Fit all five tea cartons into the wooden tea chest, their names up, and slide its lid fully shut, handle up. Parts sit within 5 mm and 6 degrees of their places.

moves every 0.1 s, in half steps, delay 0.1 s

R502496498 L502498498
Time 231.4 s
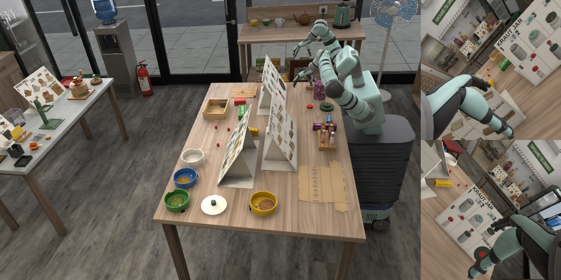C536 R619726767501600499401502514081t513490603i518589604m503589605e678723814 L607742692500600499598500480081t513510603i518411604m503410605e626708615

B496500500
B487500500
B474500500
B462500500
B452500500
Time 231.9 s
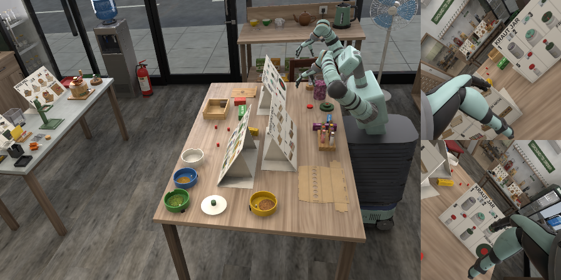C536 R625727766502600498401502514081t513490603i518589604m503589605e684723813 L613742691501600499598499480081t513510603i518411604m503410605e632708614

B444500500
B439500499
B438500499
B439500500
B443500500
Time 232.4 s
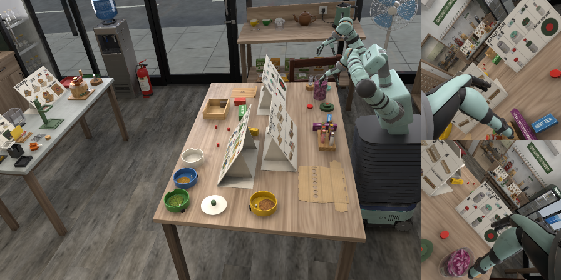C536 R661726760501600499401502514081t513490603i518589604m503589605e721723807 L649742686500600499598500480081t513510603i518411604m503410605e668708608

L498498498 B449500500
B459500500
B470500500
B483500500
hold
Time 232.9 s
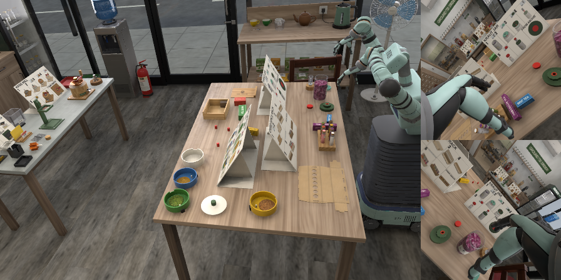C536 R681726757501600499401501514081t513490603i518589604m503589605e738723804 L669741682500600499598500480081t513510603i518411604m503410605e686708605

hold
hold
hold
hold
hold
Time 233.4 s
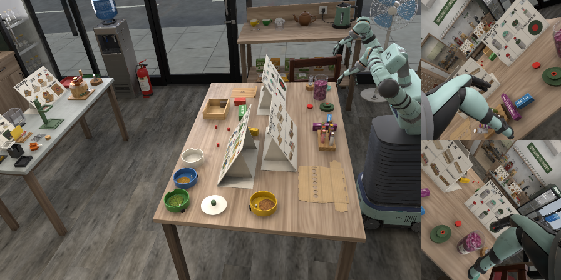C536 R680726757502600499401502514081t513490603i518589604m503589605e740723804 L668742682500600499598500480081t513510603i518411604m503410605e688708605

hold
hold
hold
hold
L500510500t500495501i500505501m500505500
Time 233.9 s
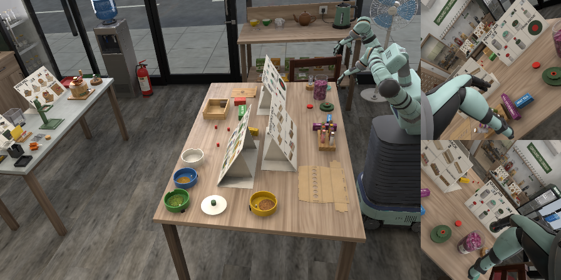C536 R680726757502600499401502514081t513490603i518589604m503589605e740723804 L668742682500600499598500480081t513510603i518411604m503410605e688708605

L493526503500502500500t500490501i500510501m500511500
L485544506500506500500t500489501i500512501m500512500
L479556507500506500500t500487500i500512500m500512500
L476560508502506500500t500495500i500502500m500501500
L478562509502506500500t501481500i500511500m500506500
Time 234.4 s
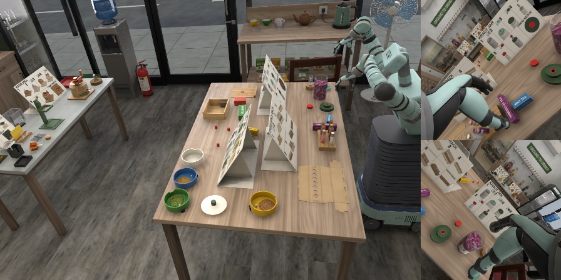C536 R680726757502600499401502514081t513490603i518589604m503589605e740723804 L664753684500600498597499476060t513497605i518425606m503424605e683712605

L479562507500506500500t500497500i500503500m500504500
L479560507500506500500t500485499i500509500m500506500
L479560507t499505500i500498500m500502500
L477562506502504502500
L477562506502506502500t500508500
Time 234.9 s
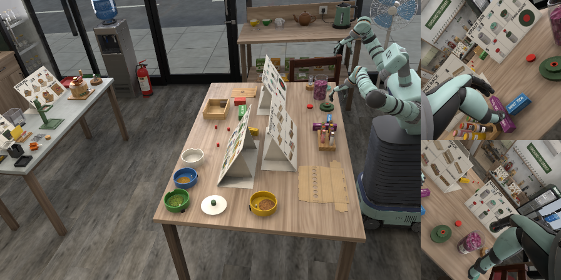C536 R681726757501600499401502514081t513490603i518589604m503589605e740723804 L657770687500600499596499472045t513487605i518431606m504428605e675722606

L479562507500508500500e469558505
L479562507500506500500
L479560507502506500500
L485548506
L489532504
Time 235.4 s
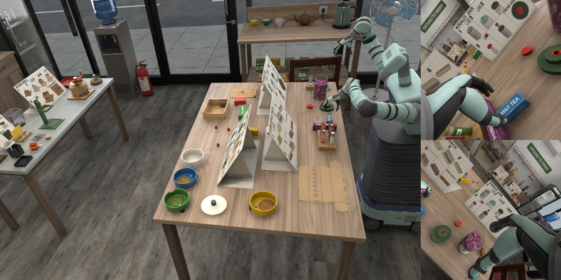C536 R680726757502600499401502514081t513490603i518589604m503589605e740723804 L651788689500600499594499466052t513493605i518428606m504428605e668736607

L496516501
hold
hold
L502496498500502500500
hold
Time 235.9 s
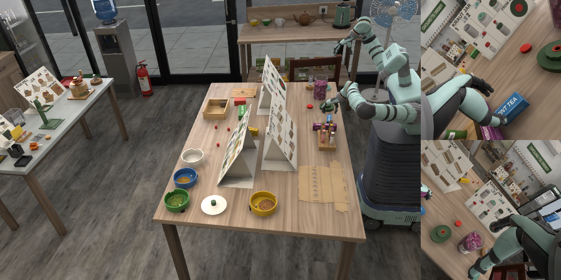C536 R681726757501600499401502514081t513490603i518589604m503589605e740723804 L650791689500600499594500465052t513493605i518428606m504428605e667739608

hold
hold
hold
L502496498
L503494496
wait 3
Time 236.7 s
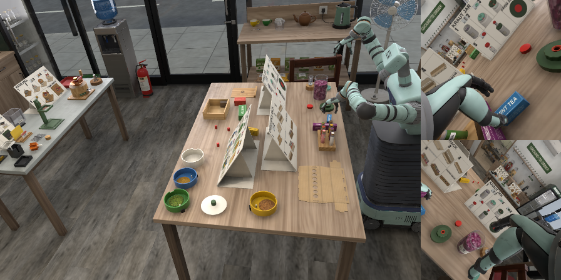C536 R681726757502600499401502514081t513490603i518589604m503589605e740723804 L650791689500600499594500465052t513493605i518428606m504428605e667739607

L502504498
L504514499
L502524498
L502530500500498502500
L502532500
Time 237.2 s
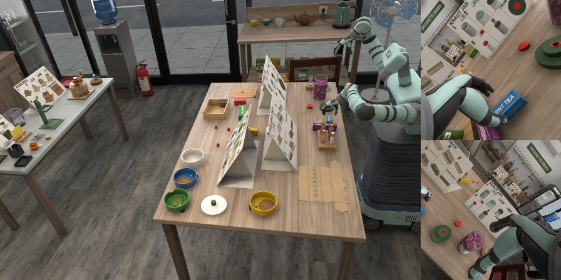C536 R681726757502600499401502514081t513490603i518589604m503589605e740723804 L650795689500600499594500465052t513493605i518428606m504428605e666741608

L502532498
L502526498
L502518498
hold
hold
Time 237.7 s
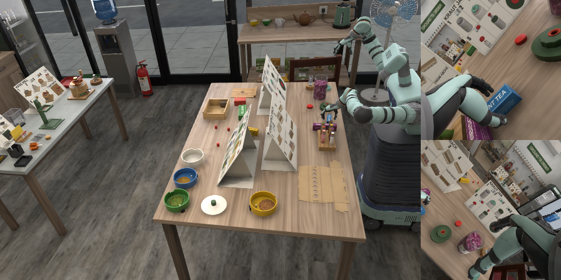C536 R681726757502600499401502514081t513490603i518589604m503589605e740723804 L650803689499600499594500466052t513493605i518428606m504428605e665746609

hold
L500498498t500495500i500504500m500505500
L498500498500500498500
Lt500495500m500505500
Lt500495500i500504500m500505500
Lt500496500i500505500m500505500
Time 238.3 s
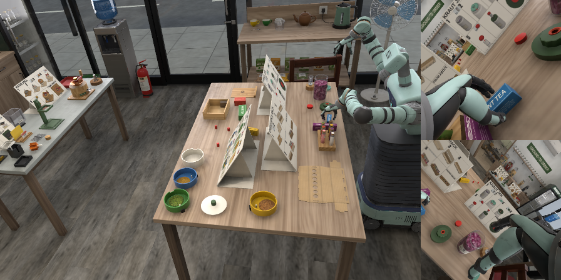C536 R680726757502600499401502514081t513490603i518589604m503589605e740723804 L650803689500600499594499466043t513489605i518432606m504433605e664746609

Lt500496500i500505500m500505500
Lt500496500i500506500m500505500
Lt500496500i500506500m500505500
Lt500496500i500507500m500505500
Lt500496500i500507500m500505500
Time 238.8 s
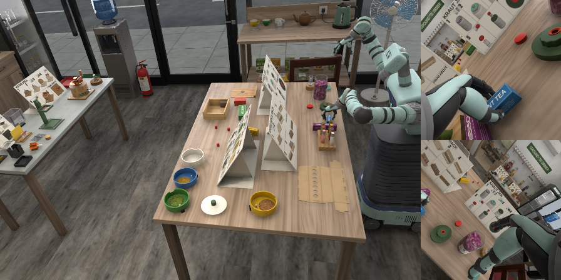C536 R681726757502600499401502514081t513490603i518589604m503589605e740723804 L650803689500600499594500466030t513483605i518440606m504441605e665746609

Lt500495500i500507500m500505500
Lt500498500i500507500m500505500
L502492498t500497499i500504499m500501499
L502482498t500489497i500508497m500503498
L502470498t501480495i499511496m500504498
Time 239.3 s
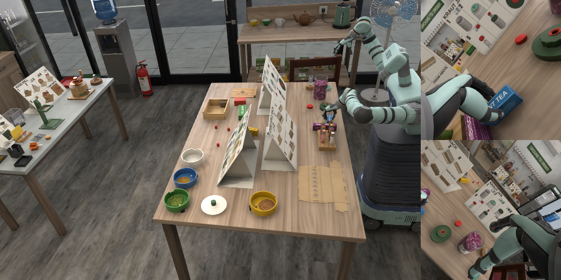C536 R680726757502600499401502514081t513490603i518589604m503589605e740723804 L650803689500600499594499466024t513482605i518446606m504445605e665746609

L502458498t502479494i499512495m500505498
L502452498t502479494i499513495m500506498
L502452498
L502456498
L502464498
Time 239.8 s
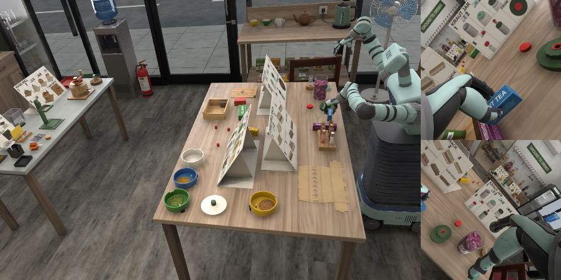C536 R681726757502600499401502514081t513490603i518589604m503589605e740723804 L650792689500600499594500466021t512480604i517446605m503445605e666740608

L502476498
hold
hold
hold
L503480494
L504462488500498500500
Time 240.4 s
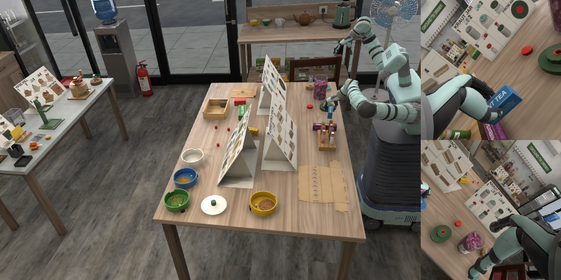C536 R680726757502600499401502514081t513490603i518589604m503589605e740723804 L650788689500600499594500466021t512480604i517446605m503445605e667737608

L505442483
L505428481500496500500
L506422479500496500500
L504422476500496500500
L504432466500496500500
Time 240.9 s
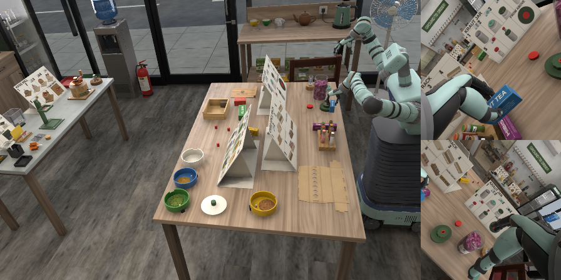C536 R681726757502600499401502514081t513490603i518589604m503589605e740723804 L651773685500600499595500468021t512480604i517446605m503445605e672729604

L502446454500496500500
L500460437500496500500
L500470425500496500500
L501474421500496500500
L499476421498496500500
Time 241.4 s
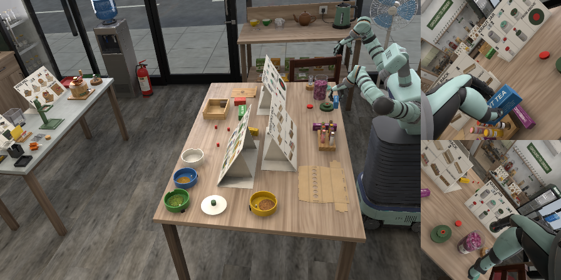C536 R680726757502600499401502514081t513490603i518589604m503589605e740723804 L650759669500600500596500472021t512480604i517446605m503445605e683725588

L499476423498496500500
L499476423500496500500
L497484422500496500500
L495492422498496500500
L493496422t503480494
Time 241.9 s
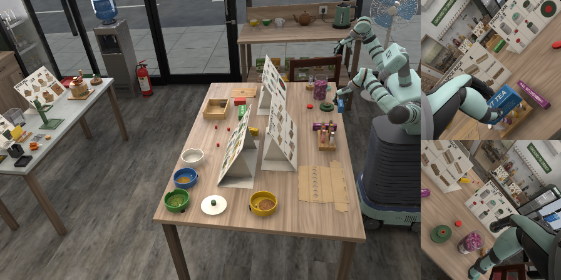C536 R681726757502600499401502514081t513490603i518589604m503589605e740723804 L650754650500600500597500475021t512480604i517446605m503445605e692729575

L493498422498498500500
L493498422498496500500
L493496422
L495496422500498500500
L495496422500498500500
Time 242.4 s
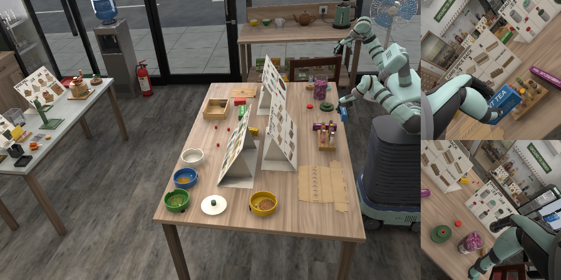C536 R680726757502600499401502514081t513490603i518589604m503589605e740723804 L647754628500600499597500477021t513480604i517446605m503445605e705734564

L493496422500496500500
L492498424
L496498439
L497498455498498500500
L500496478
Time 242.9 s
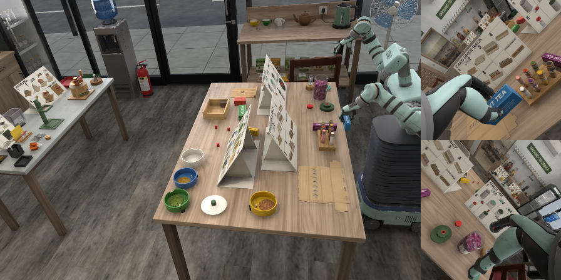C536 R681726757502600499401502514081t513490603i518589604m503589605e740723804 L645754608500600500598500479021t513480604i517446605m503445605e717738557

L501496494
hold
hold
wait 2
L504496503
hold
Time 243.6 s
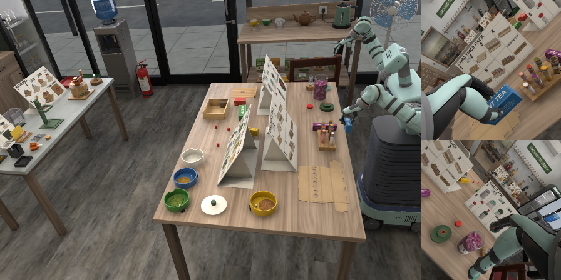C536 R680726757502600499401502514081t513490603i518589604m503589605e740723804 L645754605500600499598499480021t513480604i517446605m503445605e718739557

hold
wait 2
R501500494498498500500
R496502485496494497500
R492504474492492497500
R488508462488490496500e483496493
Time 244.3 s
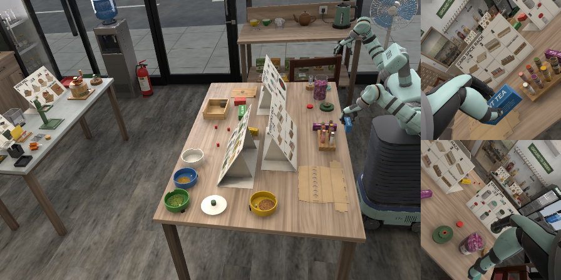C536 R680727755503600498401503512081t513490603i518589604m503589605e739723803 L645754605500600499598499480021t513480604i517446605m503445605e718739557

R486512449485486493500
R487512435479482490500e476494488
R488516423472482487500e472494485
R491516409464482484500e466496486
R495512396455482480500e460498483
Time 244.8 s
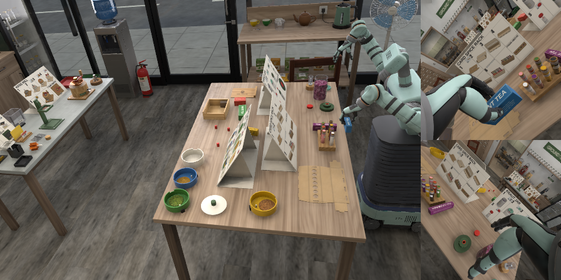C536 R676731739512598482401512498081t513490603i518589604m503589605e733722800 L645754605500600499598499480021t513480604i517446605m503445605e718739557

R501506385447484475500e457500479
R504500377441488466500e453504476
R505488373434494457500e450504473
R505474371428502447500e448508473 L502496502
R501462374421510436500e446512471
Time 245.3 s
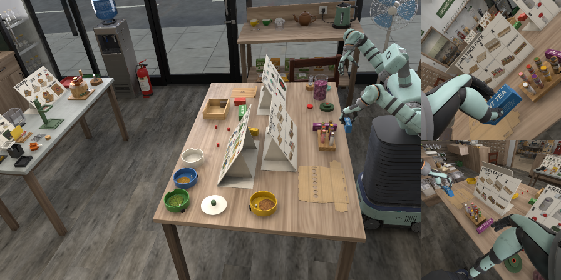C536 R677731705541571443409533475081t513490603i518589604m503589605e721721793 L645754605500600499598499480021t513480604i517446605m503445605e718739557

R487450384421520424500e444516468
R464444399423528412500e443520464
R438450413425536402500e441526462
R409464428429544393500e442530460
R386480444434550384500
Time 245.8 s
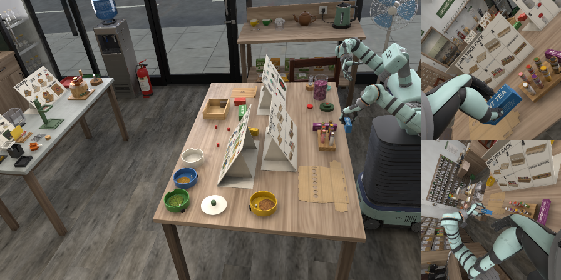C536 R670716672544481412440566455081t513490603i518589604m503590605e706724783 L645754605500600499598499480021t513480604i517446605m503445605e718739557

R375500461442554375500
R374520475445556369500
R385540483447556366500
R408560481450552362500e471502440
R443574466451546358500
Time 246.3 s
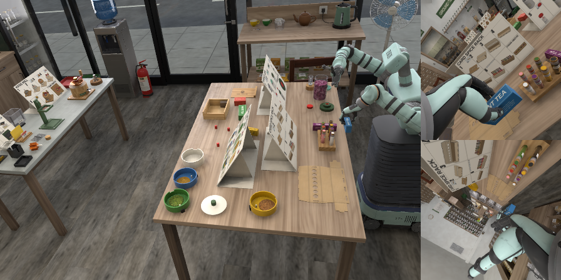C536 R632719662436446446507567426081t513490603i518589604m503590605e693729767 L645754605500600499598499480021t513480604i517446605m503445605e718739557

R487580445449540358500
R528574428448538360500e484486416
R560572423454538365500
R569568439466540377500
R553564476480542391500e494502450
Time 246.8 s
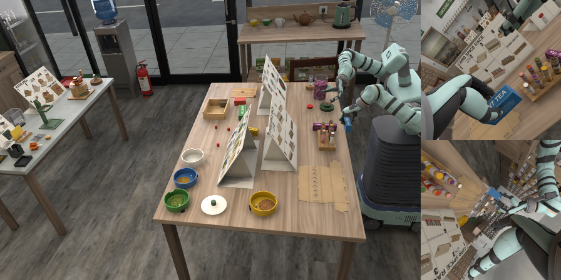C536 R633743646413546483519499402081t513490603i518589604m503590605e689725746 L645754605500600499598499480021t513480604i517446605m503445605e718738557

R523550522492540412500
R503538557500532427500
R493528576504524440500
R493518580506516450500
R496514574505508456500
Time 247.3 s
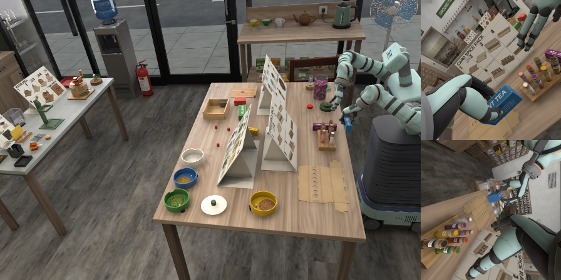C536 R638757655460591500485493401081t513490603i518589604m503590605e688727746 L645754605501600499598499480021t513480604i517446605m503445605e718738557

R501508565502504462500
R505502554499502467500
R507498546498500473500 Lt501480494i500513496
R506498537500498478500
R506496527499498484500
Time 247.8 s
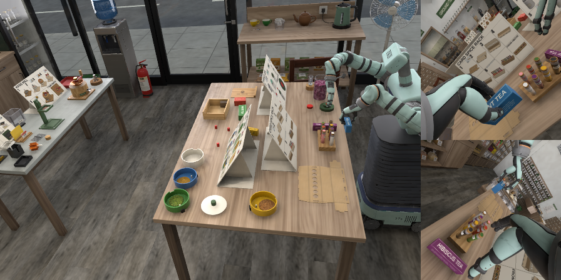C536 R639760671493600502480501402081t513490603i518589604m503590605e687732753 L645754605500600499598499480021t513480604i518446605m503445605e718738557

R505496517497500491500
R505498509499500496500
hold
hold
hold
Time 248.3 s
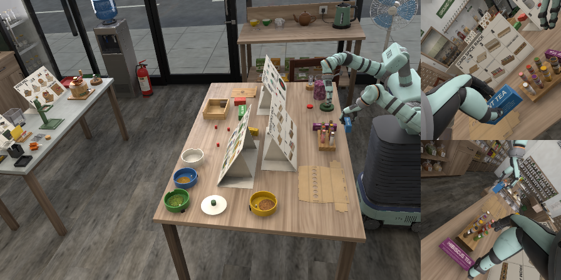C536 R640760675502600501481502402081t513490603i518589604m503590605e687733755 L645754605500600499598499480021t513480604i518446605m503445605e718738557

hold
hold
R506494503
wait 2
R504496503
hold
Rt500501500i500499500m500499500
R502506500t500506501i500494501m500493500
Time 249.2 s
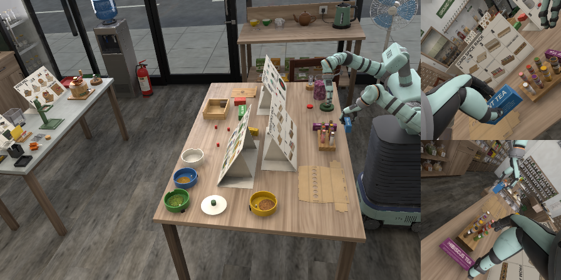C536 R640760675501600501481502402081t513490603i518589604m503590605e687733755 L645754605500600499598499480021t513480604i518446605m503445605e718738557

R500518500t500511501i500488501m500488500e496506499
R496532497t500515501i500486501m500488500
R494542497t500513500i500488500m500488500 Lt503480494
R492546497t500511500i500490500m500488500
R495548495t500507500i500496500m500496500
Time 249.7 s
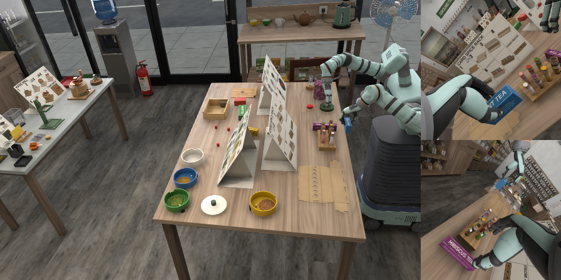C536 R639767674502600501481502402059t513504605i518574606m503576605e686735756 L645754605500600499598499480021t513480604i518446606m503445605e718739557

R499550496t500502500i500500499
R500552498t500502500i500499500m500499500
R500552498t501517498i500489499m500493499
R502550498t500501500i500497500m500497500
R502550498m500498500e494526499
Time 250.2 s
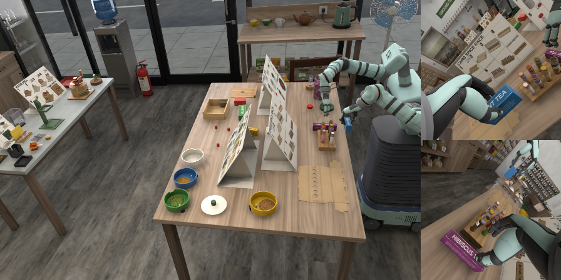C536 R637782673501600501481502402044t513512604i518568605m504569605e683744756 L645754605500600499598499480021t513480604i518446606m503445605e718739557

R502550498
R504542499
R504532501
R502516500
hold
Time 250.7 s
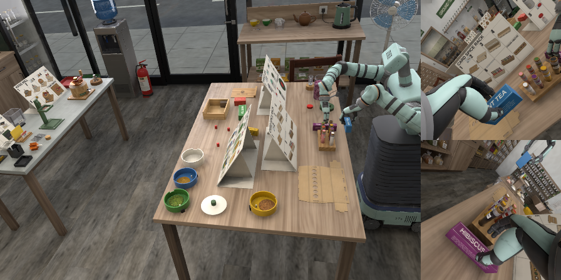C536 R637794672502600501481502402044t513511605i518567605m504568605e682750757 L645754605500600499598499480021t513480604i518446606m503445605e718738557

hold
R504504503
R502514502
R502524502
R502528502
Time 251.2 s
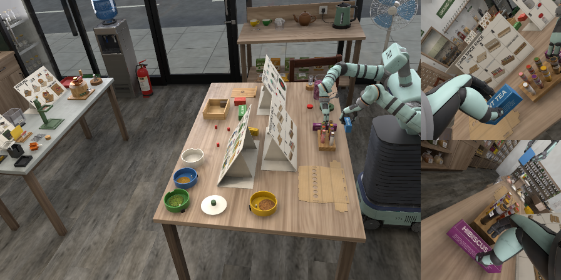C536 R637797672501600501481502402044t513511605i518567605m504568605e682751757 L645754605500600499598499480021t513480604i518446606m503445605e718738557

R504524503
R506518503
R504508503
hold
hold
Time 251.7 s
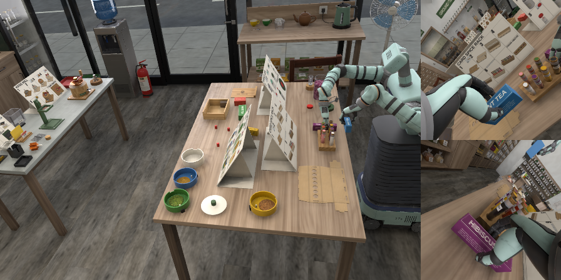C536 R637803672501600501481501402044t513511605i518567605m504568605e682755757 L645754605500600499598499480021t513480604i518446606m503445605e718738557

Rt500503500i500498500m500497500
Rt500505500i500495500m500495500
hold
Rt500505500i500495500m500495500
Rt500504500i500496500m500495500
Rt500504500i500496500m500495500
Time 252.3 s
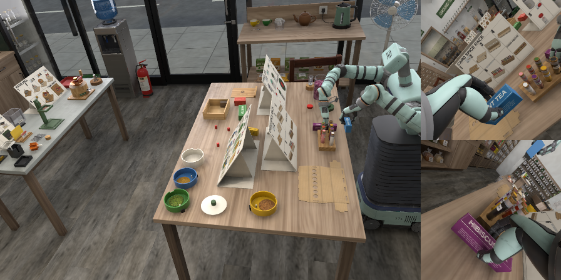C536 R637803672501600501481502402033t513516605i518562605m504562605e682755757 L645754605500600499598499480021t513480604i518446606m503445605e718738557

Rt500504500i500496500m500495500
Rt500504500i500496500m500495500
Rt500504500i500496500m500495500
Rt499500500i500496500m500501500
Rt500504499i500499500m500499499
Rt501511497i500495498m500496498
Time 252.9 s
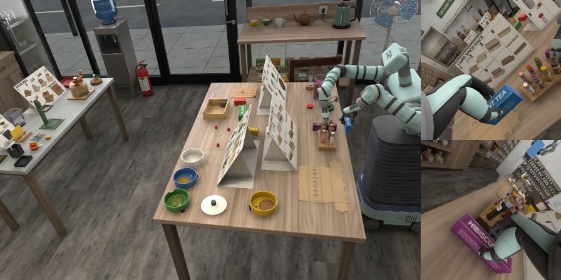C536 R637803672501600501481502402025t513519605i518556605m504557606e682755757 L645754605500600499598499480021t513480604i518446606m503445605e718738557

Rt501519495i500491497m500493498
Rt501520494i500489497m500493498
Rm500493498
Ri499489497
R504486503
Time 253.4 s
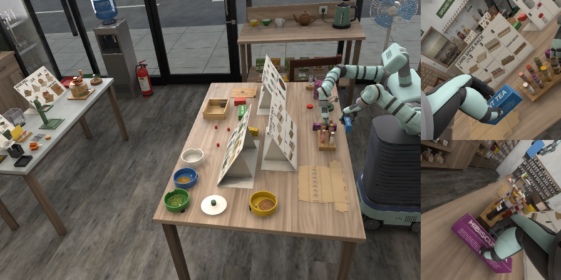C536 R637803672501600501481502402022t513522604i518556605m503556605e682755757 L645754605500600499598499480021t513480604i518446606m503445605e718738557

R504476503
R502464502
R501454504e503474496
R503450505
R503446505
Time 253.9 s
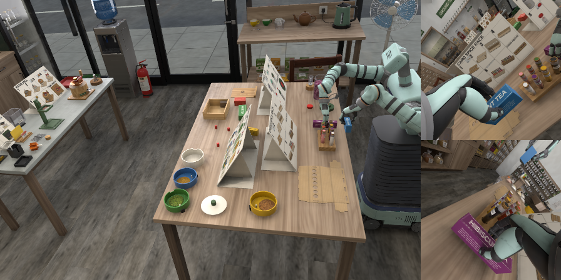C536 R637797672501600501481502402022t513522604i517556605m503556605e682751757 L645754605500600499598499480021t513480604i518446606m503445605e718738557

R507440509
R512436516
R515430521
R515428521
R512426522
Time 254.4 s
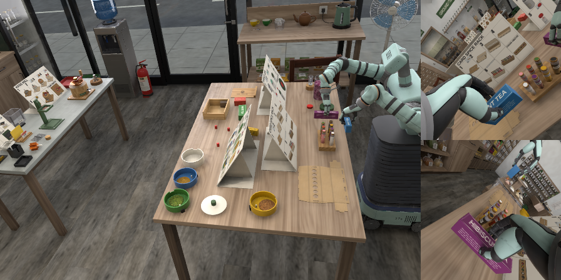C536 R639779676501600501481501402021t513522604i517556605m503556605e685741760 L645754605500600499598499480021t513480604i518446606m503445605e718739557

R514430525
R520448540500498500500e518472525
R529466556
R534476566500498500500
R533480568
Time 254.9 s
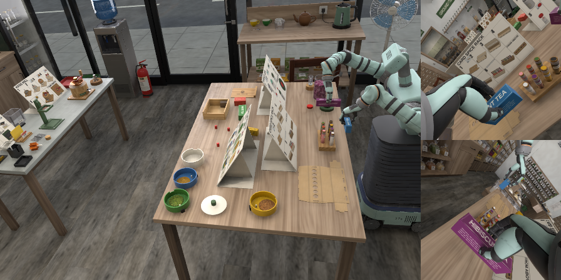C536 R644765686501600501482501402021t513522604i517556605m503556605e692734771 L645754605500600499598499480021t513480604i518446606m503445605e718738557

R533480568500496498500
R534482566
R534482566
R533480568502498498500
R533482568502496498500
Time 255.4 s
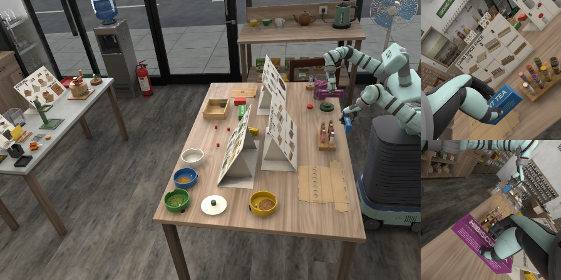C536 R653760704501600501484501401021t513522604i517556605m503556605e701734786 L645754605501600499598499480021t513480604i518446606m503445605e718738557

R532484566
R525486555e533498532
R518488539500498498500 Lt503480494i498514495
R511492520
hold
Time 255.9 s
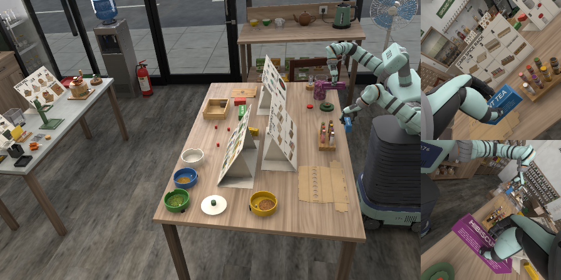C536 R659757718501600501486502401021t513522604i517556605m503556605e709734793 L645754605500600499598499480021t513480604i518446606m503445605e718738557

hold
hold
hold
B500502500
Lt501480494 B500506500
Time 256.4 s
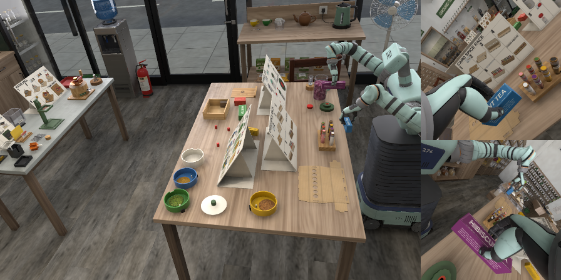C536 R659757718502600502486502401021t513522604i517556605m503556605e709734793 L645754605500600499598499480021t514480604i516446605m503446605e718738557

B500511500
B500516500
B500521500
B500525500
Lt500480494 B500529500
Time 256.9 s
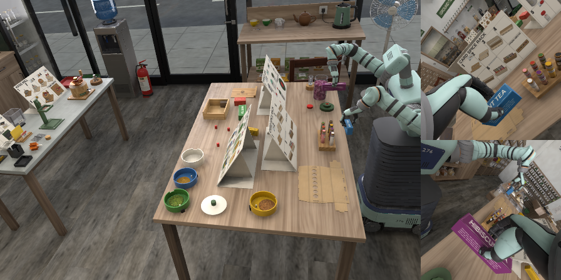C536 R658757712502600501486502401021t513522604i517556605m503556605e708734787 L644754599500600499598499480021t514480604i516446605m503446605e717738550

B500533500
B500537500
B500541500
B500546500
B500549500
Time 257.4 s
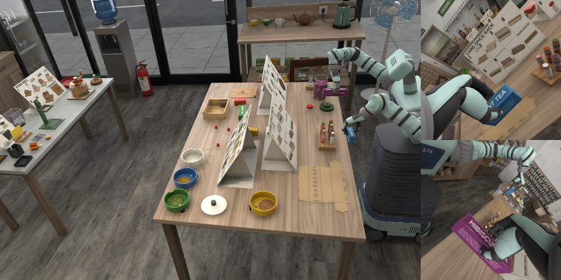C536 R655757691502600501486502401021t513522604i517556605m503556605e704734763 L640754578500600499598499480021t513480604i516446605m503446605e713738526

B500552500
B500555500
Rt501517495i500488496m501492497 B500558500
B500561501
B500564501
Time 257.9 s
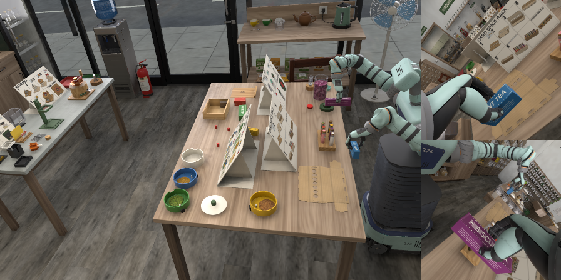C536 R651757665502600501486502401021t513522604i517556605m503556605e700734739 L636754551500600499598499480021t513480604i516446605m503446605e709738502

Lt500480494 B500566500
B500569500
B500570500
B500571500
B500572500
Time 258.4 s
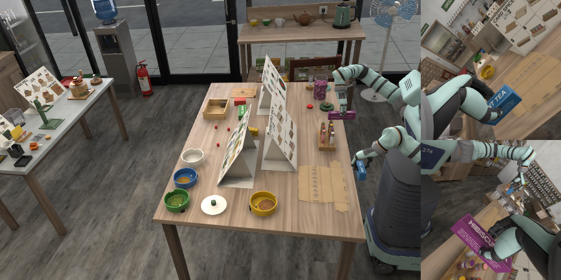C536 R644757624502600502486502401021t513522604i518556605m504556605e693734695 L630754511500600499598499480021t512479604i516446605m503445605e702738458

B500574500
B500575500
B500575500
B500574500
B500574500
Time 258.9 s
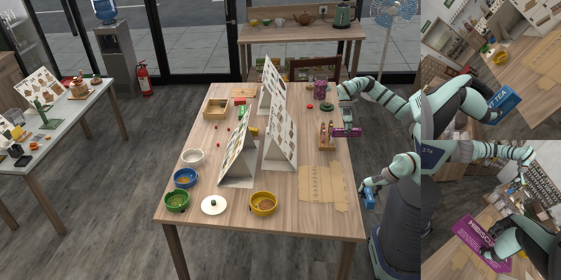C536 R638757588502600502486502401021t513522604i518556605m504556605e688734662 L624754474500600499598499480021t512479604i516446605m503445605e697738426

B500574500
B500573500
B500572500
B500571500
Rt502518495 B500569500
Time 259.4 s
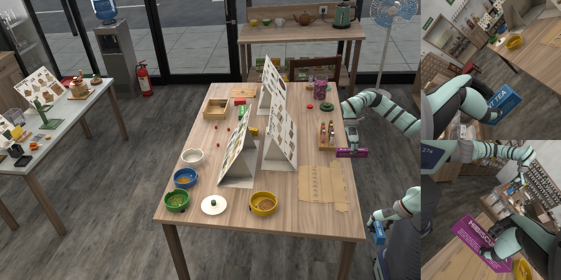C536 R632757548502600502486502401021t513522604i518556605m504556605e681734623 L617754434500600499598499480021t512479604i516446605m503445605e691738386

B500567500
B500565501
B500563501
B500560500
B500557500
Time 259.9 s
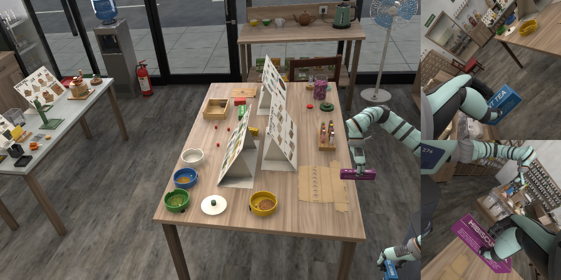C536 R626757511502600502486502401021t513522604i518555605m504556605e675734586 L612754398500600499598499480021t512479604i516446605m503445605e685738350

B500554500
B500550500
B500547500
B500543500
B500540500
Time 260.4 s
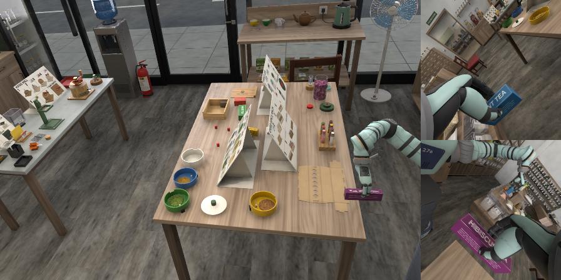C536 R621757482502600502486502401021t513522604i518555605m504556605e671734558 L607754369500600499598499480021t512479604i516446605m503445605e680738321

B500536500
B500531500
B500527500
B500523500
B500518500
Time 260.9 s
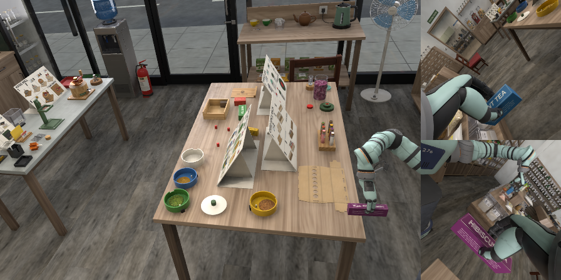C536 R618757464502600502486502401021t513522604i518555605m504556605e668734539 L604754351501600499598499480021t512479604i516446605m503445605e677738302

B500514500
B500510500
hold
B500502498
B500505493
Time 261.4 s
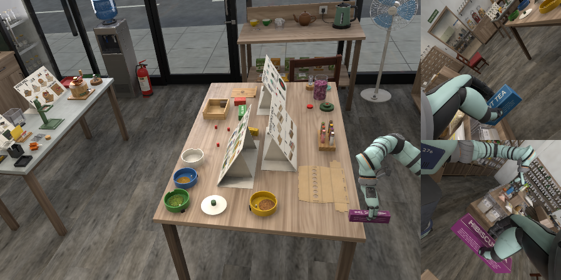C536 R617757457502600502486502401021t513522604i518555605m504556605e667734532 L603754344501600499598499480021t512479604i516446605m503445605e676738296

B500510486
B500516480
B500521474
B501526466
B501531460
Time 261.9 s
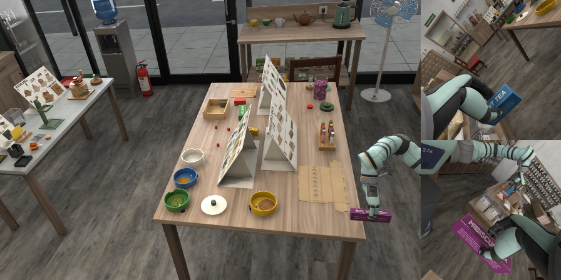C536 R619757458502600501480502402021t513522604i518555605m504556605e673734529 L598754346500600499597499474021t512479604i516446605m503445605e668738293

B501536454
B502540449
B502544444
B503548439
B503552434
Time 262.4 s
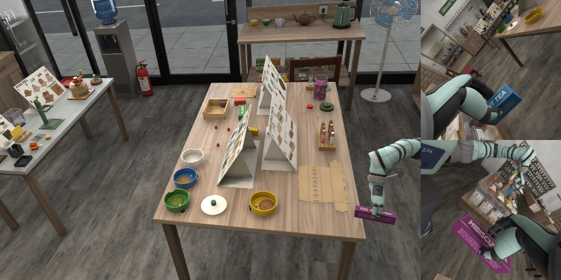C536 R623757458502600501463502407021t513522604i518555605m504556605e689734519 L582754352500600499590499457021t512479604i516446605m503445605e641738287

B503555429
B504557426
B504560424
B504562421
Rt503518495i499489497 B505564418
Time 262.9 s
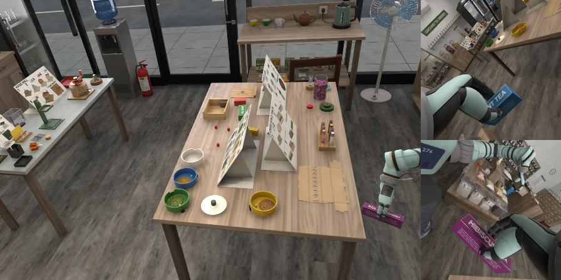C536 R629757458502600501439502421021t513522604i518555605m504556605e709734498 L561754366500600499575499434021t512479604i516446605m503445605e601738288

B505565417
B505565416
B505565416
B505565417
B505565418
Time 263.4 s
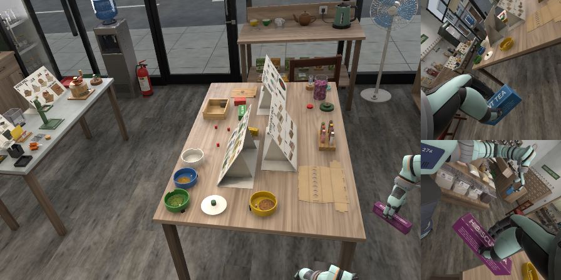C536 R636757454502600500417502444021t515522604i517556605m504555605e725734468 L542754389500600499551499414021t512479604i516446605m503445605e556738302

B505564419
Rt500518494 B505562420
B504560422
B504558426
B504556429
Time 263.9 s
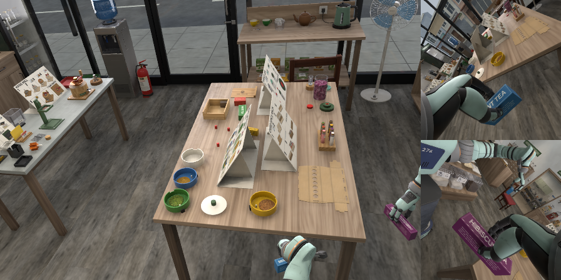C536 R641757450502600499404502472021t515522604i517556605m504555605e730734436 L532754416500600499522499403021t512479604i516446605m503445605e519738329

B503552433
B502548438
B502545443
L505496497502500500500 B502541448
Rt499518495 B502536453
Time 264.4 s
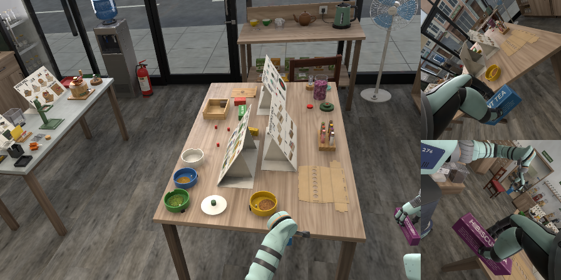C536 R644757445502600499400502496021t515522604i517556605m504555605e727734409 L530754439499600499498499400021t512479604i516446605m503445605e496738358

B502532459
B501527466
B500522472
B500517478
B500512485
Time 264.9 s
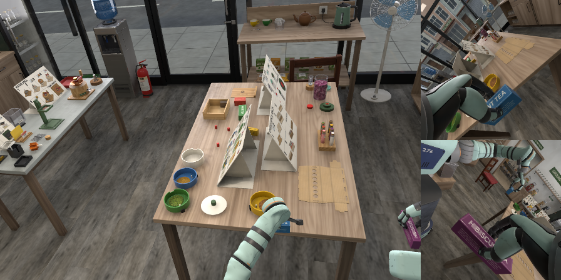C536 R645757442502600498401502511021t513521604i517555605m504555605e722734394 L532755453499600500483500401021t512479604i516446605m503445605e485738378

B500507492
hold
hold
hold
hold
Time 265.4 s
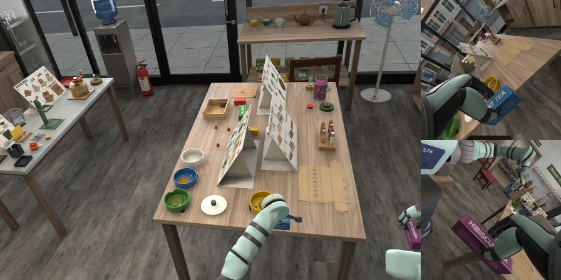C536 R645757441502600498401502514021t513521604i517555605m504555605e720734392 L532754455499600500480500402021t512479604i516446605m503445605e484738382

hold
Lt503481494i501513495
B500502500
B501507500
B502512500
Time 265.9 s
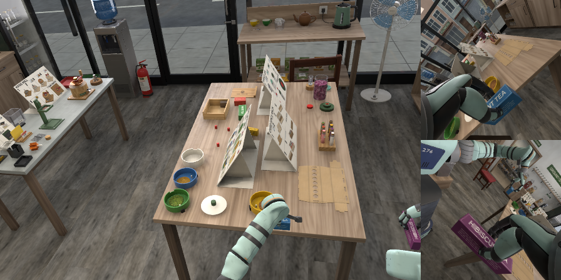C536 R645757441502600498401502514021t513521604i517555605m504555605e720734392 L532754455499600500480500402021t512479604i517446605m503445605e483738382

B502516500
B503521500
B504527500
B504532500
B504536500
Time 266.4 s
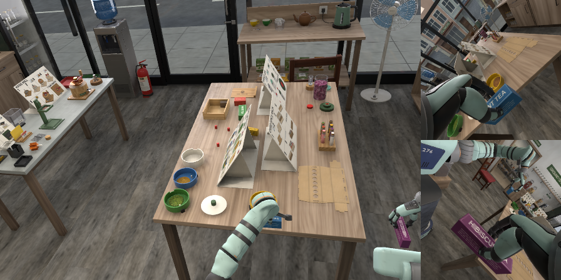C536 R636757444501600498401502514021t513521604i517555605m504555605e710734395 L523754458499600500480500402021t513479604i518446605m503445605e474738385

B505540500
B506544500
B507548500
B507552500
B507555500
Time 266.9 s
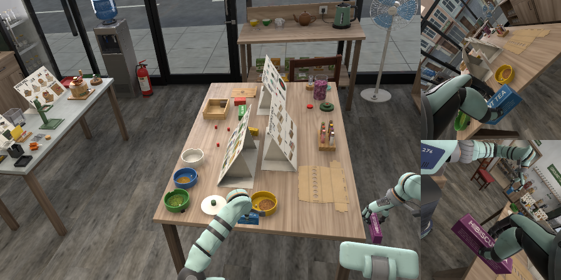C536 R614757451501600498401502514021t513521604i517555605m504555605e688734401 L501754465499600500480500402021t513479604i518446605m503445605e451738391

B508559500
B508561500
B508564500
B509566500
B509569500
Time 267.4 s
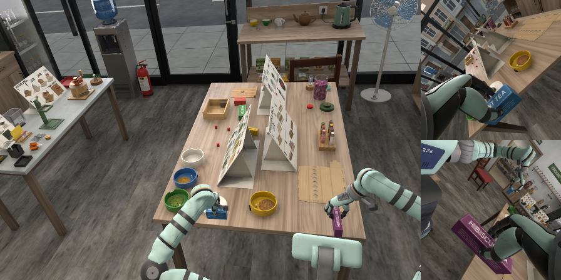C536 R582757460502600498401502514021t513521604i517555605m504555605e657734411 L469754474499600500480500402021t513479604i518446605m503445605e420738401

B509571501
B510572501
B510572500
B510573500
B510573500
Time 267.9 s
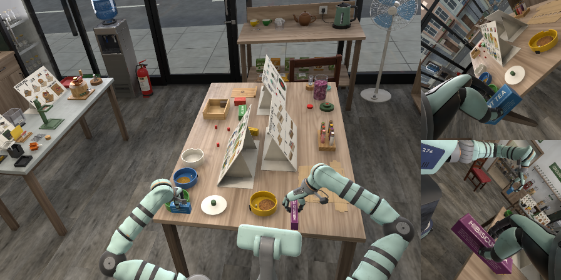C536 R544757472502600498401502514021t513521604i517555605m504555605e619734422 L431754486499600500480500402021t513479604i518446605m503445605e382738412

B510573500
B509573500
B509573500
B509571500
B510570500
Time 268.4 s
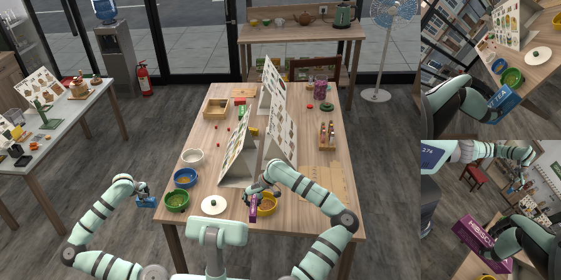C536 R505757483502600498401502514021t513521604i517555605m504555605e580734434 L392754497499600500480500402021t513479604i518446605m503445605e343738423

B509568500
B509566500
B508563500
B508560500
B508557500
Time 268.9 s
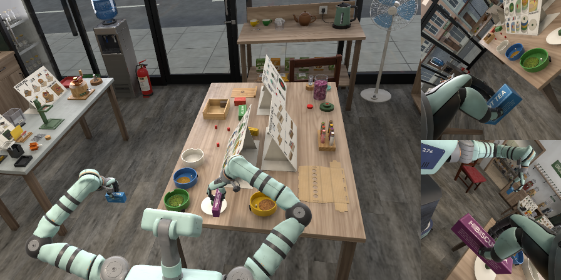C536 R469757494502600498401502514021t513521604i517555605m504555605e544734444 L356755508499600500480500402021t513479604i518446605m503445605e308738434

B507555500
B507551500
B506547500
B506543501
B505539500
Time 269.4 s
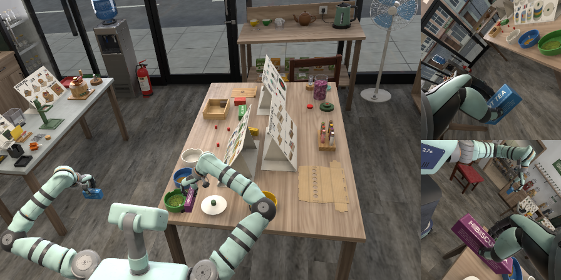C536 R441757502502600498401502514021t513521604i517555605m504555605e516734453 L328755516499600500480500402021t513479604i518446605m503445605e279738442

B504534500
B504529500
B504525500
B503520500
B502515500
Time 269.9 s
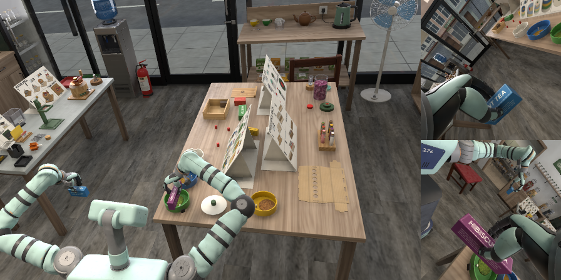C536 R423757507502600498401502514021t513521604i517555605m504555605e499734458 L310754521499600500480500402021t513479604i518446605m503445605e262738448

B501510500
B500505500
B500503498
B500505493
Rt502519495m499494498 B500509487
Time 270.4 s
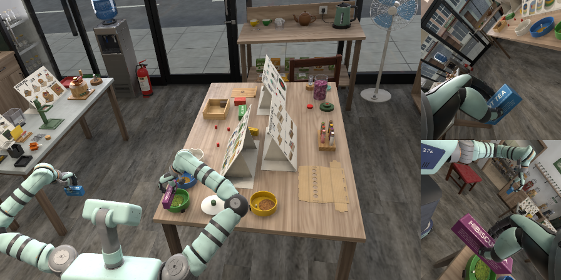C536 R419757508502600498401502514021t513521604i517555605m504555605e494734458 L306754523499600500480500402021t513479604i518446605m503445605e257738450

Lt503480494i499512496 B500513480
B500518473
B500523467
B500527461
B500531455
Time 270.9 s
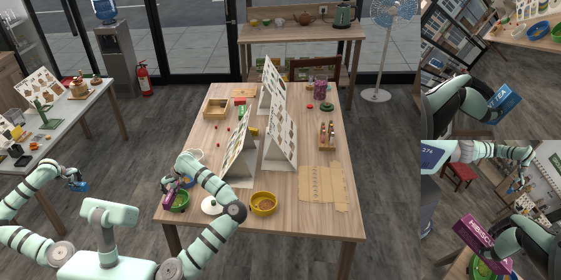C536 R421757506501600498403502522021t514522605i517555605m503555605e491734451 L309754530499600500472500404021t513479604i517446605m503446605e254738461

B501535450
B501539444
B501543439
B501546435
B502548431
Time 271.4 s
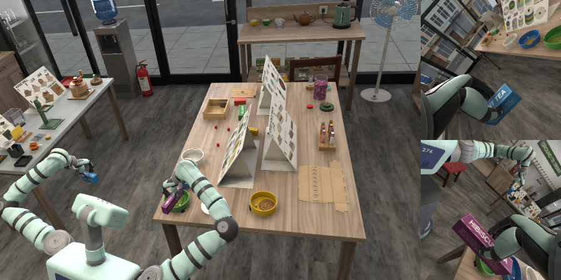C536 R423757500501600498410502544021t514522605i517556605m503555605e478734427 L320754548499600500451500413021t514479604i517446605m503446605e251738496

Rt500518494 B502550427
B502552424
B502554422
B503557419
B503558417
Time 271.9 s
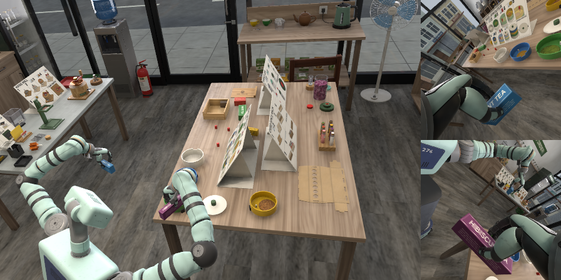C536 R425757491500600498424502565021t513522604i517555605m503555605e461734409 L337754564499600501430500428021t514479604i517446605m503446605e256738528

B503558416
B503557417
B503558417
B502558416
Lt501481494 B502557418
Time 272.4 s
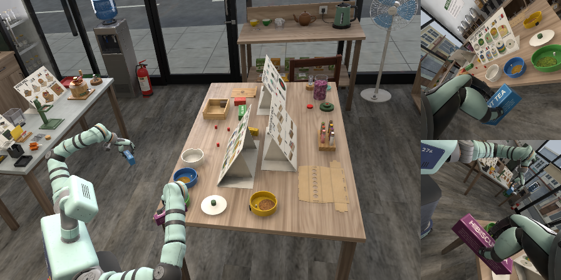C536 R423757481500600498448502586021t513522604i517555605m503555605e432734392 L363754578500600501411500454021t514479604i517446605m503446605e275738569

B503556420
B503554422
B502552425
B502550428
B502547432
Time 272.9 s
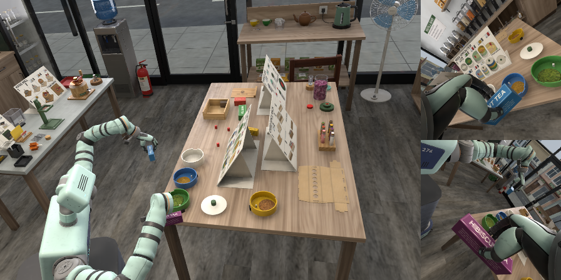C536 R418757472499600498479502598021t513522604i517555605m503555605e395734384 L393755583500600501401500485020t513479604i517446605m503446605e310738605

B501544436
B501541440
B501539445
B501535451
B500530456
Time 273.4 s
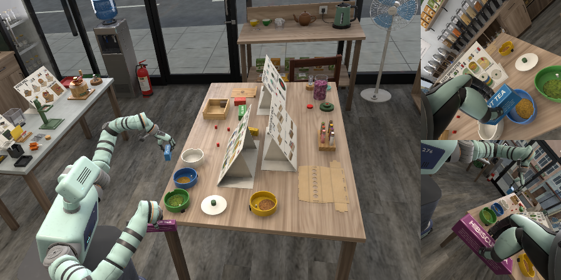C536 R414757466499600498500502600021t513522604i517555605m503555605e375734385 L412754580500600501400500507020t513479604i517446605m503446605e333738619

B500526462
B500522468
B500518475
B500513481
B500508488
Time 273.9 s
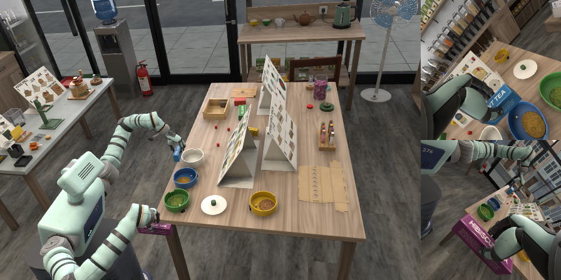C536 R410757464498600498514502599021t513522604i517555605m503555605e360734389 L425754577500600501402500520020t513479604i517446605m503446605e351738626

B500504494
B500504499
B500508501
Rt500518495i500488496 B500516500
B500524500
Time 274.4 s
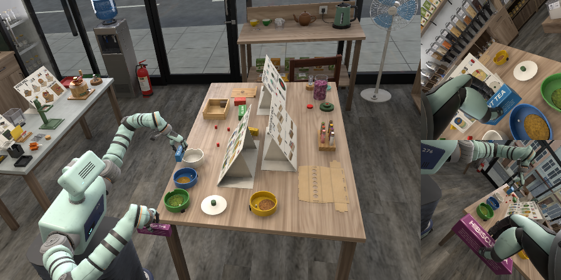C536 R410757464498600499516501599021t513522604i517555605m503555605e359734391 L427754577500600501403500522020t513479604i517446605m503446605e354738628

B500530500
Lt500481494 B500537501
B500544501
B500549500
B500554500
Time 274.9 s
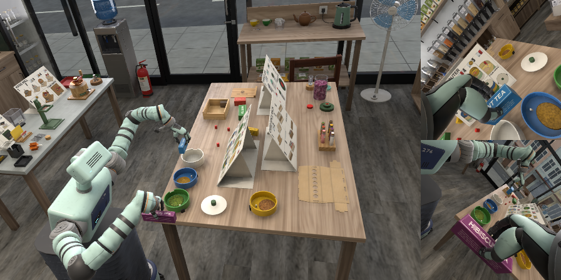C536 R413757482498600499516502599021t512521604i518555605m503555605e362734409 L430754595500600501402500522020t512479604i517446605m503445605e357738646

B500559500
B500563501
B500566501
B500568500
B500570500
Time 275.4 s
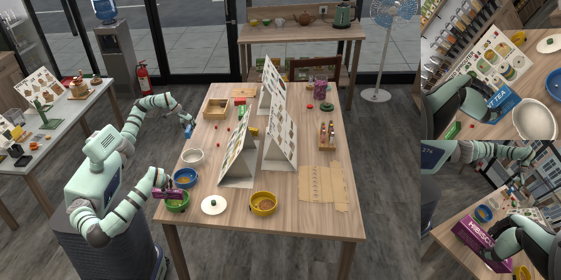C536 R419757515498600498516502599021t512521604i518555605m503555605e368734441 L436754628500600501402500522020t512479604i517446605m503445605e363738678

B499571501
B499571501
B500570500
B500569500
B500567501
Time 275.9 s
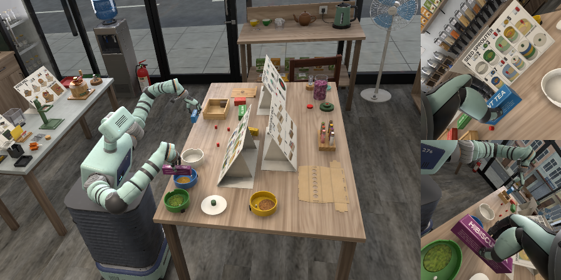C536 R426757554498600498516502599021t512521604i518555605m503555605e375734480 L442754667500600501402500522020t512479604i517446605m503445605e370738716

B500564501
B500560500
B500556500
B500551500
B500545500
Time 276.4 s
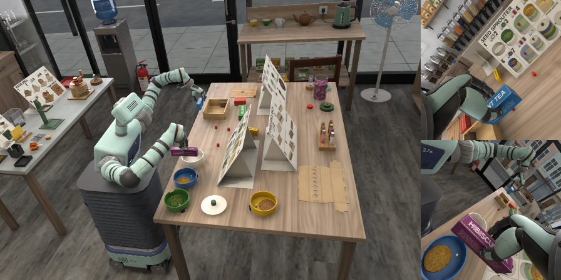C536 R433757591498600498516502599021t512521604i518555605m503555605e382734519 L449755703500600501402500522020t512479604i517446605m503445605e377738756

B500539501
Lt503481495 B500533501
Rt502518495 B500525500
B500518500
B500511500
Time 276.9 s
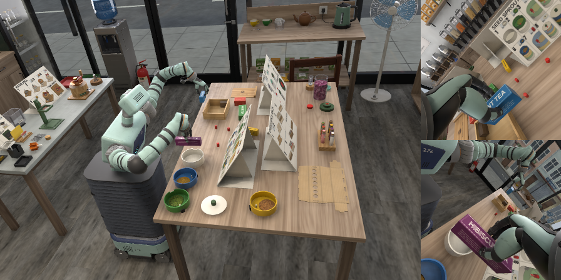C536 R436757608498600498516502599021t512521604i518555605m503555605e385734533 L452755721500600500402500522020t513479604i517446605m503445605e379738770

hold
hold
hold
B500502500
B501509500
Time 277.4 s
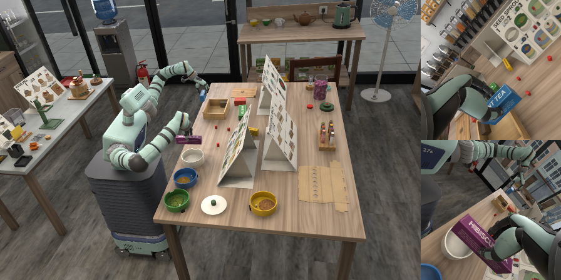C536 R436757610498600499516502599021t512521604i518555605m503555605e385734536 L452754723500600501402500522020t513479604i517446605m503445605e380738773

B501517499
B502525499
B503533499
B503540499
B503547498
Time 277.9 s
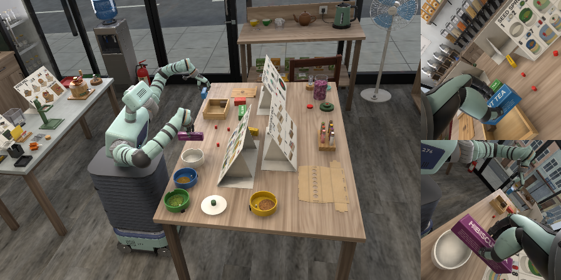C536 R439757620498600499516502599021t512521604i518555605m503555605e388734547 L455754733500600501402500522020t513479604i517446605m503445605e383738783

B504553498
B505558498
B505562498
B505566498
B505568498
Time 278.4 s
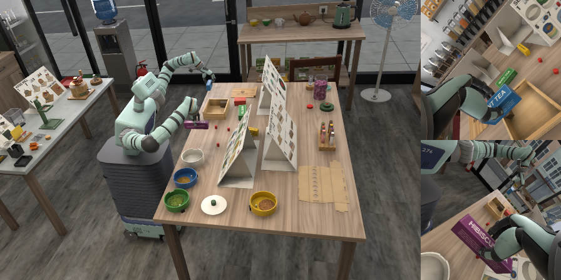C536 R446757648498600499517502599021t512521604i518555605m503555605e395734575 L463754761500600501403500523020t513479604i517446605m503445605e391738812

B505570498
B506570498
B506569498
Rt503519494m501493497 B505567498
Lt501481494i500512497m500506498 B505564498
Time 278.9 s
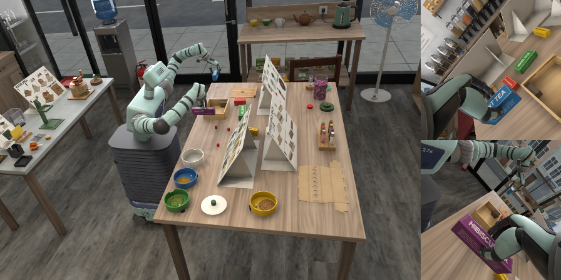C536 R456757685498600498517502598021t512521604i518555605m503555605e404734611 L474754797500600501403500523020t513479604i517446605m503445605e402738848

B505560498
B504556498
B503550498
B503543499
B503536499
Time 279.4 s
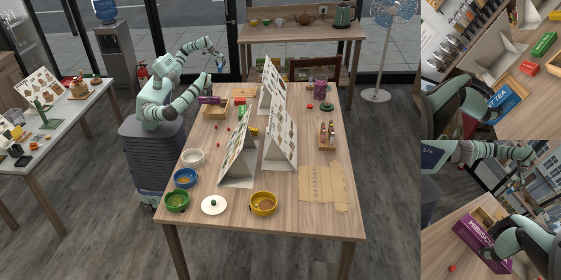C536 R464757715498600498518502598021t514521604i518555605m503555605e411734642 L483755827500600501403500524020t513479604i518446606m503445605e412738879

B503529499
B502521499
B501513500
Rt501518495
hold
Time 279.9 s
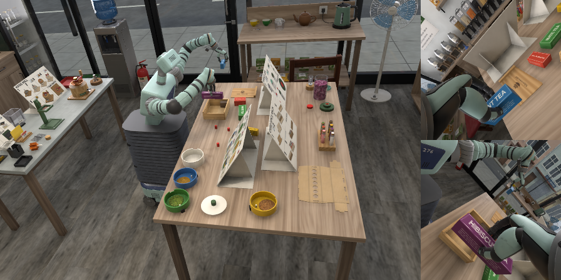C536 R468757728498600498518502598021t514521604i518555605m503555605e415734655 L488755841500600501403500524020t513479604i518446606m503445605e416738892

hold
hold
hold
hold
hold
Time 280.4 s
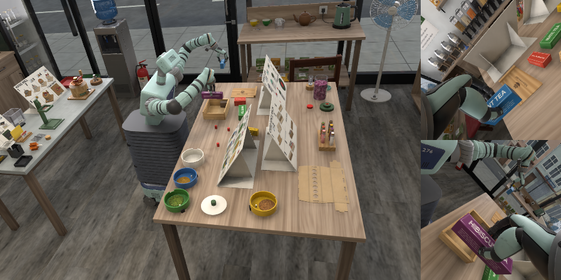C536 R468757728498600498518502598021t514521605i518555605m503555605e415734655 L487755840500600501403500524020t513479604i518446606m503445605e416738892

hold
R496498499
R497508508
R497518518
R497530530
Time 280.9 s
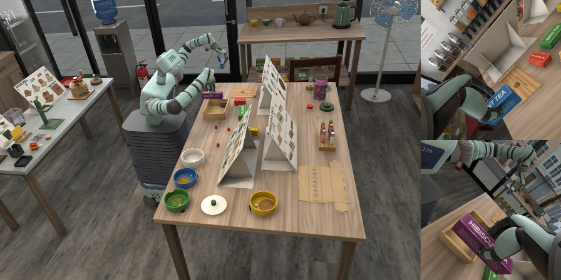C536 R468758729498600498518502598021t514521605i518555605m503555605e416734655 L487754840500600501403500524020t513479604i518446606m503445605e416738892

R498540538
R497544540502498500500
R497544540
R497546540
R498544538
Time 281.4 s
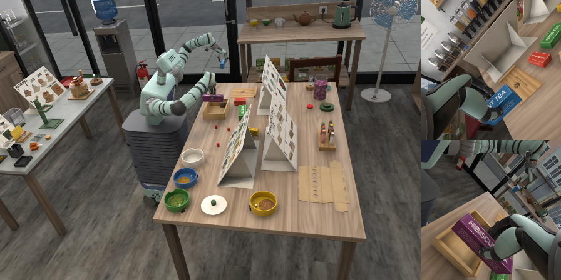C536 R468769739498600499518502598021t514521605i518555605m503555605e421738658 L487754840500600501403500524020t513479604i518446606m503445605e416738892

R497540528
R497536516t500519494m500494498
R497536508
R499534506e508514503
R499528506
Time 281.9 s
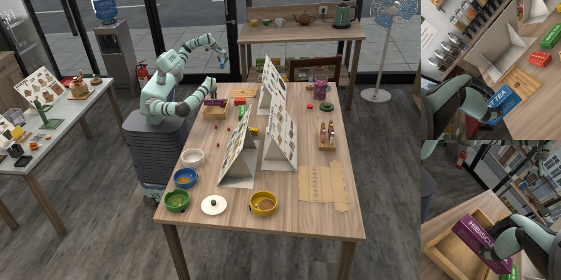C536 R468781746498600499518501598021t513521604i518555605m503555605e425743660 L487754840500600501403500524020t513479604i518446606m503445605e416738892

R497518504
R498508500
hold
hold
R496496499500498500500
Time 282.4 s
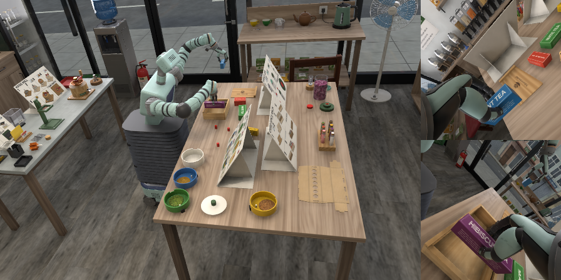C536 R468786747498600499518501598021t513521604i518555605m503555605e426745661 L487754840500600501403500524020t513479604i518446606m503445605e416738892

hold
hold
R498500498500502500500
R500500498500504498500
R498502498 Li500513495
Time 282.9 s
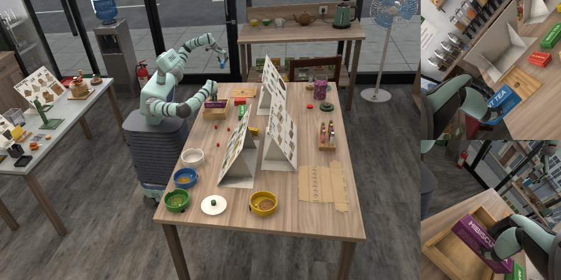C536 R468786747498600499517501598021t513521604i518555605m503555605e426745661 L487754840500600501403500524020t513479604i518446606m503445605e416738892

R498504498498502498500
R498508500
R498508500500502500500
R498508498
R496504497
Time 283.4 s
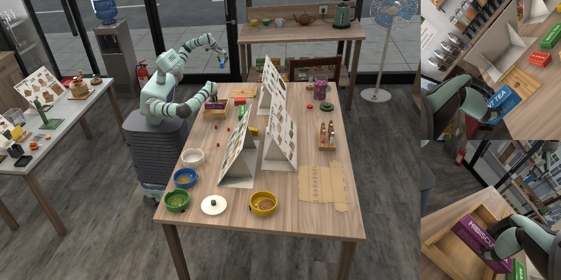C536 R469789747499600498520502598021t513521604i518555605m503555605e426746661 L487754840500600501403500524020t513479604i518446605m503445605e416738892

R496500499
hold
hold
R496504497
R496510497
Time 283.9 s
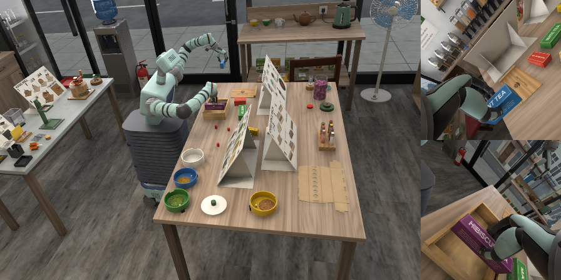C536 R469790747499600499520502598021t513521604i518555605m503555605e426746660 L487754840500600501403500524020t513479604i518446605m503445605e416738892

R496516497
R497522495
R497526495
R497524495
R495522495t502518495m501494498
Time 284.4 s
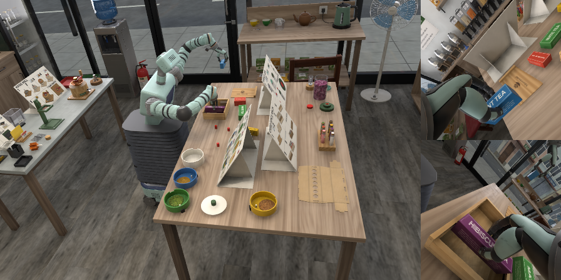C536 R468796746499600499520502598021t513521604i518555605m503555605e426750660 L487754840500600501403500524020t513479604i518446605m503445605e416738892

R497522495
R496518497
R496514497
R496508497
R498502500 Lt503481494i499512496
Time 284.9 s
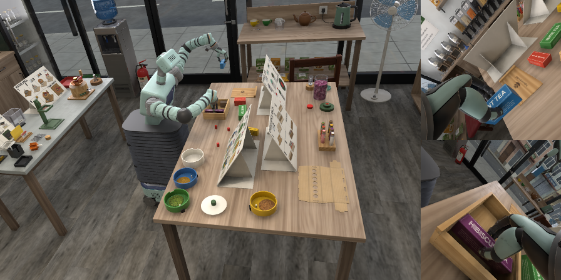C536 R468802745499600499520502598021t513521604i518555605m504555605e426753659 L487754840500600501403500524020t513479604i518446605m503445605e416738892

R498500500
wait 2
Rt501510498i499494498m500497499
Rt499500500i500500501m500499500
Rt500499500i500501500m500501500
Rt500499500i500502500m500502500
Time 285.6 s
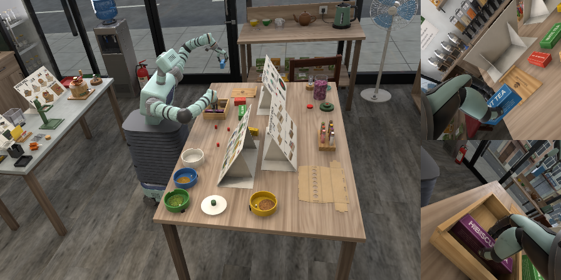C536 R468802745499600499520502598024t513519605i518556605m504556605e426753659 L487754840500600501403500524020t513479604i518446605m503445605e416738892

Rt500498500i500502500m500503500
Rt500498500i500503500m500503500
Rt500496500i500505500m500505500
Rt500497500
Rt500499500
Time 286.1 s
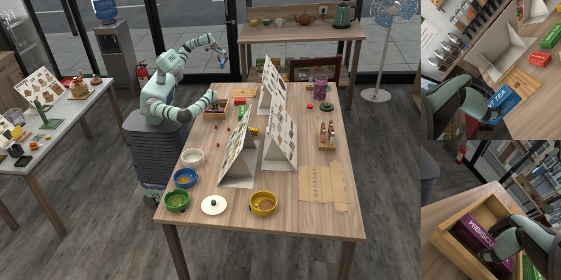C536 R468802745499600499520502598031t513516605i518560605m504560605e426754659 L487754840500600501403500524020t513479604i518446605m503445605e416738892

hold
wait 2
R498484498
R498472500
R496468499
R496470499
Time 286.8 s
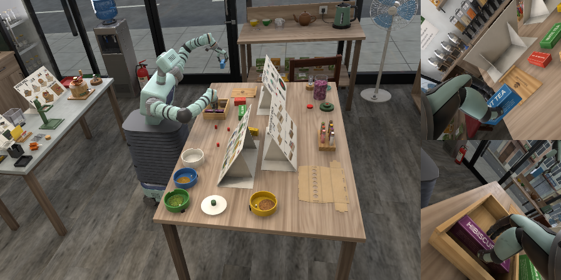C536 R468800745499600499520502598034t513516605i518562605m504562605e426752659 L487754840500600501403500524020t513479604i518446605m503445605e416738892

R498480500
hold
R498496498
hold
Rt500498500i500503500m499502500
R497498495t500492500i500508500m499508500
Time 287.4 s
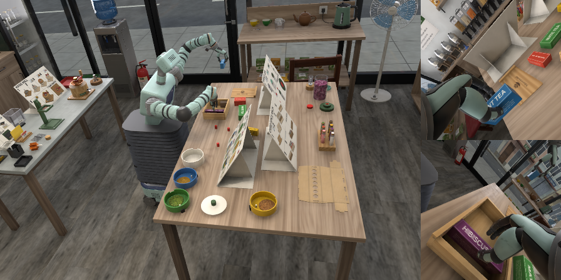C536 R468796745499600499520502598034t513516605i518562605m504562605e426750659 L487754840500600501403500524020t513479604i518446605m503445605e416738892

R495496491t500487500i500513500m500513500
R494496487t500483500i500517500m500517500
R493496483500500502500t500482499i500518500m500518500
R493496483t500484498m500516500
R493496483i500508499
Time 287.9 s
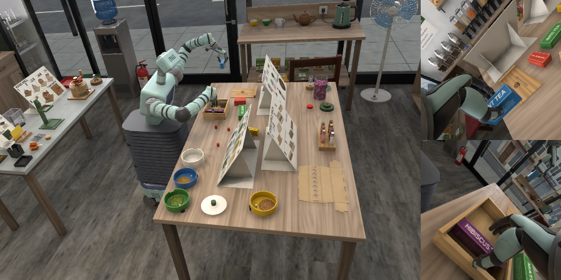C536 R467796743498600498520502598068t512499605i518581606m503580606e424750657 L487754840500600501403500524020t513479604i518446605m503445605e416738892

R493498483i500503499 Lt501481494i499513496m501507497
R495500483e491496492
R496512489
R497526495
R496534497
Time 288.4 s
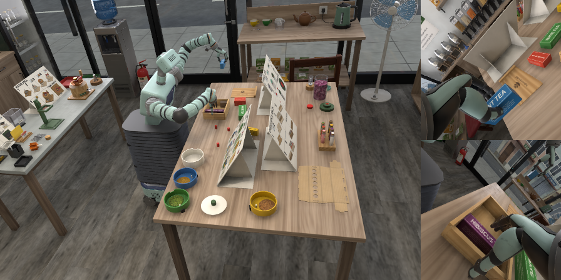C536 R466797739498600499520502598081t512489603i518587605m503590605e421750655 L487754840500600501403500524020t513479604i518446606m504445605e416738892

R496534497
R495524493
R494514487
R495506483i500502499
R493500479
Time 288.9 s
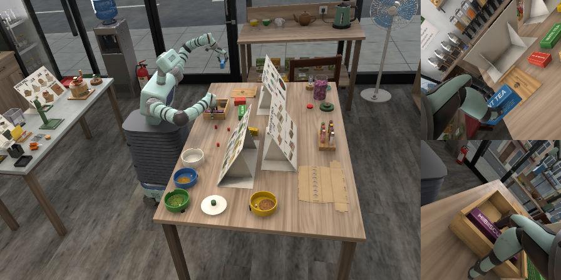C536 R466805737498600498520502598081t512489603i518587605m503590605e420755653 L487754840500600501403500524020t513479604i518446606m504445605e416738892

R493496479i500503499
R493498481
R495498483i500503499
R496498487
R495498491
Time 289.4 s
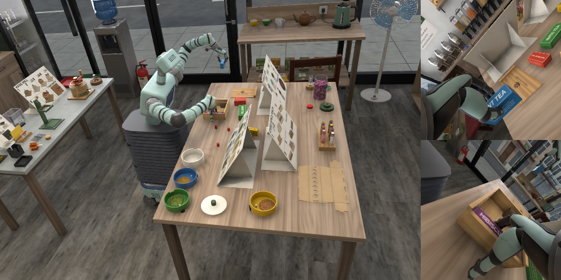C536 R465805732498600498520502598081t512489603i518590604m503590605e417755650 L487754840500600501403500524020t513479604i518446606m504445605e416738892

R497496493
hold
Ri500498501
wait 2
R498496500i500498501
R498494502
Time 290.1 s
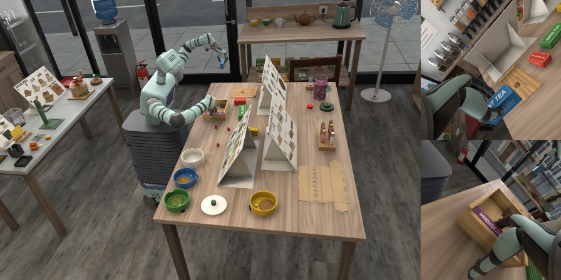C536 R465805731498600498520502598081t512489603i518590604m503590605e416755650 L487754840500600501403500524020t513479604i518446606m504445605e416738892

R497484504
R497470504
R498458502i500501500
R498448502
R498446502
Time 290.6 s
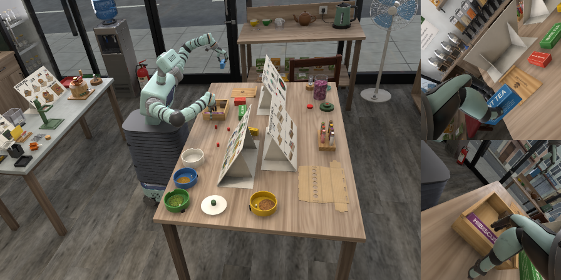C536 R465798732498600498520502598081t512489603i518588605m503590605e417752650 L487754840500600501403500524020t513479604i518446606m504445605e416738892

R498448500
R498456500
R498468500
R498482500
hold
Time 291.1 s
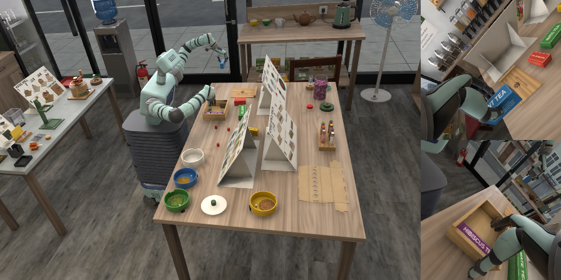C536 R465787732498600498520502598081t512489603i518588605m503590605e416747651 L487754840500600501403500524020t513479604i518446606m504445605e416738892

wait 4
R498498500
hold
hold
R506494499500506500500t500507502i500495501m500495500
R514492500500512498500i500495501
R524490502500520498500t500506501i500496500
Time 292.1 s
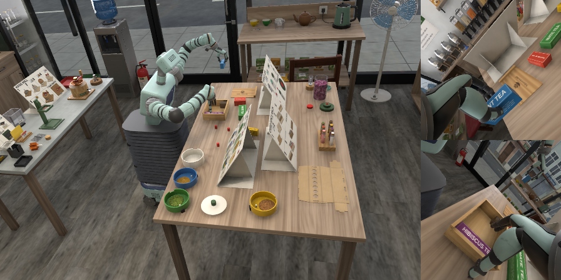C536 R466787732498600498521502598081t512490603i518587605m503589605e416746651 L487754840500600501403500524020t513479604i518446606m504445605e416738892

R530488503500526500500t500502501i500501500m500501500e508482512
R532486503500528500500t500506501m500499500
R534486502498526498500t500501500i500505499m500498500
R534486502500526498500t500502500i500503499m500499500
R532486501500528498500t500508501i500497501m500497500
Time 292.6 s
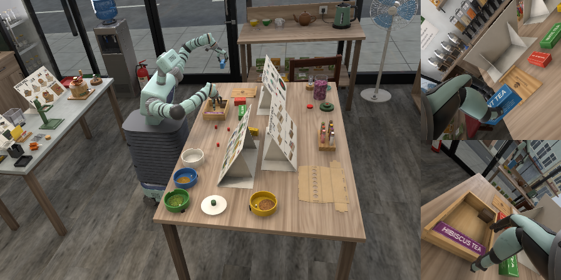C536 R476784733498600499545502589073t513498605i518584606m503585605e419742655 L487754840500600501403500524020t513479604i518446606m504445605e416738892

R532486501500530498500t500516501i500491502m500495500
R534486502500530498500t500497499i500500499m500498500
R534488504498528498500t500499500m500499500
R532492503498528498500t500489499i500505498m500502500
R530496503500528498500i500504498
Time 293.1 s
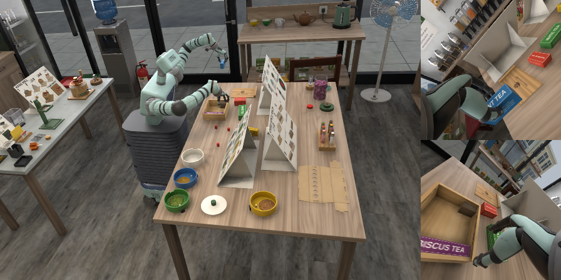C536 R485782734498600499566502575065t513502605i517579607m503581605e422738659 L487754840500600501403500524020t513479604i518446606m504445605e416738892

R528502503500526498500t500495499i500504498m500501500
R528506505500524498500i500504498
R530504505500526498500
R529504507500528500500
R527506507500530500500
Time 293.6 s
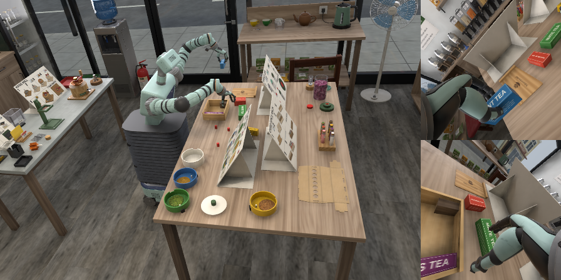C536 R494783735498600500583502556072t512496605i517579607m503583605e426736664 L487754840500600501403500524020t513479604i518446606m504445605e416738892

R525504506498530498500
R525504506498528498500
R527504507500526498500
R528504505500524498500
R528506505500524500500e518494536
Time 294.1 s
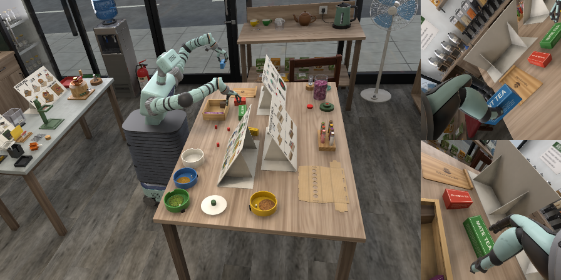C536 R504785737498600500595502530072t512496605i517579607m503583605e431733674 L487754841500600501403500524020t513479604i518446606m504445605e416738892

R528506505500528500500
R528504505500528498500
R528506505500528498500
R528506505500528498500
R525508506498526498500
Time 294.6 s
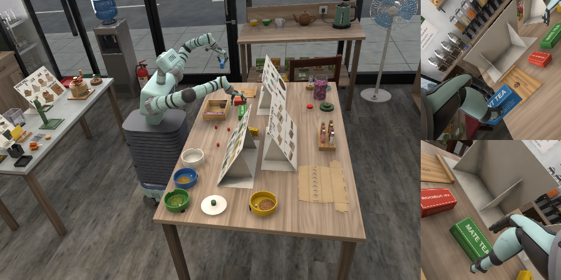C536 R512788738498600501600502504072t512496605i517579607m503583605e436732684 L487754841500600501403500524020t513479604i518446606m504445605e416738892

R520516503498518498500
R510526502
R504532499500500500500
R503532496
R500526498
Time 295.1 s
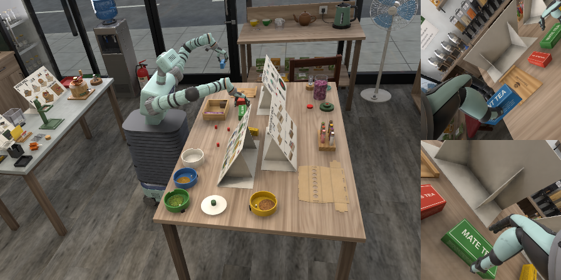C536 R517794738498600500600502494072t512496605i517579607m503583605e439735688 L487754841500600501403500524020t513479604i518446606m504445605e416738892

R498518498
R498508498
hold
hold
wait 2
R496502499
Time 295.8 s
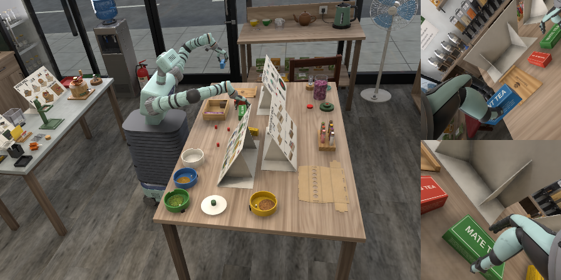C536 R517799738498600500600502494072t512496605i517579607m503583605e440738688 L487754840500600501403500524020t513479604i518446606m504445605e416738892

R496508499
R496512499502500498500
R496516497
R496514497
R496508497
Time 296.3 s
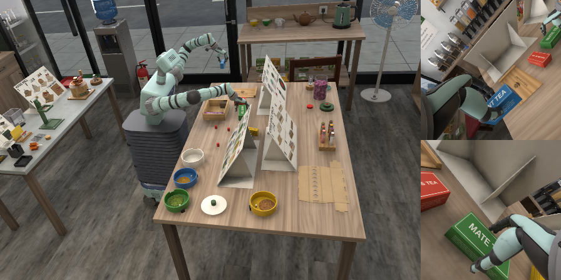C536 R517803738498600501600502494072t512496605i517579607m503583605e440740688 L487754840500600501403500524020t513479604i518446606m504445605e416738892

R498502500
hold
hold
R496498497
Rt500503500i501506498m500498500
Rt500505500i501503498m500495500
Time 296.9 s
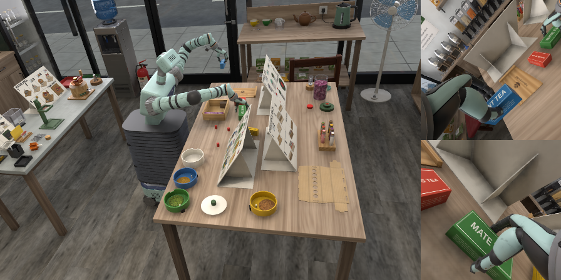C536 R517803738499600501600502494072t512496605i517579607m503583605e440740688 L487754841500600501403500524020t513479604i518446606m504445605e416738892

Ri500503498
Rt500504500m500495500
Rt500504500i500503498m500495500
Rt500504500i500503498m500495500
Rt500504500i500508498m500495500
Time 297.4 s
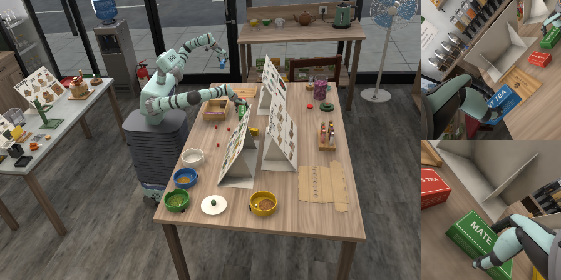C536 R517804738498600501600502494063t513502605i517579607m504576605e440740688 L487754840500600501403500524020t513479604i518446606m504445605e416738892

Rt500504500m500495500 Lt502481494m499506498
Rt500504500m500495500
Rt500504500m500495500
Rt500502500i500499500m500499499
Rt501511499i500493502m500497499
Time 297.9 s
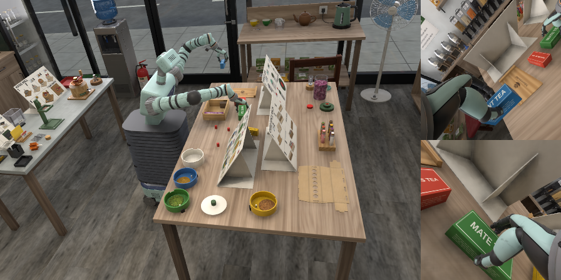C536 R517804738498600501600502494060t513506605i517586605m504571606e440740688 L487754840500600501403500524020t513479604i518446606m503445605e416738892

Rt501520498i500487503m500494499
Rt501522498i500487503m500492499
Rt500520497i500489501m500488498
R498494500i500491501m500485498
R496484499i500493500
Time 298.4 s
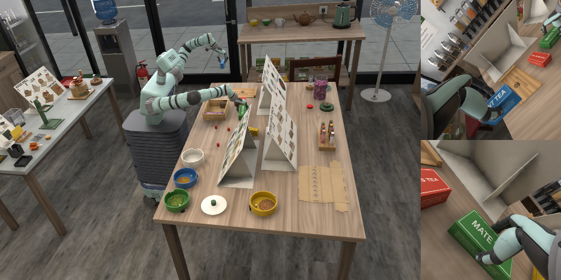C536 R517804738498600501600502494050t513511605i517576608m503573605e440740688 L487754840500600501403500524020t513479604i518446606m503445605e416738892

R496474497
R496460497t500519496
R494450497e493476505
R496446499
R494446501
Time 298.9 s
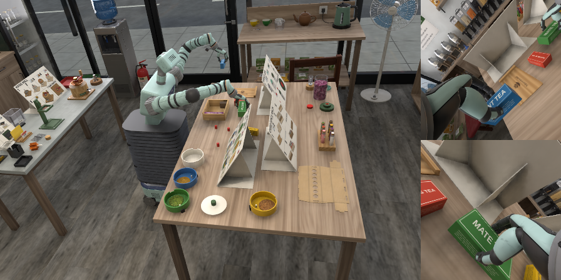C536 R517795738499600501600501494049t514511604i517574607m503572606e439736688 L487754840500600501403500524020t513479604i518446606m503445605e416738892

R479452505
R462454510
R451456512500502500500t498519497m501486497
R444460517
R440474522500504500500
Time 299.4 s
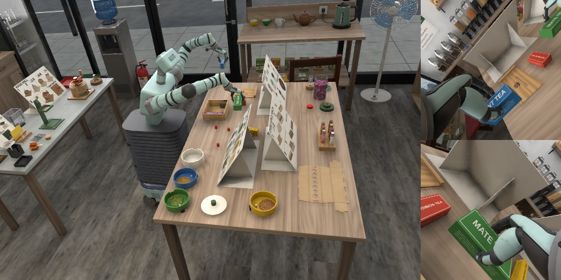C536 R509783741499600501600501493049t513511604i517574607m503572606e435728686 L487754840500600501403500524020t513479604i518446606m503445605e415738892

R433490525500506500500
R431496525500508500500
R431496525500508502500
R431496527500508502500e483468519
R431496527500508502500
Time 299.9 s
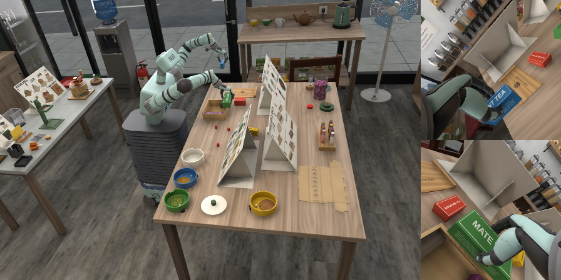C536 R491781748499600501599501487049t512511604i517574607m503572606e430719687 L487754840500600501403500524020t513479604i518446606m503445605e416738892

R431496527500508502500
R431496525500508500500
R442504519
R457512513
R466518509 Lt501482494
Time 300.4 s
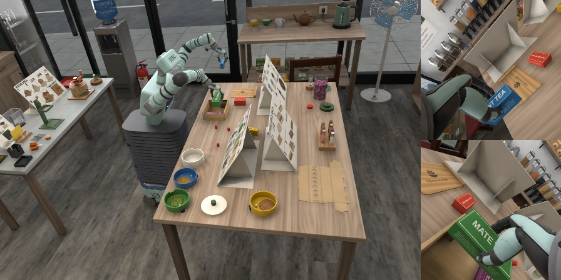C536 R473782755500600501598500481049t512511604i517574607m503572606e424710694 L487754841500600501403500524020t513479604i518446606m503445605e416738892

R470516507
R475512506
R481508503
R490502500
hold
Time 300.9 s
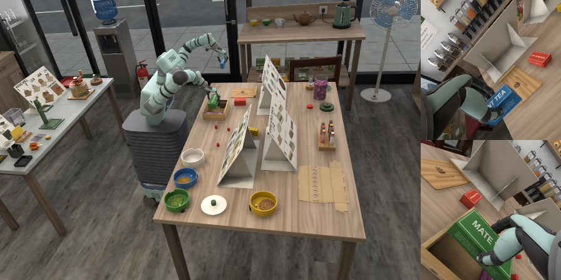C536 R468786756500600501598501481049t512511604i517574607m503572606e424709696 L487754841500600501403500524020t513479604i518446606m503445605e416739892

hold
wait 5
R496498499
R494498499500498502500
R494500499498496502500
R494502499496496501500
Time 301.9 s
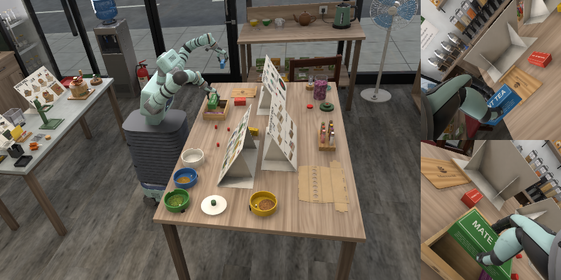C536 R468786756498600501598502483049t512511604i517574607m503572606e424709696 L487754840500600501403500524020t513479604i518446606m503445605e416739892

R494504499
R496508499498498500500
R496510499
R496512499
R498510500
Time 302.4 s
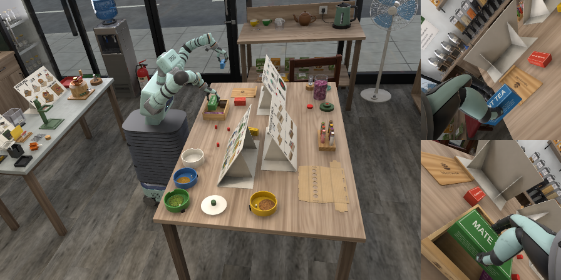C536 R467789756498600498599502485049t512511604i517574607m503572606e425710697 L487754840500600501403500524020t513479604i518446606m503445605e416739892

R498508500
R498508500
R498508500
R496506497
R496504497
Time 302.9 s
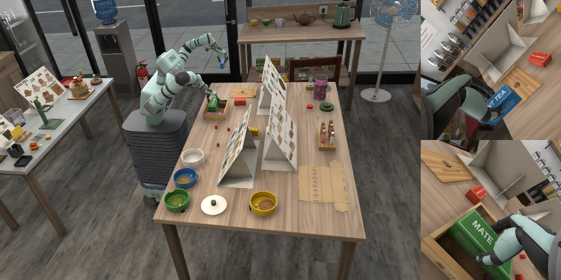C536 R467793756498600498599502484049t512511604i517574607m503572606e427712698 L487754840500600501403500524020t513479604i518446606m503445605e416739892

Lt500482495m501507498
hold
hold
hold
hold
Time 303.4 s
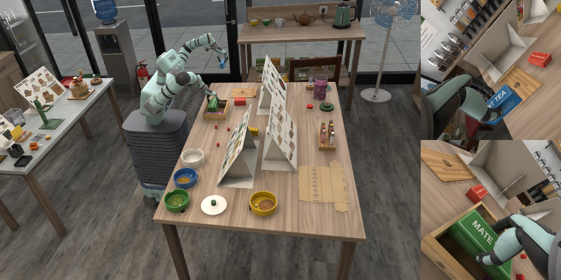C536 R467793756498600499599502484049t512511604i517574607m503572606e427712698 L487754840500600501403500524021t512479604i518447606m504446605e416739892

R498502500
R498508500
R498516500
R498520498
R498522498t501519496i499497500m501486497 Lt503481494
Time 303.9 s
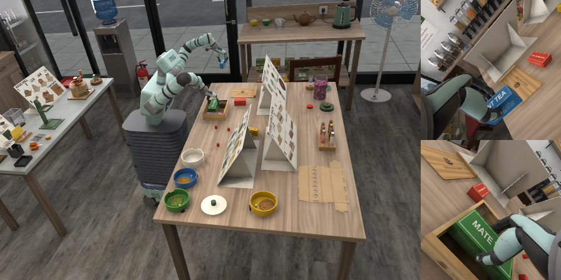C536 R468797757498600499599502484049t512511604i517574607m503572606e429714699 L487754841500600501403500524021t512479604i518447605m504446605e416739892

R498522500
R496516499
R496508497
R498502498
R498500500
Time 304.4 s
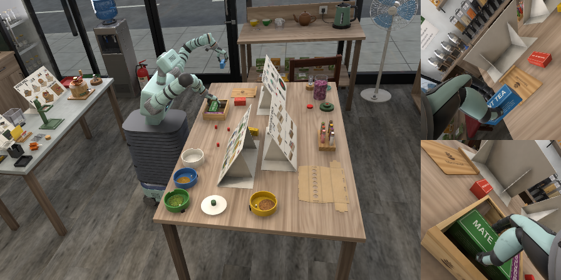C536 R467801756498600498599502485049t513512604i517574607m503573606e431716700 L487754840500600501403500524020t513479604i518447606m504446605e416739892

R498500500
hold
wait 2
Rt500509499i500498500m501492499
R500496498t501500500i500499500m500499500
Rt500499500i500501500m500501500
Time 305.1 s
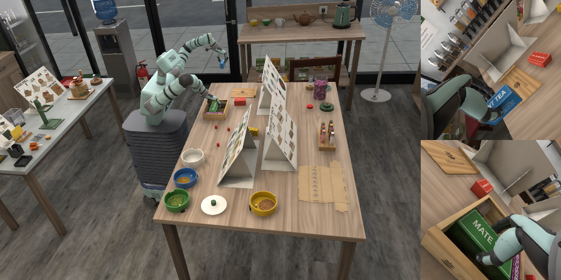C536 R468802757498600498599502485050t513511604i517574607m503573606e431716700 L487754840500600501403500524020t513479604i518447606m504446605e416739892

R500496498t500499500i500502500m500502500
R500496498t500499500i500503500m500502500
Rt500498500i500503500m500503500
Ri500501500
Ri500498500m500501500
Rt500495500i500500499
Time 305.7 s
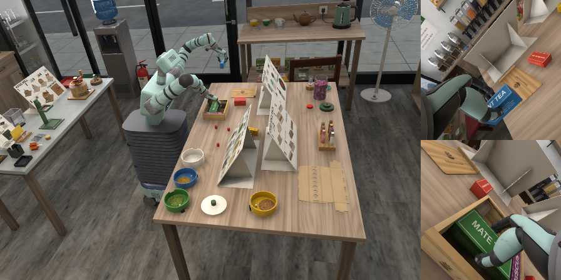C536 R468802756498600499599502484057t513508604i517578607m503577606e431717700 L487754840500600501403500524020t513479604i518447606m504446605e416739892

Rt500495500i501502499
hold
Ri501501499
Ri500499499
R498496500501500504500i500498499
R500494498504502511500i500498500
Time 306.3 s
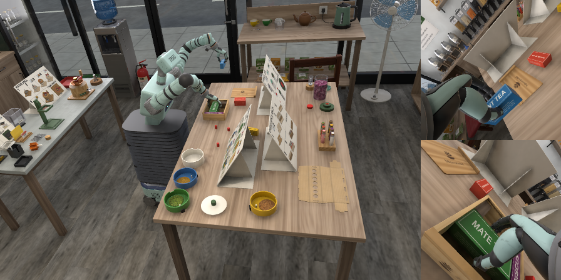C536 R468802756498600499599502484062t513503604i518578606m503577606e431717700 L487754840500600501403500524020t513479604i518447606m504446605e416739892

R502490498507504517500
R502490498509504522500
R505488497508504524500
R505488497506502525500
R502490498506500525500
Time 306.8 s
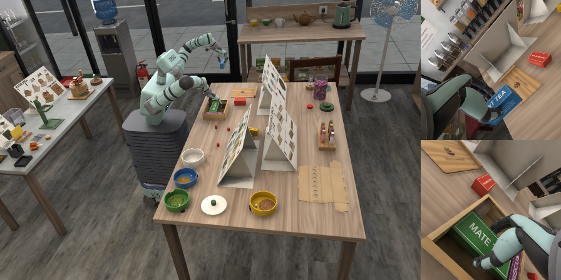C536 R469800756481598504597519482061t513503604i518576606m503577606e432719695 L487754840500600501403500524020t513479604i518447606m504446605e416739892

R502490498506500525500
R501490496504500525500
R496490497505500521500
R490492500504500513500
R481496503
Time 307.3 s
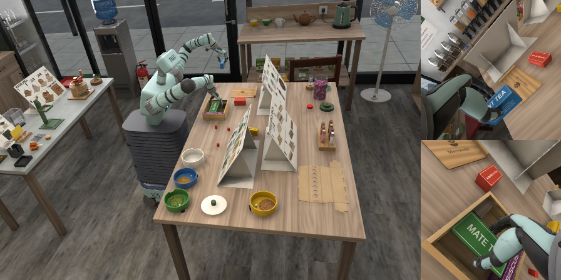C536 R469799757459591509589542484061t513503604i518576606m503577606e434723693 L487755840500600501403500524020t513479604i518447606m504446605e416739892

R477498502
R477498502
R480498501
R482498501
R486496500
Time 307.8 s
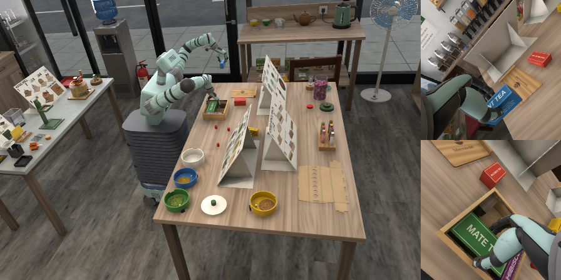C536 R464799757457590509589544484061t513503604i518576606m503577606e433722692 L487754841500600501403500524020t513479604i518447606m504446605e416739892

R490496500
R494496501 Lt503481495m500507497
R494498501
hold
hold
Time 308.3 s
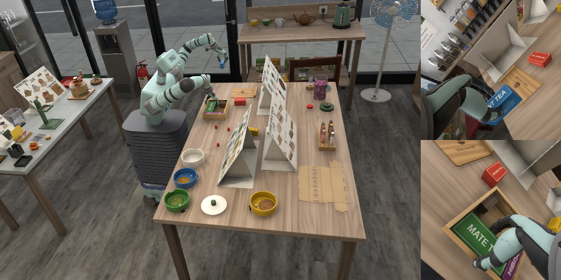C536 R462798758457590509589544484061t513503604i518576606m503577606e433721693 L487754840500600501403500524020t514479604i518447606m504446605e416739892

hold
Rm500499499
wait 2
R498494498i500499499m500499500
R502488498
R504478499499500496500
R506466499499500494500
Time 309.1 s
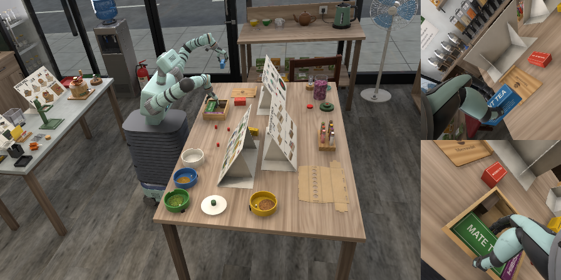C536 R462798758457590509588544484061t513503604i518576605m503576605e432720693 L487754840500600501403500524020t514479605i518447606m504446605e416739892

R508454499500500490500
R510448502498500488500i500501500
R529462509496498485500
R552480519497496481500
R563492523497494479500
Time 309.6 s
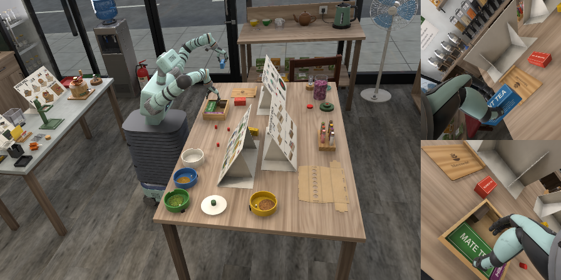C536 R469787759468594507593533484061t513503604i518576605m503576605e430716696 L487754840500600501403500524020t514479605i518447606m504446605e416738892

R569496524497494479500
R569498526498496477500
R567498525498496477500
R567496523496494477500 Lt501481494
R567498523496494475500
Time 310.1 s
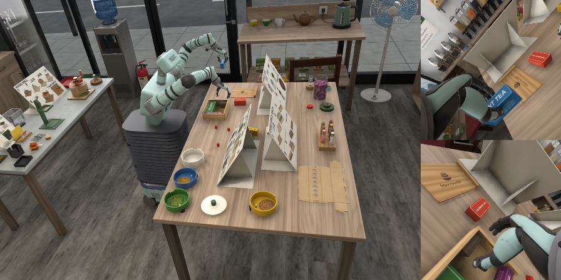C536 R487786766484599503598516487061t513503604i518576605m503576605e434720703 L487754840500600501403500524020t514479605i518447606m504446605e416739892

R563504525499494480500
R559510522500496486500
R552516519
R544522517
R542526517
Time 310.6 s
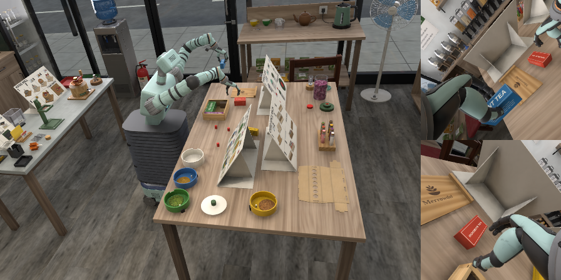C536 R504788772497600501600503491061t513503604i518576605m503576605e439728713 L487754840500600501403500524020t514479604i518447606m504446605e416739892

R540526517
R532520513
R523514510
hold
R500500500
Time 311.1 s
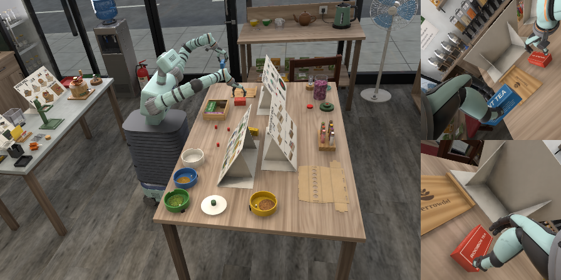C536 R515795777498600501600502491061t513503604i518576605m503576605e443739722 L487755841500600501403500524020t514479604i518447606m504446605e416739892

hold
hold
hold
Rt500496500i500505499m500503500
Rt500485498i500517496m500512498
Rt499474492i500527489m500522493
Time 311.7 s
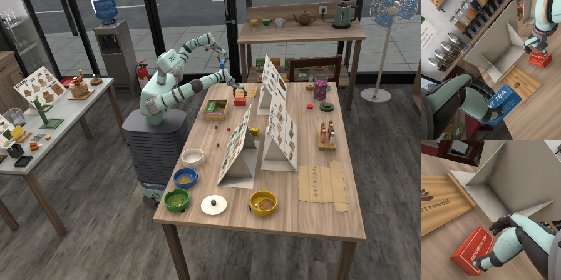C536 R515795777498600501600502491064t513501604i518579604m503577605e443739722 L487755841500600501403500524020t514479604i518447606m504446605e416739892

Rt498472486i500528486m500530487 Lt500481494
Rt500479486m500522489
Rt501488491m500515492
Rm500507496
Rt500497497
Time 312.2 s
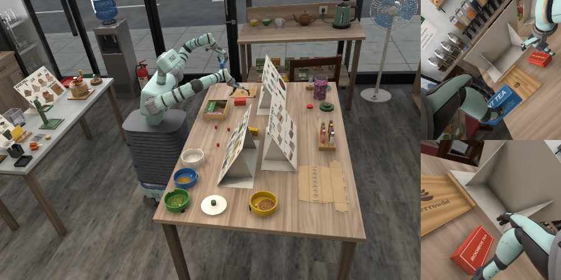C536 R515795777498600501600502491081t513470591i518609590m503609592e443739722 L487754840500600501403500524020t513479604i518447606m503446605e416739892

Rt500502502i500498502m500497503
R496502499t500509507i500492507m500490508
R496508499t500511509i500489509m500487510
R496514497t500510507i500488509m500487509
R496518497t500507504i500493505m500494504
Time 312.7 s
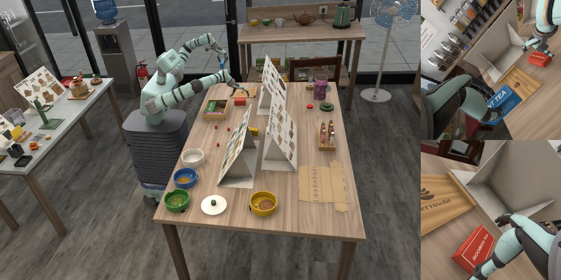C536 R515797777498600501600502491081t513477597i518602597m503601599e443739722 L487754841500600501403500524020t513479604i518447606m503446605e416738892

R498520498i500493504m500495503
R498518500t500504502m500497501
R498514500t500502502
R498510498t500502500i500493503m500496501
R496504497t500498498i500499500m500499500
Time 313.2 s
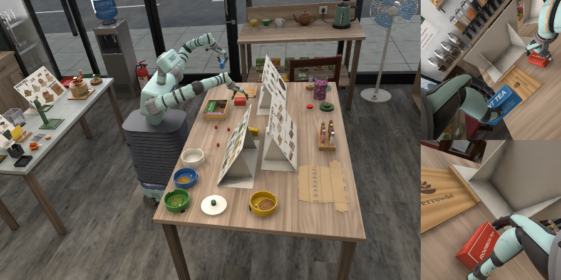C536 R515802777498600501600502491081t513484601i518593602m503594603e444742722 L487754840500600501403500524020t513479604i518447606m503446605e416739892

R496500497t500502500i500501500m500501500
Rt500501501
hold
hold
hold
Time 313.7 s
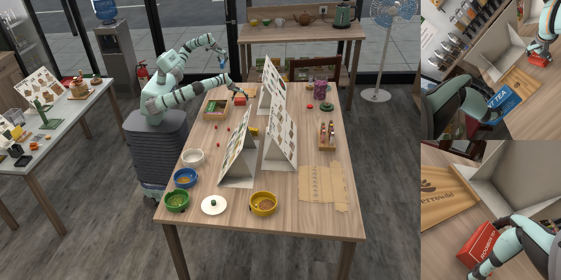C536 R515803777498600501600502491081t513485601i518593602m503594603e444743722 L487754840500600501403500524020t513479604i518447606m503446605e416739892

hold
R496494497
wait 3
R496498499
R496500499 Lt502481494
hold
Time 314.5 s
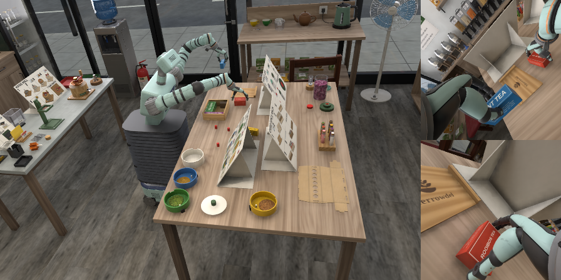C536 R515803777498600501600502491081t513485601i518593602m503594603e444743722 L487754840500600501403500524020t513479604i518447606m503446605e416738892

hold
R496496499
hold
Rt500504501i500495502m500496501
Rt500507503i500493503m500494502
hold
Rm500496501
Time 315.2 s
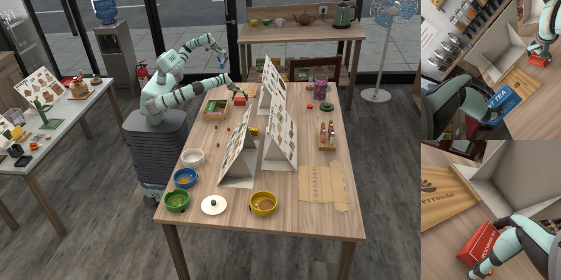C536 R515803777498600501600502491081t513489603i518589604m503590605e444743722 L487754840500600501403500524020t513479604i518447606m503446605e416738892

Rt500499500i500501500m500495501
Rm500495500
Rm500495500
Rt500501500i500499500m500501500
Rt500509502i500495501m500499500
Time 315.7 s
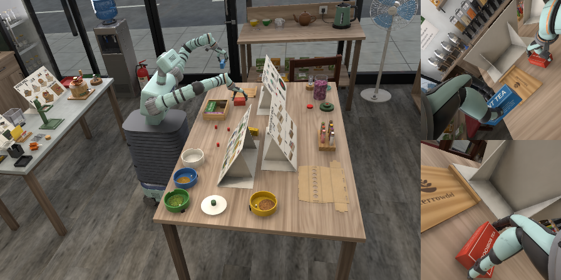C536 R515803777498600501600502491081t513488603i518588604m503584605e444743722 L487755840500600501403500524020t513479604i518447606m503446605e416739892

Rt500517504i500491503m500497501
Rt500513503i500494502m500497500
Rt500514503i500491502m500494500
R498494498t500515503
R498490498t500516503i500490502m500493500
R498484498t500517503
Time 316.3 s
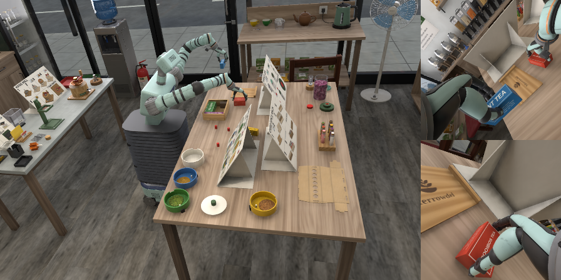C536 R515803777498600501600502491080t513492604i518585606m503584605e444743722 L487755841500600501403500524020t513479604i518447606m503446605e416739892

R496478497t500518503i500490502m500493500
R496476497t500519503e497490508
R496478497t500521503i499489502m500492500
R496480497
R498484498t501522503i499488502m500491500
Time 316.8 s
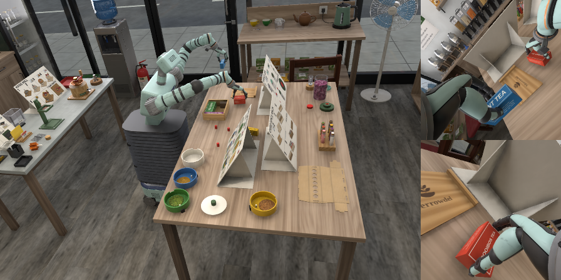C536 R515798777498600501600502491079t513492604i518584606m503584605e443740722 L487754840500600501403500524020t513479604i518447606m503446605e416739892

hold
R496494499
hold
hold
hold
R494490497500496500500
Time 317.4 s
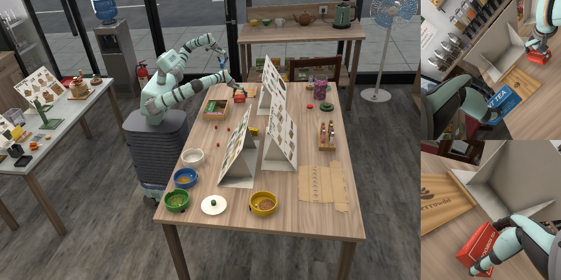C536 R515797777498600501600502491079t513492604i517584606m503583605e443739722 L487754840500600501403500524020t513479604i518447606m503446605e416739892

R495480495500492500500
R493472495500488500500
R491466494500484500500
R491462494500482500500
R489464494500482500500 Lt503481494i499513495
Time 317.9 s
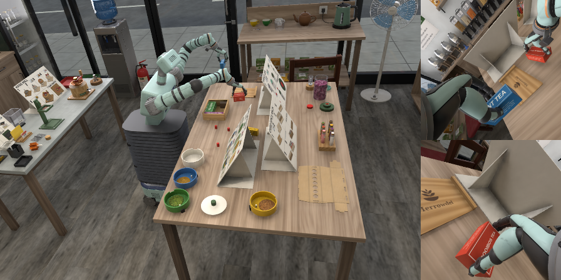C536 R514792777498600501600502500079t513492604i517584606m503583605e442737718 L487754840500600501403500524020t513479604i518447606m503446605e416739892

R487468494500480500500
R485474491500478500500
R482482487500480500500
R478490484500480500500
R476494484502478500500
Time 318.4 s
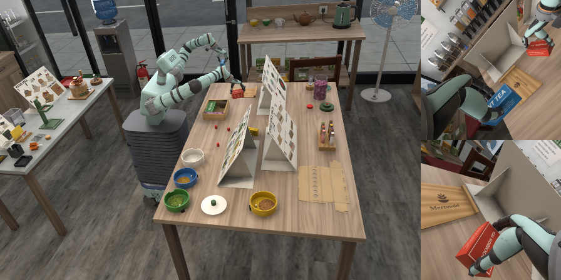C536 R511785775499600500598501519079t513492604i517584606m503583605e442734710 L487755841500600501403500524020t514479604i517447605m503446605e416739892

R477496482502478500500t499521503i500489502
R475496482500478502500
R475496482500480502500
R476494484500478500500
R474494484500476500500 Lt500481495
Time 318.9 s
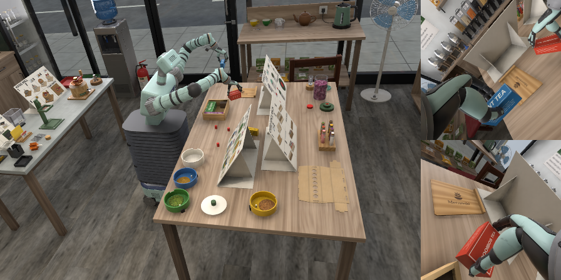C536 R505784771498600500591501540079t512492604i517584606m503583605e441735697 L487754840500600501403500524020t514479604i517447605m503446605e416739892

R474496484500478502500
R476496484500480502500
R477496482500478500500e495508471
R476496484502476500500
R474496484502476500500
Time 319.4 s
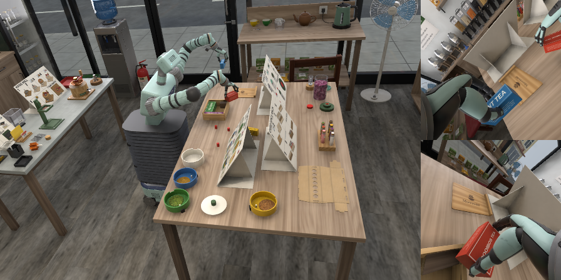C536 R499784767499600499582502557079t512492604i517584606m503583605e439736690 L487754840500600501403500524020t513480605i517447605m503446605e416739892

R475496482500476500500
R477494482500478502500t501521503
R476494484500480502500
R476496484500478500500
R476496484500476500500
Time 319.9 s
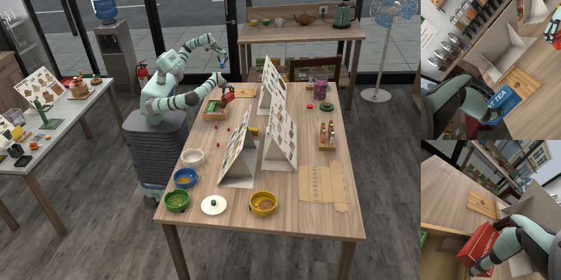C536 R493784763498600499568502574079t512492604i517584606m503583605e438739681 L487755840500600501403500524020t513480605i517447605m503446605e416738892

R476496484500478500500
R476496484500480500500
R477496482500480502500
R476496484500480502500
R480498487500478500500
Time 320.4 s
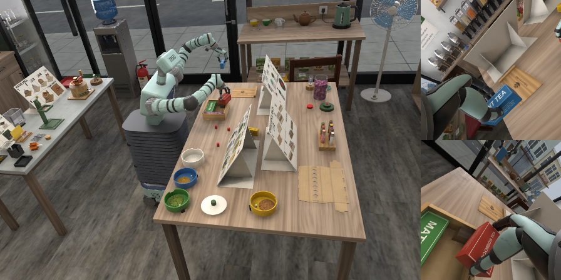C536 R487784759499600499551502586079t512492604i517584606m503583605e436743675 L487754840500600501403500524020t513480605i517447605m503446605e416738892

R482502489500478498500
R484502489500478498500
R484502489500478498500
R484500489500478498500
R486502489500478498500
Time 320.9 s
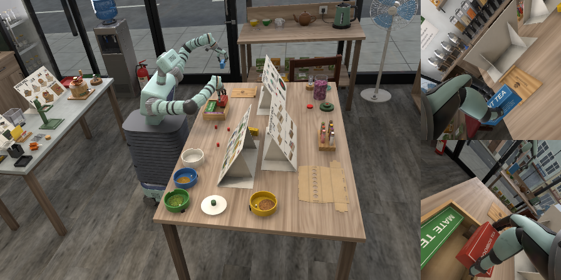C536 R482784757501600499532501595079t512492604i517584606m503583605e435747671 L487754840500600501403500524020t513480605i517447605m503446605e416738892

R488500490500484498500
R489500492500490498500
R492498497500494500500
Rt502521503i500490502m500491501
hold
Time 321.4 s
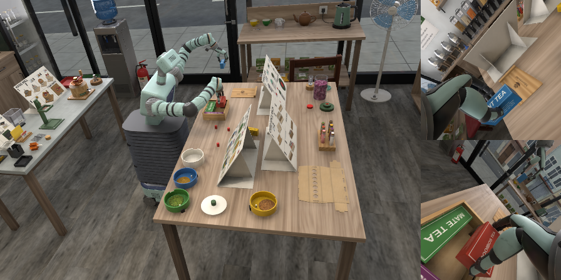C536 R479785755502600499519500598079t512492604i517584606m503583605e434750670 L487754840500600501403500524020t513480605i517447605m503446605e416738892

hold
R498496498
hold
hold
R498500498t499520503
R500506498 Lt502480494i500512497
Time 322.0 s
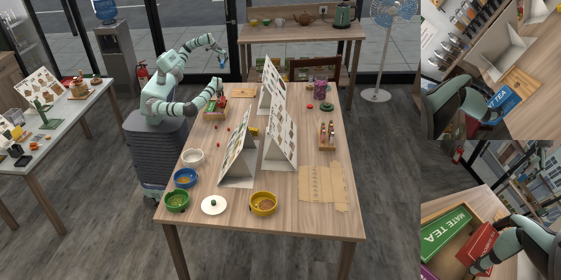C536 R480785755502600499519500598079t514493604i518584606m503583606e434750670 L487754840500600501403500524020t513480605i517447605m503446605e416738892

R500512498498498500500
R500516498
R498520500
R498522500
R500520500
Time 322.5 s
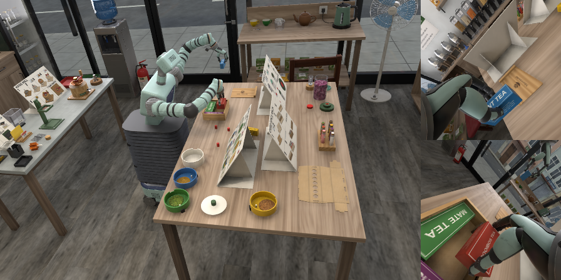C536 R480790755502600498518501598079t513493604i518584606m503584606e435753670 L487755840500600501403500524020t513480604i518447606m503446605e416738892

R500518502
R500516502
R500514502e503504505
R500510500
R498506498
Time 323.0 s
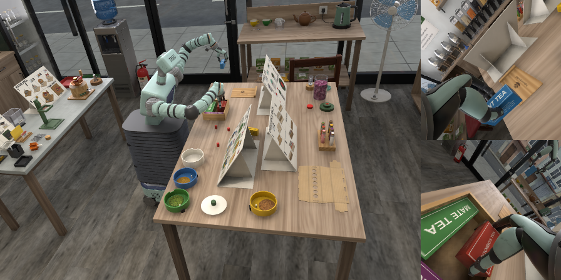C536 R481796755502600498518501598079t513493604i518584606m503584606e436755670 L487754840500600501403500524020t513480604i518447606m503446605e416738892

R496504497
R498502500
R498500500
hold
Li499513495m501506498
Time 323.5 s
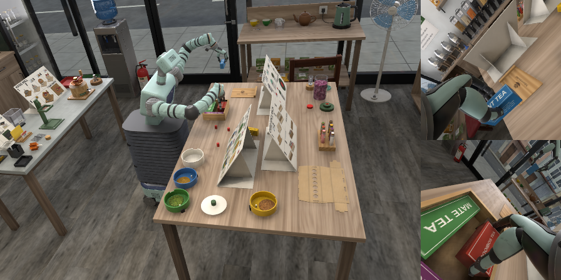C536 R481797756502600498518501598079t513493604i518584606m503584606e436756670 L487754840500600501403500524020t513480604i518447606m503446605e416738892

hold
hold
R498498500
R498500502
hold
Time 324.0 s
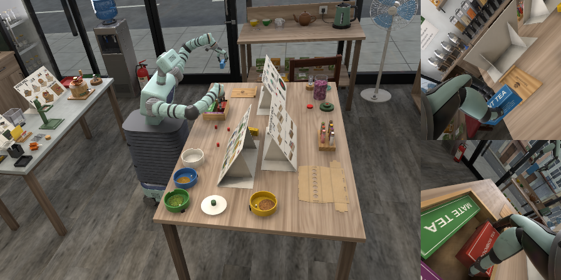C536 R481797756502600498518501598079t513493604i518584606m503584606e436756671 L487754840500600501403500524020t513480604i518447606m504446605e416738892

hold
Rt499515503i500493502m500493501
Rt500505501i500498500m500497500
Rt500499500i500501500m500501500
Rm500502500
Rt500499500i500501500m500503500
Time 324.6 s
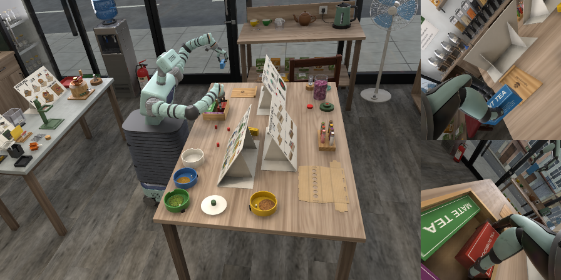C536 R481798756502600499518501598081t513490603i518585605m503583606e436756671 L487754840500600501403500524020t513480604i518447606m504446605e416738892

Ri500502499m500504500
Rt500497499i500504498m500506499
Rt500498499m500507498
Rm500507498
Rm500503499
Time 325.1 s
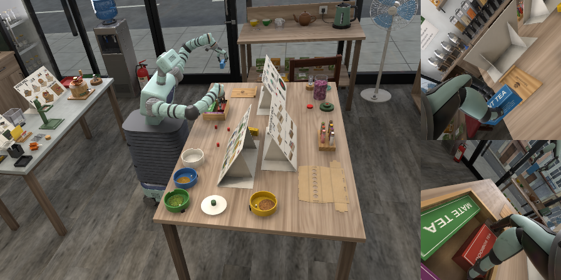C536 R481798756502600498518501598081t513488603i517586605m503590605e436756671 L487755840500600501403500524020t513480604i518447606m504446605e416738892

hold
Rm500499500
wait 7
R498488498
R498478498 Lt503480494i499512496
R496468499
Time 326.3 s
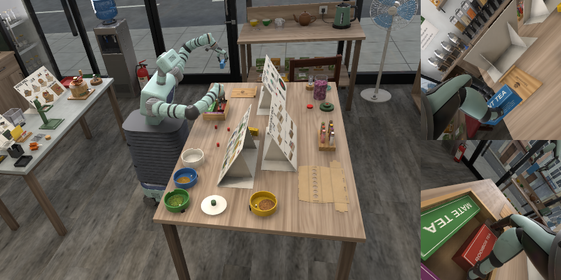C536 R481797756502600498518501598081t513487602i518587605m503592604e436756671 L487754840500600501403500524020t513480604i518447606m504446605e416738892

R496458499
R496456497
R493458491
R485464469500500502500
R474470447
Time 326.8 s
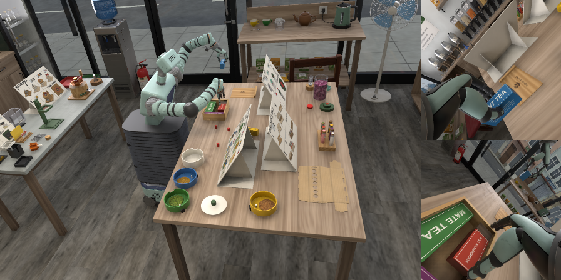C536 R481787755502600498518501598081t513487602i518587605m503592604e435751671 L487754841500600501403500524020t514480604i517447606m504446605e416738892

R470474434500500502500
R471476432499500504500
R471478432
R473480431
R472486424500500502500
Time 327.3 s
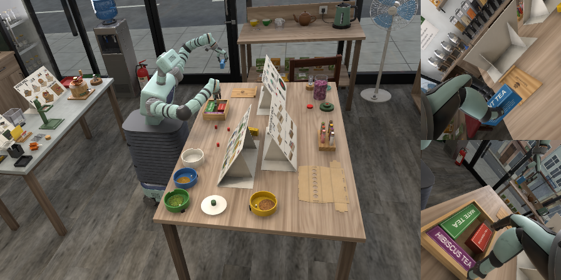C536 R474781739500600498518502598081t513487602i517587605m503592604e425748658 L487754840500600501403500524020t514480604i517447606m504446605e416738892

R471492420i500503499
R471492418500502502500e442496458
R473492418
R473492418500502502500
R473492418
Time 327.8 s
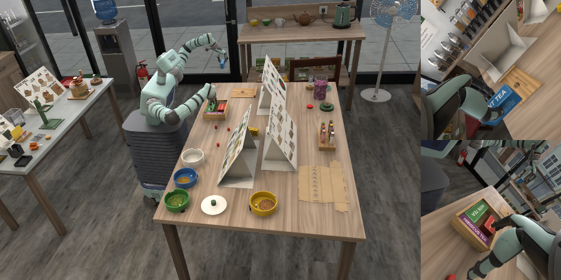C536 R467778718500600498519502598081t513487602i518590604m503592604e409747646 L487754840500600501403500524020t514480604i517447606m504446605e416739892

R473492418498502502500
R473490418498504500500
R473492420
R474492423500502502500
R478494436
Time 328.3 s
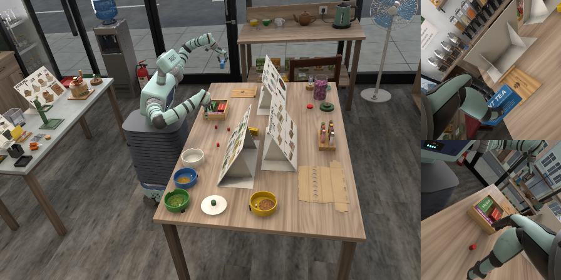C536 R460777696500600498522502598081t513487602i518590604m503592604e392747639 L487754840500600501403500524020t514480604i517447606m504446605e416739892

R485494455
R492496476
hold
Lt501480494m499505498
hold
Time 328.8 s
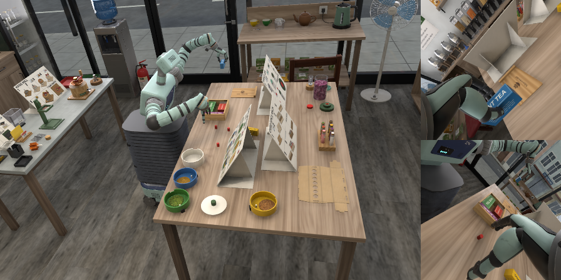C536 R457776685499600498522502597081t513487602i518590604m503592604e386746638 L487754840500600501403500524020t514480604i517447606m504446605e416739892

hold
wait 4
L496500487500508500500
L495504471500518500500
L491510454500522500500
R500498500 L489512441500524500500
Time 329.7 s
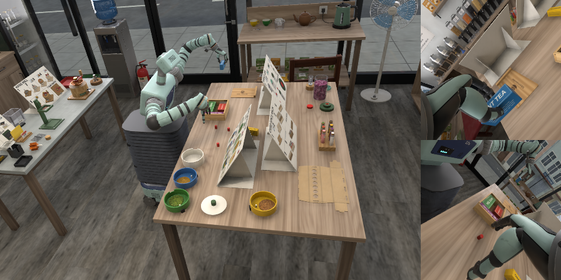C536 R457776685499600498522502597081t513487602i518590604m503592604e386746638 L487756834500600501406500535020t514479604i517447606m503446605e418738891

L488512437500528500500
L490512436500532500500
L490512436498530500500t500480494
L492512438498528500500
L492512440498526500500
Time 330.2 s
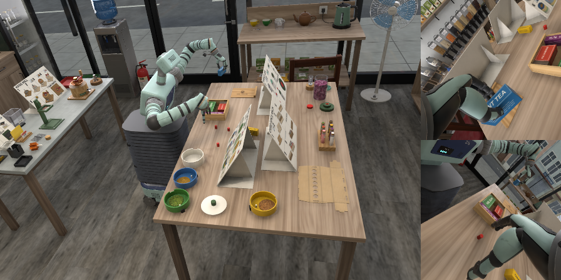C536 R457776685498600498522502597081t513487602i518590604m503592604e386746638 L485760819500600501418500557020t513479604i517447606m503446605e425737889

L490512438498526500500
L490512438500528500500
L492514438500532500500e541496472
L492514436498530500500
L490512438498528500500
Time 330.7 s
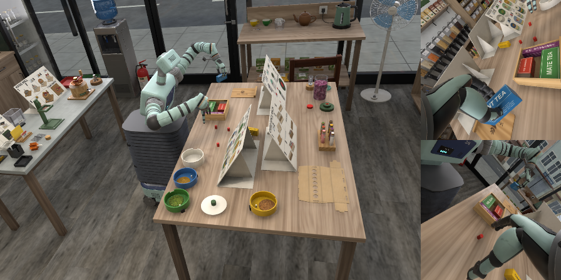C536 R457776685499600498522502597081t513487602i518590604m503592604e386746638 L484764801501600501436500577020t512479604i517447606m503446605e435737882

L490512438500530500500
L490512438500530500500
L490514438498528500500
L490514440498528500500
L489512441498528500500
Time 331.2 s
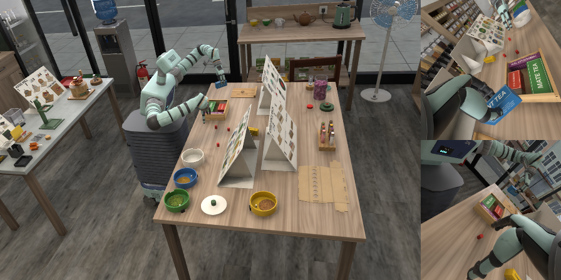C536 R457776685499600498522502597081t513487602i518590604m503592604e386746638 L482769782501600501462499592020t512479604i517447606m503446605e449738870

L489514443498528500500
L489514445498528500500
L488514447498526500500
L488514449498526500500
L488514451498528502500t503481494
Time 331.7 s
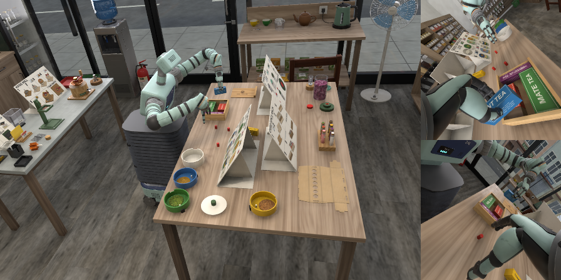C536 R457776685499600498522502597081t513487602i518590604m503592604e386746638 L480773768500600500485500599020t512479604i517447606m503446605e457741861

L488514451498530502500
L488514451500530500500e527516448
L488514449500528500500
L486514449498526502500
L488514451498526502500
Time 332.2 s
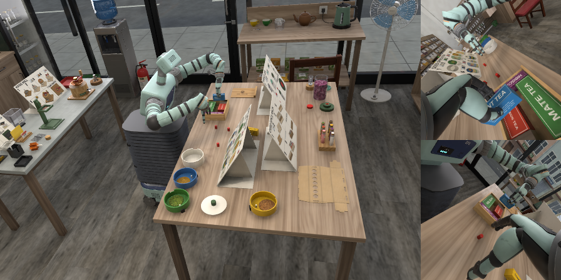C536 R457776685499600498522502597081t513487602i518590604m503592604e386746638 L477778754499600500512500599020t513479604i517447606m503446605e465746847

L488514453498526500500
L492514464498516500500
L494516477
L494516485
L496516487
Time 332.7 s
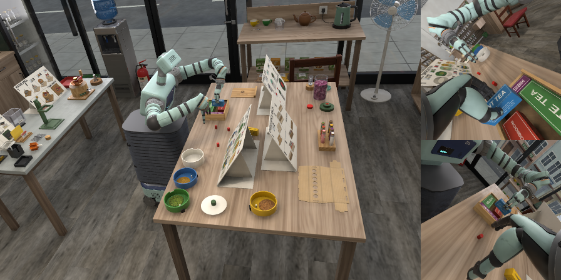C536 R457776685499600498522502597081t513487602i518590604m503592604e386746638 L475784743498600499527501596020t513479604i517447606m503446605e469751835

L496512489
L497508491
hold
L498498502
R497496504
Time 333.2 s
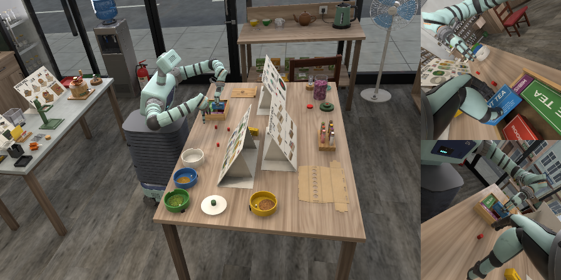C536 R457776685499600498522502597081t513487602i518590604m503592604e386746638 L475786740498600499527502596020t513479604i517447606m503446605e470753833

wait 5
L499498506
hold
hold
hold
L497498504
L497500504498498498500
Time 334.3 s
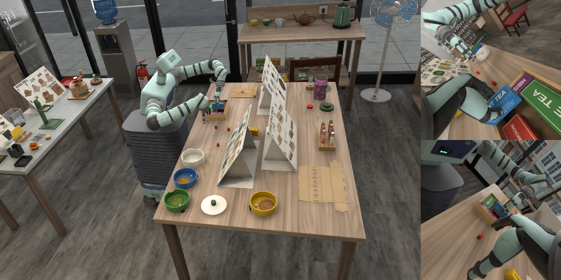C536 R457776685499600498522502597081t513487602i518590604m503592604e386746638 L475786741498600499527502596020t513479604i517447606m503446605e470753833

L497502506498496498500
L497504506498494500500
L497510504498496500500
L498514502
L498514502
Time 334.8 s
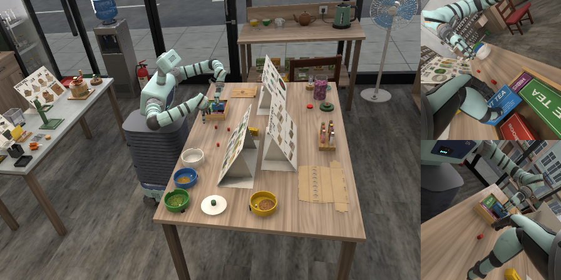C536 R457776685499600498522502597081t513487602i518590604m503592604e386746638 L475788741499600498524503597020t513479604i517447606m503446605e469754835

L498512502
L498510502
L498510502
L499508504
L499504504
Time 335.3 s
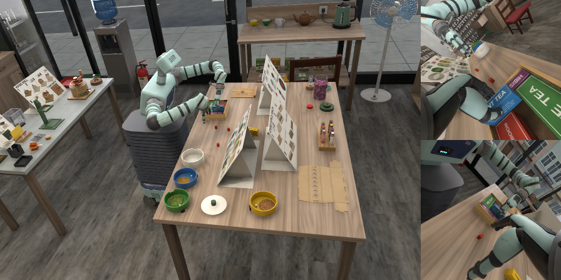C536 R457776685499600498522502597081t513487602i518590604m503592604e386746638 L475793741499600498524503597020t513479604i517447606m503446605e470756835

hold
hold
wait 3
L498500502
L498504500
L498506500
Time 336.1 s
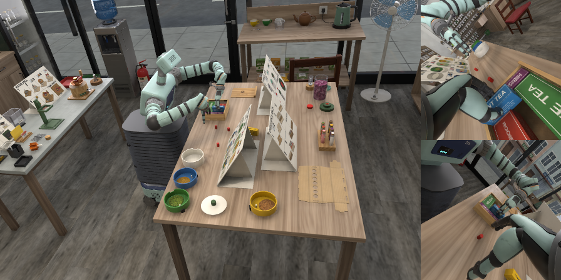C536 R457776685499600498522502597081t513487602i518590604m503592604e386746638 L475794741499600497524503597020t513479604i517447606m503446605e470757835

L498508500500500498500
L498508500
L498508502
L498508502
L498506502
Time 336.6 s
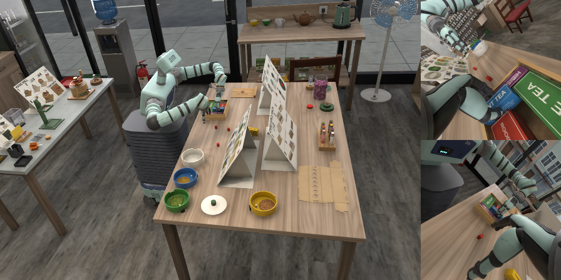C536 R457776685499600498522502597081t513487602i518590604m503592604e386746638 L475797741500600498524502597020t513479604i517447606m503446605e470759835

L498504502
L498502502
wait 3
Lt501490498i500507498m500503499
Lt501500500i500501500m500501500
Lt500501500i500499500m500499500
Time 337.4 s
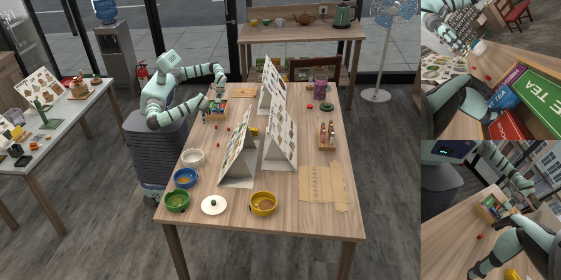C536 R457776685499600498522502597081t513487602i518590604m503592604e386746638 L475798740500600498524502597021t513479604i517446606m503446605e470759835

Lt500501500i500498500m500498500
Lt500501500i500498500m500497500
Lt500502500i500497500m500497500
Lt500508500i500490500m500492500
hold
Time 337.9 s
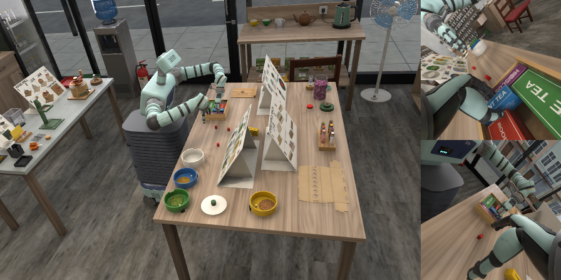C536 R457776685499600498522502597081t513487602i518590604m503592604e386746638 L475798740500600498524502597026t513482605i517443606m503443605e470759835

Lt500503500i500494500
Li500498499
Lt500498500
hold
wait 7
L500488502
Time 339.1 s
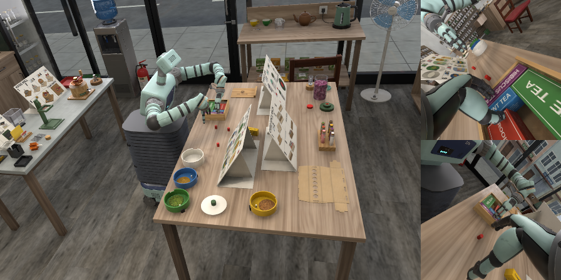C536 R457776685499600498522502597081t513487602i518590604m503592604e386746638 L475798740500600498524502597038t513486605i517435605m503436605e470759835

L500478502
L498468502e499478496
L499460504
L504456513502498500500
L511456522502494500500
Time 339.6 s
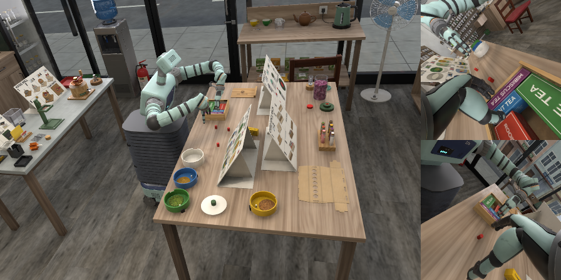C536 R457776685499600498522502597081t513487602i518590604m503592604e386746638 L475792740500600498524502597038t513486605i517435605m503436605e470755835

L519456534500492500500
L524456540500490500500
L523456542502490498500
L522458540502490498500
L517466533502492498500
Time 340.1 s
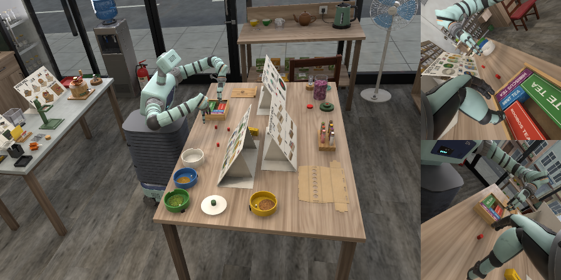C536 R457776685499600498522502597081t513487602i518590604m503592604e386746638 L481781749500600499516501599038t513486605i517435605m503436605e467749841

L512476524502494500500
L504486513
hold
hold
hold
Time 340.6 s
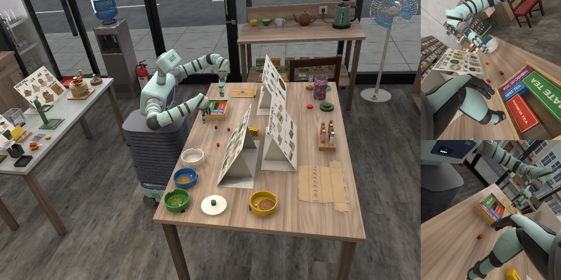C536 R457776685499600498522502597081t513487602i518590604m503592604e386746638 L483776754500600500512500599038t513486605i517435605m503436605e466746844

B501499497
B503497487
B506493472
B510488458
B513485447
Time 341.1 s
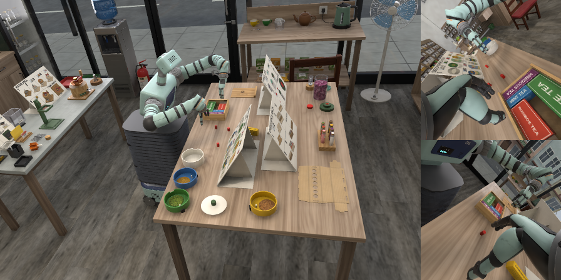C536 R453776678498600498528502596081t513487602i518590604m503592604e381746635 L483776745500600500518500598038t513486605i517435605m503436605e470746838

B514483438
B515481431
B516480428
B516480428
B515481432
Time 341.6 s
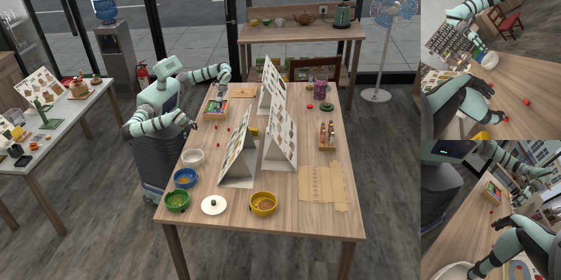C536 R431776643498600499551502586081t513487602i518590604m503592604e353746621 L477776701500600500541500591038t513486605i517435605m503436605e487746797

L499498504 B514482439
B512485448
B510489460
L501496506498500500500 B506493474
B503497488
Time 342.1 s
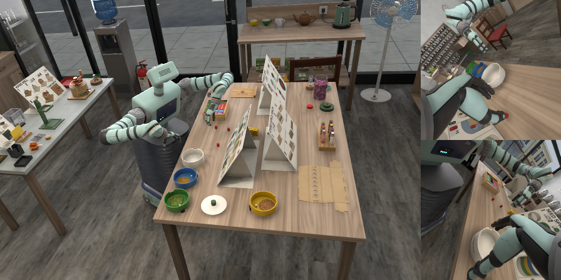C536 R408776620498600499567502574081t513487602i518590604m503592604e325746614 L465776668501600500559499581038t513486605i517435605m503436605e493746758

hold
hold
hold
hold
L510500512500498500500t500502500i500498500m500497500
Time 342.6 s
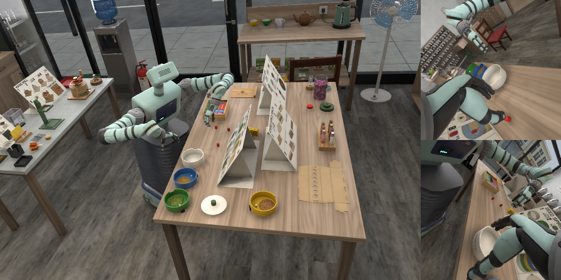C536 R407776620498600499568502574081t513487602i518590604m503592604e322746614 L464776667501600500559500580038t513486605i517435605m503436605e494746754

L524504528500496500500t500504500i500496500m500496500
L535506544500494500500
L546508554500492500500
L549508557500492500500
L550508555500490500500
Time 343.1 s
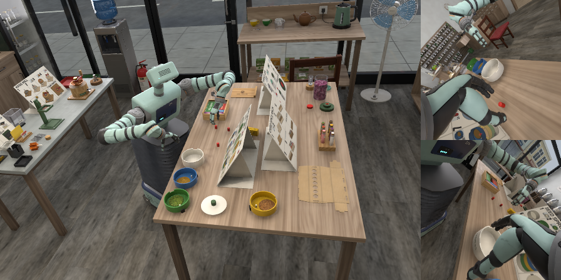C536 R407776620498600499568502574081t513487602i518590604m503592604e322746614 L473778676501600499555500584045t513490605i517431605m503432605e496748764

L548508553500490498500
L548508553500492498500
L551510547500494500500
L553512535502494500500
L557512513
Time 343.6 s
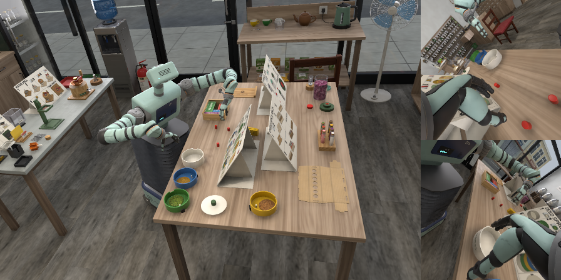C536 R407776620498600499568502574081t513487602i518590604m503592604e322746614 L487781690501600499548500588046t513490605i517431605m503432605e496750780

L560512496
L559514489
L559514488e505510472
L559512488
L559510488
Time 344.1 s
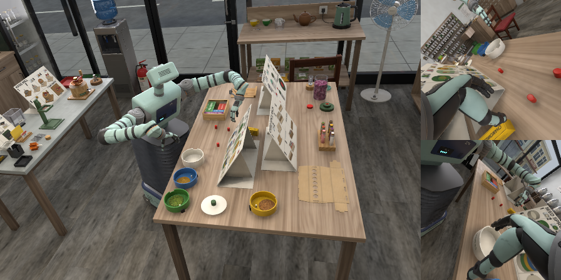C536 R407776620498600499568502574081t513487602i518590604m503592604e322746614 L506786688501600500548500588046t513490605i517431605m503432605e497753776

L560510490
L556512491
L542516491
L526518492
L517520493
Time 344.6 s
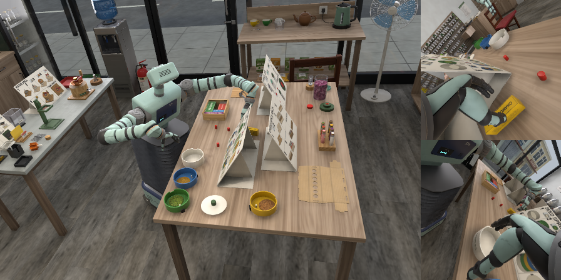C536 R407776620498600499568502574081t513487602i518590604m503592604e322746614 L519791685501600500548500588046t513490605i517431605m503432605e498757768

L515520494
L513520494
L513520494
L511516496
L507512497
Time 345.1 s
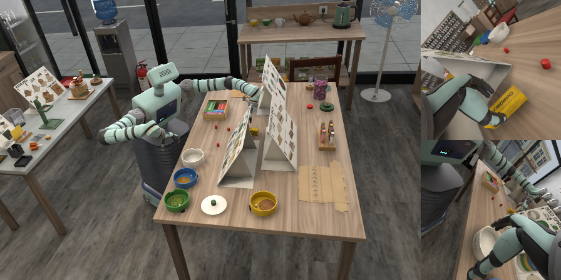C536 R407776620498600499568502574081t513487602i518590604m503592604e322746614 L523797683501600500548500588046t513490605i517431605m503432605e498760764

hold
hold
L498496502
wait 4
L498496502
L496496499
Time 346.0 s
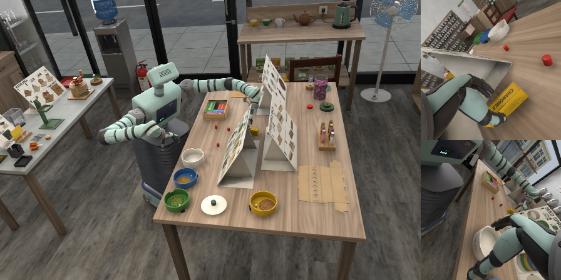C536 R407776620498600499568502574081t513487602i518590604m503592604e322746614 L524798682501600500548499588046t513490605i517431605m503432605e498761763

hold
hold
hold
L498500502
L498502502
L498504502
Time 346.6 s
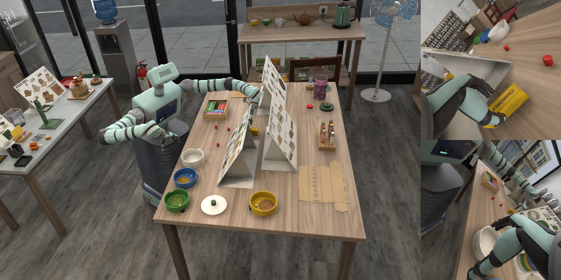C536 R407776620498600499568502574081t513487602i518590604m503592604e322746614 L523799682501600500547499588046t513490605i517431605m503432605e498761763

L496506501498502502500
L496508501
L498510502
L498510502
L498510502
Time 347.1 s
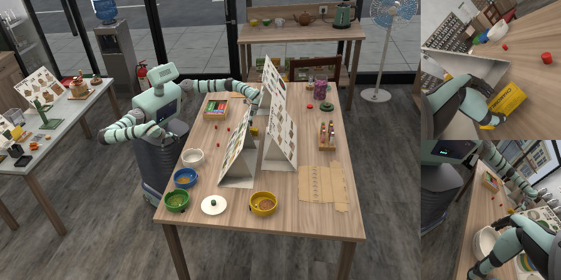C536 R407776620498600499568502574081t513487602i518590604m503592604e322746614 L523801682500600499548501588046t513490605i517431605m503432605e498763763

L500508502
L500504502
hold
L498498502
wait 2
Lt500496500i500503500m500503500
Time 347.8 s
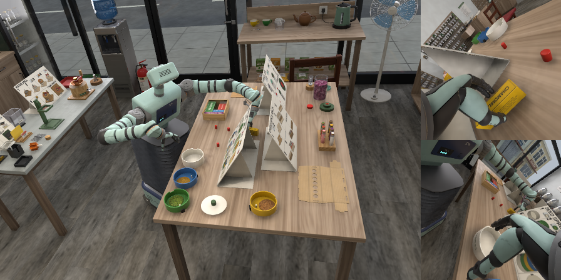C536 R407776620498600499568502574081t513487602i518590604m503592604e322746614 L523803682500600499548501588046t513490605i517431605m503432605e498764763

Lt500494500i500505500m500505500
Lm500505500
Lt500495500i500505500m500505500
Lt500496500i500504500m500505500
Lt500496500i500504500m500505500
Lt500496500i500504500m500506500
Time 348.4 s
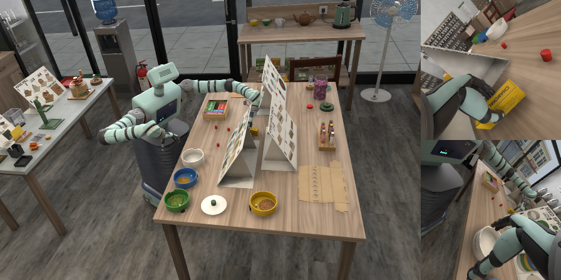C536 R407776620498600499568502574081t513487602i518590604m503592604e322746614 L523803682500600499548501588033t513483605i517438605m503438605e498764763

Lt500496500i500504500m500506500
Lt500495500i500504500m500506500
Lt499500500i500504501m500501500
Li500504500
Lt500498499i500501500m500502499
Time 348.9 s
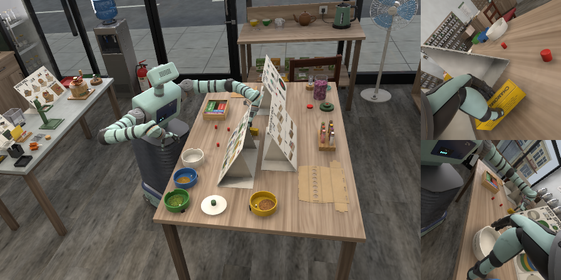C536 R407776620498600499568502574081t513487602i518590604m503592604e322746614 L523803682500600499548501588024t513480605i517443605m503444606e498764763

Lt501489498i500503499m501505499
Lt502482496i500507498m501507498
Lt502478493i500511496m501508497
Lt502480494i500512496m500509497
L497490504t501480494m500510496
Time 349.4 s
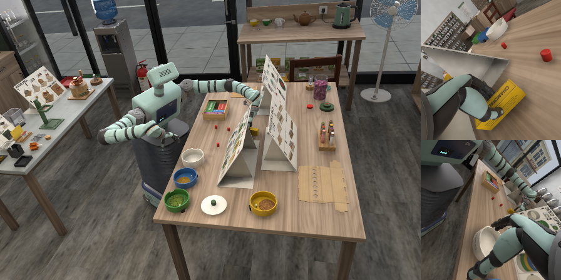C536 R407776620498600499568502574081t513487602i518590604m503592604e322746614 L523803682500600499548501588022t513479605i518444605m504444606e498764763

L497482504
L495474503
L493468505500498500500e498482498
L484466510500494500500
L473468514500490500500
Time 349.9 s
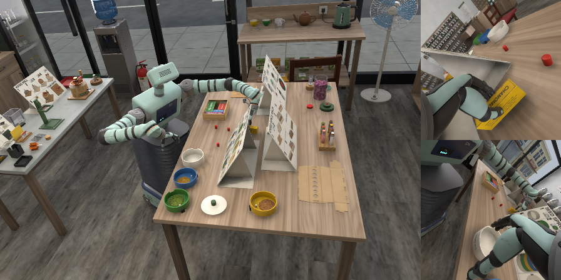C536 R407776620498600499568502574081t513487602i518590604m503592604e322746614 L523799682501600499548500588021t513478605i518444605m504445606e498761764

L458468519500486500500
L447468524500480500500
L443470525500478500500
L443470525500480502500
L443468525500480502500
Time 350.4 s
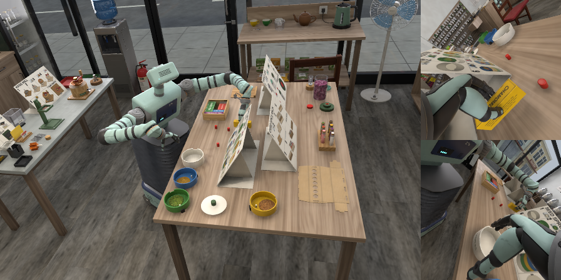C536 R407776620498600499568502574081t513487602i518590604m503592604e322746614 L511791687502600499534500594021t513478605i518444605m504445606e497755777

L443470523500480502500
L449476512500476502500
L457482501500472502500
L463488494500472500500
L463492490500474500500
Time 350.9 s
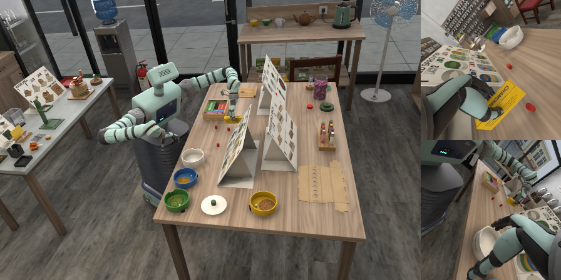C536 R407776620498600499568502574081t513487602i518590604m503592604e322746614 L497785691501600499512500599021t513478605i518444605m504445606e495749786

L464492488500474502500e498480488
L464490488500470502500
L465490490500470500500
L465492490500472500500
L465490488500474500500
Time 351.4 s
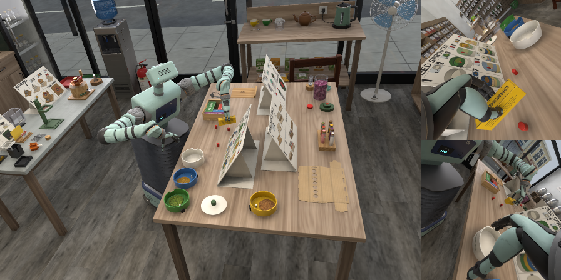C536 R407776620498600499567502574081t513487602i518590604m503592604e322745614 L487783687501600500485500599021t513478605i518444605m504445606e494743783

L464490488500474500500
L463490490500474500500
L463492490500474500500
L464490488500472500500
L464490488500470500500
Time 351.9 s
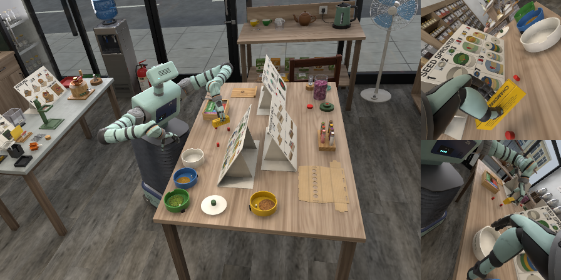C536 R407776620498600499568502574081t513487602i518590604m503592604e322745614 L478782684501600500461500592021t513478605i518444605m504445606e493738775

L465490490500472500500
L465490490498472500500
L465490490500474500500
L465490490500476500500
L473492491500480500500
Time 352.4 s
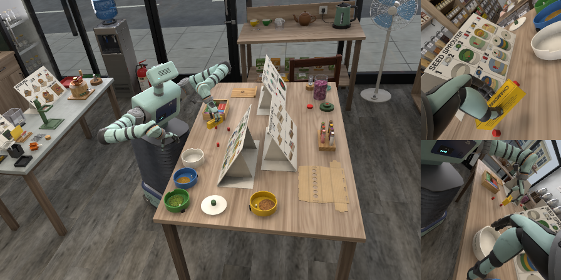C536 R407776620498600499568502574081t513487602i518590604m503592604e322745614 L468780680501600501438500578021t513478605i518444605m504445606e490730763

L481494495500484500500
hold
hold
L499496504
hold
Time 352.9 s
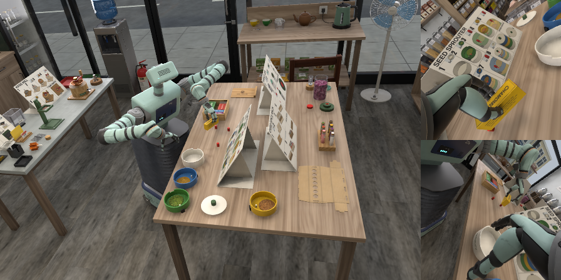C536 R407776620498600499568502574081t513487602i518590604m503592604e322746614 L464779678501600501429500570021t513478605i518444605m504445606e487725757

hold
B498502507
B493504521
B488507535
B484510548
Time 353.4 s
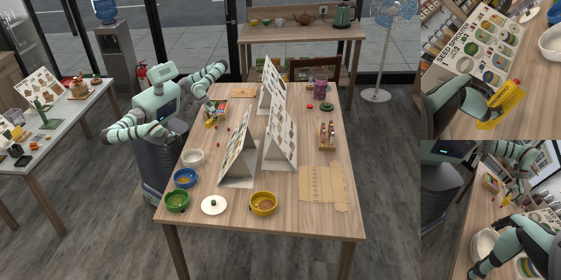C536 R412777623498600500564502577081t513487602i518590604m503592604e326745614 L466779684501600501426500567021t513478605i518444605m504445606e486725762

B481513558
B479514566
B477514571
B476514572
B477515569
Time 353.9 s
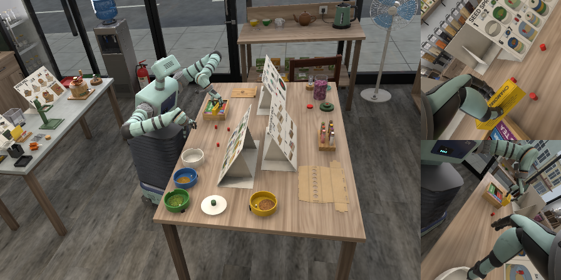C536 R436776653498600499544502590081t513487602i518590604m503592604e352745622 L473779724501600501412500548021t513478605i518444605m504445606e475725802

B479514564
Lt502480494 B481512556
B485509545
B490507532
B494504518
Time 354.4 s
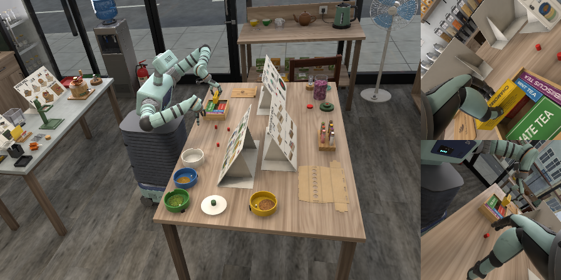C536 R450776682498600498524502597081t513487602i518590604m503592604e376746635 L471779760501600501404500528021t514478605i518445605m504445606e456726838

hold
hold
hold
hold
hold
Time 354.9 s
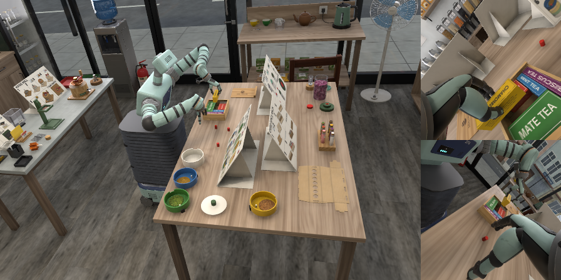C536 R451776684498600498523502597081t513487602i518590604m503592604e379746637 L471779763501600501404500527021t514478605i518445605m504445606e452725843

hold
hold
hold
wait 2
L498502500
L497508495500502500500
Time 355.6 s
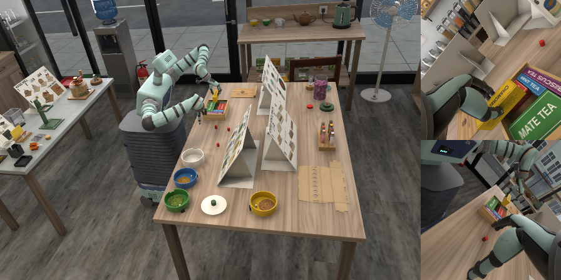C536 R451776684499600498523502597081t513487602i518590604m503592604e379746637 L471779763501600501404500527021t514478605i518445605m504445606e452725843

L496516489498502500500
L496520487498502500500
L498520489498502500500
L497516493498502500500
L496512499
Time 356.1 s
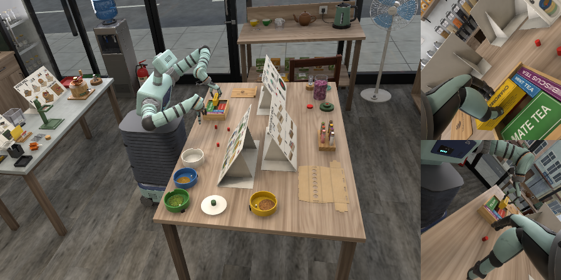C536 R451776684499600498523502597081t513487602i518590604m503592604e379746637 L471784760501600500404501528021t514478605i518445605m504445606e455728840

L498508502
L498504502
L498502502
hold
hold
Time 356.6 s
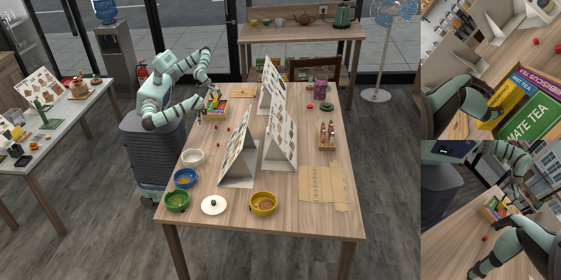C536 R451776684499600498523502597081t513487602i518590604m503592604e379745637 L470787759501600500404501529021t514478605i518445605m504445606e455729839

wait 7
L499498506
hold
hold
hold
L498498502500502500500
L498500502t500480494
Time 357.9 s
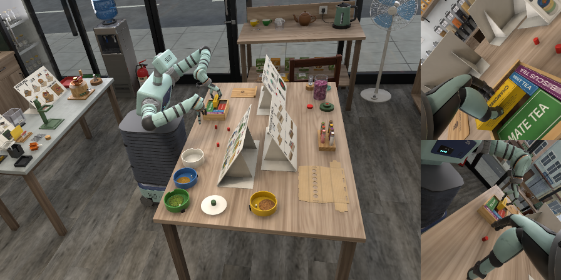C536 R451776684499600498523502597081t513487602i518590604m503592604e379745637 L471787760501600500404501529021t514478605i518445605m504445606e455730840

L500504502
L500506502
L497508504
L497510504
L497510504
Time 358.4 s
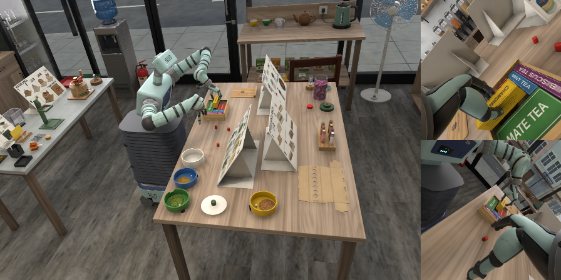C536 R451776684499600498523502597081t513487602i518590604m503592604e379745637 L471789760501600500404501529021t514478605i518445605m504445606e456731840

L498508502
L498508502
L500508502
L500504502
L497502504
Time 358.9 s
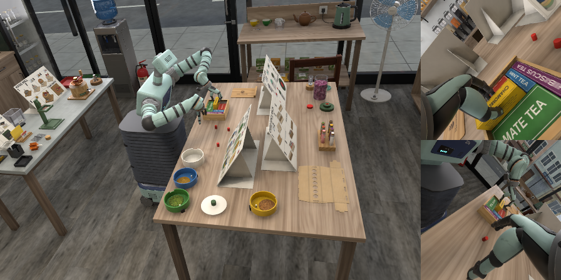C536 R451776684499600498523502597081t513487602i518590604m503592604e379745637 L471793760501600500404501529021t514478605i518445605m504445606e457733839

hold
hold
hold
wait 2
L498500502
L498504500500500502500
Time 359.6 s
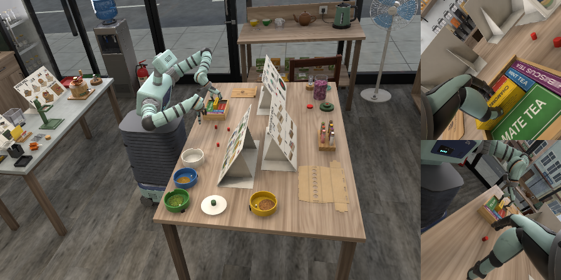C536 R451776684499600498523502597081t513487602i518590604m503592604e379745637 L471793760501600500404501529021t514478605i518445605m504445606e457733839

L498508500
L498510502498498502500
L498510502
L498508502
L498508502
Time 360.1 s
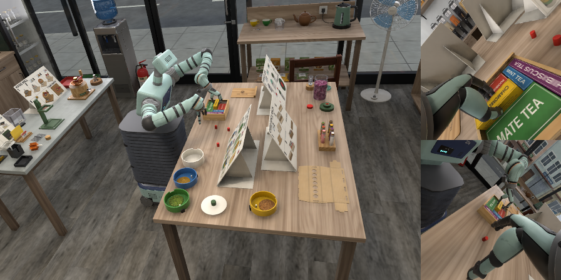C536 R451776684499600498523502597081t513487602i518590604m503592604e379745637 L470796759499600499404500529021t514478605i518445605m504445606e458735839

L498506502
L500504502
L500502502
L497500504
hold
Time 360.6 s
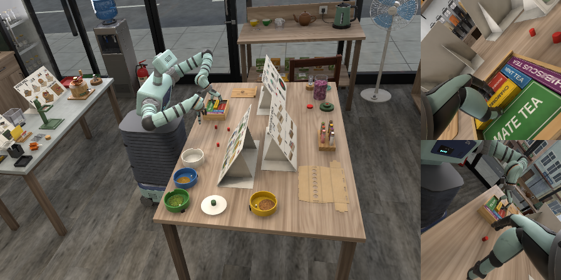C536 R451776684499600498523502597081t513487602i518590604m503592604e379745637 L471798759499600499404499529021t514478605i518445605m504445606e458736839

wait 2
Lt500490497i499506498m500505498
Lt499500500i500501500m500501500
Lt500501500i500499500m500499500
Lt500501500i500498500m500498500
Lt500501500i500497500m500497500
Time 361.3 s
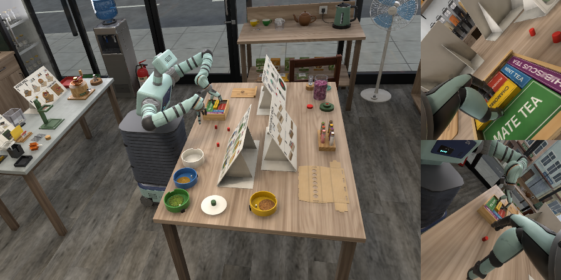C536 R451776684499600498523502597081t513487602i518590604m503592604e379745637 L470798760499600499404500529024t513481605i518444605m503445606e458736839

Lt500502500i500497500m500497500
Lt500507499i500493500m500491499
Lt500505499m500493499
Lt499503500
hold
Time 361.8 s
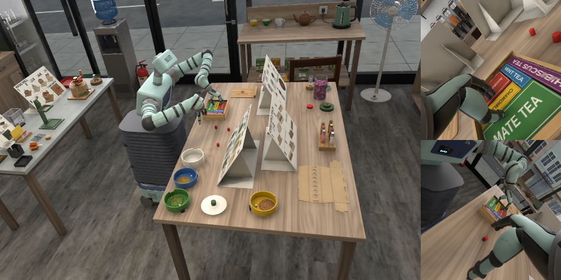C536 R451776684499600498523502597081t513487602i518590604m503592604e379745637 L470798760499600499404500529036t513486604i518437605m503437605e458736839

hold
hold
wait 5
L498488502t500498500
L498478502t500493499i500503500m500501500
L498466502t500497500i500502500
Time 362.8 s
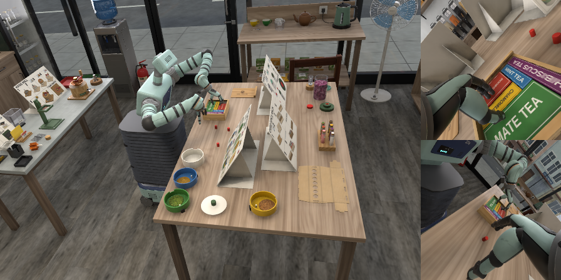C536 R451776684498600498523502597081t513487602i518590604m503592604e379746637 L470797759499600499404500529037t513485605i518435605m503435605e458735839

L501458504t500495499i500502500
L520468524t501490498i500506499m500504500
L541484545500498500500t500499500i500501500m500500501
L553492560502496498500t500495500i500504500m500502500
L557494562t499507501i500498501
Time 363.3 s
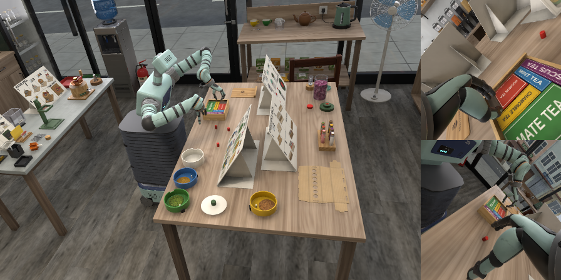C536 R451776684499600498523502597081t513487602i518590604m503592604e379745637 L477790766499600499404500528026t513477604i518440605m503437605e456733845

L557496560m500501500
L557496560500496500500
L559496562502496498500
L559496562502496498500
L559496560
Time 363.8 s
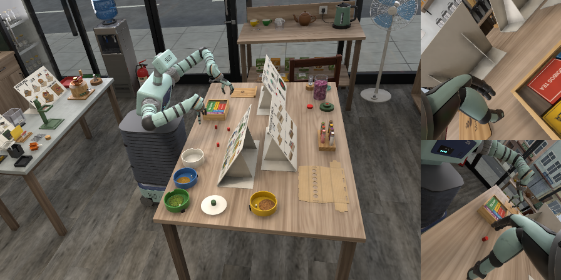C536 R451776684499600498523502597081t513487602i518590604m503592604e379745637 L493790782500600501403500525032t512483604i518439606m503438605e451738859

L561496557500498498500
L567502550
L570510542
L573512536
L573512536
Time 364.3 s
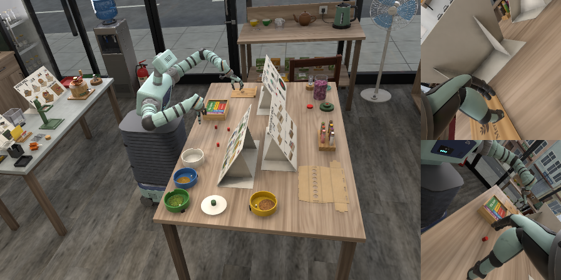C536 R451776684499600498523502597081t513487602i518590604m503592604e379745637 L512791796500600501403500524032t512483604i518439606m503438605e449743864

L571512536
L569514538
L569512538
L569512536
L560514530
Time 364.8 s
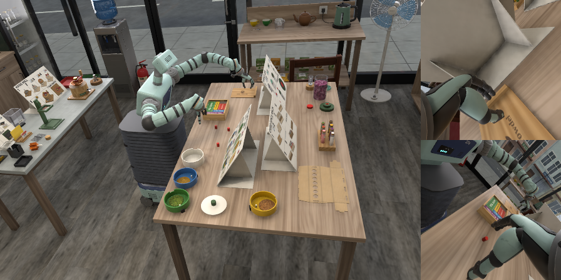C536 R451776684499600498523502597081t513487602i518590604m503592604e379745637 L532795807500600501403499524032t512483604i518439606m503438605e453749861

L545514522
L528516513
L517516507
L513516506
L511518506
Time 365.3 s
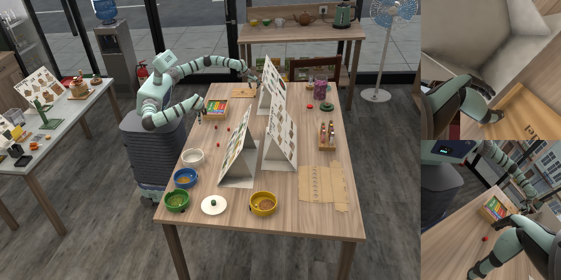C536 R451776684499600498523502597081t513487602i518590604m503592604e379745637 L542801811500600501403500524032t512483604i518439606m503438605e457754856

L507514505
L506508503
L502502502
hold
hold
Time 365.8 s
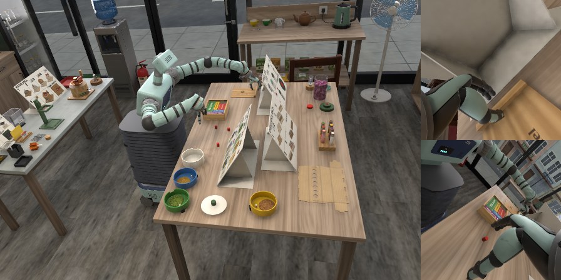C536 R451776684499600498523502597081t513487602i518590604m503592604e379745637 L544804812500600501403500524032t512483604i518439606m503438605e458756855

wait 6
L496496499
hold
hold
hold
L498500502
L498506502e504500490
L498510500502500500500
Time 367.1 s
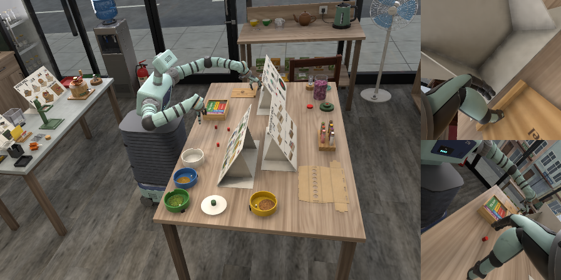C536 R451776684499600498523502597081t513487602i518590604m503592604e379745637 L544804812500600501403500524032t512483604i518439606m503438605e458756854

L496510499
L496512501
L498510502
L498508502
L498504500
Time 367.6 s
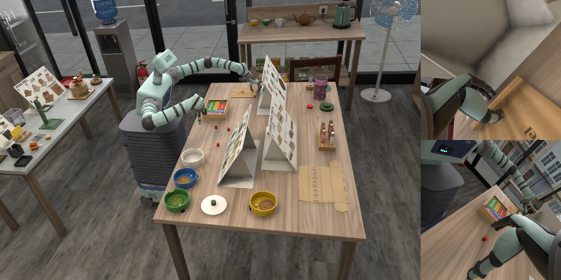C536 R451776684498600498523502597081t513487602i518590604m503592604e379745637 L544808812500600502403500524032t512483604i518439606m503438605e458757854

L498500500
L496500501
hold
hold
hold
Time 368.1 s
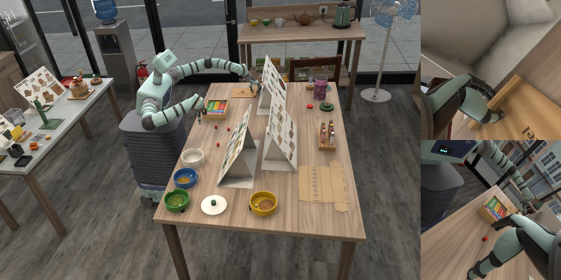C536 R451776684499600498523502597081t513487602i518590604m503592604e379745637 L544809812500600502403500524032t512483604i518439606m503438605e458757854

Lt501495500i500506500m500505500
hold
Li500506500m500505500
Lt500496500i500507500m500505500
Lt500496500i500506500m500505500
Li500507500m500505500
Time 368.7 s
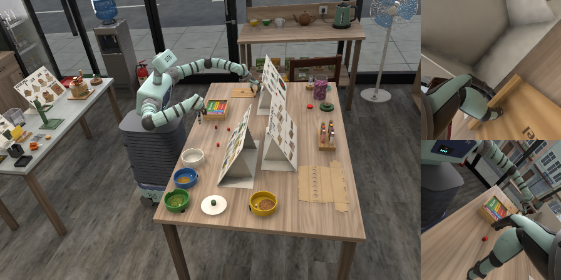C536 R451776684499600498523502597081t513487602i518590604m503592604e379745637 L544809812500600502403500524019t513478604i518447606m503445605e458757854

Lt500496500i500504500m500505500
Lt500496500i500501499m500505500
Lt500496500m500505500
Lt500501500m500506500
Lt501485495i499512496m500505497
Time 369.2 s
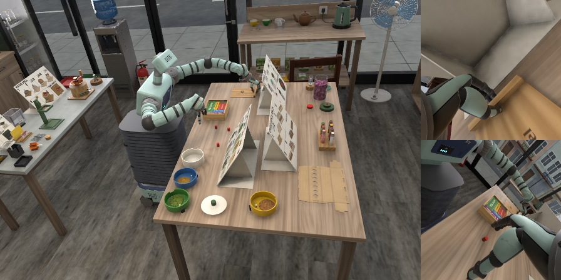C536 R451776684499600498523502597081t513487602i518590604m503592604e379745637 L544809812500600502403500524012t513474605i518450605m503451606e458757854

Lt503470486i498522491m501510494
Lt506459475i498528485m501513491
Lt506460476i498526485
Li497526485m500513493
hold
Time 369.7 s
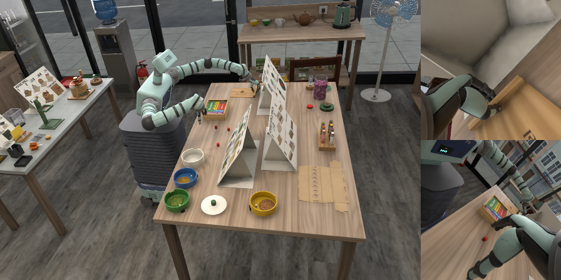C536 R451776684498600498523502597081t513487602i518590604m503592604e379745637 L544809812500600502403500524007t513473604i518453605m504452605e458758854

L498494502
L498490502
L498486500
L498484500
L498486500
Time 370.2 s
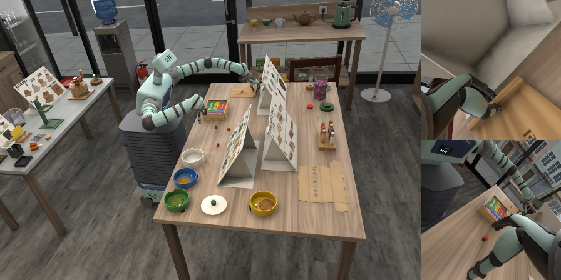C536 R451776684498600498523502597081t513487602i518590604m503592604e379745637 L544808812500600502403500524007t513473604i518453605m502452605e458757854

L498486502
L496486501
L496486501
L496488499
hold
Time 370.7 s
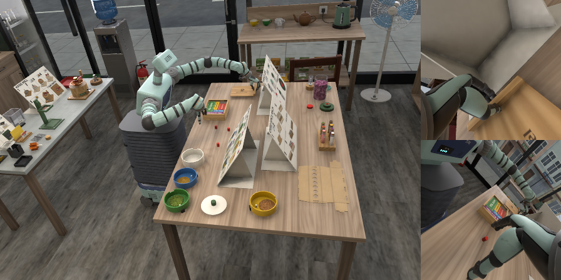C536 R451776684499600498523502597081t513487602i518590604m503592604e379745637 L544805812500600502403500524007t512473604i518453605m502452605e458756854

hold
L498496502i498527484
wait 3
R491496490500506500500 L494486499
R484496477500514500500 L490474498500498502500
R474496463500520500500 L486460498
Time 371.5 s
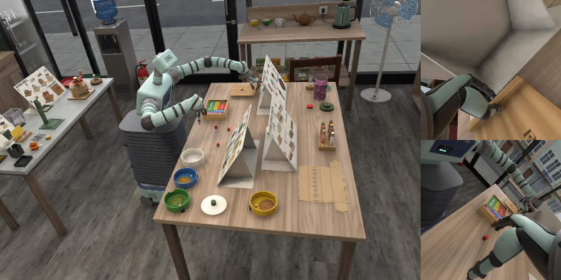C536 R450776683498600498526502597081t513487602i518590604m503592604e378745637 L544803812500600502403500524007t512473604i518453605m502452605e458755854

R465496452500524500500 L485452495
R464496447500526500500 L485450495
R466496448500526500500 L481450493500502500500
R468498448500524500500 L471462481500506500500
R466498450500524500500 L459472465500512502500
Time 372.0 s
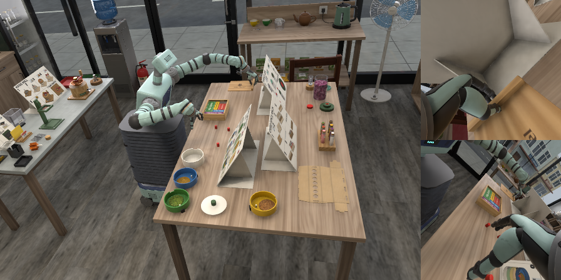C536 R442776669498600499547501588081t513487602i518590604m503592604e362741637 L540792810500600502403500524007t512473604i518453605m502452605e456750856

R466496448500526500500 L451478453500514502500
R466496448498526500500e458494511 L448480449500516502500
R466498450498526500500 L446484446500518502500e498486498
R466496450500526500500 L446488444500520500500
R466496450500526502500 L453488443500522500500
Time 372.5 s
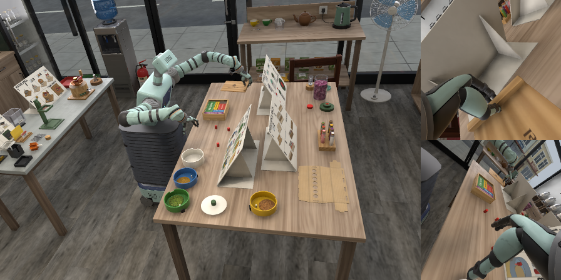C536 R433776654499600500568501574081t513487602i518590604m503592604e347737641 L527787797500600502408499538007t512473604i518453605m502452605e454746858

R466496450500524502500 L457490442498522502500
R468496448500524500500 L459494440498522502500
R470496450498524500500 L459496440500524502500
R474496459498520500500 L461496441500524502500
R480496472500514500500 L461496441500522502500
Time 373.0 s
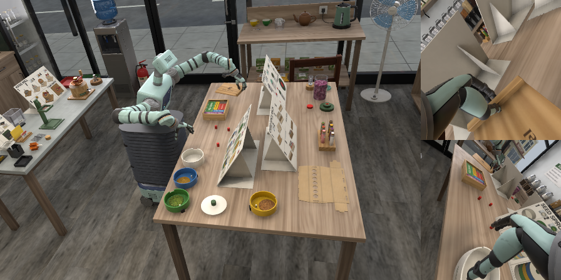C536 R425776640498600500583501556081t513487602i518590604m503592604e337735646 L516786780500600502418499557007t512473604i518453605m502452605e456745855

R488496486 L459496440500524500500
L459496440500526500500
L461496443500526500500
L461494443498524502500i498528483
L461494441498522502500e510498463
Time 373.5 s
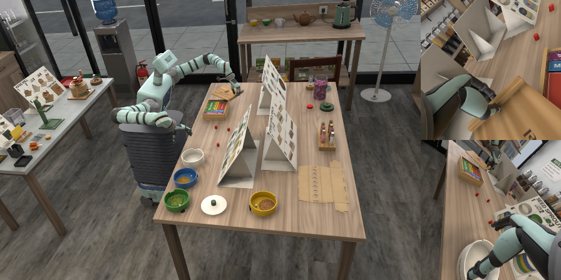C536 R424776636498600501585501553081t513487602i518590604m503592604e335735647 L506786763501600502433499575007t512473604i518453605m502452605e459746847

L461496443500522500500
L459494442500524500500
L459494440500524500500
L461496441500522500500
L459498442500522502500
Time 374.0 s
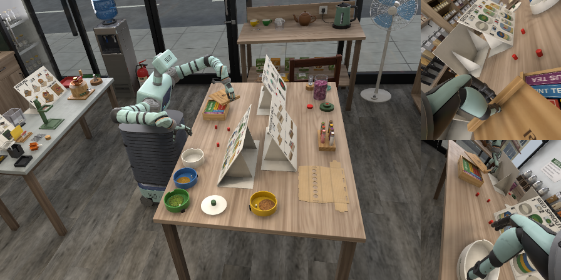C536 R424776636498600501585501553081t513487602i518590604m503592604e335734647 L495785746501600502451499587007t512473604i518453605m502452605e462746837

L457496442498522502500
L457496442498524502500
L457498440500524502500
L457498440500524502500
L457498440500522500500
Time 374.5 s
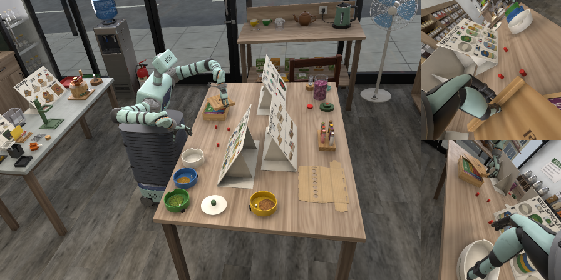C536 R424776637498600500585501553081t513487602i518590604m503592604e335734647 L484786729499600501472499596007t512473604i518453605m502452605e463748823

L459498440498522500500
L458498438498522502500
L458498438500524502500
L457498440500524500500
L457500440498522500500
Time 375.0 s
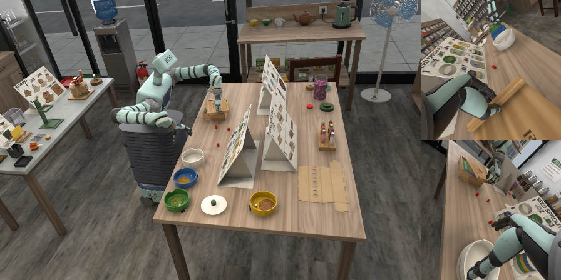C536 R424776637498600500585501553081t513487602i518590604m503592604e335734647 L474786712498600501494498600007t512473604i518453605m502452605e462750807

L455500440498522502500
L455500440500522502500
L457500440500522500500
L457498442498522500500
L460502447498520500500
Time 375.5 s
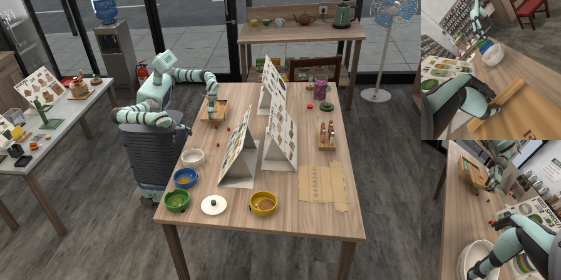C536 R424776636498600500585501553081t513487602i518590604m503592604e335734647 L462787694497600502515499599007t512473604i518453605m502452605e456753788

L467504454498514500500
L476510472500508500500
L484516485
L489520492
L491518494e493506493
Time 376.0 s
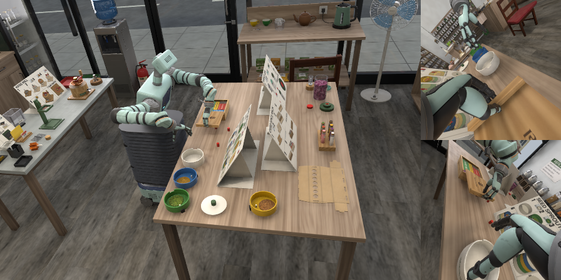C536 R424776636498600501585501553081t513487602i518590604m503592604e335734647 L456791684497600502525499597007t512473604i518453605m502452605e448756776

L490514496
L494508497
hold
hold
hold
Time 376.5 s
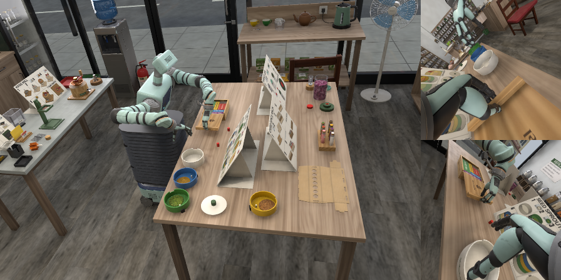C536 R424776637498600501585501553081t513487602i518590604m503592604e335734647 L455794683497600501524499597007t512473604i518453605m502452605e447757774

hold
L497496504
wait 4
R499496506 L499496506
Lt506461477i498529482m502512494
hold
hold
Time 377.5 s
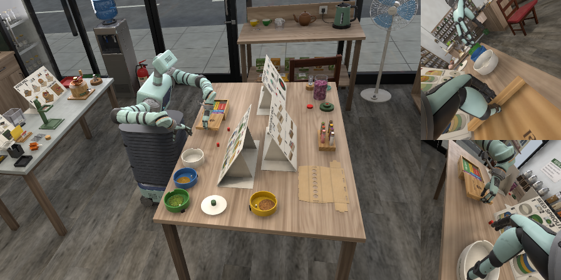C536 R424776637498600501585501553081t513487602i518590604m503592604e335734647 L455794683497600501524499597007t512473604i518454605m505452605e447757775

L497498506500498498500
hold
L499496508
L501496508
L501498508502498498500
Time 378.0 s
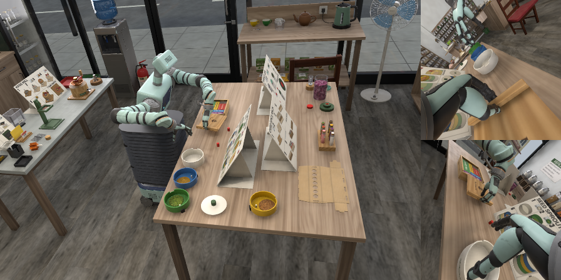C536 R424776637498600501585501553081t513487602i518590604m503592604e335734647 L455795684498600502524499597007t510473604i518455605m506452605e448757776

L501496508
L498496510t509461476i498527483
L498496510
L499496508
L497496506
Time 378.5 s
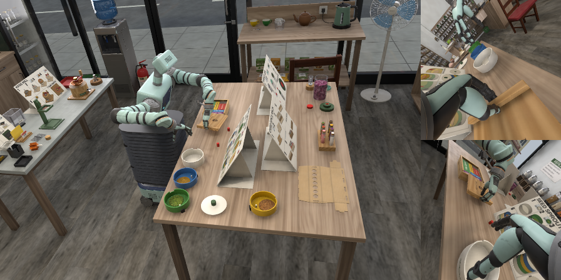C536 R424776637498600501585501553081t513487602i518590604m503592604e335734647 L456795685498600502523498597007t510473604i518455605m506452605e449757777

Lt511461476
hold
hold
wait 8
L498496502500500498500t511460476
L498496500501498496500
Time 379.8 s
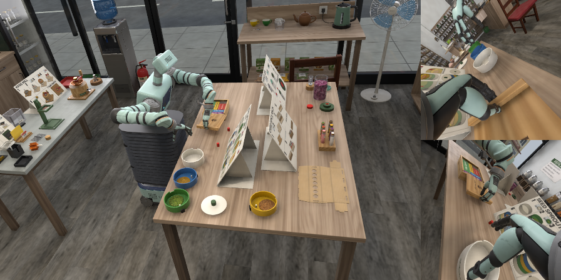C536 R424776637498600501585501553081t513487602i518590604m503592604e335734647 L456795685498600502523498597007t512473604i518454605m506452605e449757777

L496496497501496494500
L496496497503496494500
L496496501503494496500
L497496504500494500500m498509495
L497496504500494500500
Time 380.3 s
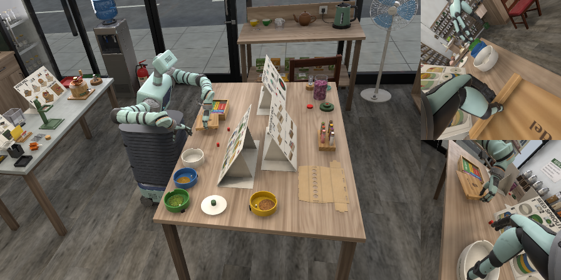C536 R424776637498600501585501553081t513487602i518590604m503592604e335734647 L456795684502600504519496598007t518474604i517454605m506455604e448756776

L497498504500492500500t502459475i498528482m499505498
L499496504500492500500t500460476m500502500
L500496502500494500500
L498496502500494500500
L497496504500494500500t498461476
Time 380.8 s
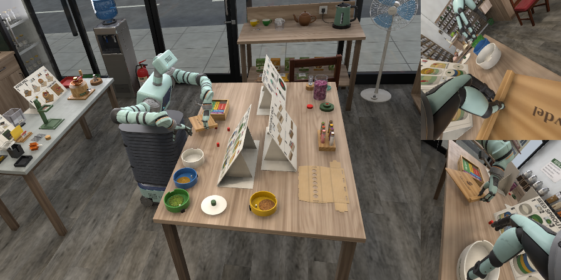C536 R424776637498600501585501553081t513487602i518590604m503592604e335734647 L456795684501600504513496599005t521473604i517453605m503457604e449755777

hold
hold
Lt498461476i498530481m501503498
hold
hold
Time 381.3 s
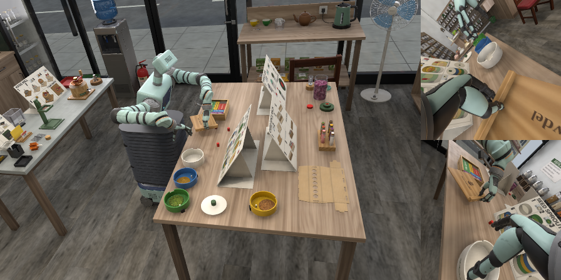C536 R424776637498600501585501553081t513487602i518590604m503592604e335734647 L456795684501600504510496599006t519473604i518453605m503456604e449754777

Lt498461476i498530481m500506497
hold
hold
Lt502462477m501510495
Lm501513494
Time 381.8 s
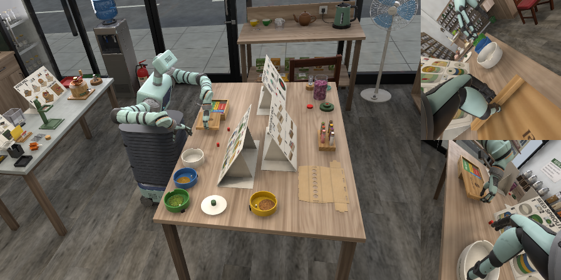C536 R424776637498600501585501553081t513487602i518590604m503592604e335734647 L456795684501600504510496599007t510472604i518453605m503450606e449755777

hold
Lt511463478i498527482m500516492
Lt515463479i498524484
L497494504t518468483i498519488m498515492
L497490504t521472487i499513492
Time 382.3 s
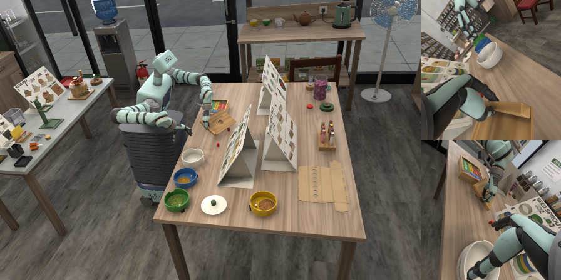C536 R424776637498600501585501553081t513487602i518590604m503592604e335734647 L456795684501600504510496599000t498469601i517462602m509450606e449754777

L497486504t524476490i499510494m495512495
L499482504t525476490i499509494m499511495
L499482504t523476490i499512494m500512495
L497484504t518475490m500509496
L498488502t510476491m500505498
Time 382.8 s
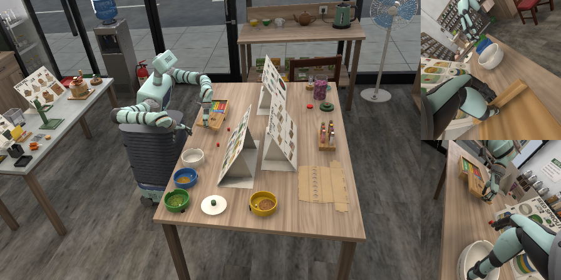C536 R424776637498600501585501553081t513487602i518590604m503592604e335734647 L456792684501600504510496599008t512473604i518454605m503452606e449753777

Lt502478491i499518491m501500500
L497496504t496480493m501502499
Lt493481493
hold
Li499518492m500502499
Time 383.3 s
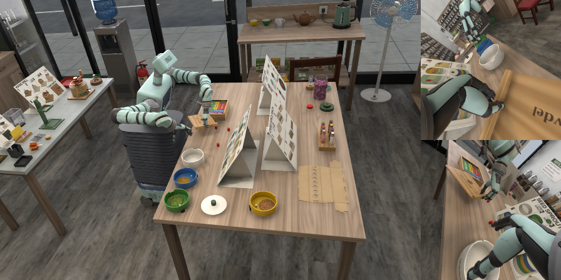C536 R424776637498600501585501553081t513487602i518590604m503592604e335734647 L456791684501600504510496599006t521473605i518453605m504456604e448753777

hold
hold
Lt497479492i501517492
hold
Lt496479492
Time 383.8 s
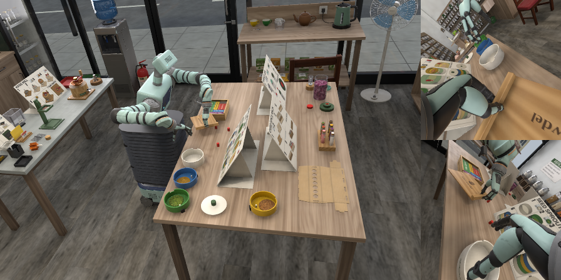C536 R424776637498600501585501553081t513487602i518590604m503592604e335734647 L456791684501600504510496599006t518474605i517453605m504456604e448753777

hold
Li497514493m500505497
Lt499480492i497513494
Lt500481493
Lt501482493m501504498
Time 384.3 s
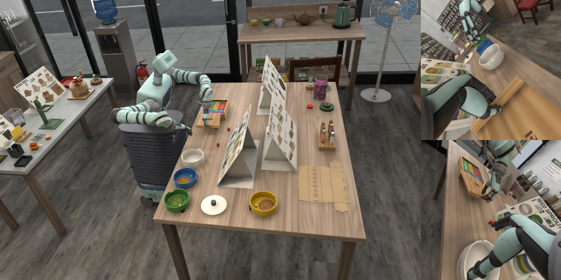C536 R424776637498600501585501553081t513487602i518590604m503592604e335734647 L456791684501600504510496599008t512474605i515454605m503454604e448753777

Lt501482494
Li501512495
Lt501483494
Li501511495
hold
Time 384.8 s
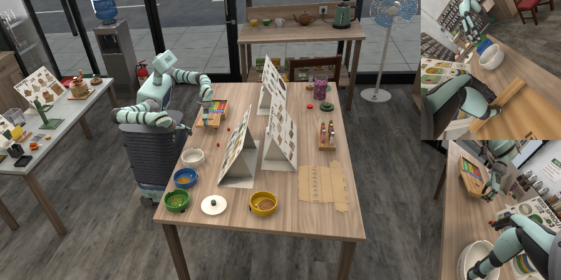C536 R424776637498600501585501553081t513487602i518590604m503592604e335734647 L456791684501600504510496599008t512475605i517455605m504453604e448753777

hold
Li498509496
hold
hold
hold
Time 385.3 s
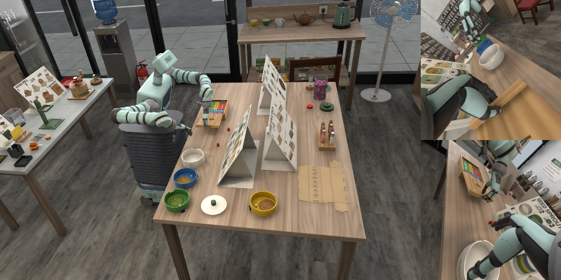C536 R424776637498600501585501553081t513487602i518590604m503592604e335734647 L456791684501600504510496599008t512475605i518455604m504453604e448753777

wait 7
L497496504500500498500t503483495
L498498502503500496500
L496498501
L496498501502500498500
L497498504503500496500
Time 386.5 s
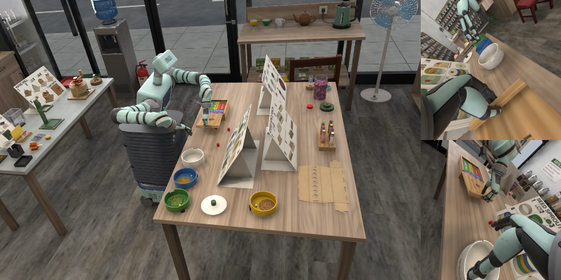C536 R424776637498600501585501553081t513487602i518590604m503592604e335734647 L455791684502600505510495599008t512475605i517455604m504453604e448752776

L495498503
L496498501500502498500
L495500503502502498500
L497500504502502498500
L497500504502502498500t503482494m499505498
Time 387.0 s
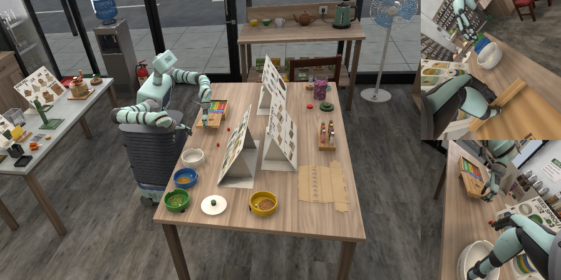C536 R424776637498600501585501553081t513487602i518590604m503592604e335734647 L455792684505600507511493599008t513475605i517455605m504453604e447752775

L497500504502504498500
L497500504502504498500
L495500505502502498500
hold
L497498504500500498500
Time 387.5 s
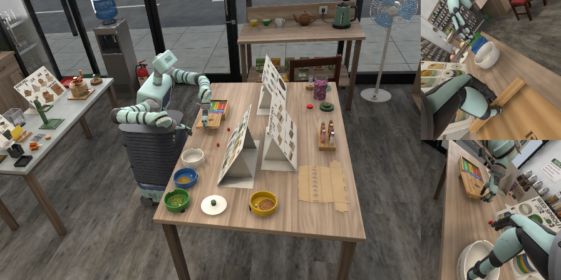C536 R424776637498600501585501553081t513487602i518590604m503592604e335734647 L455793684506599509514490599008t513475605i517455605m503454604e446753775

hold
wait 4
Lt501482494
hold
hold
L499496506502502500500
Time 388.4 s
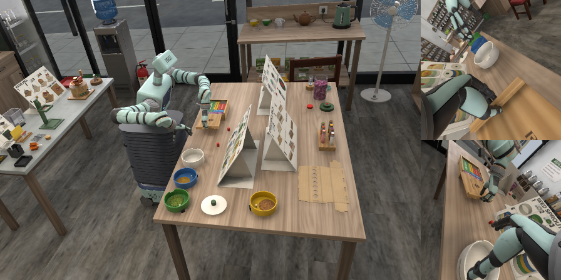C536 R424776637498600501585501553081t513487602i518590604m503592604e335734647 L455793684507599509514490599008t513475605i517454605m503454604e446752775

hold
L499496504500502502500
L499496504500502502500
L499494506502502502500
hold
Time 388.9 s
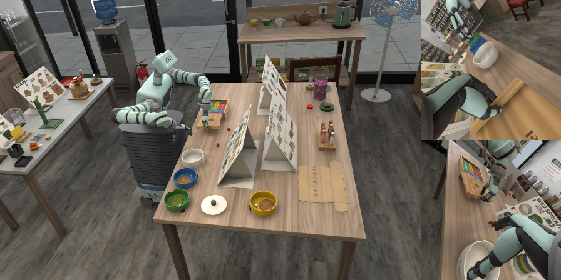C536 R424776637498600501585501553081t513487602i518590604m503592604e335734647 L455793685506599510516490598008t513475605i517454605m503454604e446753774

L497496506502504500500
hold
L499498504500504500500
L499498504500504500500
L497498506502504500500i500509497
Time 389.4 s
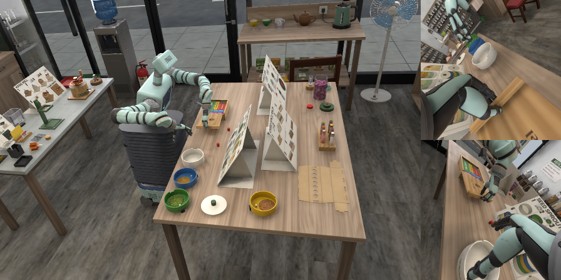C536 R424776637498600501585501553081t513487602i518590604m503592604e335734647 L456793685505599510519489598008t513475605i517454605m503454604e446753774

hold
L499496504500502498500
L499496504500504498500
L499498506
L497498506500502500500
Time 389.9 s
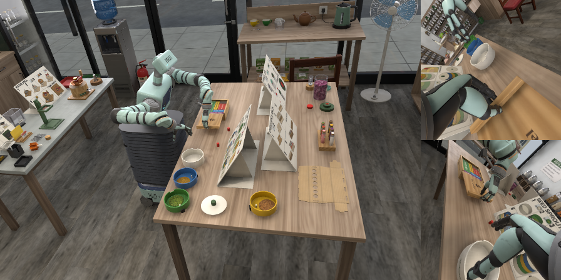C536 R424776637498600501585501553081t513487602i518590604m503592604e335734647 L456794685506599511522488597008t513475605i518454605m503454604e446754773

hold
hold
Lt500483494
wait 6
L497496504500502498500
hold
L495496503
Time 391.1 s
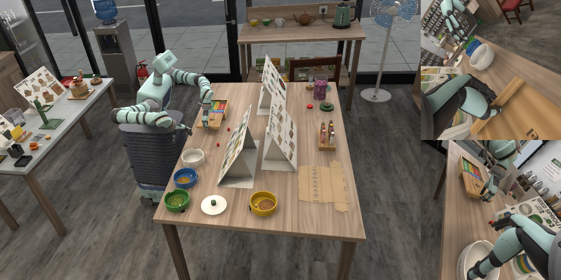C536 R424776637498600501585501553081t513487602i518590604m503592604e335734647 L456794685507599511523488596008t513475605i518454605m503454604e446754773

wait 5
Lt499483494m501505497
hold
hold
L497496504498502498500
hold
hold
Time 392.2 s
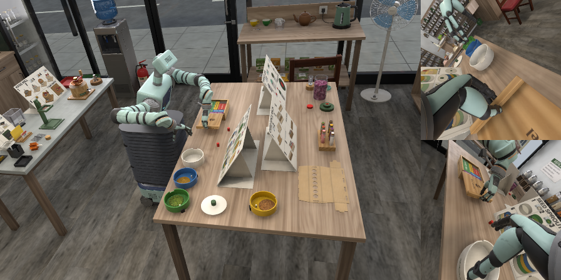C536 R424776637498600501585501553081t513487602i518590604m503592604e335734647 L455794685508599511524488596008t513475605i518454605m504454604e446754774

L500498502
hold
L499496504500502500500
hold
L499496504
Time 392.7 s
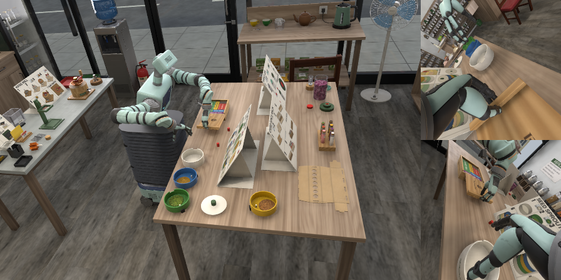C536 R424776637498600501585501553081t513487602i518590604m503592604e335734647 L456794685508599510525488596008t512475605i518454605m504453604e446754773

L500496502500502498500
hold
hold
L497496504500500500500
hold
Lt502483494
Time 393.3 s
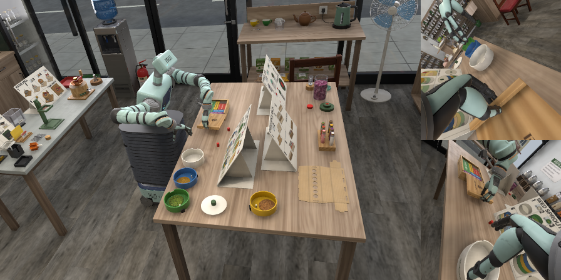C536 R424776637498600501585501553081t513487602i518590604m503592604e335734647 L456794685508599510526488596008t512475605i518454605m504453604e445754773

hold
hold
L497496506
L495496507
L493496507
L490496509
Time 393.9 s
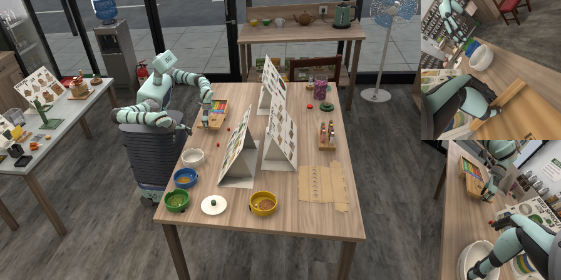C536 R424776637498600501585501553081t513487602i518590604m503592604e335734647 L456794685508599510526488596008t512475605i518454605m504453604e446754773

L488496508
L489496506
L489494506
L489494506500498500500
L489496506500496500500
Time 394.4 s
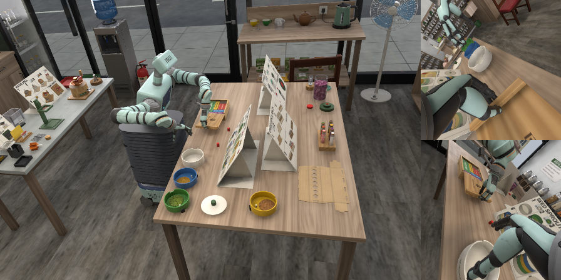C536 R424776637498600501585501553081t513487602i518590604m503592604e335734647 L454794686508599510526488596008t512475605i518454605m504453604e447754775

L489496506500496500500
hold
L493494503500496500500
hold
L497496504500496498500
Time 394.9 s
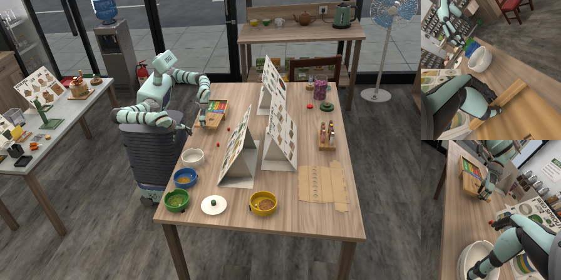C536 R424776637498600501585501553081t513487602i518590604m503592604e335734647 L452794687508599510522488597009t512475605i518455605m504453604e448753776

hold
L499496504500496500500
Lt503483495e496494497
L497496504500498500500
hold
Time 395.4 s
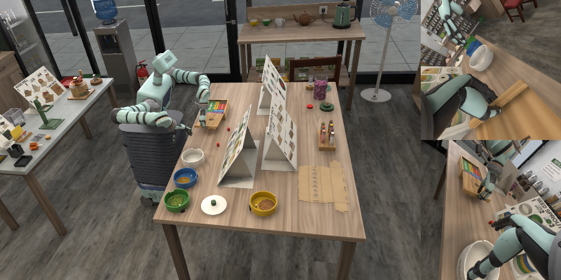C536 R424776637498600501585501553081t513487602i518590604m503592604e335734647 L452794687508599510520488597009t512475605i518455605m504453604e448752777

hold
hold
Lt504482494
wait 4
L497498504
L498498502502498502500
L500498502
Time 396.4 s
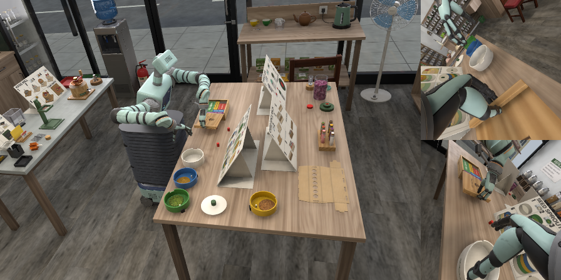C536 R424776637498600501585501553081t513487602i518590604m503592604e335734647 L452794687508599510519488597009t512475605i518455605m504453604e448752777

L499498506
L501498508
L501498508
L501498508
L501498508t505482494
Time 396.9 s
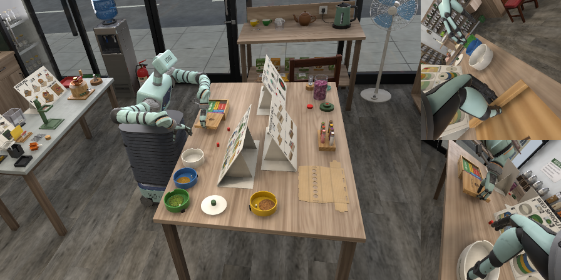C536 R424776637498600501585501553081t513487602i518590604m503592604e335734647 L452794688507599511519488597009t512475605i518455605m504453604e449752777

L501496508
L502496511
L504496511
L505496509
L503496509
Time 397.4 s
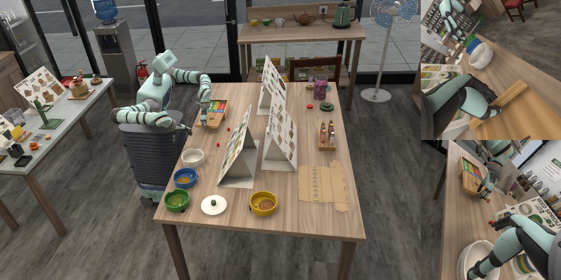C536 R424776637498600501585501553081t513487602i518590604m503592604e335734647 L453794689507599511519488597009t513475605i518455605m504453604e450752779

L501498508
L501498506
hold
hold
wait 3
L499496506
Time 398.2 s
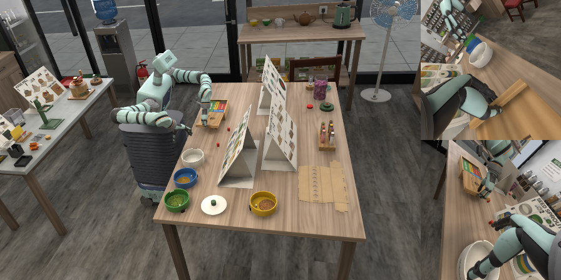C536 R424776637498600501585501553081t513487602i518590604m503592604e335734647 L454795690507599511519488597009t513475605i518455605m504453604e451753780

L501496508
L504498513
L504498513
L504498513502500498500
L504498515
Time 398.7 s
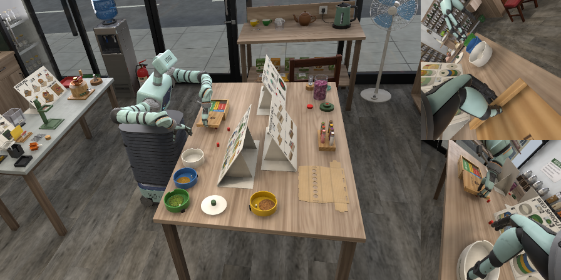C536 R424776637498600501585501553081t513487602i518590604m503592604e335734647 L455795692507599511519488597009t513475605i518455605m504453604e452753782

L504498515
L504498515502498500500
L505498517
L505496521
L504496523
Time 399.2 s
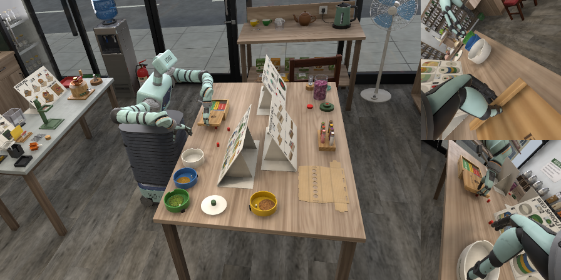C536 R424776637498600501585501553081t513487602i518590604m503592604e335734647 L457796696507599513518486597009t513475605i518455605m504453604e453753784

L504498523
L502498523502502500500
L504496523
L506496527
L507496534
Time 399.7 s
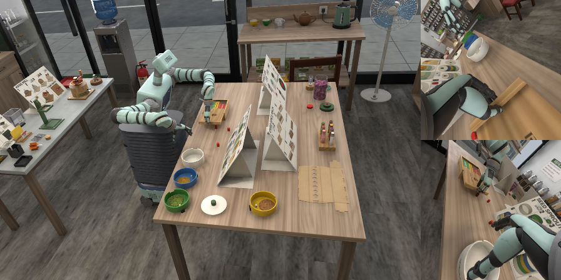C536 R424776637498600501585501553081t513487602i518590604m503592604e335734647 L459796702507599513519486597008t514475605i518454605m504453604e457753791

L506496536
L505496533
L505496533
L505496533
L505498533
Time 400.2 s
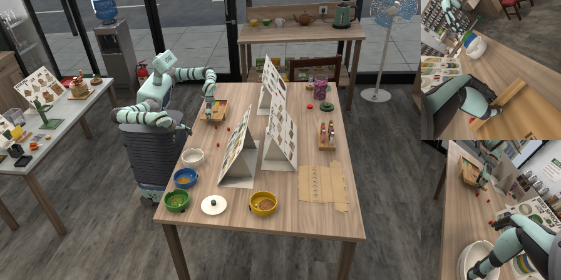C536 R424776637498600501585501553081t513487602i518590604m503592604e335734647 L461796710507599513519486597008t514475605i518454605m504453604e460753798

L505498533
L505496533
L505496533
L504496535e505496529
L504496535
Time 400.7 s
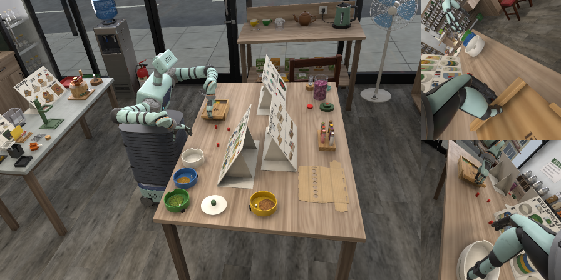C536 R424776637498600501585501553081t513487602i518590604m503592604e335734647 L462796719507599513519486597008t514475605i518454605m504453604e463753807

L505496533
L505498531
L504496527t502482495
L503496521
hold
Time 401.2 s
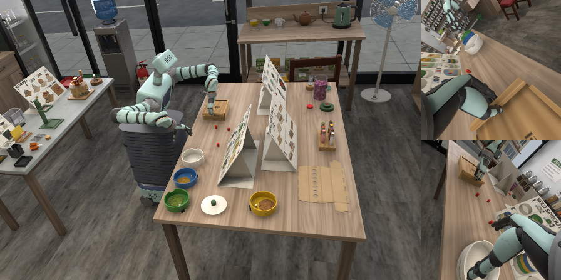C536 R424776637498600501585501553081t513487602i518590604m503592604e335734647 L464796727507599513519486597008t514475605i518454605m504453604e464753815

hold
hold
hold
L497496504
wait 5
L500498502t501483494i499509496
hold
L498496502
hold
hold
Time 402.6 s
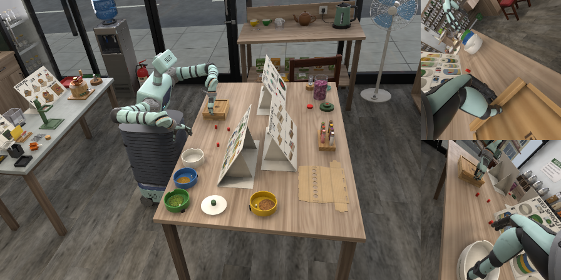C536 R424776637498600501585501553081t513487602i518590604m503592604e335734647 L464796727507599513519485597008t513475605i518454605m504453604e464753816

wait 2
L499496504
L499496506
L499498508
L499498508
hold
L499496504
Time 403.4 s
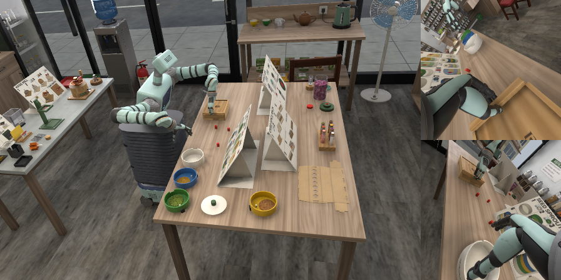C536 R424776637498600501585501553081t513487602i518590604m503592604e335734647 L464796728507599513519486597008t513474605i518454605m504453604e464753817

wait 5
Lt500491498i500505498m500503499
Lt500499500i500501500m500501500
Lt500501500i500499500m500499500
Lt500502500i500498500m500498500
Li500498500m500498500
Lt500503500i500497500m500497500
Lt500507499i500488499m500491500
Lt500511499i500484499m500486500
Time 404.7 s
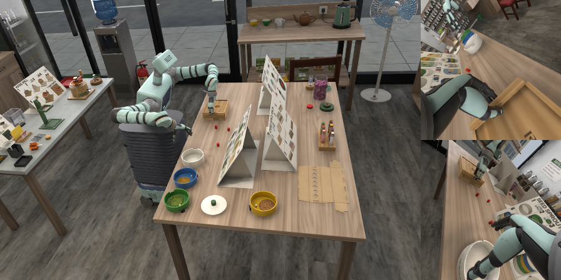C536 R424776637498600501585501553081t513487602i518590604m503592604e335734647 L464796728507599514519485597016t513478605i518450606m504449604e464753817

Lt500515500i500481500m500482501
Lt500517500i500481500m500481501
Lt500518500i500482500m500480500
Lt500518499i500482500m500481500
Lt500514498i500486499m500485500
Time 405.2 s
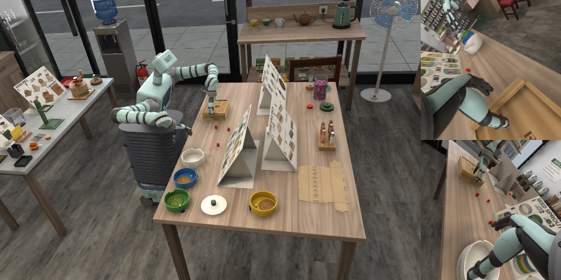C536 R424776637498600501585501553081t513487602i518590604m503592604e335734647 L464796728507599514519485597064t513499605i518422605m504423605e464753817

hold
Lm500496500
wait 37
L499496504
L500494502
L498488502
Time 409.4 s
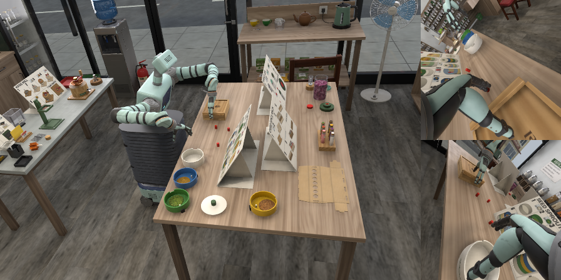C536 R424776637498600501585501553081t513487602i518590604m503592604e335734647 L464796728507599514519485597081t513511603i518411604m504411606e464753817

L495476503
L495466503
L495458503
L489454504
L475452504
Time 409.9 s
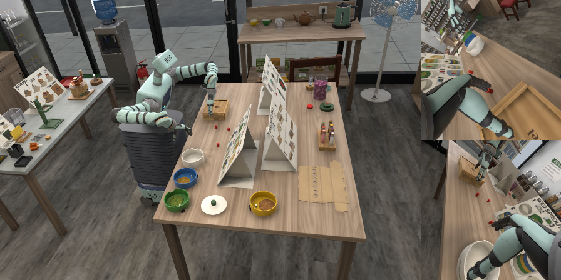C536 R424776637498600501585501553081t513487602i518590604m503592604e335734647 L464789729507599514519485597081t513511603i518411604m504411606e463749817

L458452507
L444452509
L436452510
L436454510
L436454510
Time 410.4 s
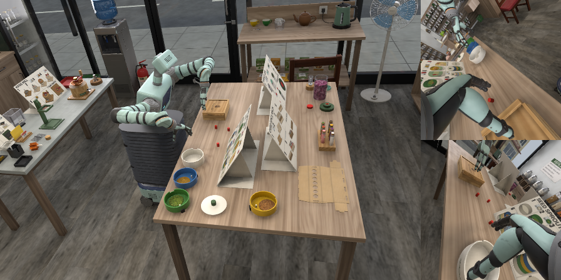C536 R424776637498600501585501553081t513487602i518590604m503592604e335734647 L450776730507599513519485597081t513511603i518411604m504411606e460737817

L436454508
L442460507500500500500
L454468507
L470478507
hold
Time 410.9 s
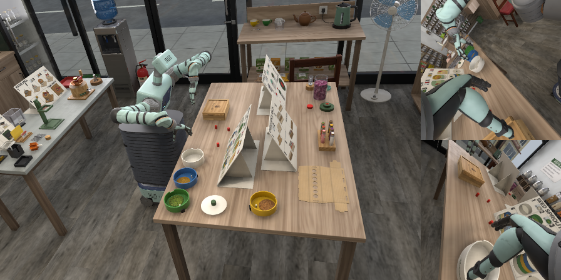C536 R424776637498600501585501553081t513487602i518590604m503592604e335734647 L436766731508599513518485597081t513511603i518411604m504411606e457728817

hold
hold
L498498502
hold
hold
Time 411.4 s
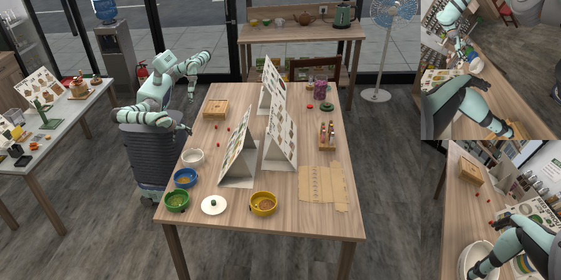C536 R424776637498600501585501553081t513487602i518590604m503592604e335734647 L435766732507599513519485597081t513511603i518411604m504411606e457728817

hold
hold
hold
hold
hold
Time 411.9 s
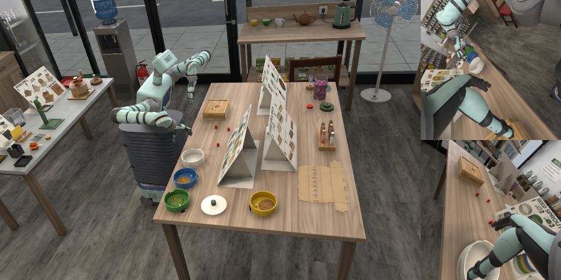C536 R424776637498600501585501553081t513487602i518590604m503592604e335734647 L435766731507599513519485597081t513511603i518411604m504411606e457728817

hold
hold
hold
hold
hold
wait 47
done
